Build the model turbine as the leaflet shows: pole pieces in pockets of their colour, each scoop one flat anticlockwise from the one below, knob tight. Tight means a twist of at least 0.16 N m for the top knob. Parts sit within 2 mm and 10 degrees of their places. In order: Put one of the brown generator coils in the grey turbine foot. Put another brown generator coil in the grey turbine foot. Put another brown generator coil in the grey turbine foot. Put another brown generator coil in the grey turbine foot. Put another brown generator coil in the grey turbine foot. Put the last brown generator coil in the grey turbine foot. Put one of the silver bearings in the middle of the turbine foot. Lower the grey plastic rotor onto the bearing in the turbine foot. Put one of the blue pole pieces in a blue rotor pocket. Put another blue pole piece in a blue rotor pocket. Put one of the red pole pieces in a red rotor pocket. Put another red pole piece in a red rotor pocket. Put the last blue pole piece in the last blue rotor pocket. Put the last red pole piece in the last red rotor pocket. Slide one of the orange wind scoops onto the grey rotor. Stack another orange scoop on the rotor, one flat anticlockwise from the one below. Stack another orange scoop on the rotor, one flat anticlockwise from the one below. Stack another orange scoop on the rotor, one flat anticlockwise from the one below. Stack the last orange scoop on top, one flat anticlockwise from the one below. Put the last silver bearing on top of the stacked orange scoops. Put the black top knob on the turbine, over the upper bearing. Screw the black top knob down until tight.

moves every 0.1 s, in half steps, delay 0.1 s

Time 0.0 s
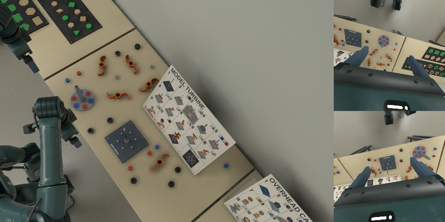C569 R432737320500600500436500577110e439695246 L394721379499600501437499578110e321679394

hold
B503498499
B512494497
B524488495
B536482493
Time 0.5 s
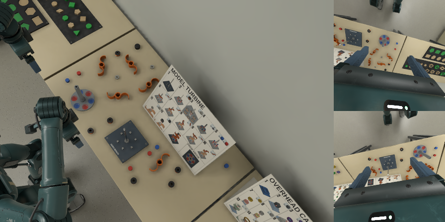C569 R436736320500600500437500578110e444695246 L399720380500600501437499578110e328679395

B545477490
B551473488
B554471488
B556471488
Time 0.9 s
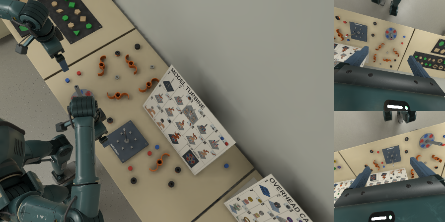C569 R461737321500600500439500580110e466695247 L426721382499600501440499580110e354679400

B554472488
B549474489
B543478490
B534483492
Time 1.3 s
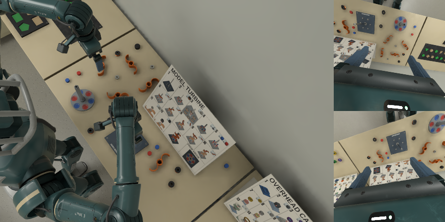C569 R487737322500600500442500582110e488695248 L454721384499600501443499582110e382679404

B523488495
B511494498
hold
hold
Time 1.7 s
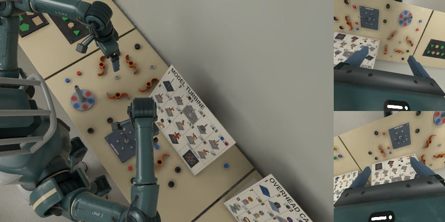C569 R494737322500600500443500582110e494695247 L461721384499600501444499583110e390679405

hold
hold
hold
hold
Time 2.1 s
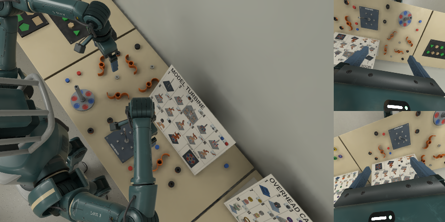C569 R493737322500600500443500582110e494695247 L461721384499600501444499583110e390679405

hold
R505508497498508501500 L497510507498492501500
R511520492498516504500 L493524515497482502500
R521538488496526508500 L488544525497472502500
R530556484494534509478 L482562534497462502465
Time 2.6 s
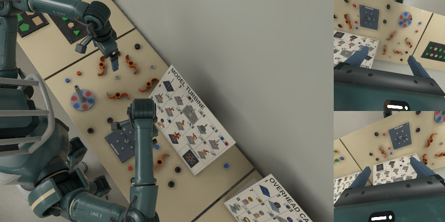C569 R495739321498600499450500586110e495697247 L460724386498600499436500577110e388680407

R541572481495542511500 L478578542495454503500e470516531
R546580482496546515460 L478586545495448503460e471524535
R547584484497548517460e516536489 L478588545497446502460e474538547
R547586484497548517460e515536490 L479590544498446501460e477546550
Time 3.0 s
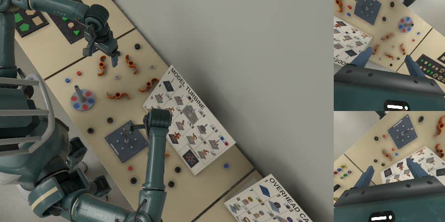C569 R504755317487599498480500598082e499705244 L455741395497600496413500550083e382686416

R544584486499546516466e515540487 L480590541498446501465e479548546
R543586485501546519500e514544485 L480588538498446501500e480558548
R542586483504546519500e515556480 L484586536498446501500e480562545
R540586480504546519500e512564475 L484586536500446500500e481562543
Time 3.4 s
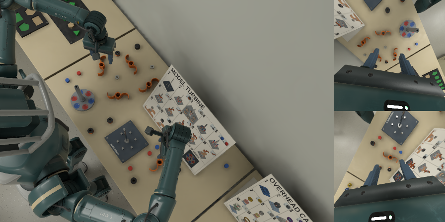C569 R514774314473596504515500599046e503715241 L450761404499600494401500512047e377698426

R536584478507546520500 L485584535500446500500e481554533
R533582474509548520500 L487582534497444500500e482556530
R530582469511546519500 L488582532497444500500e484554526
R526580464513546518500e489558456 L491580533497446500500e484556523
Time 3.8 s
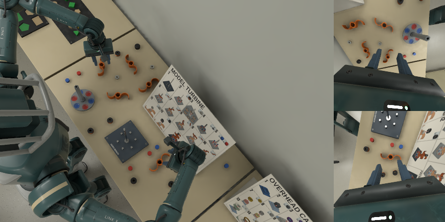C569 R522792309463591520548500587044e503726234 L447779411502600492404500471044e374710433

R522580458515546519500e482560449 L495580535496446498500e485556520
R518578453517546517500 L499580537494446495500e481558518
R512574448519544516500 L503578539493448493500e483552514
R507568447520542515500 L506576544490448490500
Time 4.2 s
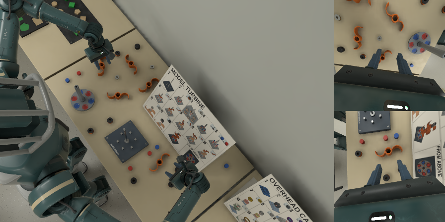C569 R526809300462581543575500566044e498738224 L446797418508599490424500436044e370722437

R503556452518538512500 L513572554487450485500
R501542463515530507500 L520566564485454479500
R501524477509520503500 L527558574482462471500
R500512490504512502500 L534548584481468462500
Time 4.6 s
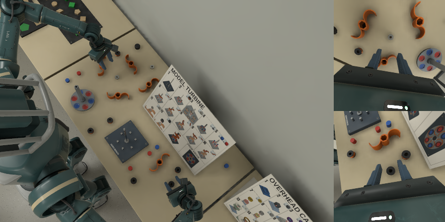C569 R527820290469572562589500545044e493742216 L450812430524596486451500413044e365732438

R499504498501506502500 L535538592481476455500
R500502500 L534526594483484451500
L527518581486488456500
L519510562490488465500
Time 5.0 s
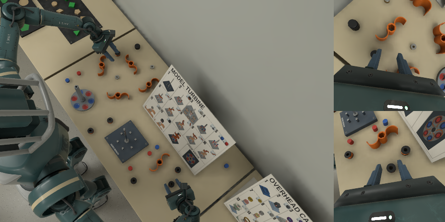C569 R527821290471571564591500541044e492742216 L456820449555581479466499406044e361744438

L512506538496488476500
L505504518498490487500
hold
hold
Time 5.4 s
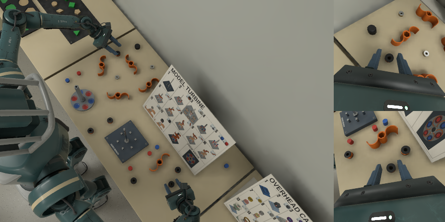C569 R527821290471571564591500541044e492742216 L458821456568571481473500404044e360748437

hold
hold
L500502497
L501504492
L500510490
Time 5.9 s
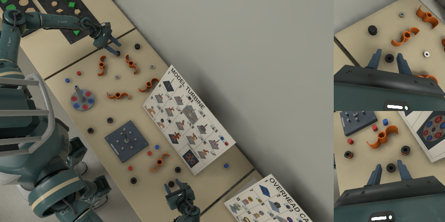C569 R527821290471571564591500541044e492742216 L458822455568571481473500404044e360749437

L500518493
L499522496
L500522500500500500491
L500518500
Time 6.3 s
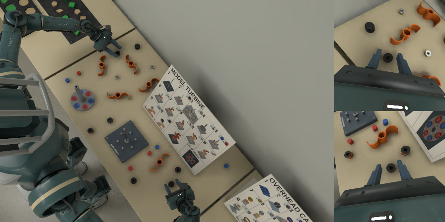C569 R527821290471571564591500541044e492742216 L458826454568571481473500404041e361751437

L500512500
hold
hold
hold
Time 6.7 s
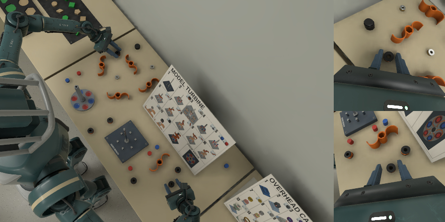C569 R527821290471571564591500541044e492742216 L458828454568571481473500404035e361751437

L502500499500500500465
hold
L500500500
hold
hold
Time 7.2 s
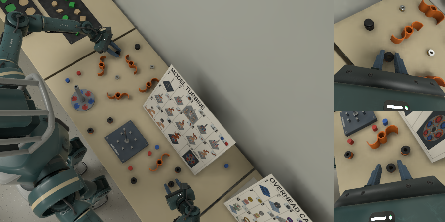C569 R527821290471571564591500541044e492742216 L458828454568571481473500404027e361751437

hold
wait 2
L501488492500502500500
L502474479
L504468456500504500500
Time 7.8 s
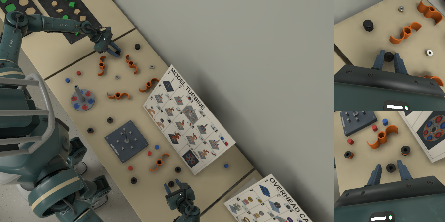C569 R527821290471571564591500541044e492742216 L459825452568571481472500404027e360750437

L508468434500508500500e490470502
L511470414500510500500
L512472402500510500500
L514478395500512500500
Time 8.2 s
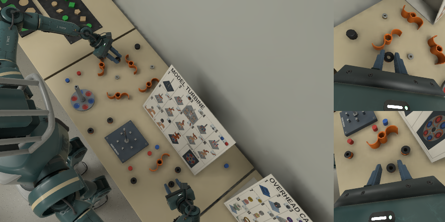C569 R527821290471571564591500541044e492742216 L461818435567571477466500406027e358744438

L516482394500514500500
L519486394500514500500
L519488394498514501500
L518492393498514501500e546486502
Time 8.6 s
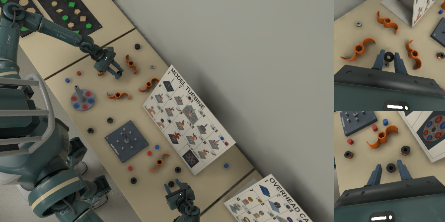C569 R527821290471571564591500541044e492742216 L465815412564571470457500410027e365739438

L518496393500514500500e547496501
L518498393500516500500e549508500
L519500394500516500500e555514498
L519504394500516500500
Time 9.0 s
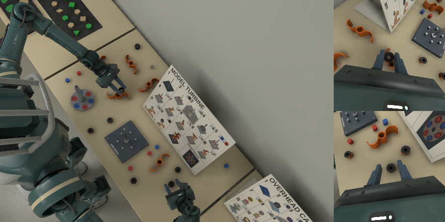C569 R527822290471571564591500541044e492743216 L469814389560571463447501415027e376739438

L521506393500516500500
L521508393498516501500
L520510396500514500500
L523512396500514500500e574536473
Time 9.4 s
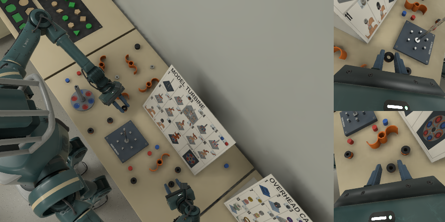C569 R527821290471571564591500541044e492743216 L473816366555571456437500422027e390747435

L524514398500516500500
L524516415500514500500
L521516432500510500500
L516510457500508500500
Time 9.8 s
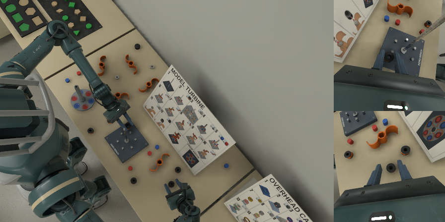C569 R527822290471571564591500541044e492742216 L478819347550571451430500429027e405753428

L513506476
L506502491
hold
L500500500
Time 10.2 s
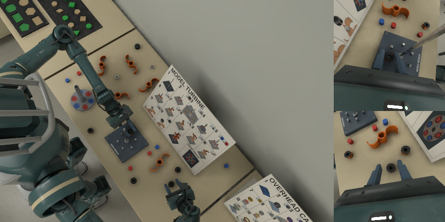C569 R527821290471571564591500541044e492742216 L480820344549571450429500430027e408754426

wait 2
L498502501
L497504502
L498506501e500500500
L500510500e502502499
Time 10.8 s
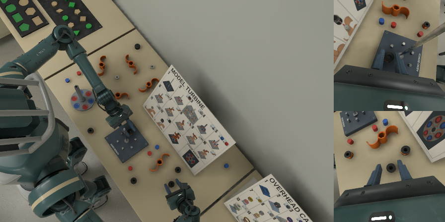C569 R527821290471571564591500541044e492742216 L480821344549571450429500430027e408754426

L500512500e502502499
L499512498
L500510500
L500510500
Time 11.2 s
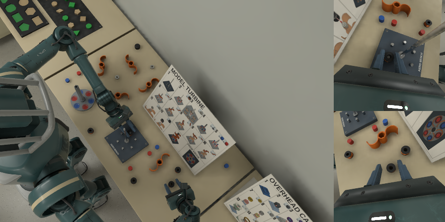C569 R527821290471571564591500541044e492742216 L480823344549571450429500430027e408756426

hold
hold
hold
R500506503 L500504500500500500510
R499514506 L500504500500500500506
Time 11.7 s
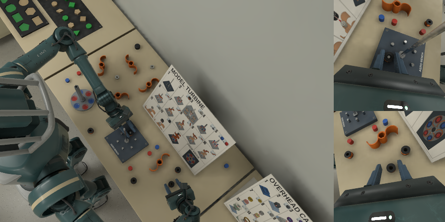C569 R527822290471571564591500541044e492742216 L480824344550571449429500430028e408756426

R501518504 L500500500
R501516502500500500491
R501512502
R498508501
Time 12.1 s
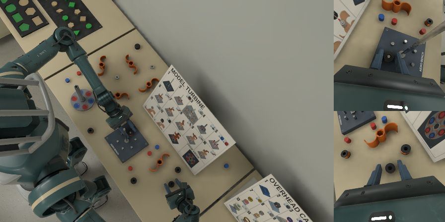C569 R527825290471571564591500541039e494743218 L480824344550571449429500430033e408756426

hold
hold
R502500499500500500465
hold
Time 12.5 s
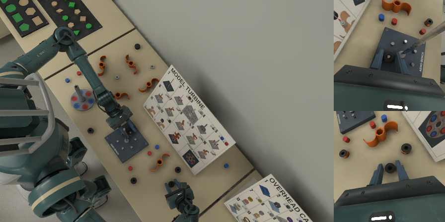C569 R527826291471571564591500541030e494744218 L480824344550571449429500430033e408756426

hold
hold
hold
hold
R495486503502502499500 L493490507500504500500
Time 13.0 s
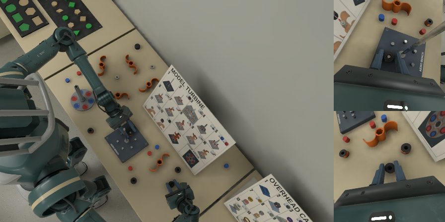C569 R527826290471571564591500541026e494744218 L480824344550571449429500430033e408756426

R490472507502508499500 L482480513500510500500
R478462513500518500500 L468474517500518500500
R465462520500526500500 L458472520500526500504
R458462524500528500500 L454476522500530500500e486432515
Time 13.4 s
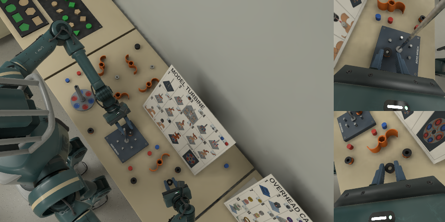C569 R523819293479571567595500530026e487742211 L473819347543571443420500440033e407744428

R455466526501526502500 L455482519500530500500e463484521
R453468530501524502500 L454488515500532500500
R447468539503520500500 L448492517498538501507
R438470551503514500500 L441500527498544501500
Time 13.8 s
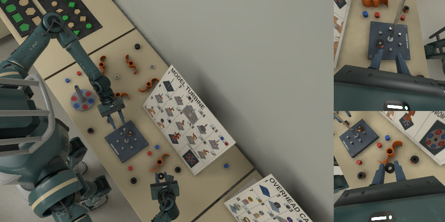C569 R512812300491570570599500512026e479742204 L463816351528571435408500461044e397745433

R433476564 L445510533500546500500
R435486575500496500500 L460520533500540500500
R440498581500486500500e563494549 L477524526500530500500
R445508585500478500500e576490571 L489520515500518500500
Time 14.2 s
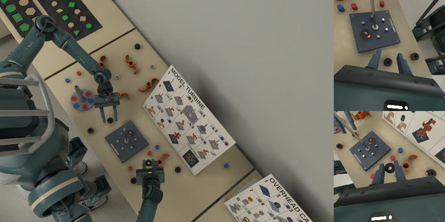C569 R498809315490570570599500514026e486741209 L454819358509571430401500488044e390752434

R450518586500474500500 L495512506500510500500
R455528585500472500500 L498506501
R460530579501474502500
R470526565500478500500
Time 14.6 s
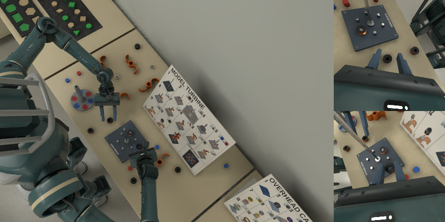C569 R488814334476570567594500534026e501742229 L453821359505571429400500493044e391753434

R479522546500484500500
R489514530500492500500
R496508515
R499504506
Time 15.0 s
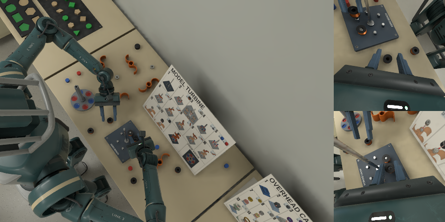C569 R485817341471570565591500541026e506744239 L453821359505571429400500493044e391753434

R500502500
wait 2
R499502498
R500506497
R500510497
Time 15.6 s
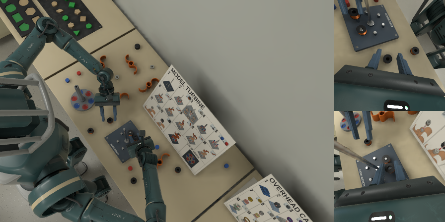C569 R484818341471570565591500541026e506744239 L453821359505571429400500492044e391753434

R500512497e502500506
R500512497
R500510500
R500512500
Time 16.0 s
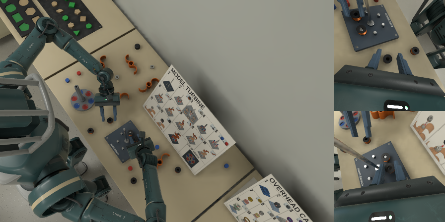C569 R485820340471570565591500541026e506745239 L453821359505571429400500492044e391753434

R500512500
R500512500
R500510500
R500506500
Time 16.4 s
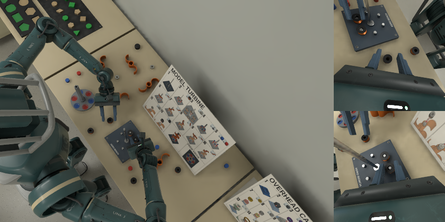C569 R485823341471570565591500541026e506746240 L453821359505571429400500492044e391753434

hold
hold
R499504498500500500510 L500510503
R499504498500500500506 L500520503
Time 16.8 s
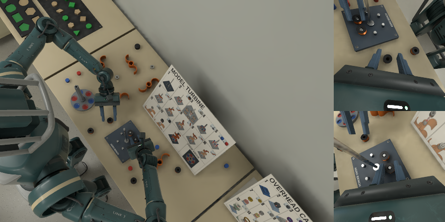C569 R485823341471570565591500541026e506746240 L453822359505571430400500492044e391753434

L500524503
R501500502 L500522500500500500491
L500516500
L500510500
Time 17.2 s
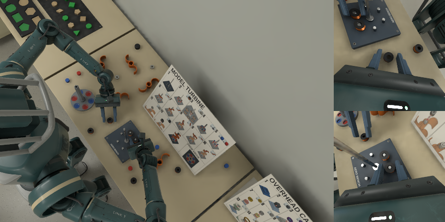C569 R485823341471570565591500541032e506746240 L453826359505571429400500492035e391756433

hold
L500502500
L500500500500500500465
hold
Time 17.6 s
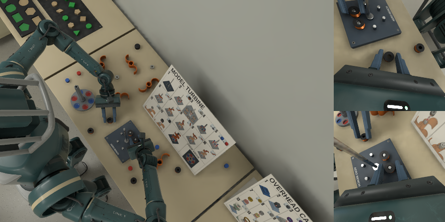C569 R485823341471570565591500541032e506746240 L453827359505571429400500492028e391756433

L500500500
hold
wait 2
R506492488 L502486496
R514482475 L505472487
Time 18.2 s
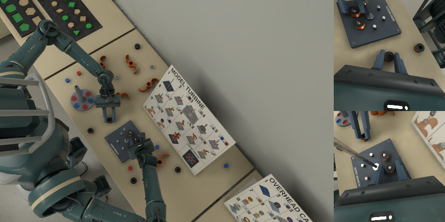C569 R485823340471570565591500541032e506746239 L453827359505571429400500492026e391756433

R527476462500498500500 L515466465e528478495
R541474450500498500506 L526470443
R556474441 L536474426
R570476439500500500511 L540480418
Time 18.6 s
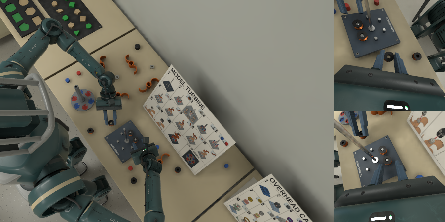C569 R492818331471570565591500541037e500745227 L457820350505571429400500493026e401752430

R578482443 L535490424500500500500
R584490449500498500500 L524498437
R590496457 L514504456
R592502460497500500500e505500507 L506504474
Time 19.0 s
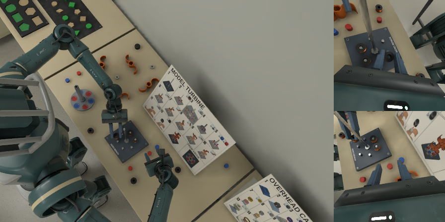C569 R509814319470570565591500542044e496745221 L464818335505571429400500493026e412753424

R590508462e511500516
R587514461e515502521
R572520464 L500502500
R555520467 L500500500
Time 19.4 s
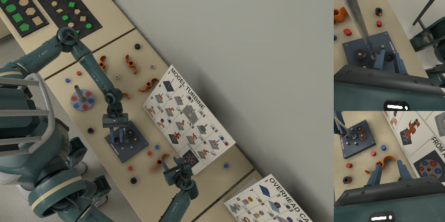C569 R528816311470571564591500542044e499746225 L464819333505571429400500493026e413753423

R533518477
R517516486
hold
hold
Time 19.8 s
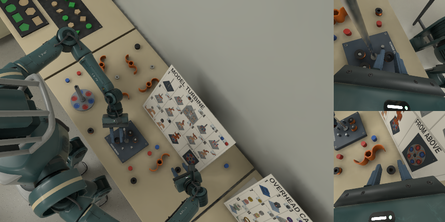C569 R535820307470571564591500542044e500748227 L464819333505570429400500493026e413753423

R500502500
hold
hold
L500504500
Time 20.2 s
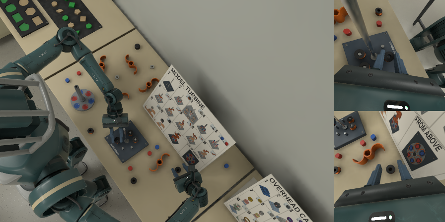C569 R535820307471571564591500542044e500748227 L464819333505570429400500493026e413753423

L500510500
L500512500e505502494
L500512500
L500512500
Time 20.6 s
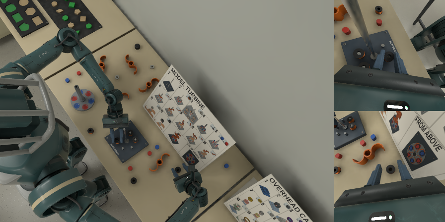C569 R535820307471571564591500542044e500747227 L464821333505570429400500493026e413754423

L500512500
L500512500
L500512500
L500508500
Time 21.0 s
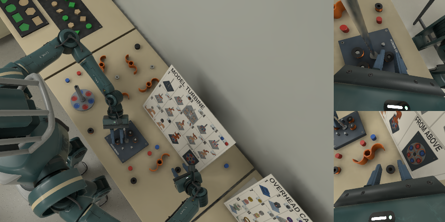C569 R535820307471571564591500542044e500747227 L464824333505570429400500493026e414756422

L500504500
hold
hold
R500500500 L500500500
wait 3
R500508500 L500500500500500500510
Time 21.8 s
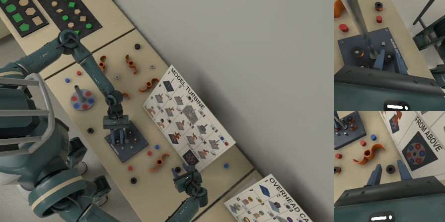C569 R535820307471571564591500542044e500747227 L464824333505570429400500493026e414756422

R497518500 L500500500500500500506
R497524500
R498522501500500500491
R500516500
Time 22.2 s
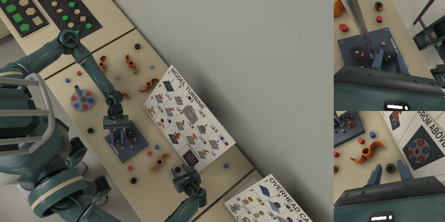C569 R534824307471571564591500542039e500749228 L464824333505570429400500493032e414756422

R500510500
hold
hold
R500500500500500500465
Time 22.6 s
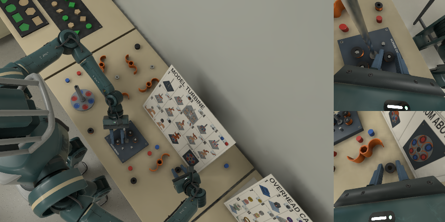C569 R534826307471571564591500542035e501750229 L464824333505570429400500493032e414756422

hold
hold
hold
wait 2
R495488503 L497488507500504500500
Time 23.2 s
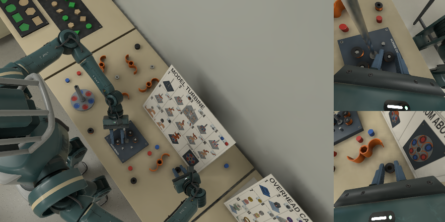C569 R534826307471571564591500542027e501750229 L464824333505570429400500493032e414756422

R486474508 L490476514500510500500
R466466514 L474468526500520500500
R446468523 L457468533500532500503
R429472530 L436476535500542500500
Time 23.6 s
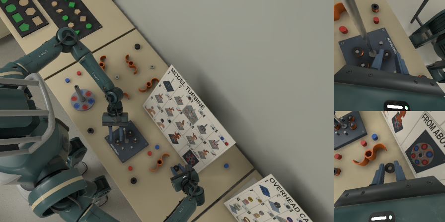C569 R529820309471571564591500542027e498747224 L461819337498571429400500504032e410754425

R416476534 L419484534500548500511
R411480533 L406496534500550500500
R409484534 L404508530501548502500e479496512
R409492534501500502500 L417518521501542502500e489500505
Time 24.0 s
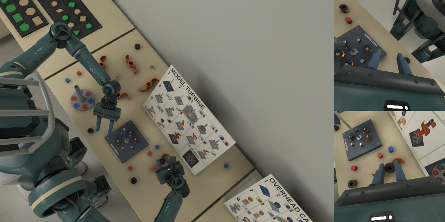C569 R511816316471571564591500542027e495744220 L443816344474571435407501538044e404753429

R410498536501502502500 L436524510501534502500e498502501
R410502538e511492512 L458522503500524503500
R414506541e519492523 L479516498498514501500
R430510539 L493510497500506500500
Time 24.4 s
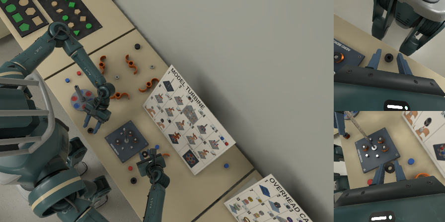C569 R491816324471571565591500541027e497743222 L431820346460571442418500557044e404754428

R446514535
R467512526 L500500500
R483506517
R491504509
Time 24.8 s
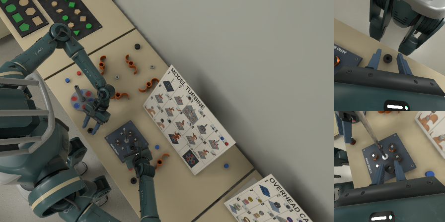C569 R481818330471571564591500541027e501744229 L430821346459571443419500558044e405754428

hold
hold
hold
R502502499
R503506500
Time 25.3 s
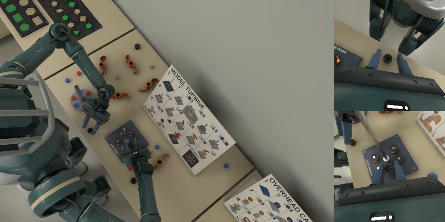C569 R481819331471571564591500541027e502744230 L430821346459571443419500558044e405754428

R503510500
R502512499
R502512499
R500512500
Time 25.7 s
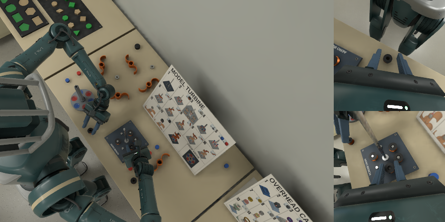C569 R481821331471571564591500541027e502745230 L430821346459571443419500558044e404754428

R500512500
R500512500
R500508500
hold
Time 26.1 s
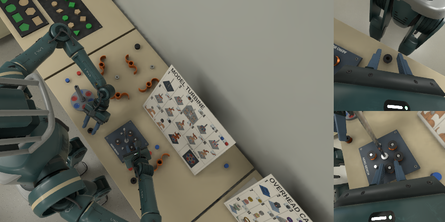C569 R481823331471571565591500541027e502746231 L430821346459571443419500558044e405754428

hold
R500502500500500500510 L500510500
R500502500500500500506 L501520502
L501522502
L500520500500500500491
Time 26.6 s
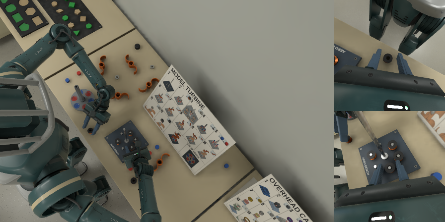C569 R481823331471571565591500541033e502746231 L430824346459571443419500558044e405756428

L500516500
L500510500
L500506500
L500502500
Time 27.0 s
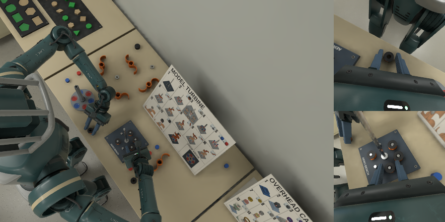C569 R481823331471571565591500541033e502746231 L430827346459571443419500558035e405757427

hold
L500500500500500500465
hold
L500500500
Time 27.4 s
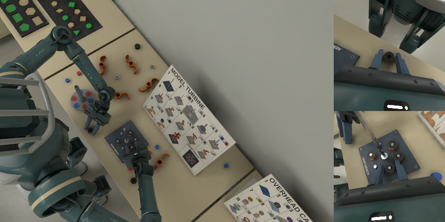C569 R481823331471571565591500541033e502746231 L430827346459571443419500558028e405757427

hold
hold
hold
R504494488 L508488501
R509486474 L518476502
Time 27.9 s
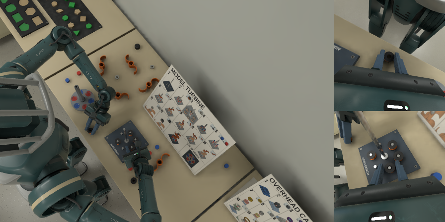C569 R481823331471571565591500541033e502746230 L430827346459571443419500558027e405757427

R512482455 L537468496500502500500
R515482438500498500505 L556468493
R517484423 L574468487
R513486410500496500507 L586472487500498500500
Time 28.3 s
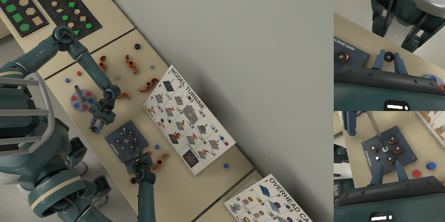C569 R484819320471571565591500541038e493744216 L440820346458571443419500559027e412755423

R508488407500496500500 L590482486
R502492408500496500500 L591490488e554498452
R498502423500500500500 L578500492e548498454
R493512441498504501500 L563506495
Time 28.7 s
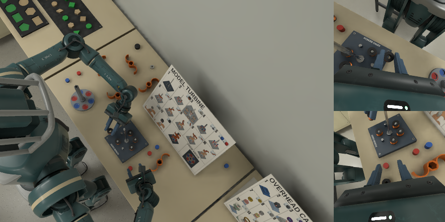C569 R486817300470570564590499543044e477742202 L459817343458571443419499558027e424754413

R492516464 L540510499
R496516483500502500500 L522510500
R501512494 L510508500
hold
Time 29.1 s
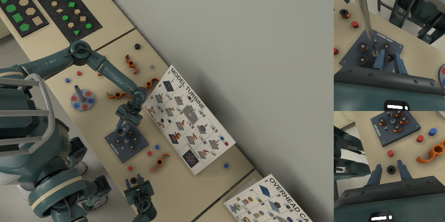C569 R485820294471571565591500541044e474741200 L467819343458570443419499558027e427756409

hold
hold
L500502500
L500506500
L500510500
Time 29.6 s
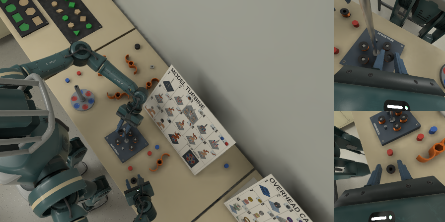C569 R485820293471571565591500541044e474741200 L467819343458571443419499558027e427756409

L501512502
L501512502
L498512501
L500512500
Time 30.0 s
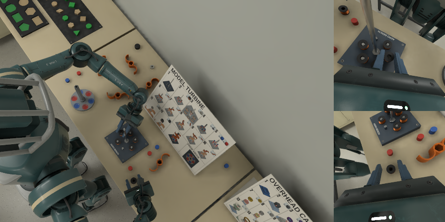C569 R485820293471571565591500541044e474741200 L467822343458571443419499558027e428758408

L500512500
L500512500
L500510500
hold
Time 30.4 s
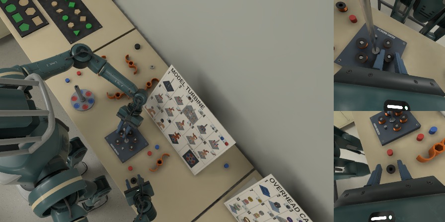C569 R485820293471571565591500541044e474741200 L467824343458571443419499558027e428759408

hold
R500510500 L500502500500500500510
R498518501 L500502500500500500506
R498522501
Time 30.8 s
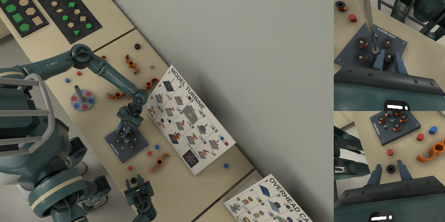C569 R485822293471571565591500541044e475741201 L467824343458571443419500558032e428759407

R500520500500500500491
R502516499
R500510500
hold
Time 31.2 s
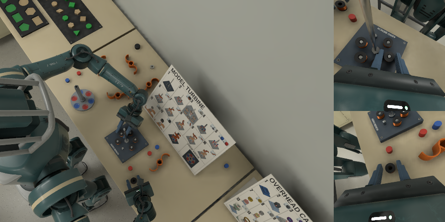C569 R485826294471571565591500541035e477742202 L467825343458571443419500558033e428759407

R500502500
R500500500500500500465
R500500500
hold
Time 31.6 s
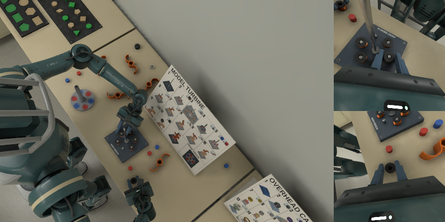C569 R485826294471571565591500541027e477742202 L467825343458571443419500558033e428759407

hold
hold
hold
R499488506500498500500 L504488509499498498500
R497474517498492501500 L507476524499494498500
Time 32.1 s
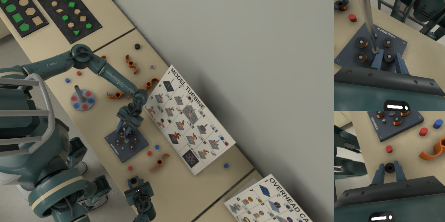C569 R485825294471571565591500542026e477742202 L467824343459571442419500558033e427759408

R487468538498484501500 L506470547499488498500
R481470560500474500500 L502472567500484500503
R475474576500464500500e575506562 L497476587500476500500
R472478585500460500500e587504586 L493480598500468500500
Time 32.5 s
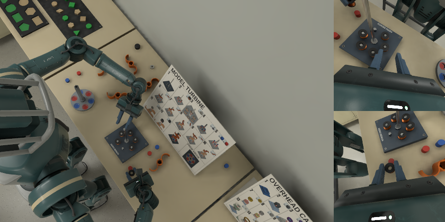C569 R481819306459571557582500558026e487743210 L468818357467571438412500547036e419755418

R470486589500460500500e586502599 L486486602500462500500
R467494589500462500500 L482490603498462501500
R468500576502472499500 L482494603498462501500
R470504558503482500500 L480500601500462500503
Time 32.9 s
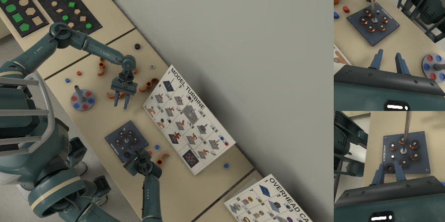C569 R474817324445571544563500578026e503745232 L464816379486571431402500521036e402752430

R476506536501488502500 L479504603500462500500
R484506519500494500500 L482508603500464500500e434494524
R493504507 L484514604500468500500e445496516
R498500501 L486516602500470500500e456500511
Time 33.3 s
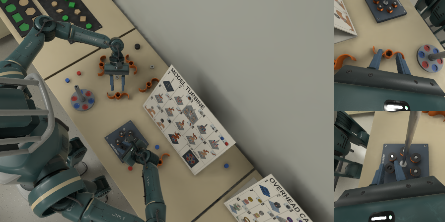C569 R470818329443571541559500581026e506746239 L460817402505571429400501494039e387752435

L489520588500474500500
L493522571500480500500
R500500500 L496518544500486500500
L497514524500490500500
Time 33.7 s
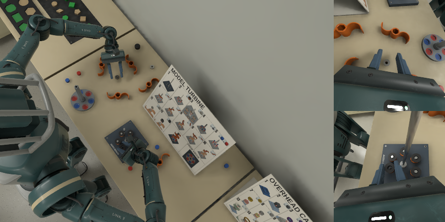C569 R470818329443571541559500581026e506746239 L458822417516570431402500478039e383753436

L500508510500494500500
hold
hold
hold
hold
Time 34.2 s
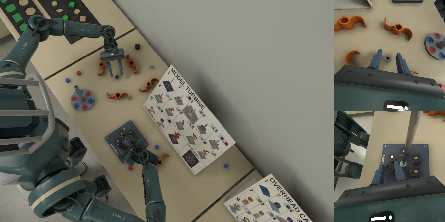C569 R470818329443571541559500581026e506746239 L458823418518570431403500475039e382754436

hold
R500506500
R502510499
R502512499
R500512500
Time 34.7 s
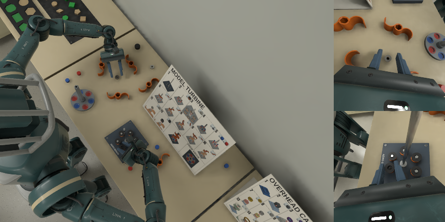C569 R470820329443571541559500581026e506747239 L458823418518570431403500475039e382754436

R500512500
R500510500e502500506
R500510500e503498508
R500510500
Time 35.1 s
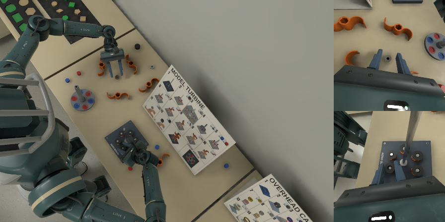C569 R470822329443571541559500581026e506748240 L458823418518570431403500475039e383754436

R500508500
hold
hold
hold
R500502500500500500510 L500508500
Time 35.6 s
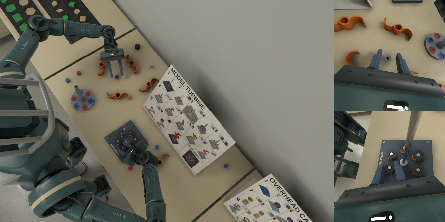C569 R470823329443571542559500581026e506748240 L458823418518570431403500475039e382754436

R500502500500500500506 L498516501
L500520500
L500518500502500499490
L500514500
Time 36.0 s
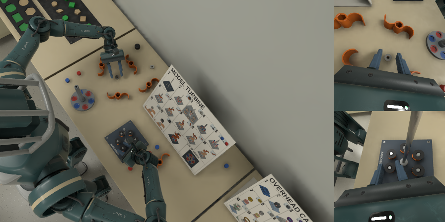C569 R470823329443571542559500581032e506748240 L458826418518570431403500475038e383756435

L500510500500500500500
hold
hold
L500500500
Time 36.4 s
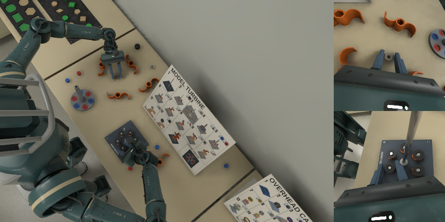C569 R470823329443571541559500581032e506748240 L458828418518571431403500475029e384757435

L500500500500500500471
hold
hold
hold
hold
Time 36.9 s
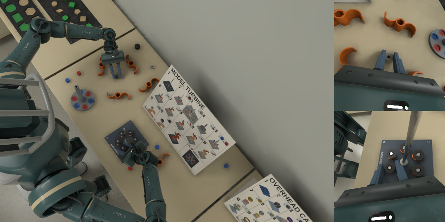C569 R470823329443571542559500581032e506748240 L458828418518571431403500475021e384757435

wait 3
R511488495500504500500 L501486494
R525476487500510500500 L502472486
R543466477500520500500 L507458471
R559462469500528500503 L510450454
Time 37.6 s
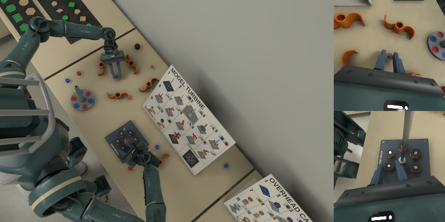C569 R473820327445571545563500578032e504746234 L459824416518571431403500475021e382754436

R575456460500536500500 L515444438
R584454456500542500500 L516442425
R590456454500544500500 L517444420e502468503
R593460452500544500500 L517446420
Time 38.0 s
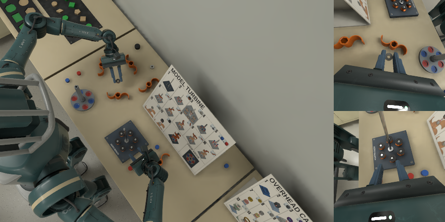C569 R490810319460571558582500557035e494742218 L462812402518571432403501475021e381748437

R596464453500546500500 L518448417498500501500
R599464453500548500500 L515450416
R601468452500548500500 L515450416
R603472455500548500500 L514450415500500500500
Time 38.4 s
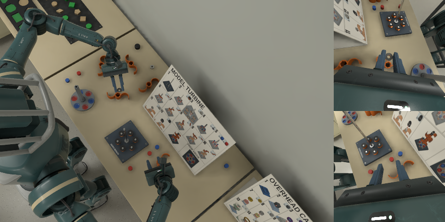C569 R511802308482570569597500525035e484741208 L466800385518571432403500475021e385743437

R607476457499548498500 L515450414
R608482459499548498500e493498493 L515450414e539466490
R610490462500548500500 L514452415
R613496470500546500500 L512452416
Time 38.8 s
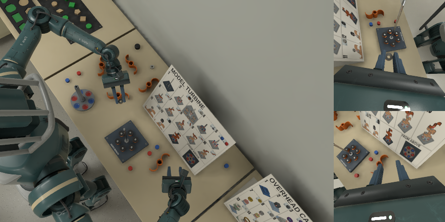C569 R534797299507571570599500489035e482740206 L469789366518571432403501475021e393736435

R614508479500542500500 L514452415500500500500
R613518487499538498500 L513452418
R610528497499532498500e550494551 L511458429e528482488
R606536509499526498500 L509466443e534470479
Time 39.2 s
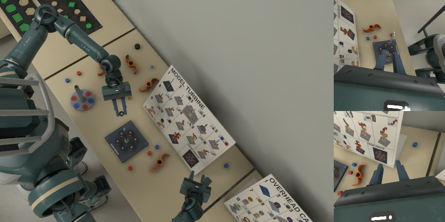C569 R559799295528571565592501460035e490740214 L472779348518571432403501475021e403730430

R601544522499520498500 L507478461
R591556532500514500500 L506486477
R586558543499510498500
R577558551499508498500
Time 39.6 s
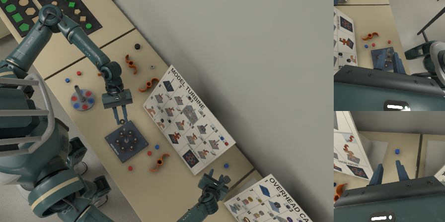C569 R580809300536571561586501448035e503744231 L473775340518571432403501475021e407726427

R561552553499508498500
R546542546499508498500 L500500500
R528526534499506498500
R516514523499504498500
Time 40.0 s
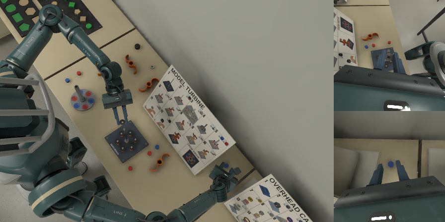C569 R593819310540571558582500443035e508752248 L473775341518571432403501475021e407726427

R506506513
hold
hold
R500500500
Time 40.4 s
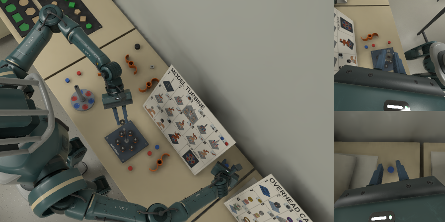C569 R594820312541571558582500442035e508753250 L473775340518571432403501475021e407726427

L500500497
L505502487
L509504474
L509510472
L507514478
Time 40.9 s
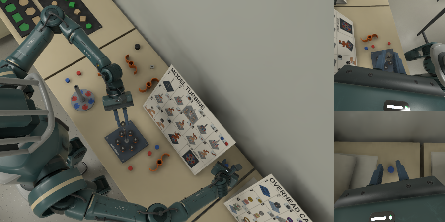C569 R594820312541571558582500442035e508753251 L474775337518571432403501475021e410726425

L504514488
L500512497
L500514500
L500516500
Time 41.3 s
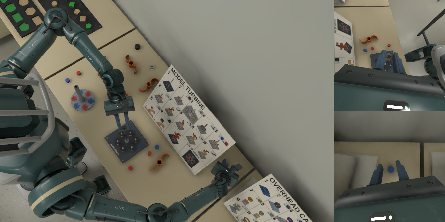C569 R594820312541571558582499442035e508753251 L475778335518571432403501475021e412727424

L500510500
hold
hold
hold
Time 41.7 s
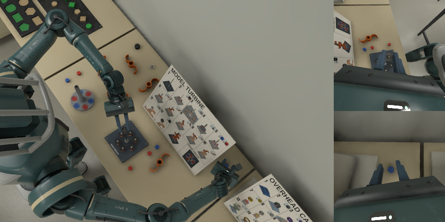C569 R594820312541571558582500442035e508753251 L475780335518571432403501475021e412728424

L500514500
L501532502
L501548502
L501558502
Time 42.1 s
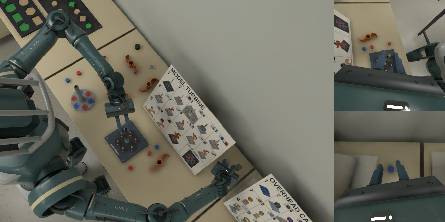C569 R594820312541571558582500442035e508753251 L475786335518571431403501475021e413731424

L501568502501500502500e509526496
L501574502
L501578502
L501578502
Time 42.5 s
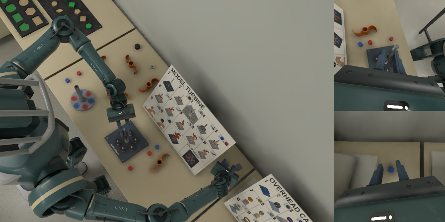C569 R594820312541571558582500442035e508753250 L475801334517571431403500476021e415739423

L500580503
L501576504
L502564503
L502548503
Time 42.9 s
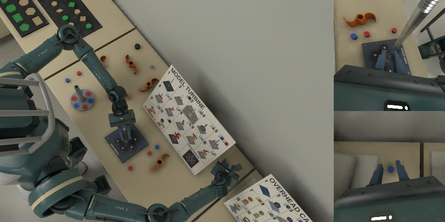C569 R594820312541571558582500442035e508753250 L475817334517570431403500476021e416750422

L501530504
L501520504
L501514504
L502510503
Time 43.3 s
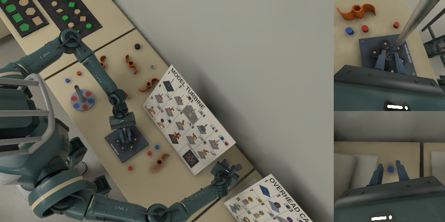C569 R594820312541571558582500442035e508753250 L475822334517571431403500476021e416753421

L501506504
hold
hold
L501504502
L501502502
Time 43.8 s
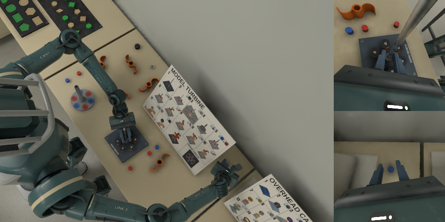C569 R594820312541571558582500442035e508753250 L475822334518570431403500475021e416753421

hold
L501502502502500499510
L501502502502500499506
hold
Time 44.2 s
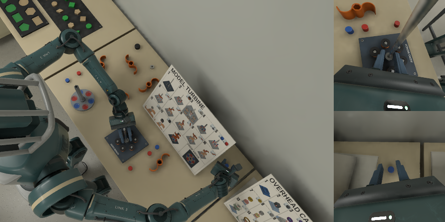C569 R594820312541571558582500442035e508753250 L475823335518571432403501475027e416753421

hold
L498496501
L495488511498500501500
L492480523500498503500
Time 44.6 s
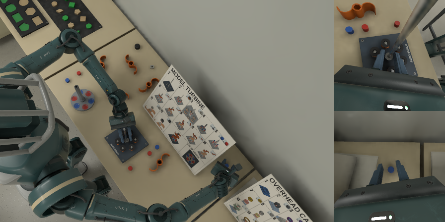C569 R594820312541571558582500442035e508753250 L475822335518571432403500475027e415752422

L483472541
L474468557500498500512
L465470573e430482544
L460474582498500501518e420484543
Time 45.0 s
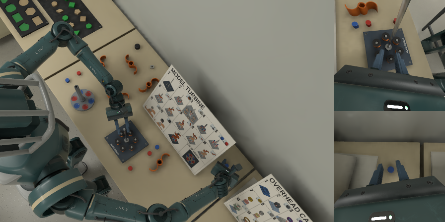C569 R594820312541571558582500442035e508753250 L469815347519571432404500474039e405748429

L453478586498500501500e415486539
L450484586
L446488584500500500500
L443492583500498500500
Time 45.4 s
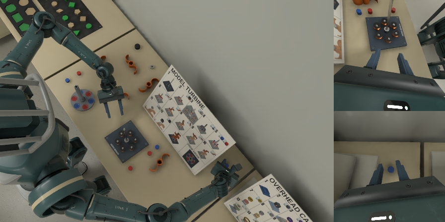C569 R594820312541571558582500442035e508753250 L459812366519571432404500473048e386746436

L441496583
L438498580
L435502575e415490503
L430504571500498500500
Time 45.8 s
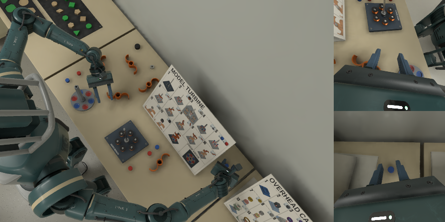C569 R594820312541571558582500442035e508753250 L445811384520571432404500472048e366745438

L425504567500496500500
L420506560500496500500
L416504547498494501500
L412500532498492501500
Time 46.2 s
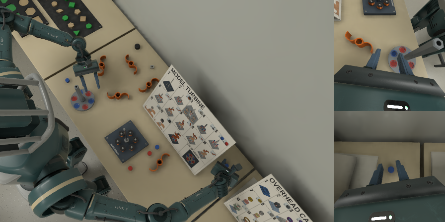C569 R594820312541571558582500442035e508753250 L428812396522571433405500469048e346744435

L424492507500490500500
L444488486500490500500
L470490477501492502500
L491496480
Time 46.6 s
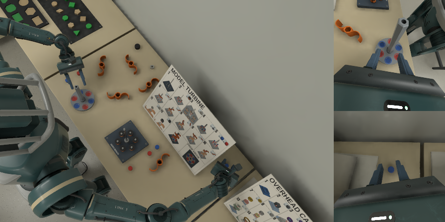C569 R594820312541571558582500442035e508753250 L415810395527571435408500462048e331742429

L501498487
L502500496498500501500
hold
hold
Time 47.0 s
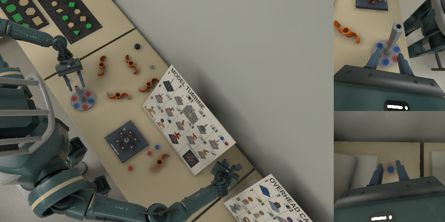C569 R594820312541571558582500442035e508753250 L415810394527571435408499461048e331742429

L506500488
L512500475
L513500469
L512500472500500500477
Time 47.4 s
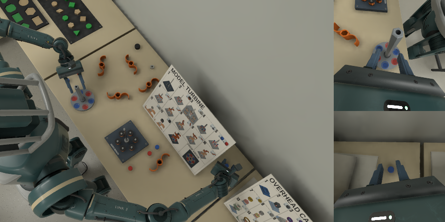C569 R594820312541571558582500442035e508753250 L417810389527571435408499461048e333742430

L510500479
L507500485
hold
L500500497
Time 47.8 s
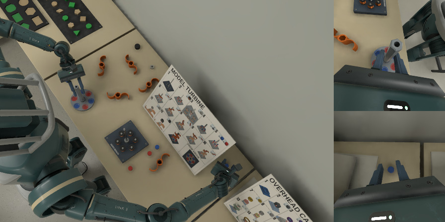C569 R594820312541571558582500442035e508753250 L419810386527571435408500461025e335743431

hold
L500500500500500500475
hold
hold
hold
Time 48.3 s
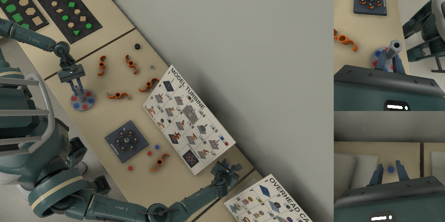C569 R594820312541571558582500442035e508753250 L419810386527571435408500461018e335743431

hold
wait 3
L502484496
L508468490502498499500
L519450475
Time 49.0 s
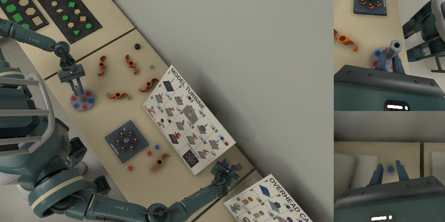C569 R594820312541571558582500442035e508753250 L419808385527571435408500461018e334742430

L531438461499496498500
L540432445497494500500
L545430435500494500500e550486523
L547430428500494500500e569482525
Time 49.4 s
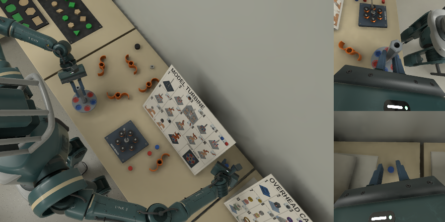C569 R594820312541571558582499442035e508753251 L426794376530571436409500458018e341741433

L549432427500492500500e579478523
L548434425497490500500e586472518
L548434422497488500500e595462514
L548436422500488500500e604448506
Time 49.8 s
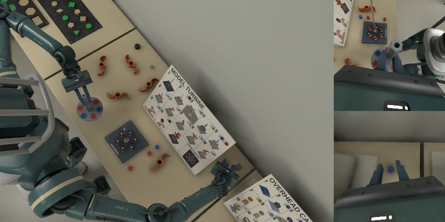C569 R594820312541571558582500442035e508753251 L437780360534571438412500452018e360734438

L549436424500488500500
L551436426499486498500
L550436428499486498500
L544444437498488501500
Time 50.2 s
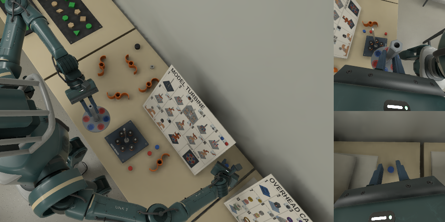C569 R594820312541571558582500442035e508753250 L448766344540571442417501445018e383720435

L539454451498490501500
L527470469499492498500
L515484482499494498500
L507492493499496498500
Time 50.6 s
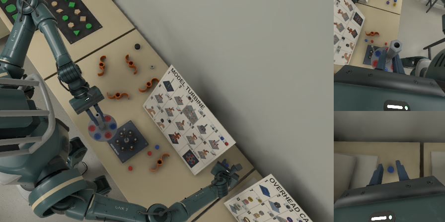C569 R594820312541571558582500442035e508753250 L455758334543571444421500439018e393712429

hold
hold
hold
L521500502
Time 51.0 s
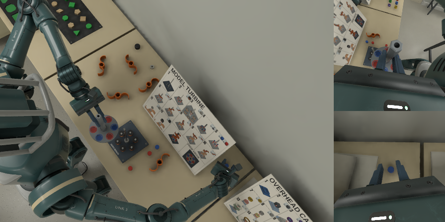C569 R594820312541571558582500442035e508753250 L456757334544570444421500438018e393712429

L544500504e524502493
L557502504e532502487
L559502505
L557504504
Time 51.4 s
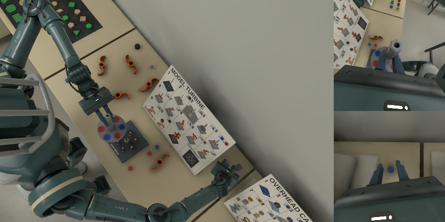C569 R594820312541571558582500442035e508753250 L467758335544570444421500438018e400713427

L551506503500500500500
L538506503
L526506502
L513508501
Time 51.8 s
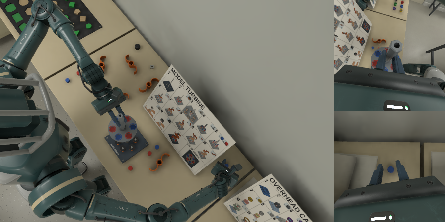C569 R594820312541571558582500442035e508753250 L476759335544571444421500438018e405716425

L504510502
L501512502
L500512500
L500508500
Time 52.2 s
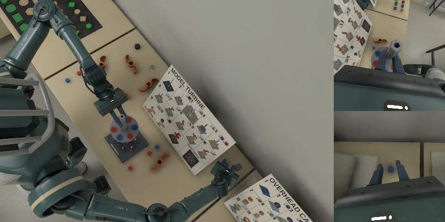C569 R594820312541571558582500442035e508753250 L476762335544571444421500438018e406717425

hold
hold
hold
L500514500
L501532502
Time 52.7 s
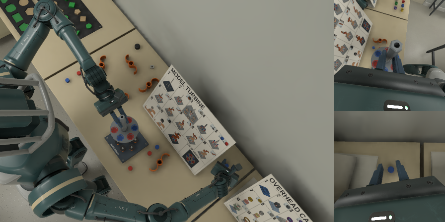C569 R594820312541571558582500442035e508753250 L476762335544570444421500438018e406717425

L501548502
L501556502
L501566502e510522500
L501574502
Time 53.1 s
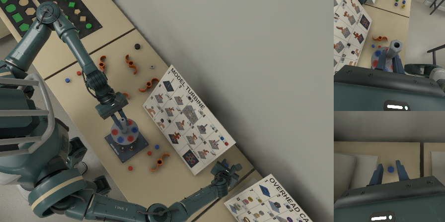C569 R594820312541571558582500442035e508753250 L476773335544570444421500438018e408722426

L502578503
L502578503
L502580503
L502576503503498500500e515540494
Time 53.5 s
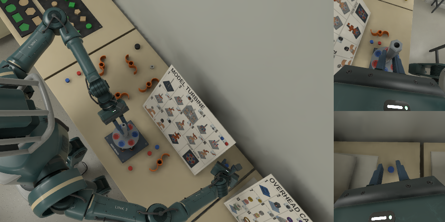C569 R594820312541571558582500442035e508753250 L476790335544570444421500439018e411732426

L502560503
L502540503
L503524505
L503514505
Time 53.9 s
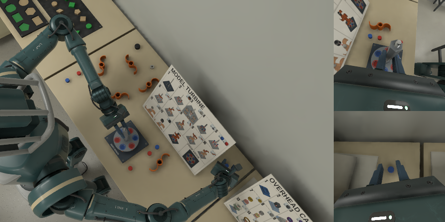C569 R594820312541571558582500442035e508753251 L476801335544570444421500438018e412738425

L502510503
L503508505
hold
L503504505
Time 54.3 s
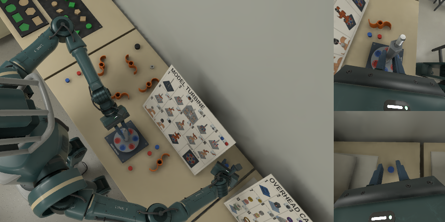C569 R594820312541571558582500442035e508753251 L476803335544570444421500438018e412739425

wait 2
R500508500 L502502503
R500516500 L502500503
R500520500
R500518500500500500491 L501500502501500502510
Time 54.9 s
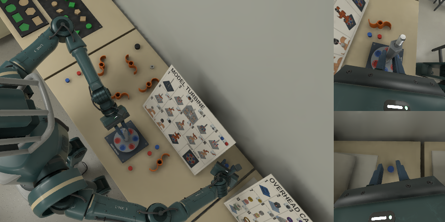C569 R594822312541571558582500442035e508755251 L476803335544570444421500438018e412739425

R500514500 L501500502501500502508
R502510499 L500500500
L500500500
hold
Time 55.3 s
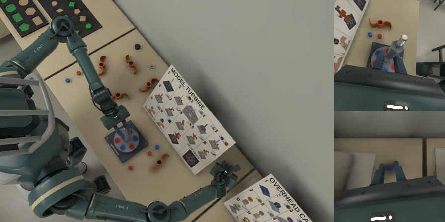C569 R594825312541571558582500442026e508757253 L476803335543571444421499438026e412739425

hold
R498500501500500500473
hold
hold
hold
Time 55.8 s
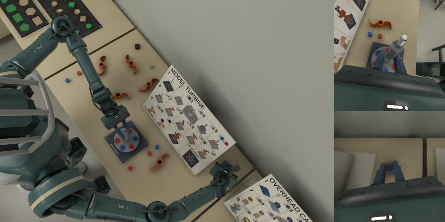C569 R594825312541571558582500442019e508756252 L476803335543571444421499438026e412739425

hold
hold
R491490491 L492496513
R481480479501496502500 L483494529500502500500
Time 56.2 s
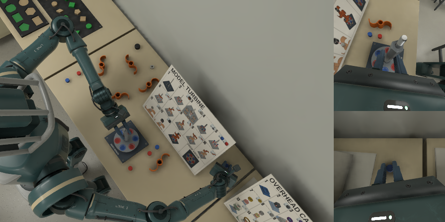C569 R593824312541571558582500442018e508755251 L475803336543571444421499438026e411738426

R464470466501492502500 L472494547500506500500e455470526
R447468459500490500500 L462496561500508500506e440468532
R430464452500486500500 L450500572500512500500e420480539
R417462448501480502500 L440504578500516500508e402502541
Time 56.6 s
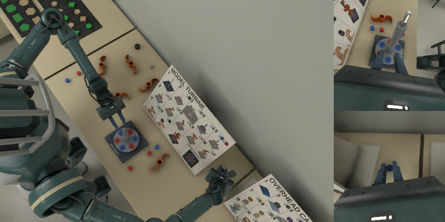C569 R582817303537571560586500448018e503748234 L467802348540571442418499443032e399733432

R410462451501474502500 L434508577500518500500
R405464459500472500500 L428512572500522500500
R401464474500470500500 L422512569500526500500
R397464489501468502500 L420512568500528500500
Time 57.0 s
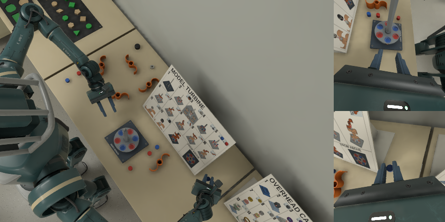C569 R562810294525571566594500465018e492743216 L452804365531571437410500456036e375740438

R394472508501468502500 L419516566500530500500
R394480523500468500500 L418518564500532500500
R396486536500472500500 L415518564498534501500
R398492542500476503500 L415520564501536502500
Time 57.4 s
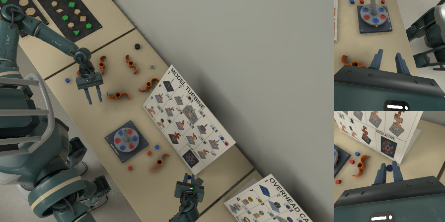C569 R540805298510571570599499487018e485741208 L434807379516570431403500477036e357743438

R398498546500478503500 L415522564501538502500e459494494
R401502547501480502500 L415524564501538502500
R402506549500482500500 L418524567500538500500
R403506550500484500500 L416526568501540502500
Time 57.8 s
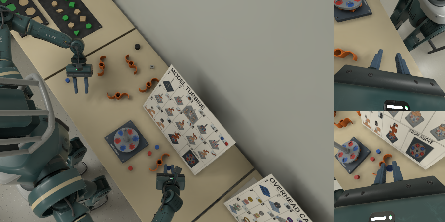C569 R518805307499571571600500501018e483742207 L416812392497570429400501504036e349743436

R403508550500486500500 L418528572501540502500
R404512547501486502500 L423532571503540500500
R404514547501488502500e528504522 L434530563503536500500
R404516547500488500500 L451526552501532502500
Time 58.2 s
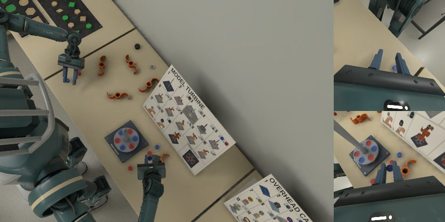C569 R497808318492571570599501511018e487743210 L400818407478571433405501532036e346744435

R407516548502488499500 L471522535502524503500
R407520545501488502500 L484516519502516503500
R419518537501490502500 L493508507
R436516527500492500500
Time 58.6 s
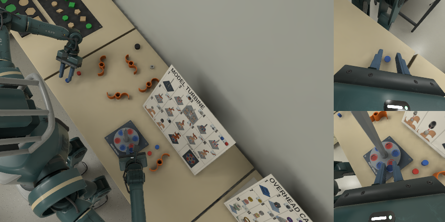C569 R477812327486570570598500520018e495746219 L395821411469570436410500543036e348745435

R458514520500492500500
R476510512500494500500
R491506504500496500500
hold
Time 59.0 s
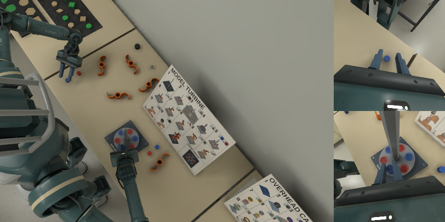C569 R471814330482570569597500524018e497750223 L395821412469570436410499543036e348745435

R500500500
hold
R500502500
R500506500
R499510498
R499510498
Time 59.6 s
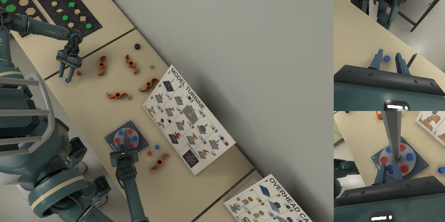C569 R471815330482570569597500525018e497750224 L395821412469571436410499543036e348745435

R499510498
R502510499
R503510500e505498507
R500508500
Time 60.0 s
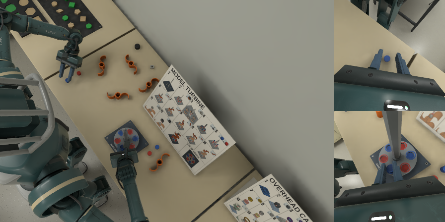C569 R471817330482570569597500525018e498750224 L395821412469571436410499543036e348745435

R500506500
hold
hold
R500502500 L503508500
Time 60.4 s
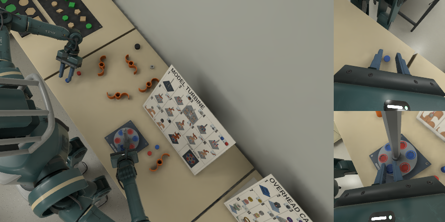C569 R471817330482570569597500525018e498750224 L395821412469571436410499543036e348745435

L504516502
L503520500e512498504
R500502500500500500510 L500520500500500500491
R500502500500500500508 L501514502
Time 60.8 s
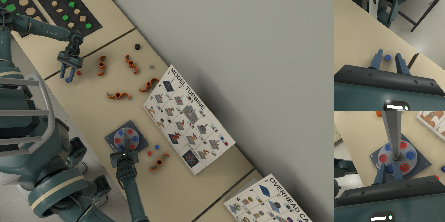C569 R471817330482570569597500525019e498751224 L396824412469570436410499543036e350745436

L500510500
hold
hold
L500500500502500499473
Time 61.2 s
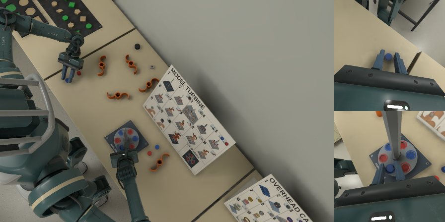C569 R471818330482570569597500525026e498751224 L396826412469570436410499543027e351746436

hold
hold
hold
hold
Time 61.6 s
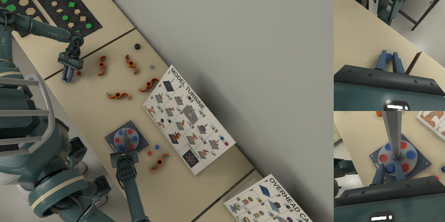C569 R471818330482570569597500525026e498751224 L396826412469571437410499543018e351745436

hold
R503492491 L507488493499498498500
R508484477 L517478483
R516482460499500498500 L533472467500496500500
R520484445499500498503 L549474451498494501500
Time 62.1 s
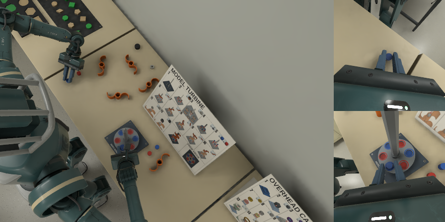C569 R473815325483571569597500524026e494747219 L400822408471571436409500541018e351745436

R525492431 L563474439498490501500
R529504426500502500507 L570476432500488500500
R527520437 L576480427499486498500
R521530456498498501500 L576484427499486498500e555498506
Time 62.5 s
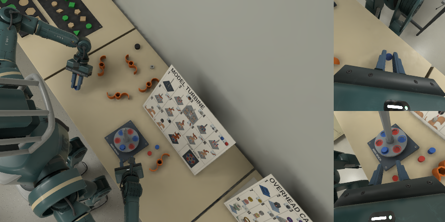C569 R479816311484571569597499523036e482743206 L414817394476571434406500534018e360746438

R513528476 L577486429500484500500e561496504
R506520488 L577488429500482500500
R502510496 L577488429500482500500
L580490430500482500500
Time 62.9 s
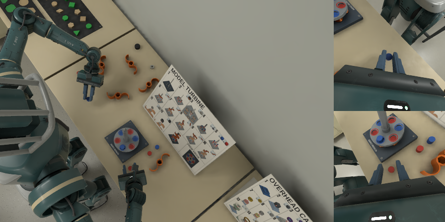C569 R480820307483571568597500524036e481743205 L431814378484571431403500522018e374746438

L581492431499482498500
L581494431499480498500e573502486
R500500500 L578498431500480500500
L578500431502482499500
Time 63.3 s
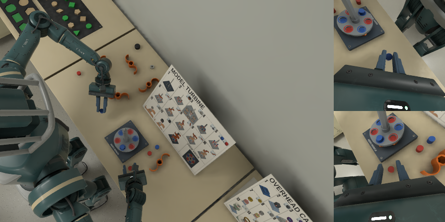C569 R481820307483571568597500524036e481743205 L449813363494571429400500509018e390747435

L578502431502482499500
L576504430502482499500
L563506437499486498500e563504468
L547508448499488498500
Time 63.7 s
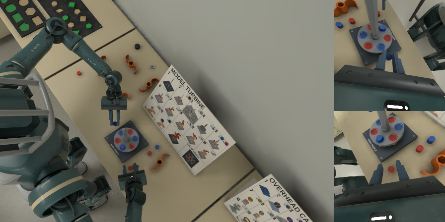C569 R481820307483571568597500524036e481743206 L464814348502571429400500497018e406748428

L529508465
L514508478502494499500
L505504489
hold
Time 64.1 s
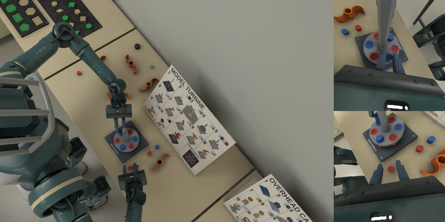C569 R481820307483571568597500524036e482743206 L468815342506571430400501492018e411749426

L501500502
hold
hold
L501504502
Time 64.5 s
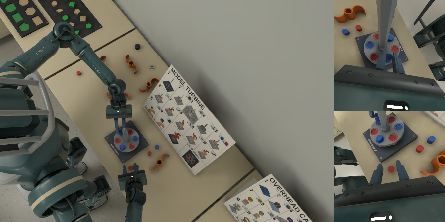C569 R481820307483571568597500524036e482743206 L468815342506571430400501493018e411749426

L501510504
L500512503
L501512502
L500510500
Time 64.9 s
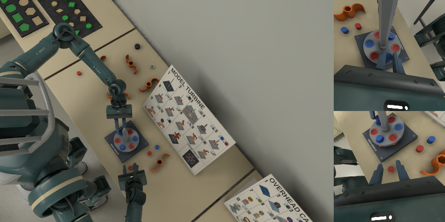C569 R481820307483571568597500524036e482743206 L468817343506571430400501492018e410750425

L500510500
L500508500
hold
hold
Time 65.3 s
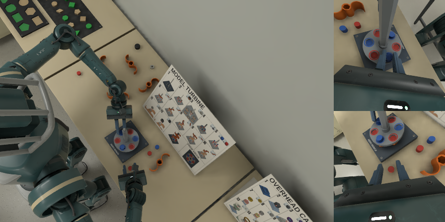C569 R481820307483571568597500524036e482743206 L468818343506571430400501493018e411751425

R500508500 L500502500500500500510
R500516500 L500502500500500500508
R500520500
R500518500500500500491
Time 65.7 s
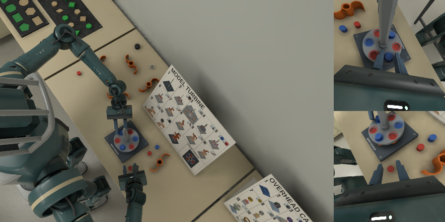C569 R481823307483571568597500524036e483743207 L468819343506571429400501493026e410751425

R499514498
R500508500
R500504500
hold
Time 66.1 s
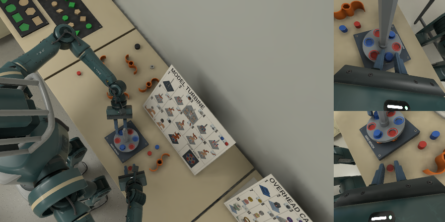C569 R481825307483571568597500524027e484744208 L468819343506571430400501493026e411751425

R500500500
R500500500500500500473
hold
hold
hold
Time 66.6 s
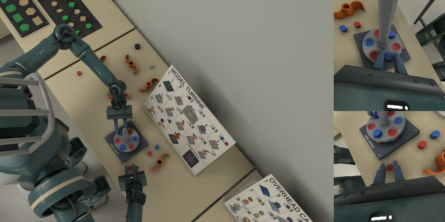C569 R481825307483571568597500524019e484744208 L468819343506571430400501493026e411751425

hold
hold
R501486504 L496494515
R500472510 L492488530500500503500
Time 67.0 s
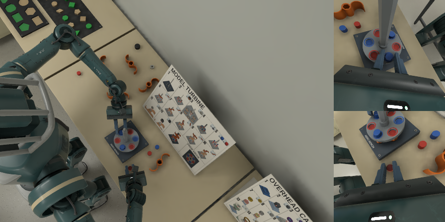C569 R481824308483571568597500524018e484744207 L468818344506571430400501493026e410751426

R501462526 L481486550
R502460545 L471488564500500500506
R505464567502500499500 L461490576
R508470578 L452490585500500500504e422486535
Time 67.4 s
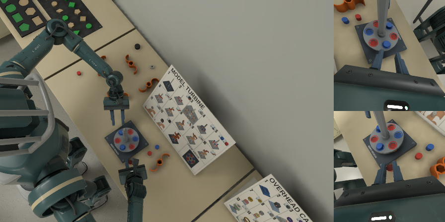C569 R481816317483571568597500524018e488744211 L462816357506571430400500492032e399750432

R504482573e555504562 L446492587e419486530
R500494559 L445494585e421492523
R497502541 L441498583498504501500e427492517
R496504522501498502500 L437500581498506501500
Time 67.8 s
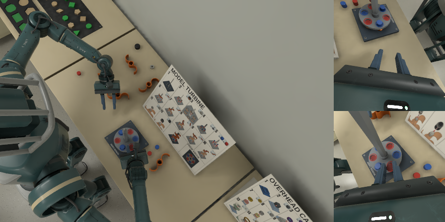C569 R481814330483571568597500524018e498745223 L450814376505571429400500493036e381747437

R497502509 L436502579500508500500
R500502503500500500500 L433504579500510500500
R500500500 L432504577500514500500
L429506576500516500500
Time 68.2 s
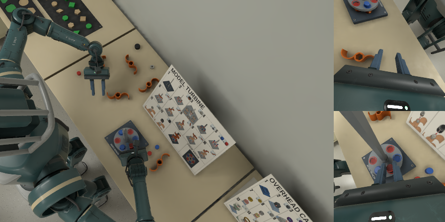C569 R481814331482571569597500525018e499746225 L435815393500571429400500500036e366746438

L429508576500518500500e460492499
L430510578501520502500e470492499
L433512579501522502500e476498497
L434514577500520500500e484498499
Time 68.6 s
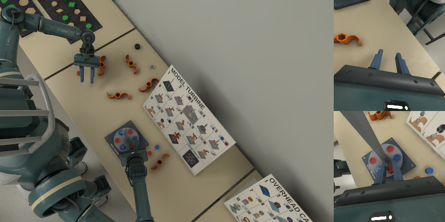C569 R481814331482571569597500525018e498746224 L420817410490571430401500515036e358746438

L444516566500518500500e489498498
L457516554501516502500
L472514537501512502500
L485512520
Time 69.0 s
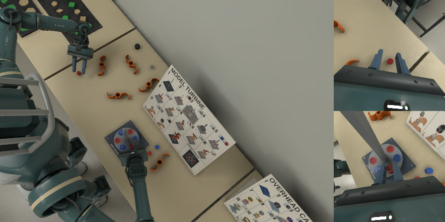C569 R481814331482571569597500525018e498746224 L410820421482570431403500526036e357746437

hold
L500502503502502499500
hold
hold
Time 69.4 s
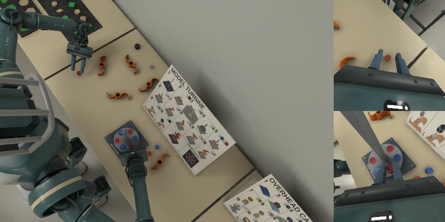C569 R481814331482571569597500525018e498746224 L409821423481571432404500527036e357746437

hold
R503504500
R503510500
R502512499
R500510500
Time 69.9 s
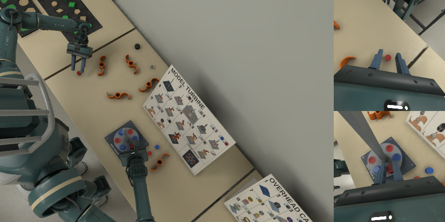C569 R481816331482571569597500525018e499746225 L409821423481571432404500527036e357746437

R500510500
R500508500
R500506500
hold
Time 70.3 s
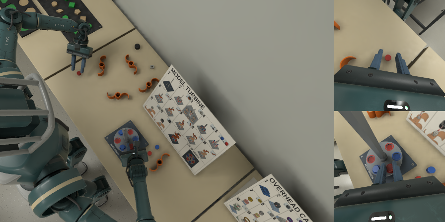C569 R481818331482570569597500525018e499747225 L409821423481571432404500527036e357746437

hold
R500502500500500500510 L499510498
R500502500500500500508 L498518497
L498522497
L499520498500500500491
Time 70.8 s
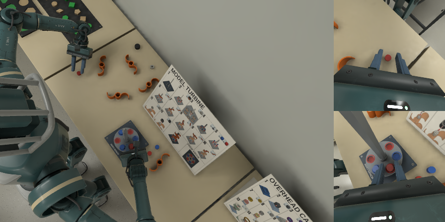C569 R481818331482570569597500525026e499747226 L409823422481571432404500527036e358747437

L500516500
L500510500
hold
hold
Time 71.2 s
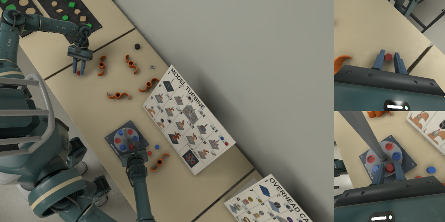C569 R481818331482570569597500525026e499747226 L409826422481571432404500527027e359748437

L500500500500500500473
hold
hold
hold
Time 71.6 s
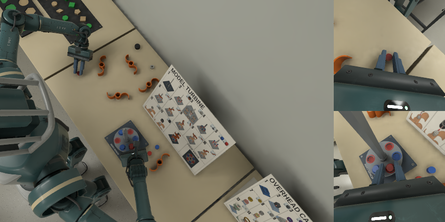C569 R481818331482570569597500525026e499747226 L409826422481571432404500527018e359748437

hold
hold
R507488495500496500500 L506488491
R514476492500490500500 L511478478501498502500
R525476494499482498500 L520474462
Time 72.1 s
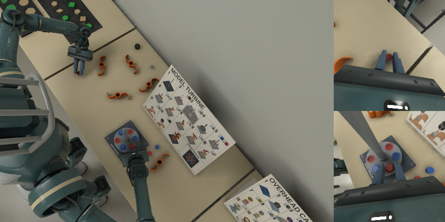C569 R483815330480571568596500528026e498745224 L410824420481571432404500527018e358747437

R535478498497472500500e502498503 L528476449498496501500
R548484503498464501500 L538476432498494501500
R562492505501456502510 L547476416500492500500e517492503
R572502508501452502500 L552478407500490500500e524496503
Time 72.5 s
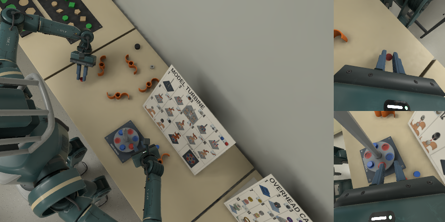C569 R493812330464571560586500551030e501746228 L418819406483571432403499523018e360746438

R576516508500450500500 L556482405497488500500e531498503
R569526508502456499500 L557484407497486500500
R554534504500464500500 L560484407500486500500
R534532500500474500500 L561486406500484500500
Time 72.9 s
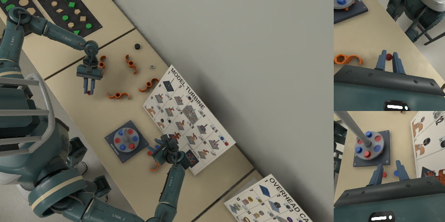C569 R507817332446570546565500576036e507751243 L430815385490571430401499514018e368746438

R517524500500484500500 L561490406500482500500
R507516500499492498500 L562492408500484500500e564504494
L564494409500484500500e575502489
L565496411500486500500e583498483
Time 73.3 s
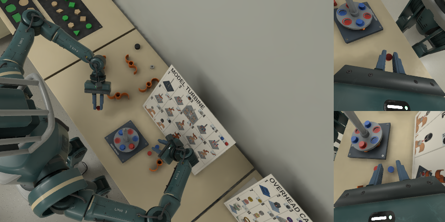C569 R510820332442571541558500581036e508753248 L444813365498571429400499502018e383747437

L565500411500488497500
L564504409500490497500
L562506408500492500500
L554508416
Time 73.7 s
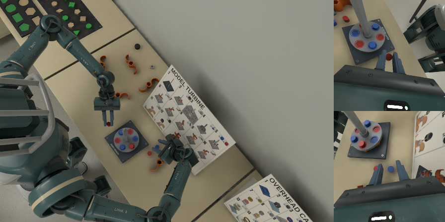C569 R510820332443571541559500581036e508753248 L457813345503571429400499495018e402748430

L544510430
L531510449500498497500
L516508467500496497500
L507506483
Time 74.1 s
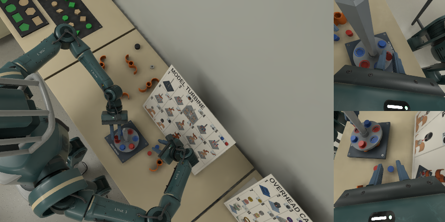C569 R510820332443571541559500581036e508753248 L464815333505571429400500493018e413750424

hold
hold
hold
L500504500
L500508500
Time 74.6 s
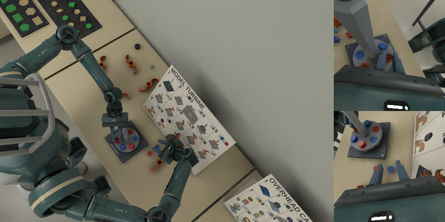C569 R510820332443571541559500581036e508753248 L464816333505571429400500492018e413750423

L503510500
L503510500
L500510500
L500510500
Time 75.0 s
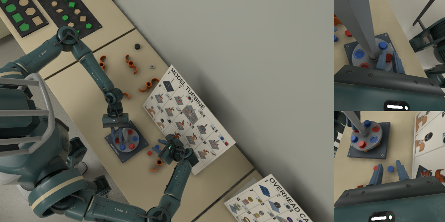C569 R510820332443571541559500581036e508753248 L465818332505571429400500493018e414752423

hold
L500504500
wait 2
R500508500 L498502501501500502500
R500516500 L498500501
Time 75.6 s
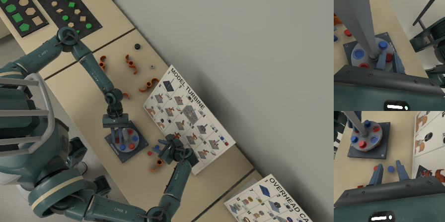C569 R510820332443571541559500581036e508754248 L465818332505570429400500493018e414752423

R500518500 Le503490500
R500516500500498500491 L500500500500500500510
R500512500 L500500500500500500508
R500508500
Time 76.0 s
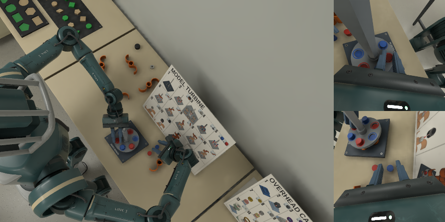C569 R510824332442571541558500581027e508756249 L465818333505571429400500493024e414751423

R500504500
hold
R500500500500500500473
hold
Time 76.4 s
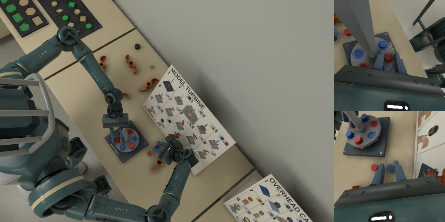C569 R510825332442571541558500581023e507756249 L465818333505571429400500492026e414751423

hold
hold
hold
hold
L500492514
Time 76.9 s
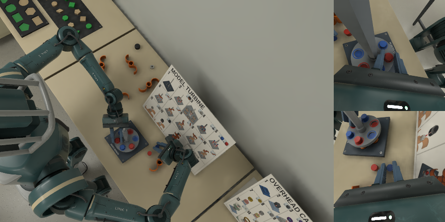C569 R510825332442571541558500582018e507756249 L465818333505571429400500492026e414751423

R500498500 L500484532500498500500
R497486502 L501478553500494500500
R488472504502498499500 L501478572500490500513
R469464507502490499500 L504480590500486500500
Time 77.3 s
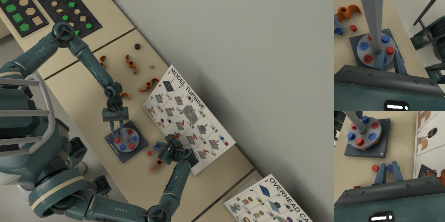C569 R508822333442571541558500582018e507754248 L465814344508571430401500488032e406749428

R448460512500484500500 L505482601500484500513
R429462518498482501500e505478507 L508488609500482500500
R417472521500482500500e505482511 L509492608499482498500
R423486522501486502500e505492518 L509496608500480500500
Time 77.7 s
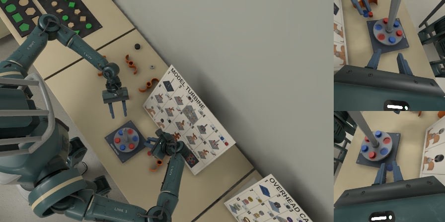C569 R494814336438571533547500588018e508750249 L466811366518571432403500475045e392748434

R437496522501492502500e503502515 L511498610500478500500
R458502517500496500500 L512500608500478500500
R475504510500498500500 L512504608500478500500
R489504505 L515506609500478500500
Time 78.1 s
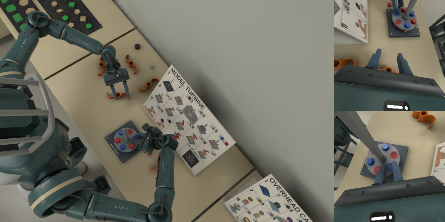C569 R484814339436571530543500590018e509751252 L469812390528571435408500460045e383748437

L516508611500478500500
L518508609500478500500e496504501
L518510609500480500500e502502499
L519510608502480499500e510508498
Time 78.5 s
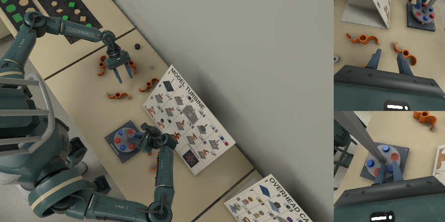C569 R484814340436571530543500590018e509751252 L472814414538571440416499446045e381749437

L520514606502480499500e518512495
L517514591500484500500
L513514571500486500500
L510512546502488499500
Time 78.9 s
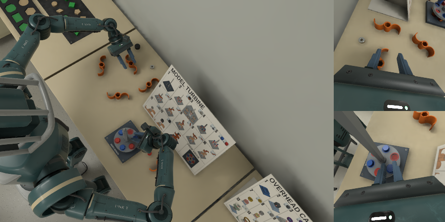C569 R484814340436571530543500590018e509751252 L475817434545571445423499436045e386752435

L507510527502492499500
L504506512
hold
hold
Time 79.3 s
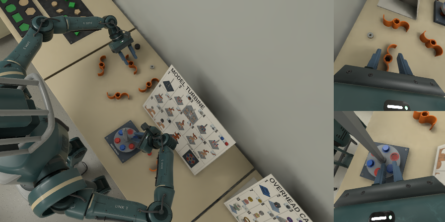C569 R484814340436571530543500590018e509751252 L476818437547571447426500433045e387753435

hold
hold
R500504500
R500508500
R500510500
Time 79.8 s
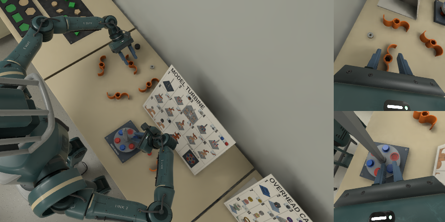C569 R484815340436571530543500590018e509751252 L476818437547571447426500433045e387753435

R500508500
R500508500
R500508500
R500506500
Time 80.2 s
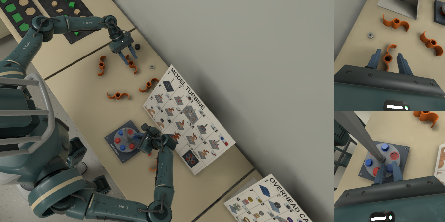C569 R484817340436571531543500590018e509752253 L476818437547571447426500433045e387753435

hold
hold
R500500500500500500510
R500500500500500500508
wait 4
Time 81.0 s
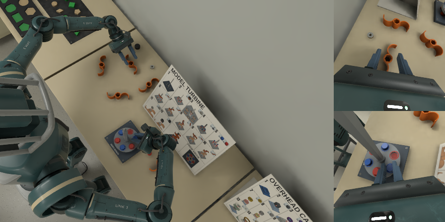C569 R484817340436571531543500590023e509752253 L476818437547571447426500433045e387753435

hold
hold
R505496497
R511490492
R525484483
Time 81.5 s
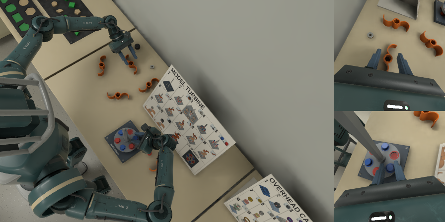C569 R484817339436571530543500590026e509752252 L476818437547571447426500433045e387753435

R538482471
R549488458498498501503
R554498448
R549512448500498500507
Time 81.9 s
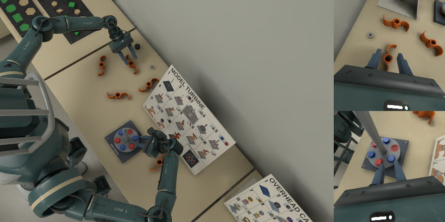C569 R493814332436571530542500591029e508751247 L476818437547571447426500433045e387753435

R536526458500500500500
R523530474500502500500
R511524488
R504514495
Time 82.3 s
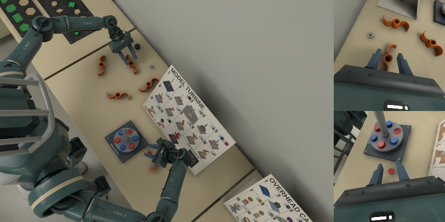C569 R501819324436571530543500590036e506753244 L476818437547571447426500433045e387753435

hold
hold
hold
R500508503
R500516503e503500508
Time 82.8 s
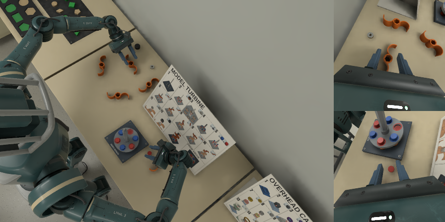C569 R501820324436571530543500590036e507753244 L476818437547571447426500433045e387753435

R500520500
R501518502500502500491
R500516500
R500510500
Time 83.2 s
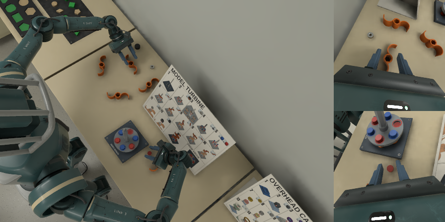C569 R501824325436571531543500590030e507754245 L476818438547571448426500433045e387753435

hold
hold
R500500500500500500473
hold
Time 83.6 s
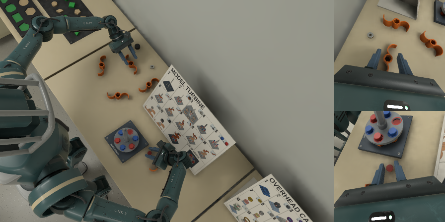C569 R501825325436571531543500590023e507754246 L476818438547571448426500433045e387753435

hold
hold
hold
hold
R498486501
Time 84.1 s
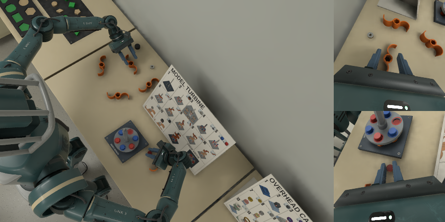C569 R501825325436571531543500590018e507754246 L476818437547571447426500433045e387754435

R495472506
R486460522500502500500
R476454539
R463456555500502500500
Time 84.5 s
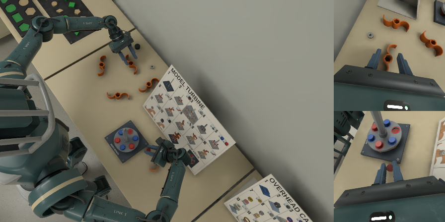C569 R498817329436571531544500590018e507752246 L476818437547571447426500433045e387754435

R454462566
R443474569500498500500e512492548
R438486565500496500500e510494549
R439502550e506502540
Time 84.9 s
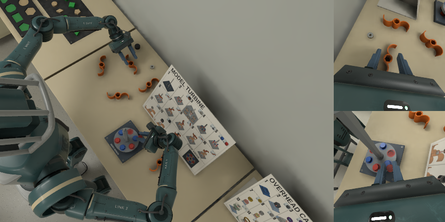C569 R486811343436571530543500590018e510750255 L476818438547571447426500433045e387753435

R450512533e502508528
R467514518e501508519
R481512511
R492508506500502500500
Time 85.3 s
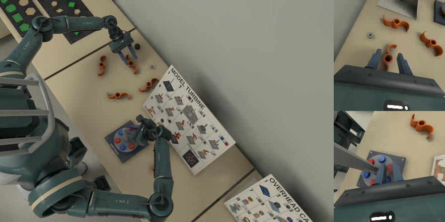C569 R478814348436571530543500590018e510751260 L476818437547571447426500433045e387753435

hold
hold
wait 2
R499504498
R498508497
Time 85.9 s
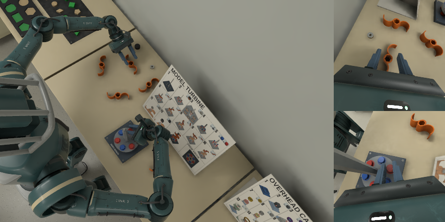C569 R477814348436571531544500590018e510752260 L476818437547571447426500433045e387753435

R499510498
R500510500
R500510500
R500508500
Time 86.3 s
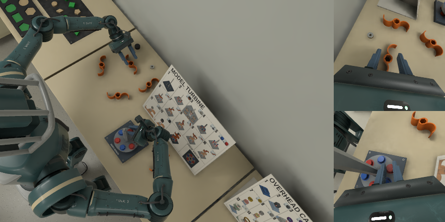C569 R477816348436571531544500590018e510753260 L476818437547571447426500433045e387753435

hold
R500502500
hold
hold
R500500500500500500510 L499512498
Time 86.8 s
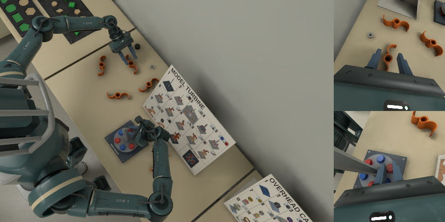C569 R477817348436571531544500590018e510753260 L476818437547571447426500433045e387753435

R500500500500500500508 L499524498
L499530498
L500528500500500500491
L500520500
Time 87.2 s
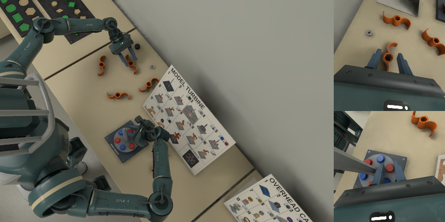C569 R477817348436571531544500590026e510753260 L476823437547571447426500433045e388756434

L500514500
hold
hold
L501500502500500500464
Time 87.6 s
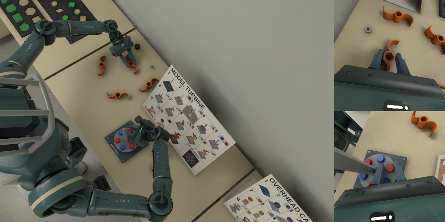C569 R477817348436571531544500590026e510753260 L476825437547571447425500433036e389757434

hold
L500500500
hold
hold
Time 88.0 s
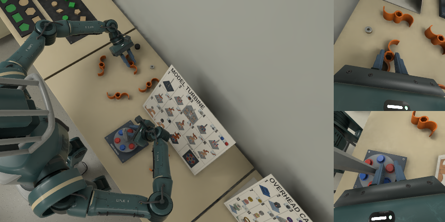C569 R477817348436571531544500590026e510753260 L476825437547571447425500433028e389758434

hold
R508490494502506499500 L497486495
R518480490502514499500 L495468489500498500500
R527474483500526500500 L489452474500494500500
R536474478500536500500 L484444455500490503500
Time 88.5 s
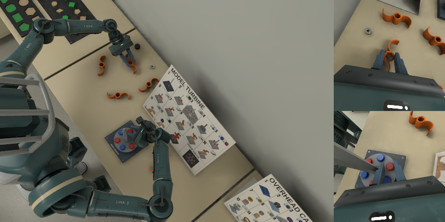C569 R480815347439571536550500586026e509751254 L475821436548571448426500432028e383754436

R545476466500544500500 L480436440498488501500
R552476459501550502519 L481434428500488500500e438450512
R554480452501552502500e470474411 L484436418500488500500e450448508
R557484446500550500500 L488438413498488501500
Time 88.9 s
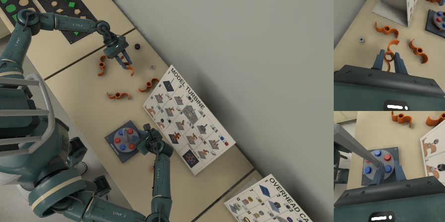C569 R490809339454570554577500564036e505746236 L472807422552571453433501426028e371743438

R563490439500550500500 L491444414498488501500
R565500433500552500500 L494448411498488501500
R566514430500552500500 L499450408498488501500
R562526432500550500500 L501452407498490501500
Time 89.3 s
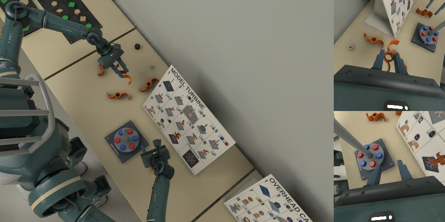C569 R504808325478570568595500531045e494744219 L470795403557571458440500420028e368734438

R550534446500542500500 L502454406500490500500
R535536463500534500500 L505458406500490500500
R521528481500524500500 L507460405498490501500
R510518493500514500500 L507462405498492501500
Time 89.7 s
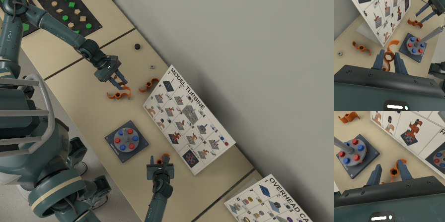C569 R513815315499570571600500501045e489744213 L471785383560571462446501416028e376724437

L506464403498492501500
R500502500 L505466402500492500500
L503468400500492500500
L501470404500492500500e578476468
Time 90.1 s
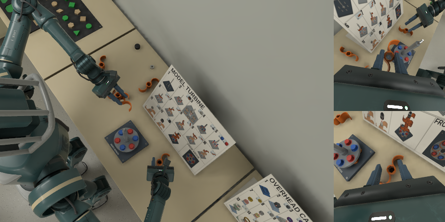C569 R514817315502570571600500497045e489744213 L472777362561571466451501413028e390717432

L498476416e569478466
L495482433498496501500e556482466
L495490455497494500500
L496496473
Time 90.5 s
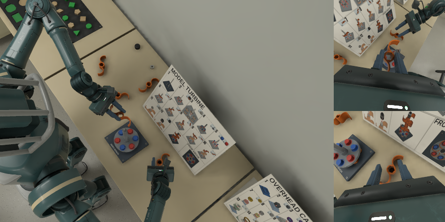C569 R514817315502570571600500498045e489744213 L472772345563571468455500411028e403713426

L496498488500498500500
hold
hold
hold
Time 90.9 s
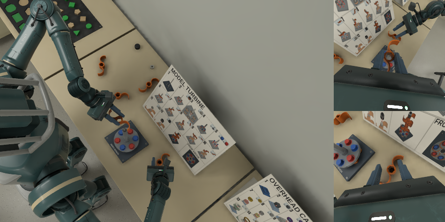C569 R514817315501570571600500498045e489744213 L471772342563571469456500410028e404713425

L513502484
L523504467
L524506464499500498500
L518512473
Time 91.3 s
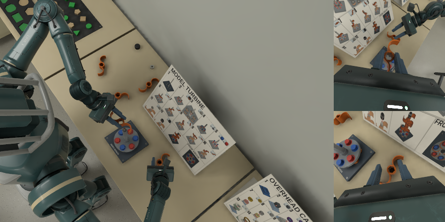C569 R514817315502570571600500498045e489744213 L475772338563571469456500410028e411714421

L510522486e522512490
L504530495
L500528500
L498522501
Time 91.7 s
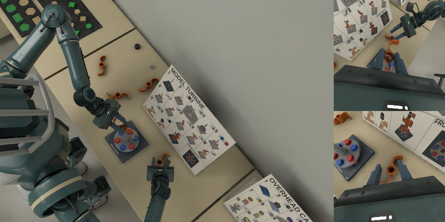C569 R514817315502570571600500498045e489744213 L477777335564570468456500410028e415718420

L498518501
L500516500
L500524500
L500534500
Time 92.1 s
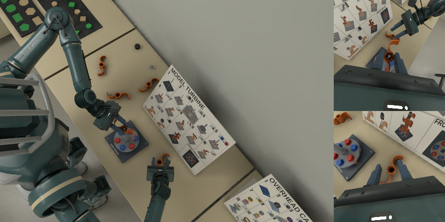C569 R514817315502570571600500498045e489744213 L476781335564570468456500410028e416722420

L500546500e512534499
L500558500e513540498
L500568500
L500574503
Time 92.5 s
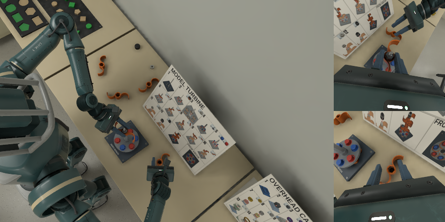C569 R514817315502570571600500498045e490744213 L476792335564570468456499410028e418731420

L500576503
L500570500e505554497
L500554500e504538495
L498536501
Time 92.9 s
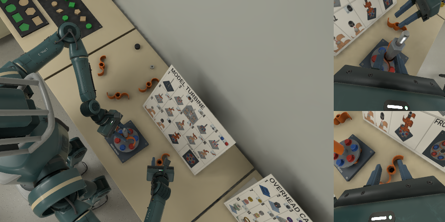C569 R514817315502570571600500498045e490744213 L476808335564570468456499410028e419743420

L498522501501500502500
L500514500
L500508500
L500506500
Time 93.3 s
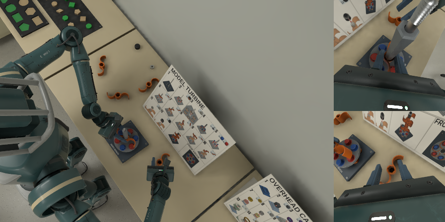C569 R514817315501570571600500498045e490744213 L476812335564571469456499410028e419746419

hold
hold
L500502500
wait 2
L498502501500500500510
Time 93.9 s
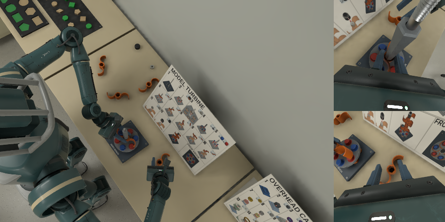C569 R514817315502570571600500498045e490744213 L476812335564570469456500410028e419747419

hold
hold
hold
L500498500
L490490507501498502500
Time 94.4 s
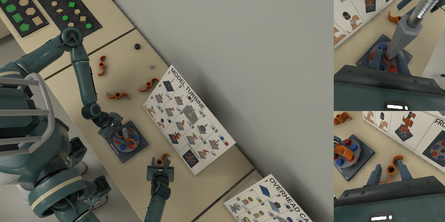C569 R514817315501570571600500498045e490744213 L476813335564570469456499410038e419747420

L480480517501494502500
L470470533502484503500
L466466553503474505504e469476526
L476470578503464508500e462472529
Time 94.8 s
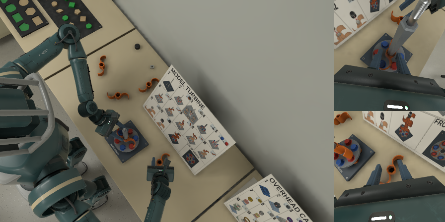C569 R514817315501570571600500498045e490744213 L471808340565572475464500407038e414743424

L491478596501458509503e456470531
L512492604501458509500e458474527
L528504603501464509500
L538514600501466509500
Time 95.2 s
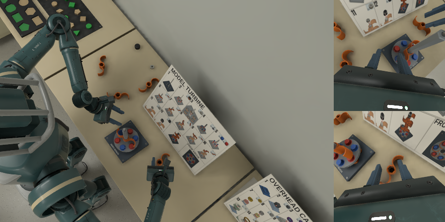C569 R514816315502570571600500498045e490743213 L471804361565576495492500400045e405738430

L543516597500470507500e480496509
L548518593500472507500e491496504
L552520588499472506500e502498499
L554520584499472506500
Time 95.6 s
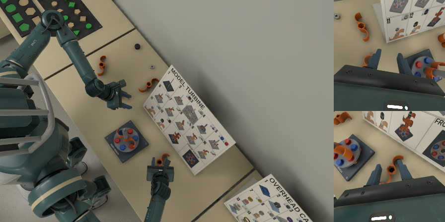C569 R514817315501570571600500498045e489744213 L481808382559580509515500401045e402738431

L555522586499472506500
L557524585498472504500
L556524580500472503500e529510485
L547522567500474503500
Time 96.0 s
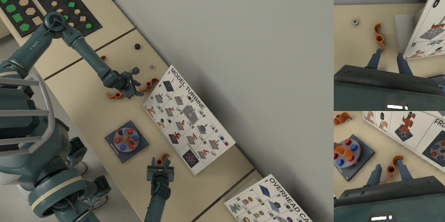C569 R514817315502570571600500498045e489744213 L493814400553582520535500406045e407740429

L538520551500478503500
L526516533500482503500
L515512519498488501500
L505506507500494500500
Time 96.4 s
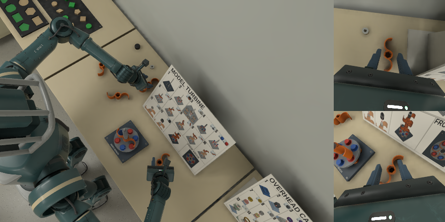C569 R514817315502570571600500498045e489744213 L500818410547584527549500413045e411743426

hold
hold
hold
L502512499500502500500
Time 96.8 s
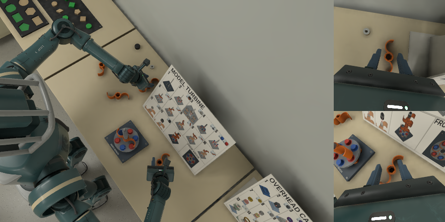C569 R514817315502570571600500498045e489744213 L500819411547584528550500414045e411743426

L503522498
L503526498500502500500
L502522499500502500491
L500518500500502500500
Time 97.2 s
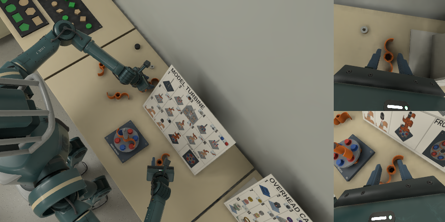C569 R514817315502570571600500498045e489744213 L501823410547584527549500413045e412746425

L500512500
hold
hold
L500500500500500500464
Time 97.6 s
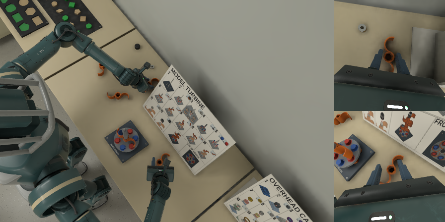C569 R514817315501570571600500498045e489744213 L501825410547584527549500413036e412747425

hold
hold
hold
hold
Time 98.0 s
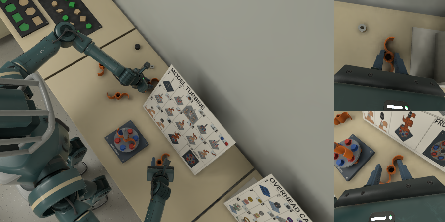C569 R514817315502570571600500498045e489744213 L501825410547584527549500413027e412747425

hold
L491490491
L480476482500502500500
L470460467e486468512
Re503492500 L462454453500504500500
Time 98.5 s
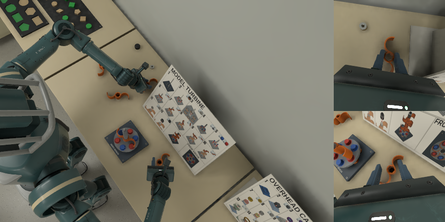C569 R514817315501570571600500498045e489745213 L497820406548584526548500412027e410743426

L455446439500506500500
L451442427498506501500
L451442419500506503500
L457440418501508502500
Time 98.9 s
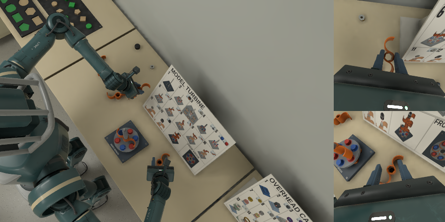C569 R514817315502570571600500498045e490743213 L487808391549584524544500410027e408736427

L461440415500508500500
L462440414498508501500
L467440411501508502500
L472440410501508502500e539460465
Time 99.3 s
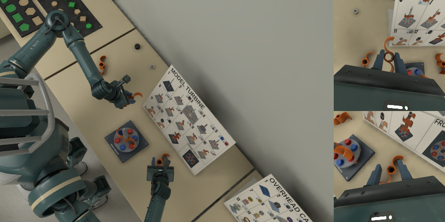C569 R514817315502570571600500498045e490743213 L479794373551584521538500408027e413729424

L473440409500510500500e539456461
L476440410500510500500
L478442408500510500500
L478444408500510503500
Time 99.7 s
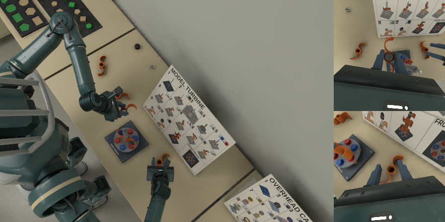C569 R514817315502570571600500498045e490743213 L474781353552584517531500405027e422721414

L481452420498510501500
L485464437500508500500
L489478459500506500500
L494486475500504500500
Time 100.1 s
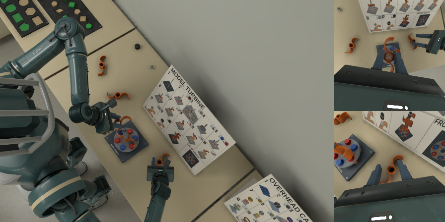C569 R514817315502570571600500498045e490743213 L470773340553584514526500403027e428716405

hold
L499498496500502500500
hold
hold
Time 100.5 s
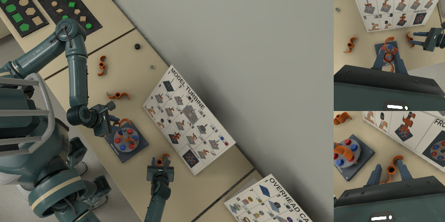C569 R514817315502570571600500498045e490743213 L470772338553584513524500403027e428715404

L518502497
L533502494499502498500
L534506493
L528512495
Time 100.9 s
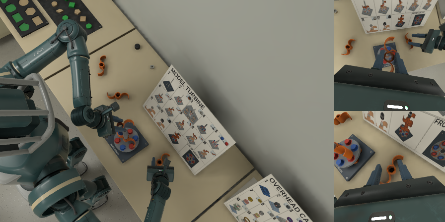C569 R514817315502570571600500498045e490743213 L475773337553584512524499403027e430716403

L515524497
L504532499e505508497
L500528500e504504495
L500520500e503508498
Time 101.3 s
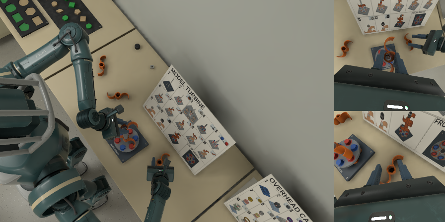C569 R514817315501570571600500498045e490743213 L477778337554584512524499403027e431718402

L499516498
L500516500
L500524500
L500534500
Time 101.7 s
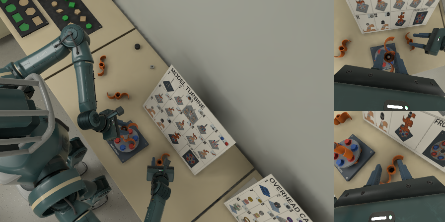C569 R514817315502570571600500498045e490743213 L477783336554584512524499403027e432721402

L500546500
L500556500
L500568500
L501572502
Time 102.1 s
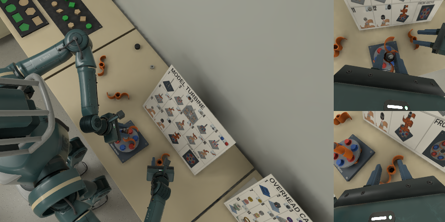C569 R514817315502570571600500498045e490743213 L477794336554584512523499403027e434728401

L503560500
L502542499e508518490
L502526499502500499500e505508494
L503516500
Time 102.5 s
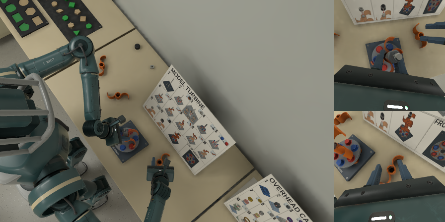C569 R514817315502570571600500498045e490743213 L477805336554584513523500403027e436733399

L503510500
L503508500
hold
hold
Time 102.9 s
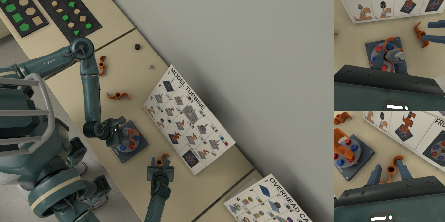C569 R514817315502570571600500498045e490743213 L477806336554583513523500403027e436734399

R502512499 L500502500
R502522499500502500500
R502526499
R502524499500500500491 L500502500500500500510
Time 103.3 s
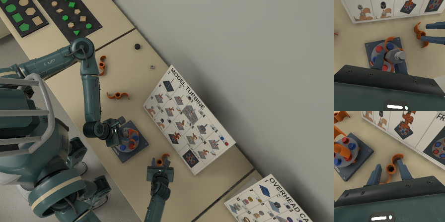C569 R514820315502570571600500497045e491744214 L477806336554583513523500403027e436734399

R502520499
R501512502
hold
R499502498
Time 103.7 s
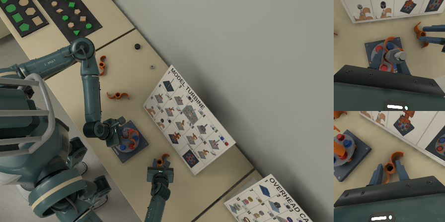C569 R514823315502570571600500497036e492745215 L477806336554583513523500403037e436734399

hold
R500500500500500500464
hold
hold
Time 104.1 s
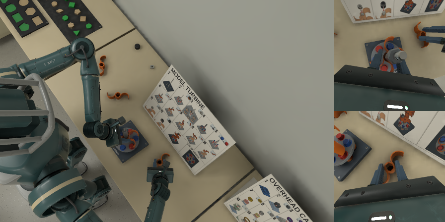C569 R514823315502570571600500497028e491745215 L477806336554583513523500403037e436734399

hold
hold
hold
R498486501499498498500 L488490501
R493468505499494498500 L476476500500502500500
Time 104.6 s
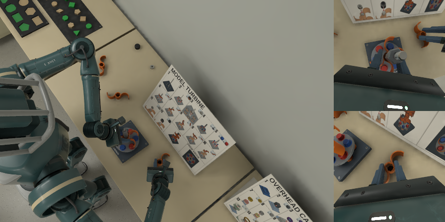C569 R514822315502570571600500498027e491745215 L476806336554583513523500403037e436734400

R481450511500488500500 L467458501502508499500
R470438516500482500500 L461442507502512499504
R460426523500476500500 L463426524500518497500e459446546
R453420530500470500500 L470420541499524496505e435440567
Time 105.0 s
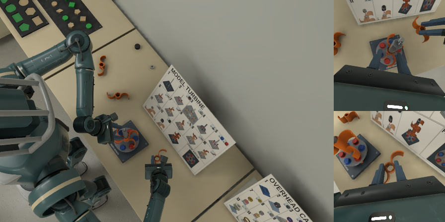C569 R508809318493571570599499510027e490743213 L468793338556582508515500401041e431726406

R448418534500468500500 L480424558499526496500
R446420535500468500500 L490436573501528494500
R446420535500470500500 L499456586500526493500
R447420537500472503500 L505480594497524492500e370508579
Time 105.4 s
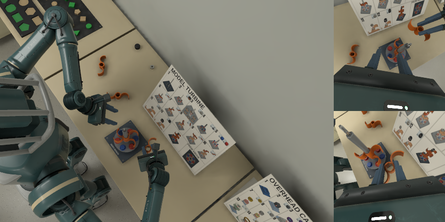C569 R497792325477571567594499533027e492740216 L466780354561580497495500400045e408719425

R446422538500472503500 L506506596497520492500
R447426537500476500500 L506526593500516493500
R454436532500480500500e524472534 L503548588500510493500
R464448525500484500500e520476532 L500564580500506493500
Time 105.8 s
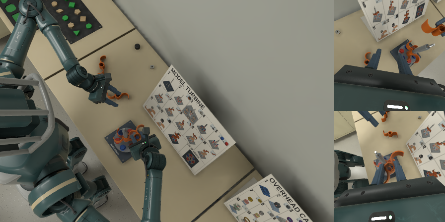C569 R486776332465571561587500549027e498735224 L467785374564576489483500402045e384726436

R478466518501486502500 L496574571498502494500
R487482509501490502500 L495582562498498494500
R495494503 L491588553499496496500e463550506
R498498501e500498500 L488590545501496494500e470546502
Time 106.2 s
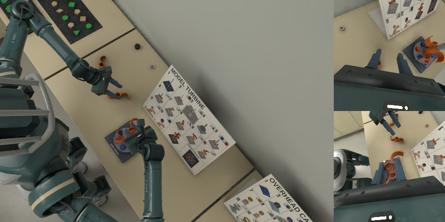C569 R482771335461571559583500555027e500733227 L465802387567573488483500401045e372738438

L487578534
L487564524499498496500
L492544513
R500500500 L496528508
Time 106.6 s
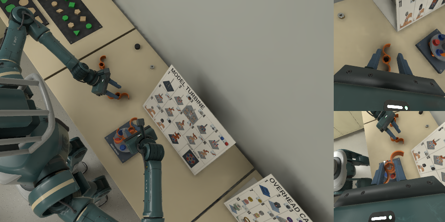C569 R482771335461571559583500555027e500733227 L463817393569571489484500401045e368746438

hold
L500504500
hold
hold
R481500508500498500500
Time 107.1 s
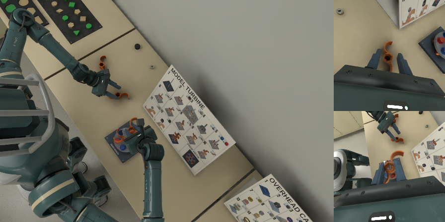C569 R482771335461571559583500555027e500733227 L463818393570571489484500401045e368747438

R464502518502496499500
R460506520
R469512515503498500500
R483522507
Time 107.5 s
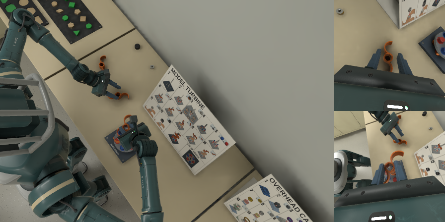C569 R475772338460570559582499557027e502733231 L463818393570571489484500401045e368747438

R494532502
R500530500
R500522500
R500516500
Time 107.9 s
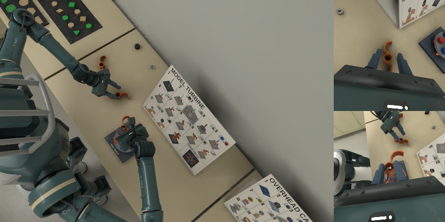C569 R474778339460570559582499557027e503735231 L463818393570571489484500401045e368747438

R500516500
R500524500
R500534500
R500546500
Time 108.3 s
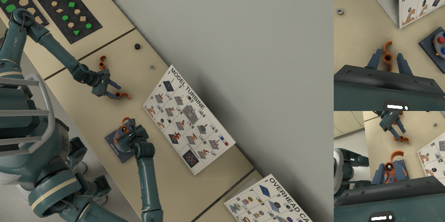C569 R474783339460570559582499557027e503737232 L463818393570571489484500401045e368747438

R500554500
R500554500e505512507
R500546500
R500534500
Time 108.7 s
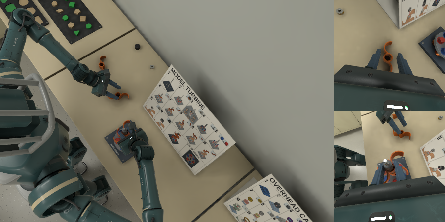C569 R474795339460570559582499557027e504740233 L463818393570571489484500401045e368747438

R500522500
R500514500
R500510500
R500506500
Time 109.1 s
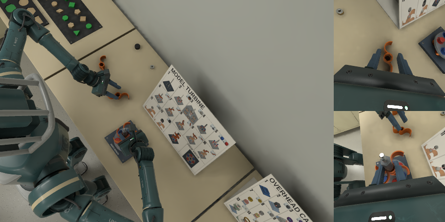C569 R474798339460570559582499557027e504742234 L463818393570571489484500401045e368747438

hold
hold
R500500500500500500510 L502510499
L503518498500502500500
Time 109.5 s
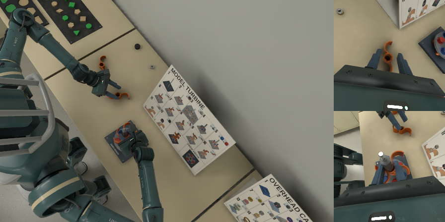C569 R474799339460570559582499557032e504742234 L463819393570571489484500401045e368748438

L502522499
L500522500500502500491e495524496
L500516500e491524497
L500510500
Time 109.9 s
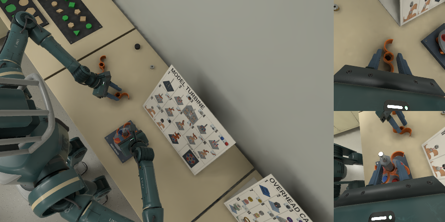C569 R474799339460570559582499557037e504742234 L463823393569571488483500402036e368752437

L500506500
hold
hold
L500500500499500498464
hold
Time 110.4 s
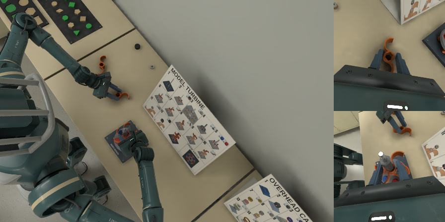C569 R474799339460570559582499557037e504742234 L463824393569571488483500402036e368753437

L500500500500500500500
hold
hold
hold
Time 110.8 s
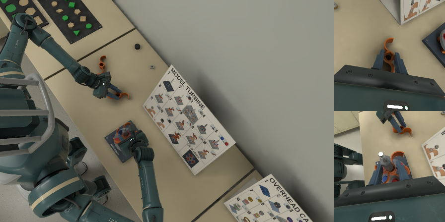C569 R474799339460570559582499557037e504742234 L463824393570571488483500402027e368753437

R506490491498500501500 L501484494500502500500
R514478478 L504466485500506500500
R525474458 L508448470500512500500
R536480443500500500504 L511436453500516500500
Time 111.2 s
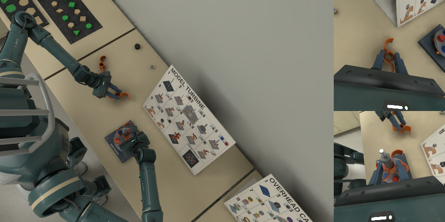C569 R477795334460570559582500557037e501741228 L464817390569571484478500402028e369750438

R545498428 L516426435500522500500e538456503
R549518420500500500504 L518422424500526500500e552444501
R550534419 L518420421500528500500
R548542422 L516420421500528500500
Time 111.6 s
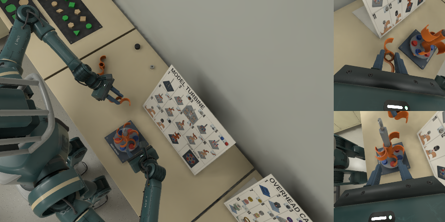C569 R487798318460570559582499557045e491742214 L468801374565570472461500408027e378739438

R540542435 L514420419500530500500
R532536448498500501500 L514420419500530500500e557430480
R522526465 L516420418498528501500e556430476
R512516479 L514424419498526501500e553436471
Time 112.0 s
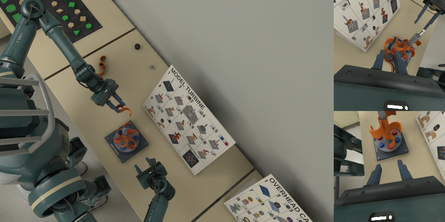C569 R495805306459570559582500557045e486742210 L471784357558571459442500418027e391725434

R506508491 L511434429499524498500e544450472
L509446443499520498500e534464476
L507466461500516500500e522482487
L504482478500512500500e515492490
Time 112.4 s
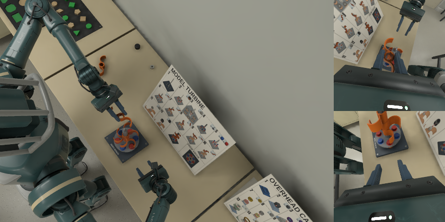C569 R496806305459570559582500557045e486742209 L473772344551571451430500428027e399716429

hold
hold
L500500500
hold
L502500496
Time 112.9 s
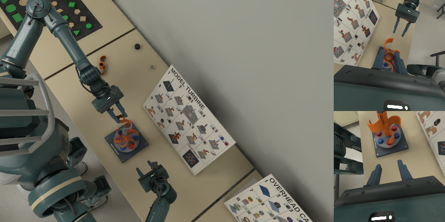C569 R495806305459570559582500557045e486742209 L473771343550571449428500430027e399716428

L506502481
L512504465498502501500
L514508461
L512514468
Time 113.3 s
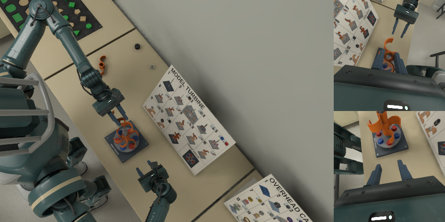C569 R496806305459570559582500557045e486742209 L475772338549571449428499431027e405716425

L507526483
L502532496
L500528500
L498522501
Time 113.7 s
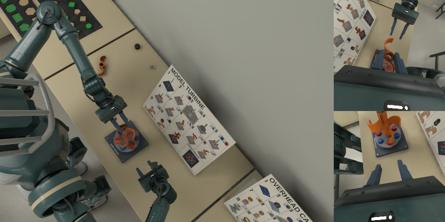C569 R496806305459570559582500557045e486742209 L476777335549570448428499431027e409719424

L500518500
L500516500
L500524500
L500534500e509518499
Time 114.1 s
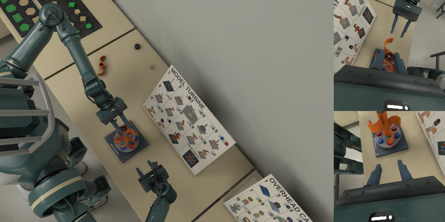C569 R496806305459570559582500557045e486742209 L476781335549570448428499431027e410722424

L500540500
L500542500
L501534502
L500524503
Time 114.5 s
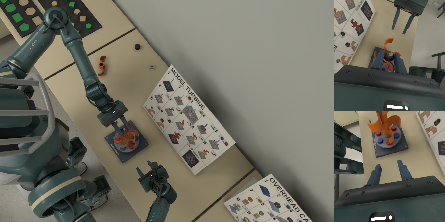C569 R496806305459570559582500557045e486742209 L476790335549570448428499431027e412728424

L500516500
L500512500
hold
hold
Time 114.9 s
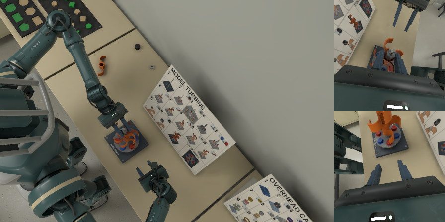C569 R496806305459570559582500557045e486742209 L476793335549570448428499431027e412730425

hold
L500500500500500500510
hold
hold
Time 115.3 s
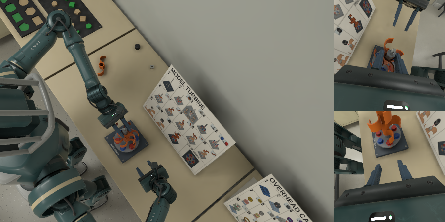C569 R496806305459570559582500557045e486742209 L476793335549570448428499431037e412730425

L500500500
L500498503
L494488509502502499500
L485478518502504499500e479466508
L475472537500506500500
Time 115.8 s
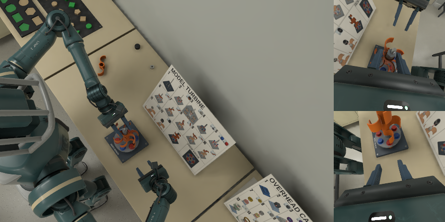C569 R496806305459570559582500557045e486742209 L475791336549570448427500431037e410727426

L467470557500508500504
L464480578498510501500
L466496592498508501507
L471510598
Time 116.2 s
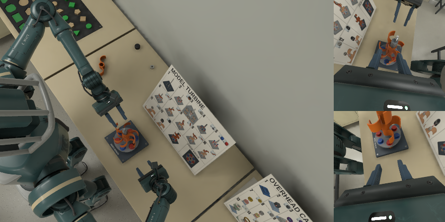C569 R495806305459570559582500557045e486742209 L468787350545570445423500436045e392722433

L474522599500502500500e405544532
L478528601e417544521
L479532600
L478536598500498500500
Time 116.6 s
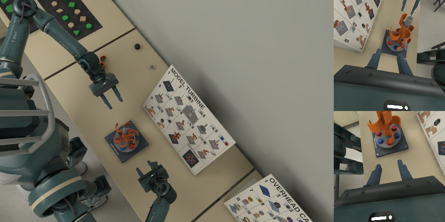C569 R496806305459570559582500557045e486742210 L463791372545570445423500436045e373732438

L478540598
L479538595502496499500
L478538594
L474540596
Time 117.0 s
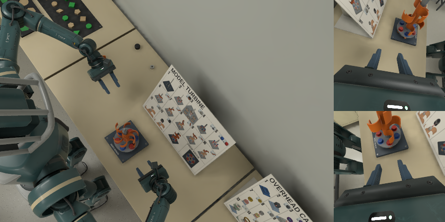C569 R496806305459570559582500557045e486742210 L458800393546570446424500435045e361739438

L471540595500498500500
L468540593
L466540592
L461540588502502499500e486508498
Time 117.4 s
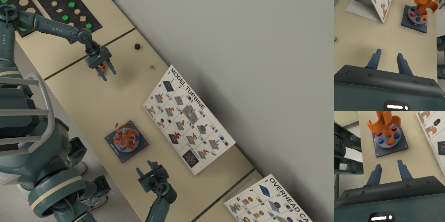C569 R496806305459570559582500557045e486742210 L451808413547570446425500434045e354744437

L456538584502504499500e492506499
L458532573500506500500
L463526555501506502500
L475520534503506500500
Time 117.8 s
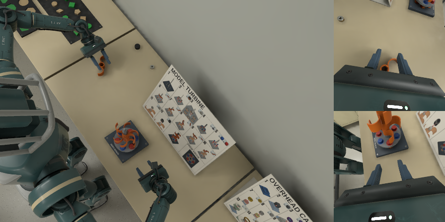C569 R495806305459570559582500557045e486742209 L442816430545570445423500437045e353745437

L485514518
L495508506500502500500
hold
hold
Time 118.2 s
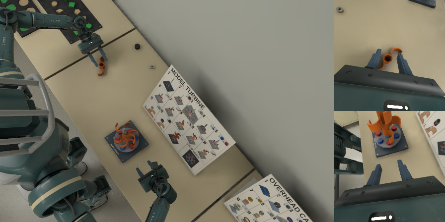C569 R496806305459570559582500557045e486742209 L439818434544570444421500438045e353746437

hold
L500510500
L500522500
L500526500
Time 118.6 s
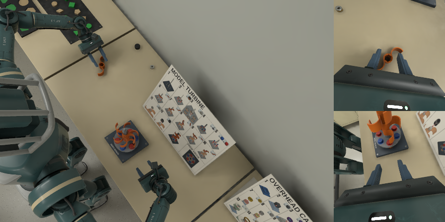C569 R496806305459570559582500557045e486742209 L439821433544570444421500439045e354747437

L498524501500500500491
L500518500
L500512500
hold
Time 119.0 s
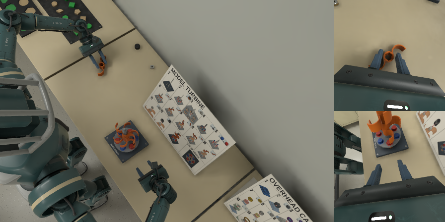C569 R496806305459570559582500557045e486742209 L439825433543570444421500439036e355749437

L500502500
L500500500500500500464
hold
hold
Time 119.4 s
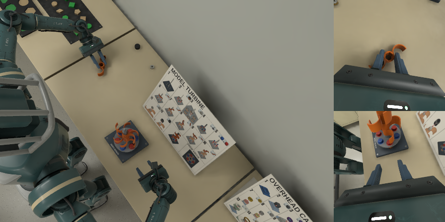C569 R496806305459570559582500557045e486742209 L439825433543570444421500439027e356749437

hold
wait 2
L504488492500504500500
L509472482500508500500
L515460463500514500500
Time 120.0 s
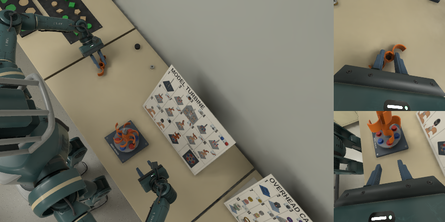C569 R495806305459570559582500557045e486742209 L439823432542570443420500440027e356748437

L522456444500518500500
L529452426500524500500
L535450417500526500500e536480506
L536452412500528500500
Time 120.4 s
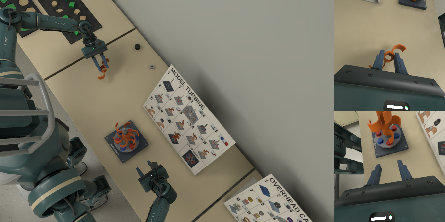C569 R495806305459570559582500557045e486742209 L445813420534571438412500453027e360744438

L535454410498530501500
L535456410498530501500
L536456412500530500500
L536456412500532500500
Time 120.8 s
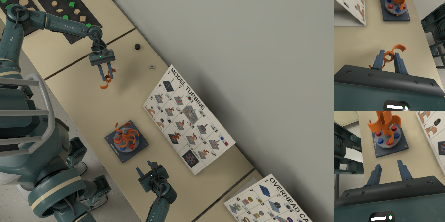C569 R495806305459570559582500557045e486742209 L452804400519571432404500473027e372742438

L535456410500532500500e578480492
L533456411500530500500e580476486
L534454413500530500500
L534454413500530500500
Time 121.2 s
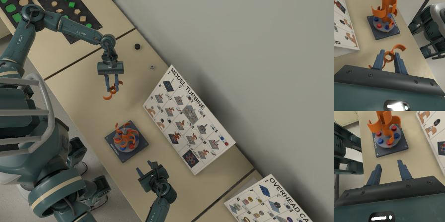C569 R496806305459570559582500557045e486742209 L460794381502571430400500496027e389738436

L534452413500528500500
L533454414500528500500
L534452416499528498500e581474456
L534450416499528498500
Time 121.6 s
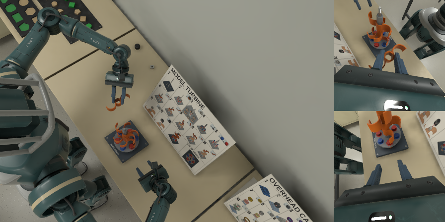C569 R495806305459570559582500557045e486742209 L467784362487571431402499518027e408733428

L533452418500526500500
L527458427500524500500
L522466444500520500500
L512478465500516500500
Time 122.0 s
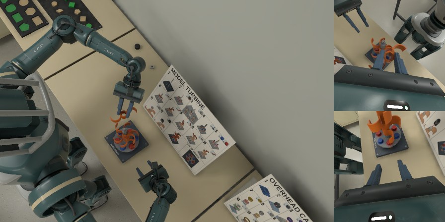C569 R496806305459570559582500557045e486742209 L474774346474571434407500537027e423730416

L506490481500512500500
L503496493
hold
hold
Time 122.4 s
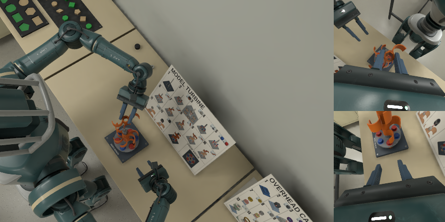C569 R496806305459570559582500557045e486742209 L476772342469571436410499543027e426729412

L496502483
L493504466
L494508463498502501500
L495514472
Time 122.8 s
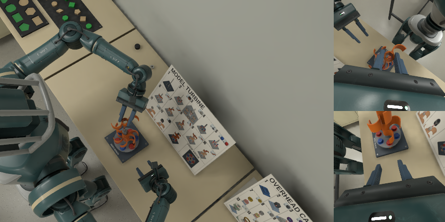C569 R496806305459570559582500557045e486742209 L475772338469571436410499543027e427730411

L497524485
L499532496
L500530500
L500522500e502502499
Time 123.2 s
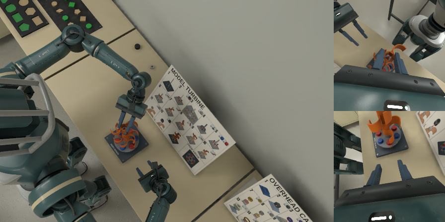C569 R495806305459570559582500557045e486742209 L474778335468570436410499544027e428733410

L500516500
L500514500
L500522500
L501528502
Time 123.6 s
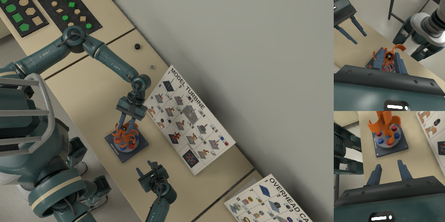C569 R496806305459570559582500557045e486742209 L474782335468570436410499544027e428734410

L501524502
L500516500
L500510500
L501508502
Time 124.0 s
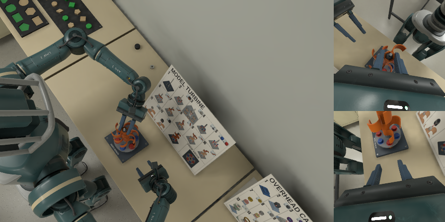C569 R495806305459570559582500557045e486742209 L474786335469570436410500544027e429736410

hold
L501502502
hold
hold
L500500500
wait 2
L500500500500500500510
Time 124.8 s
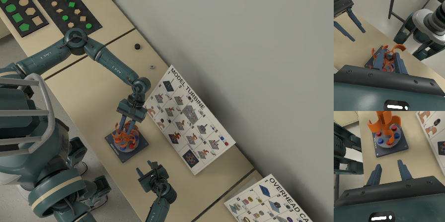C569 R496806305459570559582500557045e486742209 L474787335469570436410499544027e429737410

hold
hold
hold
L501498502
L505488511499494498500
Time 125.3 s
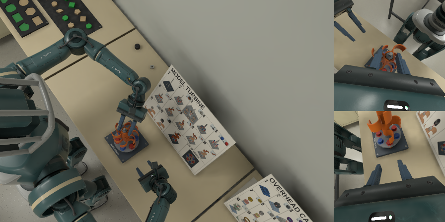C569 R496806305459570559582500557045e486742209 L474787335469570436410499544037e429737410

L512478524499486498500
L518470543500474500500
L525468563500464500500
L526476579500454500500
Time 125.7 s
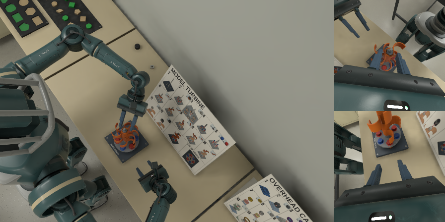C569 R496806305459570559582500557045e486742209 L477782342478570432405500530037e422734417

L524488590500446500500
L521502600500444500500e426490554
L519516604500444500500e424494548
L519528604500444500500e428502540
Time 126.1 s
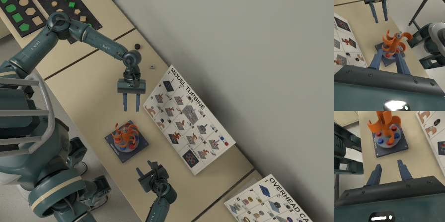C569 R496806305459570559582500557045e486742209 L482781362506570429400500491037e407732428

L517536605500444500500
L519542604500448500500
L523548603500450500500
L525554602500450500500
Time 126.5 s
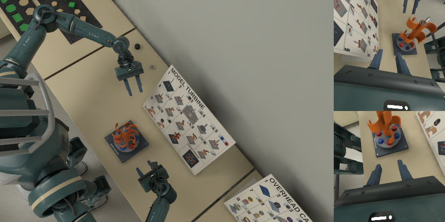C569 R495806305459570559582500557045e486742209 L486789385534570437412500453037e394735434

L527554601500450500500
L528556600500450500500
L530558599502452499500
L531560598503454500500e506512498
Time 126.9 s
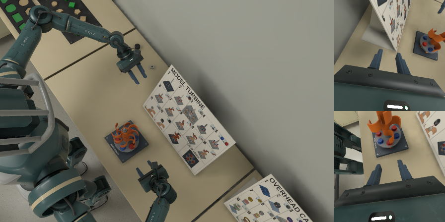C569 R495806305459570559582500557045e486742209 L492801406554570453435500424037e390740435

L535560595501454502500
L537560591500452500500
L537560589500452500500
L534552576502456499500
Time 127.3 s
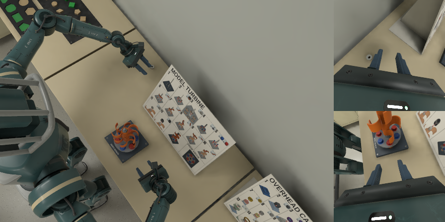C569 R496806305459570559582500557045e486742209 L499814426566571475465499406037e395744434

L529542555502464499500
L520528532500474500500
L511516516500484500500
hold
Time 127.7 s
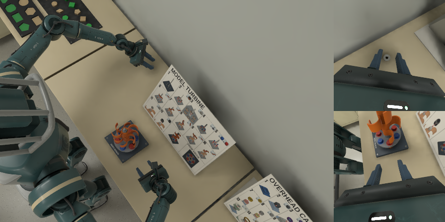C569 R496806305459570559582500557045e486742209 L504822437570570491489499401037e401746431

hold
hold
hold
hold
hold
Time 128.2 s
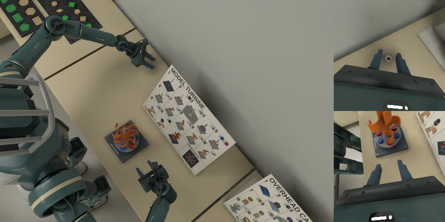C569 R496806305459570559582500557045e486742209 L504823437571570493490500401037e401746431

L500502497
hold
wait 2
L499508498
L498516497
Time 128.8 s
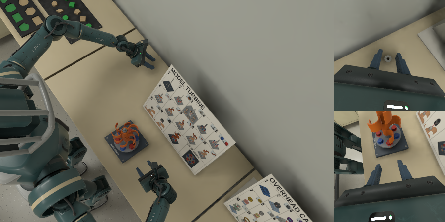C569 R496806305459570559582500557045e486742209 L504824437571570492490500401037e401746431

L499520498
L500518500500498500492
L500514500
L500510500
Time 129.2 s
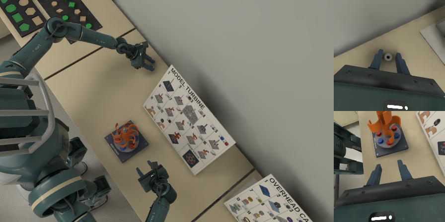C569 R496806305459570559582500557045e486742209 L504827436570571493491499400029e402748430

hold
hold
L500498500500500500471
hold
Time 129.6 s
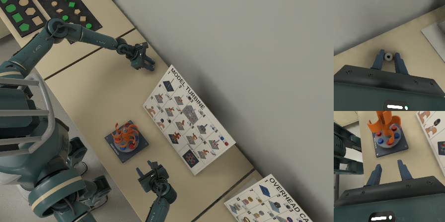C569 R496806305459570559582500557045e486742209 L504828437571571493491499400022e402749430

L500500500
hold
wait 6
L493486497502502499500
L483470493502504499500
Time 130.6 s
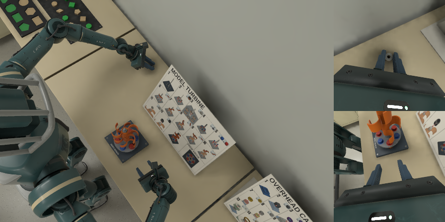C569 R496806305459570559582500557045e486742209 L504828436570571493490499400020e401748431

L464460484501508502500
L448458468498510501500
L434460451500514500500
L425464438500518500500
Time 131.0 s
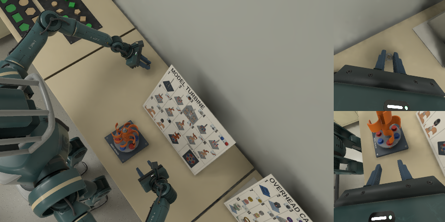C569 R496806305459570559582500557045e486742209 L495819431570570489485500401020e393736435

L422470430498518501500
L427474427498518501500
L445480436501516502500
L463488450501512502500
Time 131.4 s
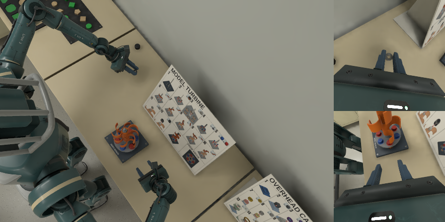C569 R495806305459570559582500557045e486742209 L480812417568570480472500404020e384724435

R500500500 L471492459498510501500
L474490462498508501500
L475490464500508500500
L481490462500508500500e490492500
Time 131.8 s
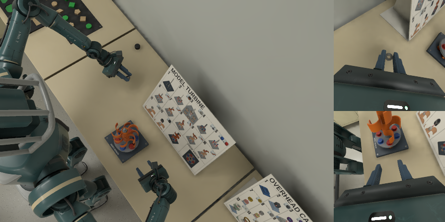C569 R495806305459570559582500557045e486742209 L473810408566571475465500406020e382719435

L482492464501506502500e474514508
L483490465501504502500e465524512
L482490464502504499500e463536514
L482488464500506497500e468532510
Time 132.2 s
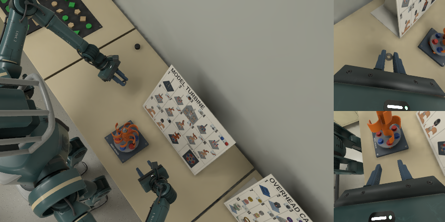C569 R495806305459570559582500557045e486742209 L470808401565571472461500408020e377723436

L477482443500510500500e465536510
L473472416498514501500e471544508
L476464402498514501500e489538505
L482458401500512500500
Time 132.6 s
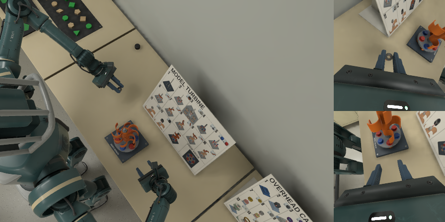C569 R495806305459570559582500557045e486742209 L465803386563571467454500411020e371732438

L490456402500510500500
L499452403500510500500
L505448406500510500500
L509444408500508500500e575470482
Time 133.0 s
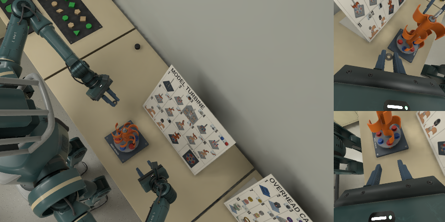C569 R495806305459570559582500557045e486742209 L463792366560571463447500415020e381731437

L518442410500506500500e584462473
L523442414500506500500e585460465
L525448427
L522456441500504500500
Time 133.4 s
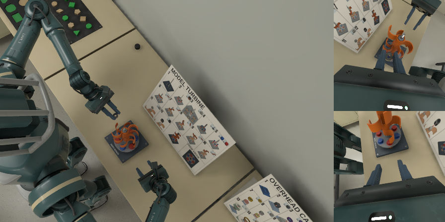C569 R495806305459570559582500557045e486742209 L467780347558571460444500417020e399723430

L517470459
L513482476
L508492490497502500500
hold
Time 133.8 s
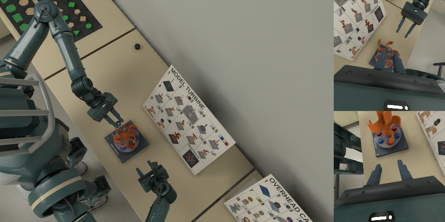C569 R495806305459570559582500557045e486742209 L471774339558571459442500418020e405720427

L500500500500500500500
hold
hold
L513502491
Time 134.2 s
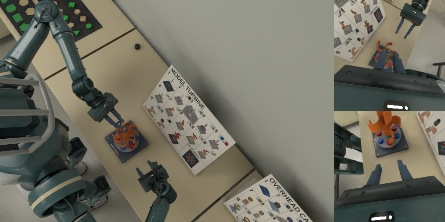C569 R495806305459570559582500557045e486742209 L471774339558571459442500418020e405720427

L525504483e528496481
L526508482
L520512483
L511512492
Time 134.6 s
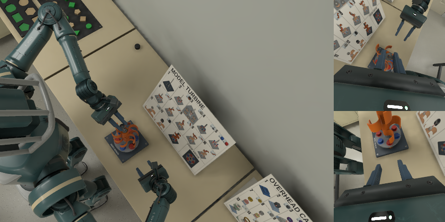C569 R496806305459570559582500557045e486742209 L475776336557571459442500418020e411720423

L503512498
L501514502
L498518501
L500522500
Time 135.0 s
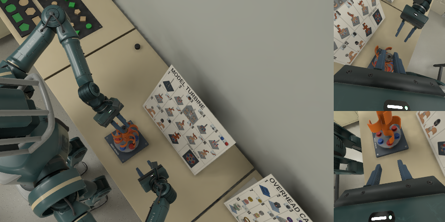C569 R495806305459570559582500557045e486742209 L476778335558571459442500419020e412723423

L500518500
L500514500
L500512500
hold
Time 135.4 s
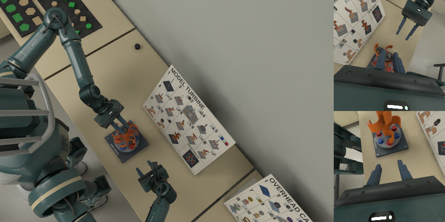C569 R495806305459570559582500557045e486742209 L476782335558571459442500418020e412726424

hold
hold
L500502500501500502510
L500502500501500502506
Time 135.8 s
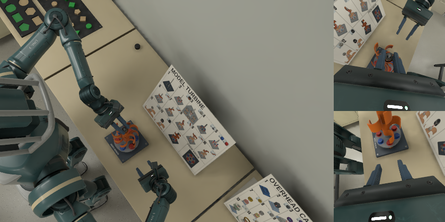C569 R495806305459570559582500557045e486742209 L476782335558571459442500418025e412726424

hold
hold
L495498506
L485494518500498500500
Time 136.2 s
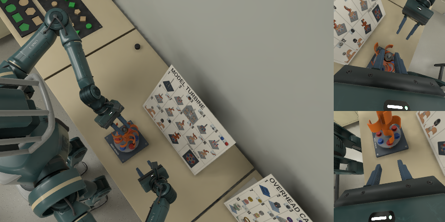C569 R495806305459570559582500557045e486742209 L476782335557571459442500419026e412726424

L477492538501494502500e462484522
L472498558502488503500e448484527
L476508580503484505513
L484518596505482507500
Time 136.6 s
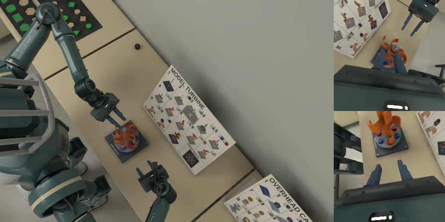C569 R495806305459570559582500557045e486742209 L471782347559573465449500414030e401724430

L493524605504482509516
L501526607503482508500e432504525
L507526607505482507500e441502517
L510528605505482507500e452504512
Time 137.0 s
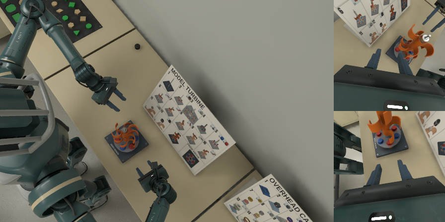C569 R495806305459570559582500557045e486742209 L470788370559577475461500408046e386725435

L513528606503482508500e461510510
L514526605502482506500e469510507
L514530605502482506500e475508506
L517530605502482506500e481506504
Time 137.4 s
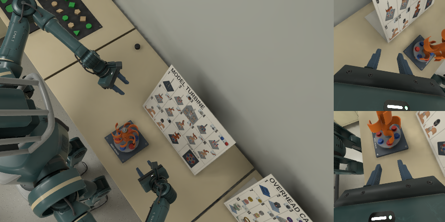C569 R495806305459570559582500557045e486742209 L473794393557580484473500404046e379727437

L519528604502482506500
L517528605502482506500
L516530603502482506500
L516530603501482504500
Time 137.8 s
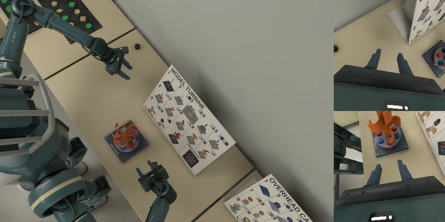C569 R495806305459570559582500557045e486742209 L477801416555583492486500401046e377730437

L518530602501480504500
L516532603501480504500
L515534602502480506500e525512497
L516534603502480506500
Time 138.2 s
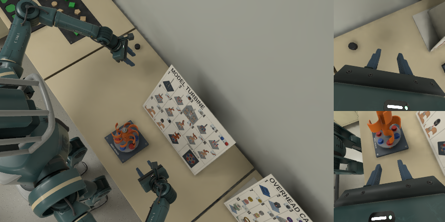C569 R495806305459570559582500557045e486742209 L480808438552585500500500400046e381734437

L518534602501480504500
L514538600501478504500
L512536591501480504500
L511530575501482504500
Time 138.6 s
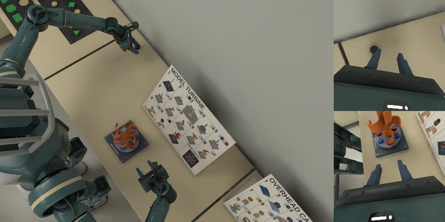C569 R495806305459570559582500557045e486742209 L483816459548587507515500401046e389740436

L509524555501484502500
L506518533501488502500
L504512517501492502500
hold
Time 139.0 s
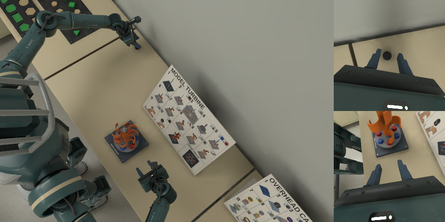C569 R495806305459570559582500557045e486742209 L484820468545588512524500403046e394744434

hold
hold
hold
L498512501
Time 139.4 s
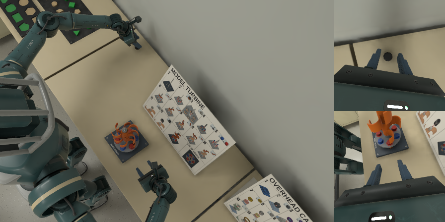C569 R495806305459570559582500557045e486742209 L484820468545588512525501403046e395744434

L497524500
L499530498
L500528500500500500491
L500522500
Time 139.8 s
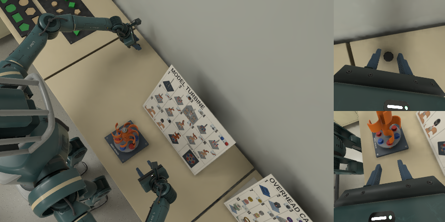C569 R495806305459570559582500557045e486742209 L484826468545588512525500403041e396747433

L500514500
L500506500
hold
hold
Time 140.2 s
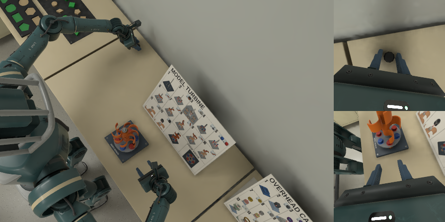C569 R495806305459570559582500557045e486742209 L484828468545588512525500403037e396749433

L500500500500500500463
hold
hold
hold
hold
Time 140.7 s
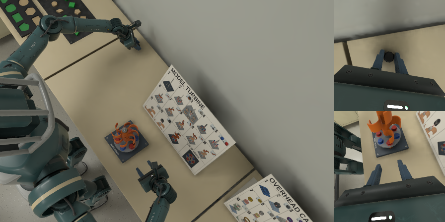C569 R495806305459570559582500557045e486742209 L484828468545588512525500403028e396749433

hold
L492490489500502500500
L484480474498506501500
L477474453498508501500
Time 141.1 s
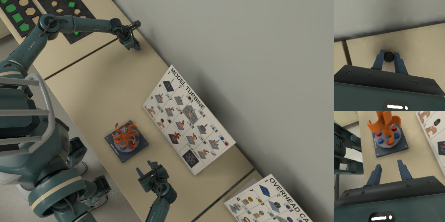C569 R495806305459570559582500557045e486742209 L482826465546588511523500403028e393746434

L472474432500510500500
Re499500498 L468472415500512500500e453452513
L466470402498512501500
L468468395498508501500
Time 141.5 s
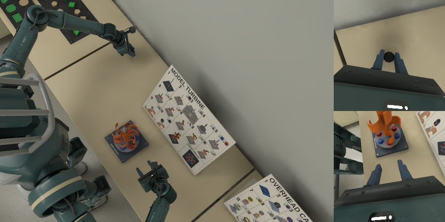C569 R495806305459570559582500557045e486742209 L476819448546588507515501401028e383737437

L473468395498506501500
L477468394498506501500
L480466394498506501500
L484464397
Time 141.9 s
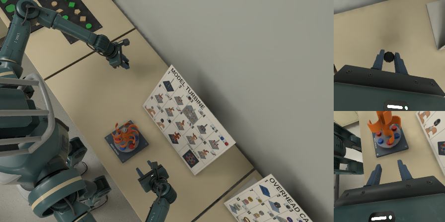C569 R495806305459570559582500557045e486742209 L471812425547588505511500401028e379731437

L488464396
L490462395500502500500e526478492
L493460395e532470490
L494460397
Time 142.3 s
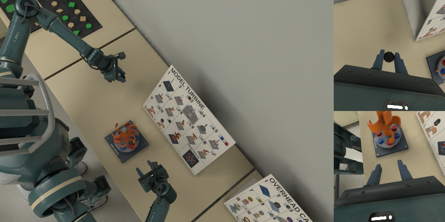C569 R495806305459570559582500557045e486742209 L469803402547588505509500400028e383726436

L497460397
L498458399
L500456398e568466468
L501456397501500502500
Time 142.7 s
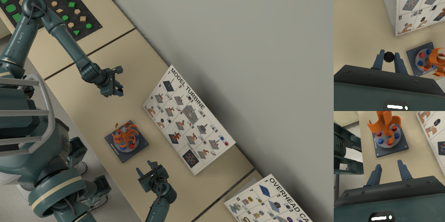C569 R495806305459570559582500557045e486742209 L468794380547588504510500400028e395720431

L502456398
L502456398
L505454399e570462439
L507454398e567460431
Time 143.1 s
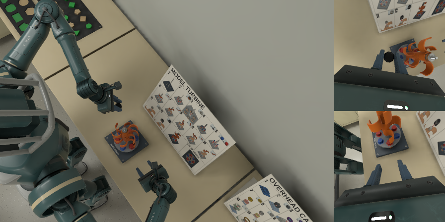C569 R495806305459570559582500557045e486742209 L469784358547588505510500400028e411712420

L506456401500502500500e560464429
L505462413e547472438
L504468432498502501500e533478450
L504480453498504501500
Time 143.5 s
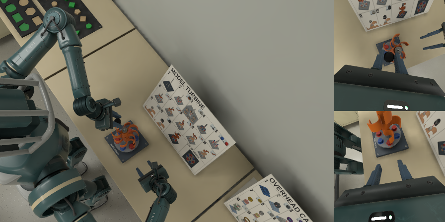C569 R495806305459570559582500557045e486742209 L470776339546588504509500400028e422706406

L503488473
L502496489
L500498497
hold
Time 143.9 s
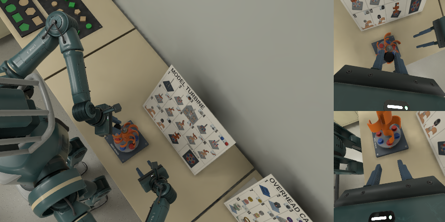C569 R495806305459570559582500557045e486742209 L470774336546588503507500400028e424705403

L500500500
L503500500
L516500501
L529502504
L531508503
L526514502
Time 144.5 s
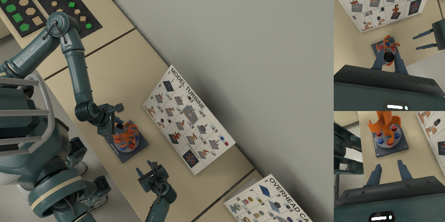C569 R495806305459570559582500557045e486742209 L475774336546589503507500400028e425706403

L514516500
L504514499
L500514500
L498514501
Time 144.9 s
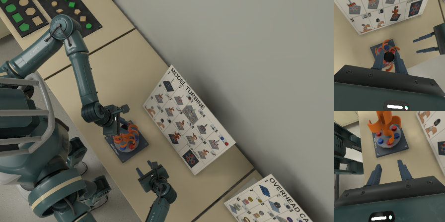C569 R495806305459570559582500557045e486742209 L477777336547588503507500400028e426708403

L498516501500500500500
hold
hold
L502502499500500500514
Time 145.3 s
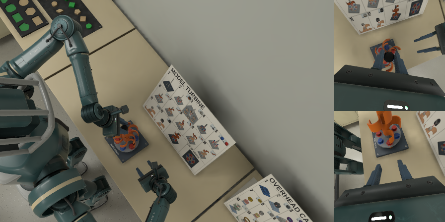C569 R495806305459570559582500557045e486742209 L477779336547588503507500400028e427709403

hold
hold
hold
L498500501500500503500
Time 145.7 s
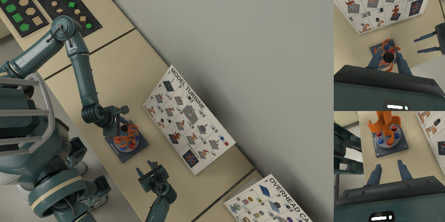C569 R495806305459570559582500557045e486742209 L477779336547588503507500400042e427709402

L498502501499500513500
L497502500498500526500
L496502498497500531500
L496502498497500534500
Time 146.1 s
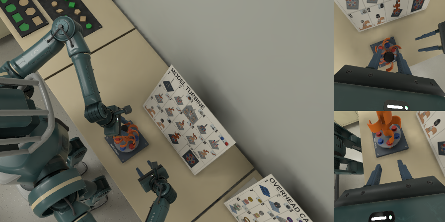C569 R495806305459570559582500557045e486742209 L477779336536593502507500400042e428711402

L494504499497500534500
L494502499498500533500
L497502500497500531500
L496502498496500529500
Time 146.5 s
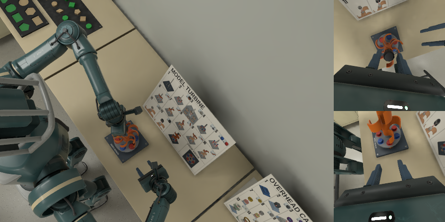C569 R495806305459570559582500557045e486742209 L476780336511599501507500400042e431715399

L497500500498500518500
hold
hold
L500500500500500500500
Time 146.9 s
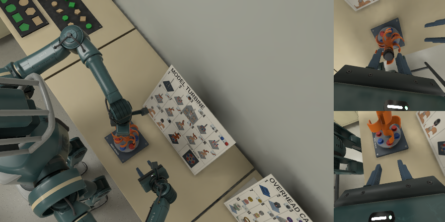C569 R495806305459570559582500557045e486742209 L475780336500600499507499400042e433716398

L500500500500494500500
L500500500500460500500e497486495
L500500500500422500500
L500500500500404500500
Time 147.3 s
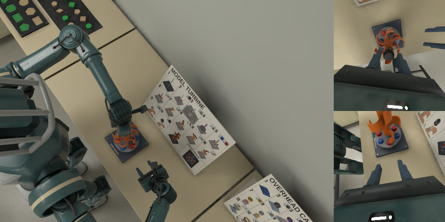C569 R495806305459570559582500557045e486742209 L475780336500600499536499407042e432714397

L501500502500402500500
L500500500500402500500
L500500500500402500500
L500500500500402500500
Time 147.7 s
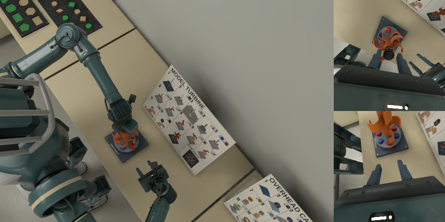C569 R495806305459570559582500557045e486742209 L475780336500600500589500455042e431709396

L502500499500402500500
L500500500500402500500
L500498500498408501500
L500498500500442500500
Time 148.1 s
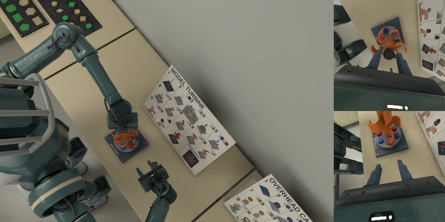C569 R495806305459570559582500557045e486742209 L475780336500600499597500524042e430704393

L500500500500478500500
hold
hold
L500500503
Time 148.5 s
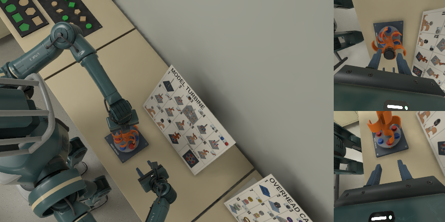C569 R495806305459570559582500557045e486742209 L475780336500600499594500534042e430703393

L498502504500500500460
L497502502500500500460
L498500501500500500460
L500500500500502500468
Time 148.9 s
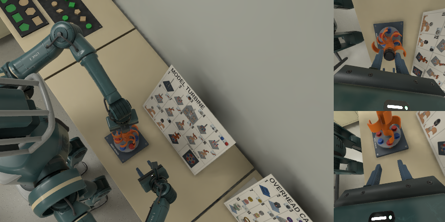C569 R495806305459570559582500557045e486742209 L475781337500600499594500534029e429703393

hold
L500500500500500500500
hold
hold
L500500500500512500500
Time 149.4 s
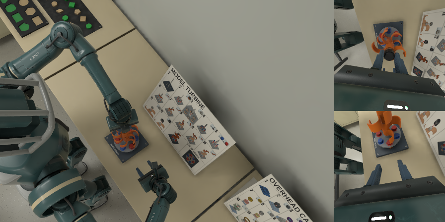C569 R495806305459570559582500557045e486742209 L475781337500600499594500533029e429704393

L500500500500528500500
L500500500500560500500
L500502500500592500500
L500502500500606500500
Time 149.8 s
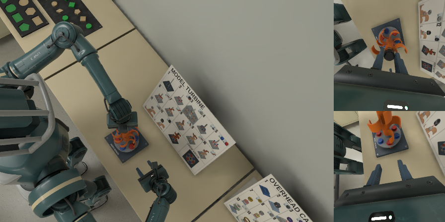C569 R495806305459570559582500557045e486742209 L475781337500600499600500491029e430707395

L500502500500608500500
L499502498500610500500
L499502498500610500500
L499502498500610500500
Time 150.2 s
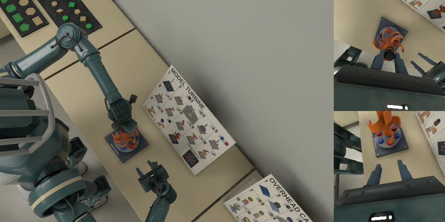C569 R495806305459570559582500557045e486742209 L475781337500600500562500421029e432713397

L497502500500610500500e503518508
L497502500500610500500
L497502500500610500500
L497502500500610500500
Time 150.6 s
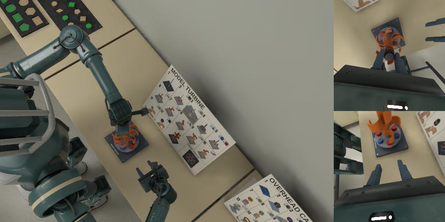C569 R496806305459570559582500557045e486742209 L475781336500600500485500401029e433717399

L498502501500610500500
L498502501500610500500
L498502501500610500500
L498502501498610501500e501512504
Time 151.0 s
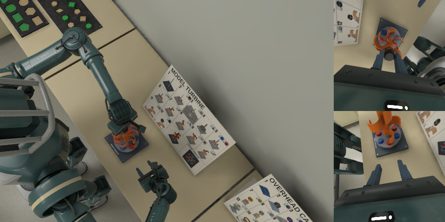C569 R495806305459570559582500557045e486742209 L475781336500600500418500443029e434721399

L498502501500608500500
L498502501500610500500
L498502501498610501500
L498502501500610500500
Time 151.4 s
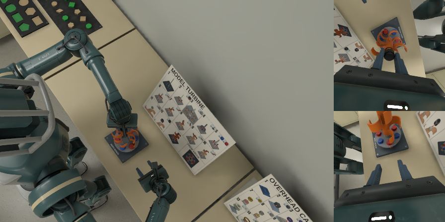C569 R495806305459570559582500557045e486742209 L475781336500600499402500521029e434724400

L498502501500610500500
L498502501500610500500
L498502501500608500500
L498502501500608500500
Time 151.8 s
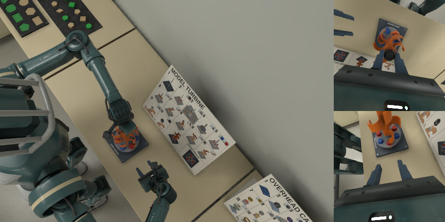C569 R495806305459570559582500557045e486742209 L475781336501600499448501586029e434727400

L498502501500610500500e502504499
L500502500500610500500
L500502500500610500500
L500502500500610500500
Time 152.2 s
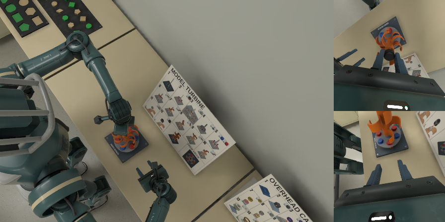C569 R495806305459570559582500557045e486742209 L475781337501600499527500596029e435729400

L500502500500602500500
L500502500500564500500
L500502500500524500500
hold
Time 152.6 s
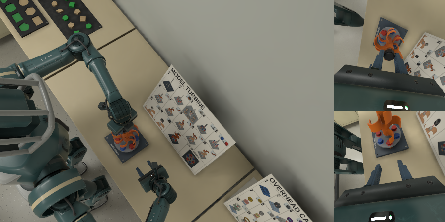C569 R495806305459570559582500557045e486742209 L475781337500600499569500572029e435730401

hold
L500502500500498500510
L500502500500492500508
L500502500500454500500
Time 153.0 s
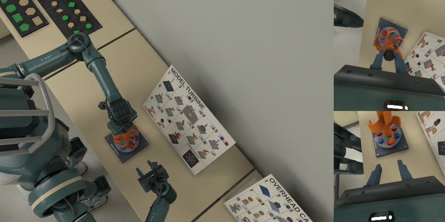C569 R495806305459570559582500557045e486742209 L475781337500600499568500573036e435731401

L499500498500414500500
L499500498500396500500
L500500500500394500500
L500500500500392500500
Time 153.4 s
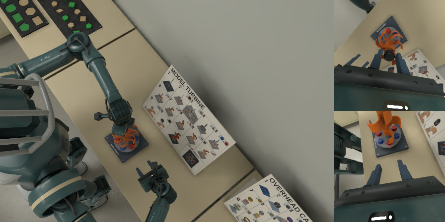C569 R495806305459570559582500557045e486742209 L475781336500600500505500600037e435729400

L500498500500392500500
L500498500500392500500
L500500500500392500500
L500500500500392500500
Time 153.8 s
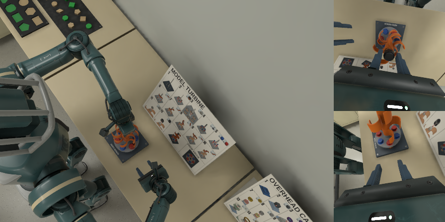C569 R495806305459570559582500557045e486742209 L475781337500600500431500572037e434727400

L502500499500392500500e497484500
L502500499500392500500
L500500500500392500500
L500500500500392500500
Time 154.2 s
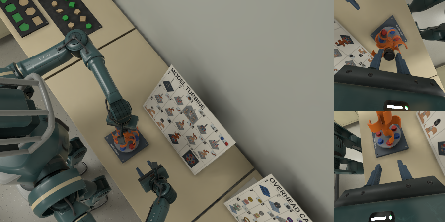C569 R495806305459570559582500557045e486742209 L475781336500600500400500501037e434724400

L500500500500392500500
L500500500500392500500
L500500500500392500500
L500498500500392500500
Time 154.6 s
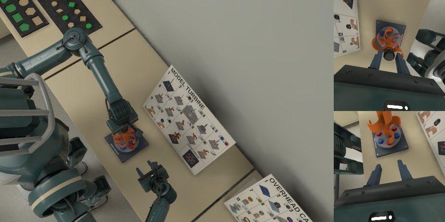C569 R495806305459570559582500557045e486742209 L475781336500600499430499428037e434721399

L500498500500392500500
L500500500500392500500
L500500500500392500500e495474493
L500500500500392500500
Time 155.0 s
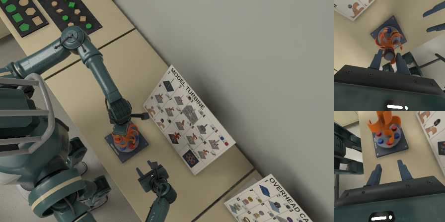C569 R495806305459570559582500557045e486742209 L475781336500600499504499400037e433716399

L500500500500394500500
L500500500500394500500
L500498500500400500463
L500500500501436502500
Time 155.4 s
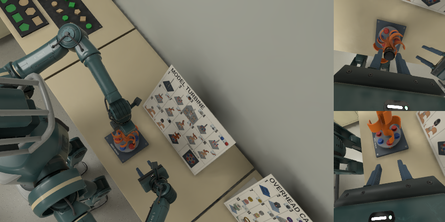C569 R495806305459570559582500557045e486742209 L475781336500600499573499432036e432712397

hold
L501500502500508500500
L501500502500528500500
L500500500500560500500
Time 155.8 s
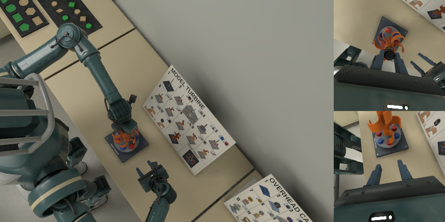C569 R495806305459570559582500557045e486742209 L475781336500600499573500432029e432712397

L500500500500592500500
L500500500500606500500
L500500500500608500500
L500502500500608500500
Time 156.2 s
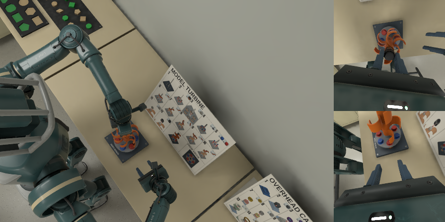C569 R495806305459570559582500557045e486742209 L475781336500600500509500400028e433716398

L500502500500608500500
L500502500500608500500
L500502500500608500500
L500502500500608500500e503512500
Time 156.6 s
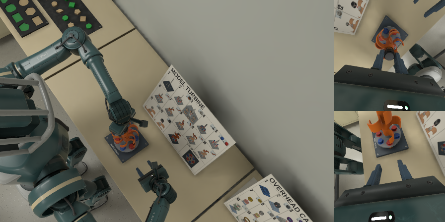C569 R495806305459570559582500557045e486742209 L475781337500600500435500424028e434721399

L500502500500608500500
L500502500498608501500
L499502498498610501500
L499502498500608500500
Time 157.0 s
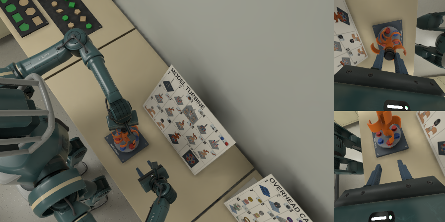C569 R495806305459570559582500557045e486742209 L475781337500600500400500495028e434724400

L499502498500608500500
L499502498498608501500
L499502498498608501500
L497502500500608500500e500506503
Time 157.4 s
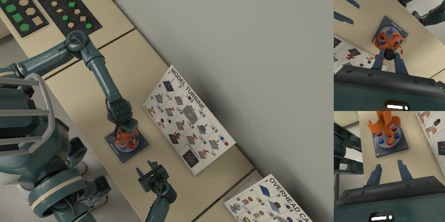C569 R495806305459570559582500557045e486742209 L475781337500600500427501569028e434727400

L497502500500608500500
L497502500500608500500
L497502500498610501500
L497502500500610500500
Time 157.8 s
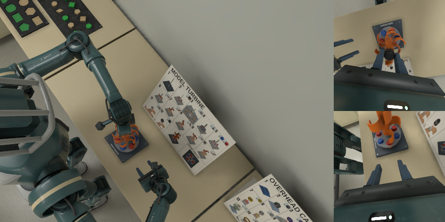C569 R496806305459570559582500557045e486742209 L475781336500600499499501600028e435729400

L497502500500608500500
L497502500500608503500
L497502500501602502500
L498502501500564500500
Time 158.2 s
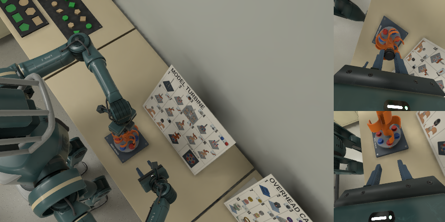C569 R495806305459570559582500557045e486742209 L475781336501600500571500571028e435731400

hold
L498502501501504502500
hold
hold
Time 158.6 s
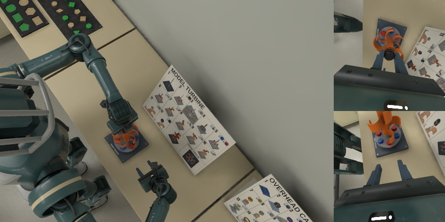C569 R495806305459570559582500557045e486742209 L475781336501600500578500563028e435731400

L498502501500498500510
L498502501500490500508
L498502501500454500500
L500500500501414502500
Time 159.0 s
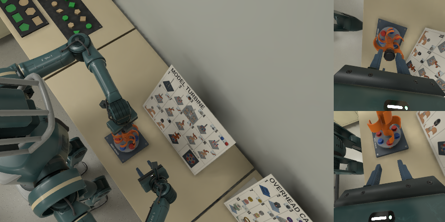C569 R495806305459570559582500557045e486742209 L475781337501600500568500574036e435731401

L500498500500392500500
L500498500500390500500
L500500500500390500500e499486498
L500500500500390500500
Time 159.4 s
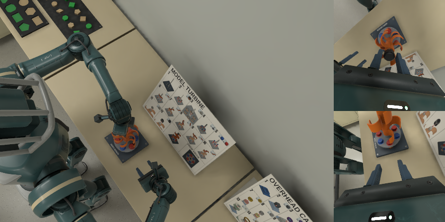C569 R495806305459570559582500557045e486742209 L475781337500600500494500600036e435729400

L500500500500388500500
L500500500500390500500
L500500500500390500500
L500500500500390500500
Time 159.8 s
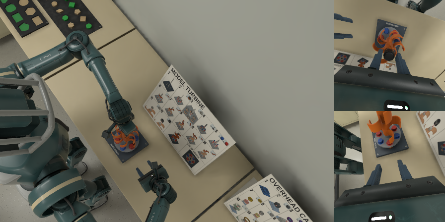C569 R495806305459570559582500557045e486742209 L475781336500600500423500563036e434726400

L500500500500388500500
L500498500500390500500
L502498499500390500500
L502500499500390500500
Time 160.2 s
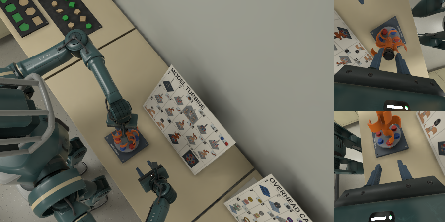C569 R495806305459570559582500557045e486742209 L475781336500600500401500486036e434724400

L500500500500390500500
L500500500500390500500
L500500500500388500500e495476496
L500500500502390499500
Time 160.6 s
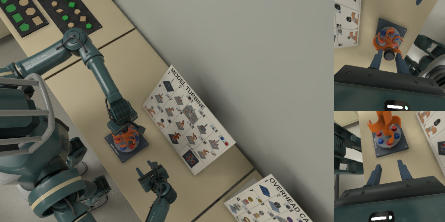C569 R495806305459570559582500557045e486742209 L475781336500600499443499418036e433720399

L500498500502390499500
L500500500500390500500
L500500500498390501500
L500500500500388500500
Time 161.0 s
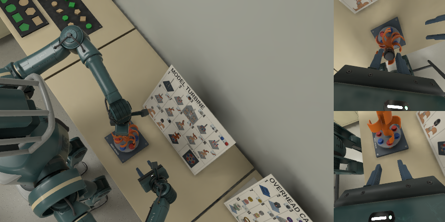C569 R495806305459570559582500557045e486742209 L475781336500600499521499402036e432716398

L500500500500390500500
L500500500500398500463
L501498502500436500500
hold
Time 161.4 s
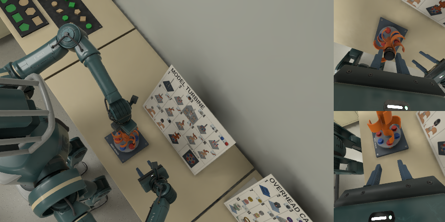C569 R495806305459570559582500557045e486742209 L475781336500600499578499438029e432712397

L500500500500506500500
L500500500500526500500
L500500500500560500500
L500500500500592500500
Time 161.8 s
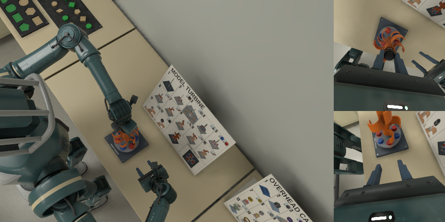C569 R495806305459570559582500557045e486742209 L475781336500600499563500423028e432713397

L500500500500606500500
L500500500500608500500
L500500500500608500500
L500500500500608500500
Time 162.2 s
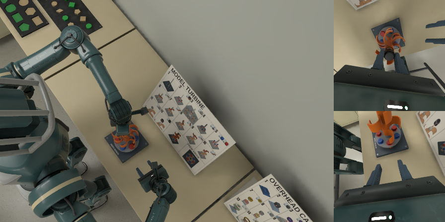C569 R495806305459570559582500557045e486742209 L475781336500600500489500401028e433718399

L500500500500608500500
L500500500500610500500e502512503
L500500500500610500500
L500500500500608500500
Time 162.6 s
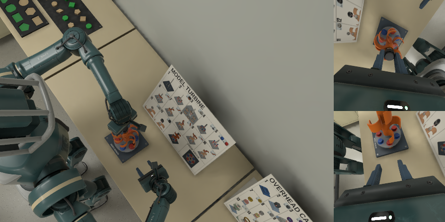C569 R495806305459570559582500557045e486742209 L475781336500600500420500440028e434721399

L500500500498608501500
L500500500500608500500
L500500500500608500500
L500500500498608501500
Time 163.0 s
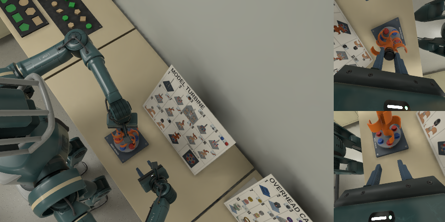C569 R495806305459570559582500557045e486742209 L475781336500600500401500515028e434725400

L500500500500608500500
L500500500500608500500
L500500500500608500500e502506499
L500500500500608500500
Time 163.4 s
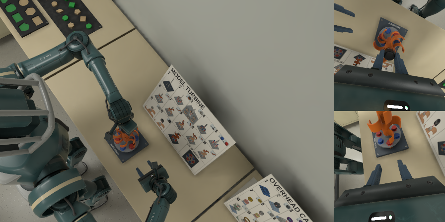C569 R495806305459570559582500557045e486742209 L475781336500600499443501582028e435728400

L500500500500608500500
L500500500500608500500
L499500498500610500500
L499500498500608500500
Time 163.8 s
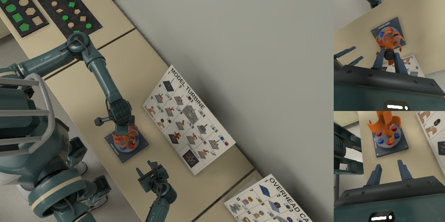C569 R495806305459570559582500557045e486742209 L475781336500600499519500598028e435730400

L500500500500608500500
L498500501500602500500
L498500501500564500500
L500500500500522500500
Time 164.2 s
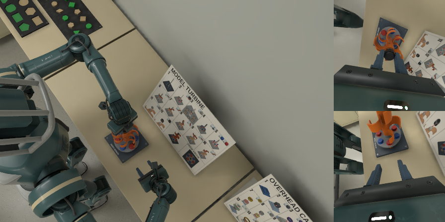C569 R496806305459570559582500557045e486742209 L475781336500600499576500565028e435732400

L500500500500504500500
hold
hold
L498500501500500500510
L498500501500492500509
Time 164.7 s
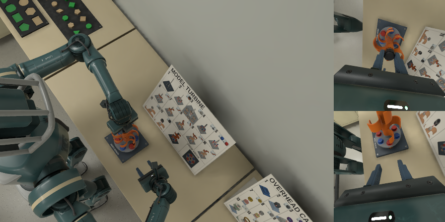C569 R495806305459570559582500557045e486742209 L475781336501600499577500563028e435732400

L500500500501454502500
L500500500501412502500
L500500500500392500500
L500500500500390500500e497484502
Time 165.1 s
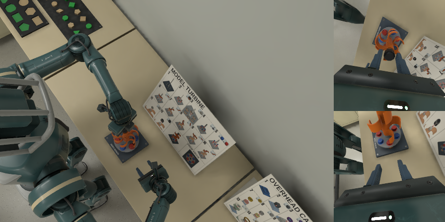C569 R495806305459570559582500557045e486742209 L475781336500600500543500590037e435731400

L500500500500390500500
L500500500500390500500
L500500500500390500500
L500500500500390500500
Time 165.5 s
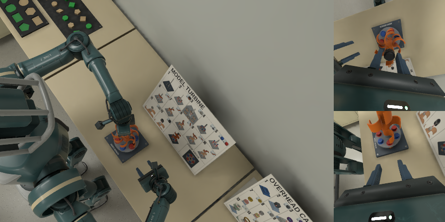C569 R495806305459570559582500557045e486742209 L475781336500600499464500593037e435728400

L500500500500390500500
L500500500500390500500
L500500500500390500500
L500500500500390500500
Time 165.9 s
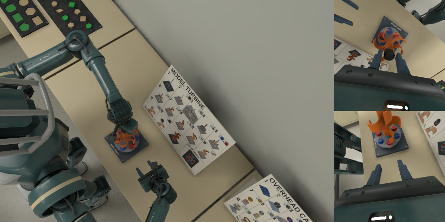C569 R495806305459570559582500557045e486742209 L475781336500600499407500537037e434725400

L500500500500390500500
L500500500500388500500
L500500500500390500500
L500500500500390500500
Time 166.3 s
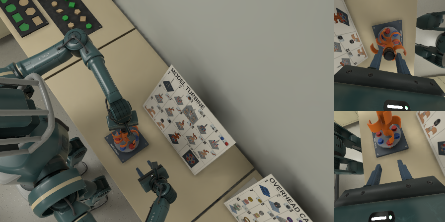C569 R495806305459570559582500557045e486742209 L475781336500600499410500457037e434723400

L500498500500390500500
L500498500500390500500
L500500500500390500500
L500500500501388502500
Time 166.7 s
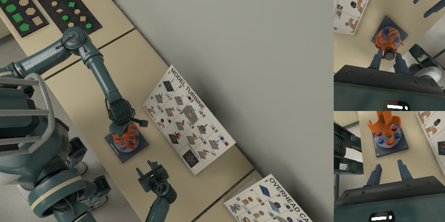C569 R495806305459570559582500557045e486742209 L475781337500600499470499405037e433719399

L500500500501390502500e496474491
L502500499500390500500
L500500500500390500500
L500500500500398500463
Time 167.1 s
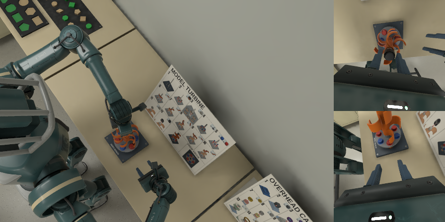C569 R495806305459570559582500557045e486742209 L475781336500600499550499413037e432714398

L500500500500436500500
L500500500
L500500500500508500500
L500500500500526500500
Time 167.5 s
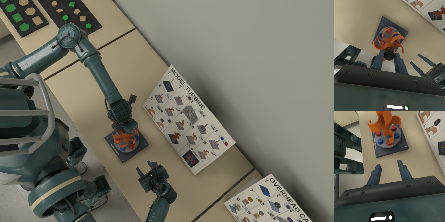C569 R495806305459570559582500557045e486742209 L475781336500600499578500438028e432713397

L500500500500560500500
L500500500500592500500
L500500500500606500500
L500500500500608500500
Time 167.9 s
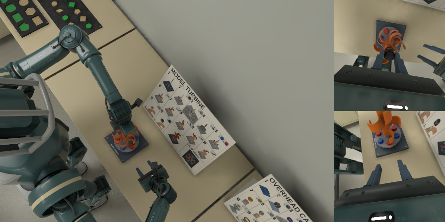C569 R495806305459570559582500557045e486742209 L475781336500600500538500407028e433716398

L500500500500608500500
L500500500500608500500
L500500500500608500500
L500500500500608500500
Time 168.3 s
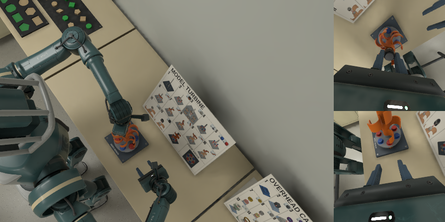C569 R495806305459570559582500557045e486742209 L475781336500600500460500409028e434721399

L500500500500608500500
L500500500498608501500e501508502
L500500500498610501500
L500500500500608500500
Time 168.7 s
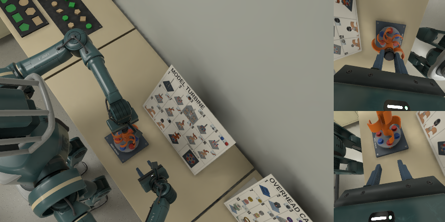C569 R495806305459570559582500557045e486742209 L475781336500600500406500466028e434723400

L500500500500608500500
L500500500500608500500
L500500500500608500500
L500500500500608500500
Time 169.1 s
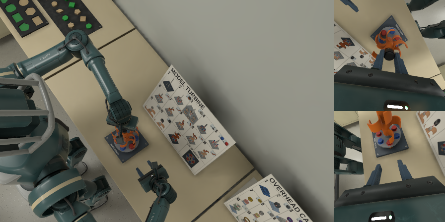C569 R495806305459570559582500557045e486742209 L475781336500600500410500544028e434727400

L500500500498608501500
L500500500498610501500
L500500500500610500500
L500500500500608500500
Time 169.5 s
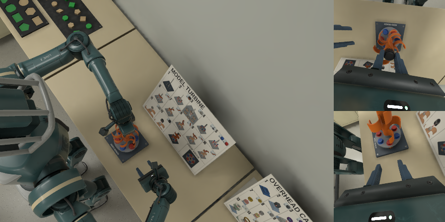C569 R495806305459570559582500557045e486742209 L475781336500600499470501595028e435729400

L500500500500608500500
L500500500500608500500e500500500
L500500500500608500500
L500500500500600500500
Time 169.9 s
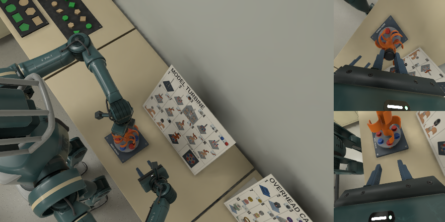C569 R495806305459570559582500557045e486742209 L475781336500600500548500588028e435730400

L500500500500564500500
hold
L500500500500504500500
hold
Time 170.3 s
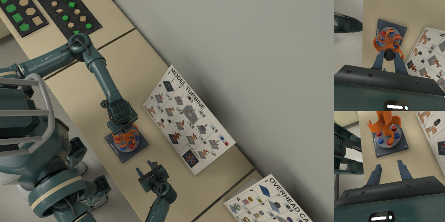C569 R495806305459570559582500557045e486742209 L475781336500600500578500563028e435731400

hold
L500500500500500500510
L500500500500492500509
L500500500500456500500
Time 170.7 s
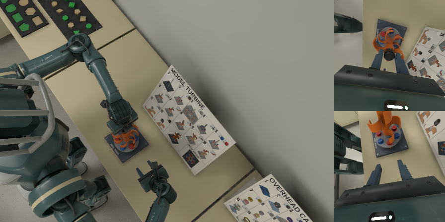C569 R495806305459570559582500557045e486742209 L475781336500600500576500565037e435731400

L500500500500418500500
L500500500500400500500
L500500500500396500500
L500500500500394500500
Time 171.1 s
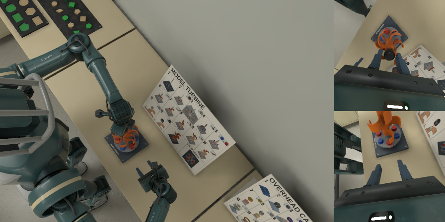C569 R495806305459570559582500557045e486742209 L475781336500600500519500598037e435730400

L500500500500396500500
L500500500500396500500
L500500500500396500500
L500500500500396500500
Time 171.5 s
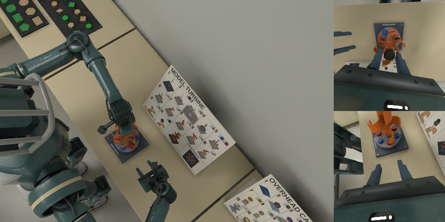C569 R495806305459570559582500557045e486742209 L475781336500600500444500583037e435728400

L500500500500396500500
L500500500500396500500
L500500500500396500500
L500500500500396500500
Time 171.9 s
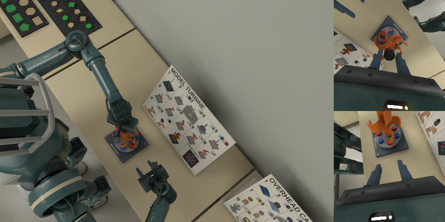C569 R495806305459570559582500557045e486742209 L475782336500600499402500520037e434726400

L500500500500396500500
L500500500500396500500
L500500500500396500500
L500500500500396500500
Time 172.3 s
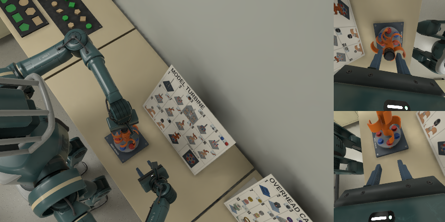C569 R495806305459570559582500557045e486742209 L475782336500600499416500446037e434723400

L500500500500396500500
L500500500500396500500
L500500500500396500500
L500498500501396502500e497476492
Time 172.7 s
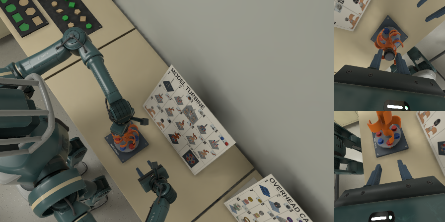C569 R495806305459570559582500557045e486742209 L475782336500600499479499402037e433720399

L500500500501396502500
L500500500500396500500
L500500500500396500500
L500498500500394500500
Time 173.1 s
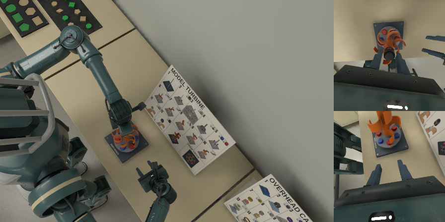C569 R495806305459570559582500557045e486742209 L475782336500600499553499415037e432715398

L500500500500396500500
L500500500500396500500
L500500500500404500463
L500498500500440500500
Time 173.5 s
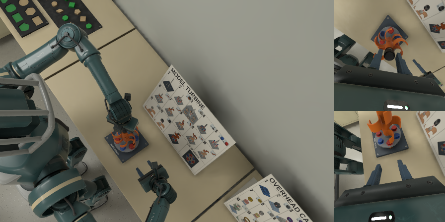C569 R495806305459570559582500557045e486742209 L475782336500600499597499475032e431711397

hold
L500500500500508500500
L500500500500526500500
L500500500500560500500
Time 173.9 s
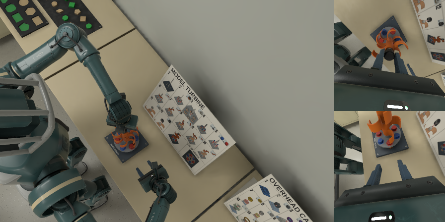C569 R495806305459570559582500557045e486742209 L475782336500600499597500476028e431711397

L500500500500592500500
L500500500500606500500
L499500498500608500500
L499500498500608500500
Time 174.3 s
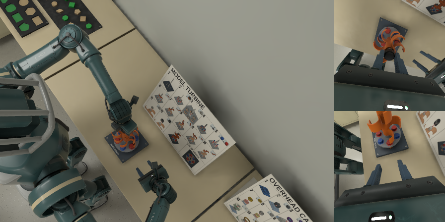C569 R495806305459570559582500557045e486742209 L475782336500600499556499417028e432716398

L499500498500608500500
L499500498500608500500
L500500500500610500500
L500500500500608500500e502512503
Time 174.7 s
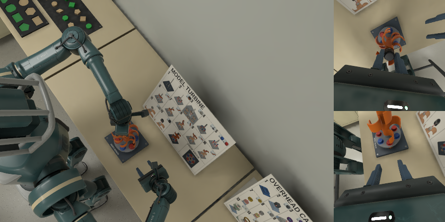C569 R495806305459570559582500557045e486742209 L475782336500600499478499402028e433720399

L500500500500608500500
L500500500500608500500
L500500500500608500500
L500500500500608500500
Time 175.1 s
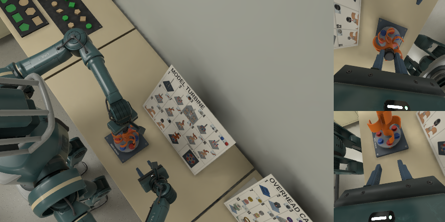C569 R495806305459570559582500557045e486742209 L475782336500600500415500448028e434723400

L500502500500608500500
L500502500500610500500
L500502500500608500500
L500502500498608501500
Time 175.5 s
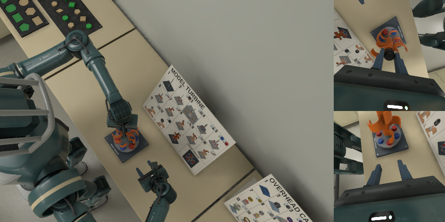C569 R495806305459570559582500557045e486742209 L475782336500600500403500525028e435726400

L500502500498608501500
L500502500500608500500e498504504
L500502500500608500500
L500502500498608501500
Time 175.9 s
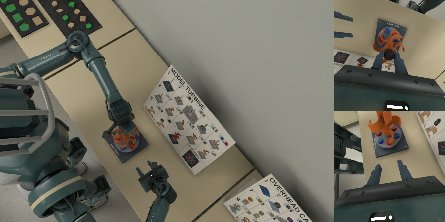C569 R495806305459570559582500557045e486742209 L475782336500600500451500587028e435728400

L500502500498608501500
L500502500500608500500
L500502500500602500500
L500502500498568501500
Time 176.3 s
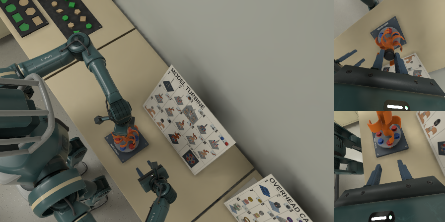C569 R495806305459570559582500557045e486742209 L475782336500600500526500597029e435730400

hold
L499500498500508500500
hold
hold
hold
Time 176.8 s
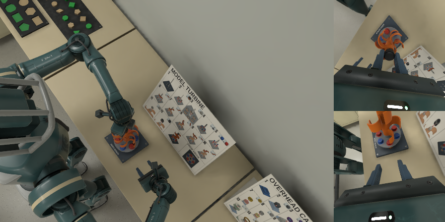C569 R495806305459570559582500557045e486742209 L475782336500600499536501593029e435731400

L500500500500504500510
hold
hold
hold
L496494501
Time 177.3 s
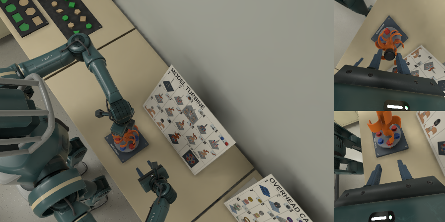C569 R495806305459570559582500557045e486742209 L475782336500600499538501593039e435731400

L491482501502498499500
L477470506
L461462510
L443458516500498500503
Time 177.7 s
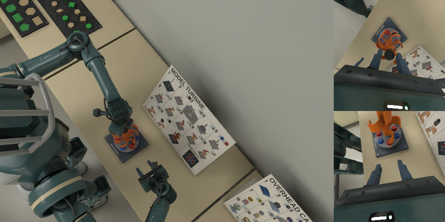C569 R495806305459570559582500557045e486742209 L471777337501600500537500593039e433728403

L427458521
L418462526501500502505
L415468528
L416470529501502502500e456478543
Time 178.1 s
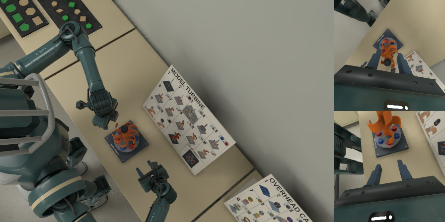C569 R495806305459570559582500557045e486742209 L456768342501600500536499593045e425723412

L416470529
L423470527498502501500
L434472521
L453478516
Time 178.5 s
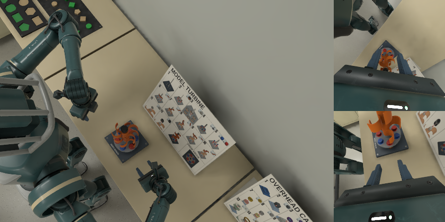C569 R495806305459570559582500557045e486742209 L439762348501600500538500593045e416720419

L471486511
L485494506
L494498502
L499500498501500502500
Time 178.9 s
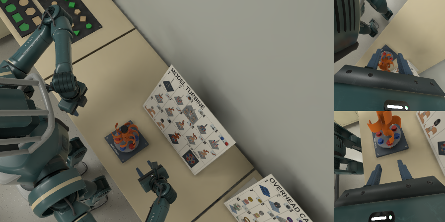C569 R495806305459570559582500557045e486742209 L433759350501600500538500593045e413719421

hold
L500500500
hold
hold
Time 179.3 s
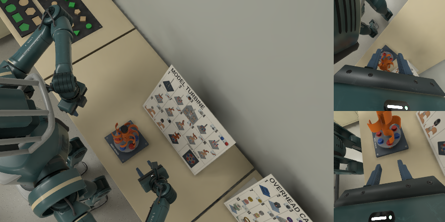C569 R495806305459570559582500557045e486742209 L433759350500600500538500593045e414719421

hold
hold
hold
hold
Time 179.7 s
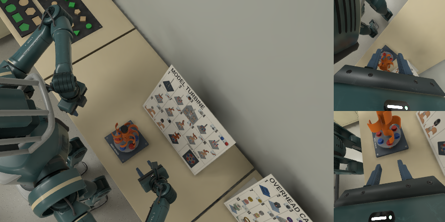C569 R495806305459570559582500557045e486742209 L433759350500600500538500593045e414719421

hold
hold
hold
hold
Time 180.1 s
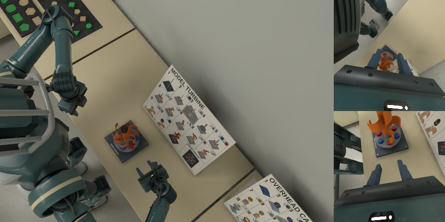C569 R495806305459570559582500557045e486742209 L433759350500600500538500593045e414719421

done
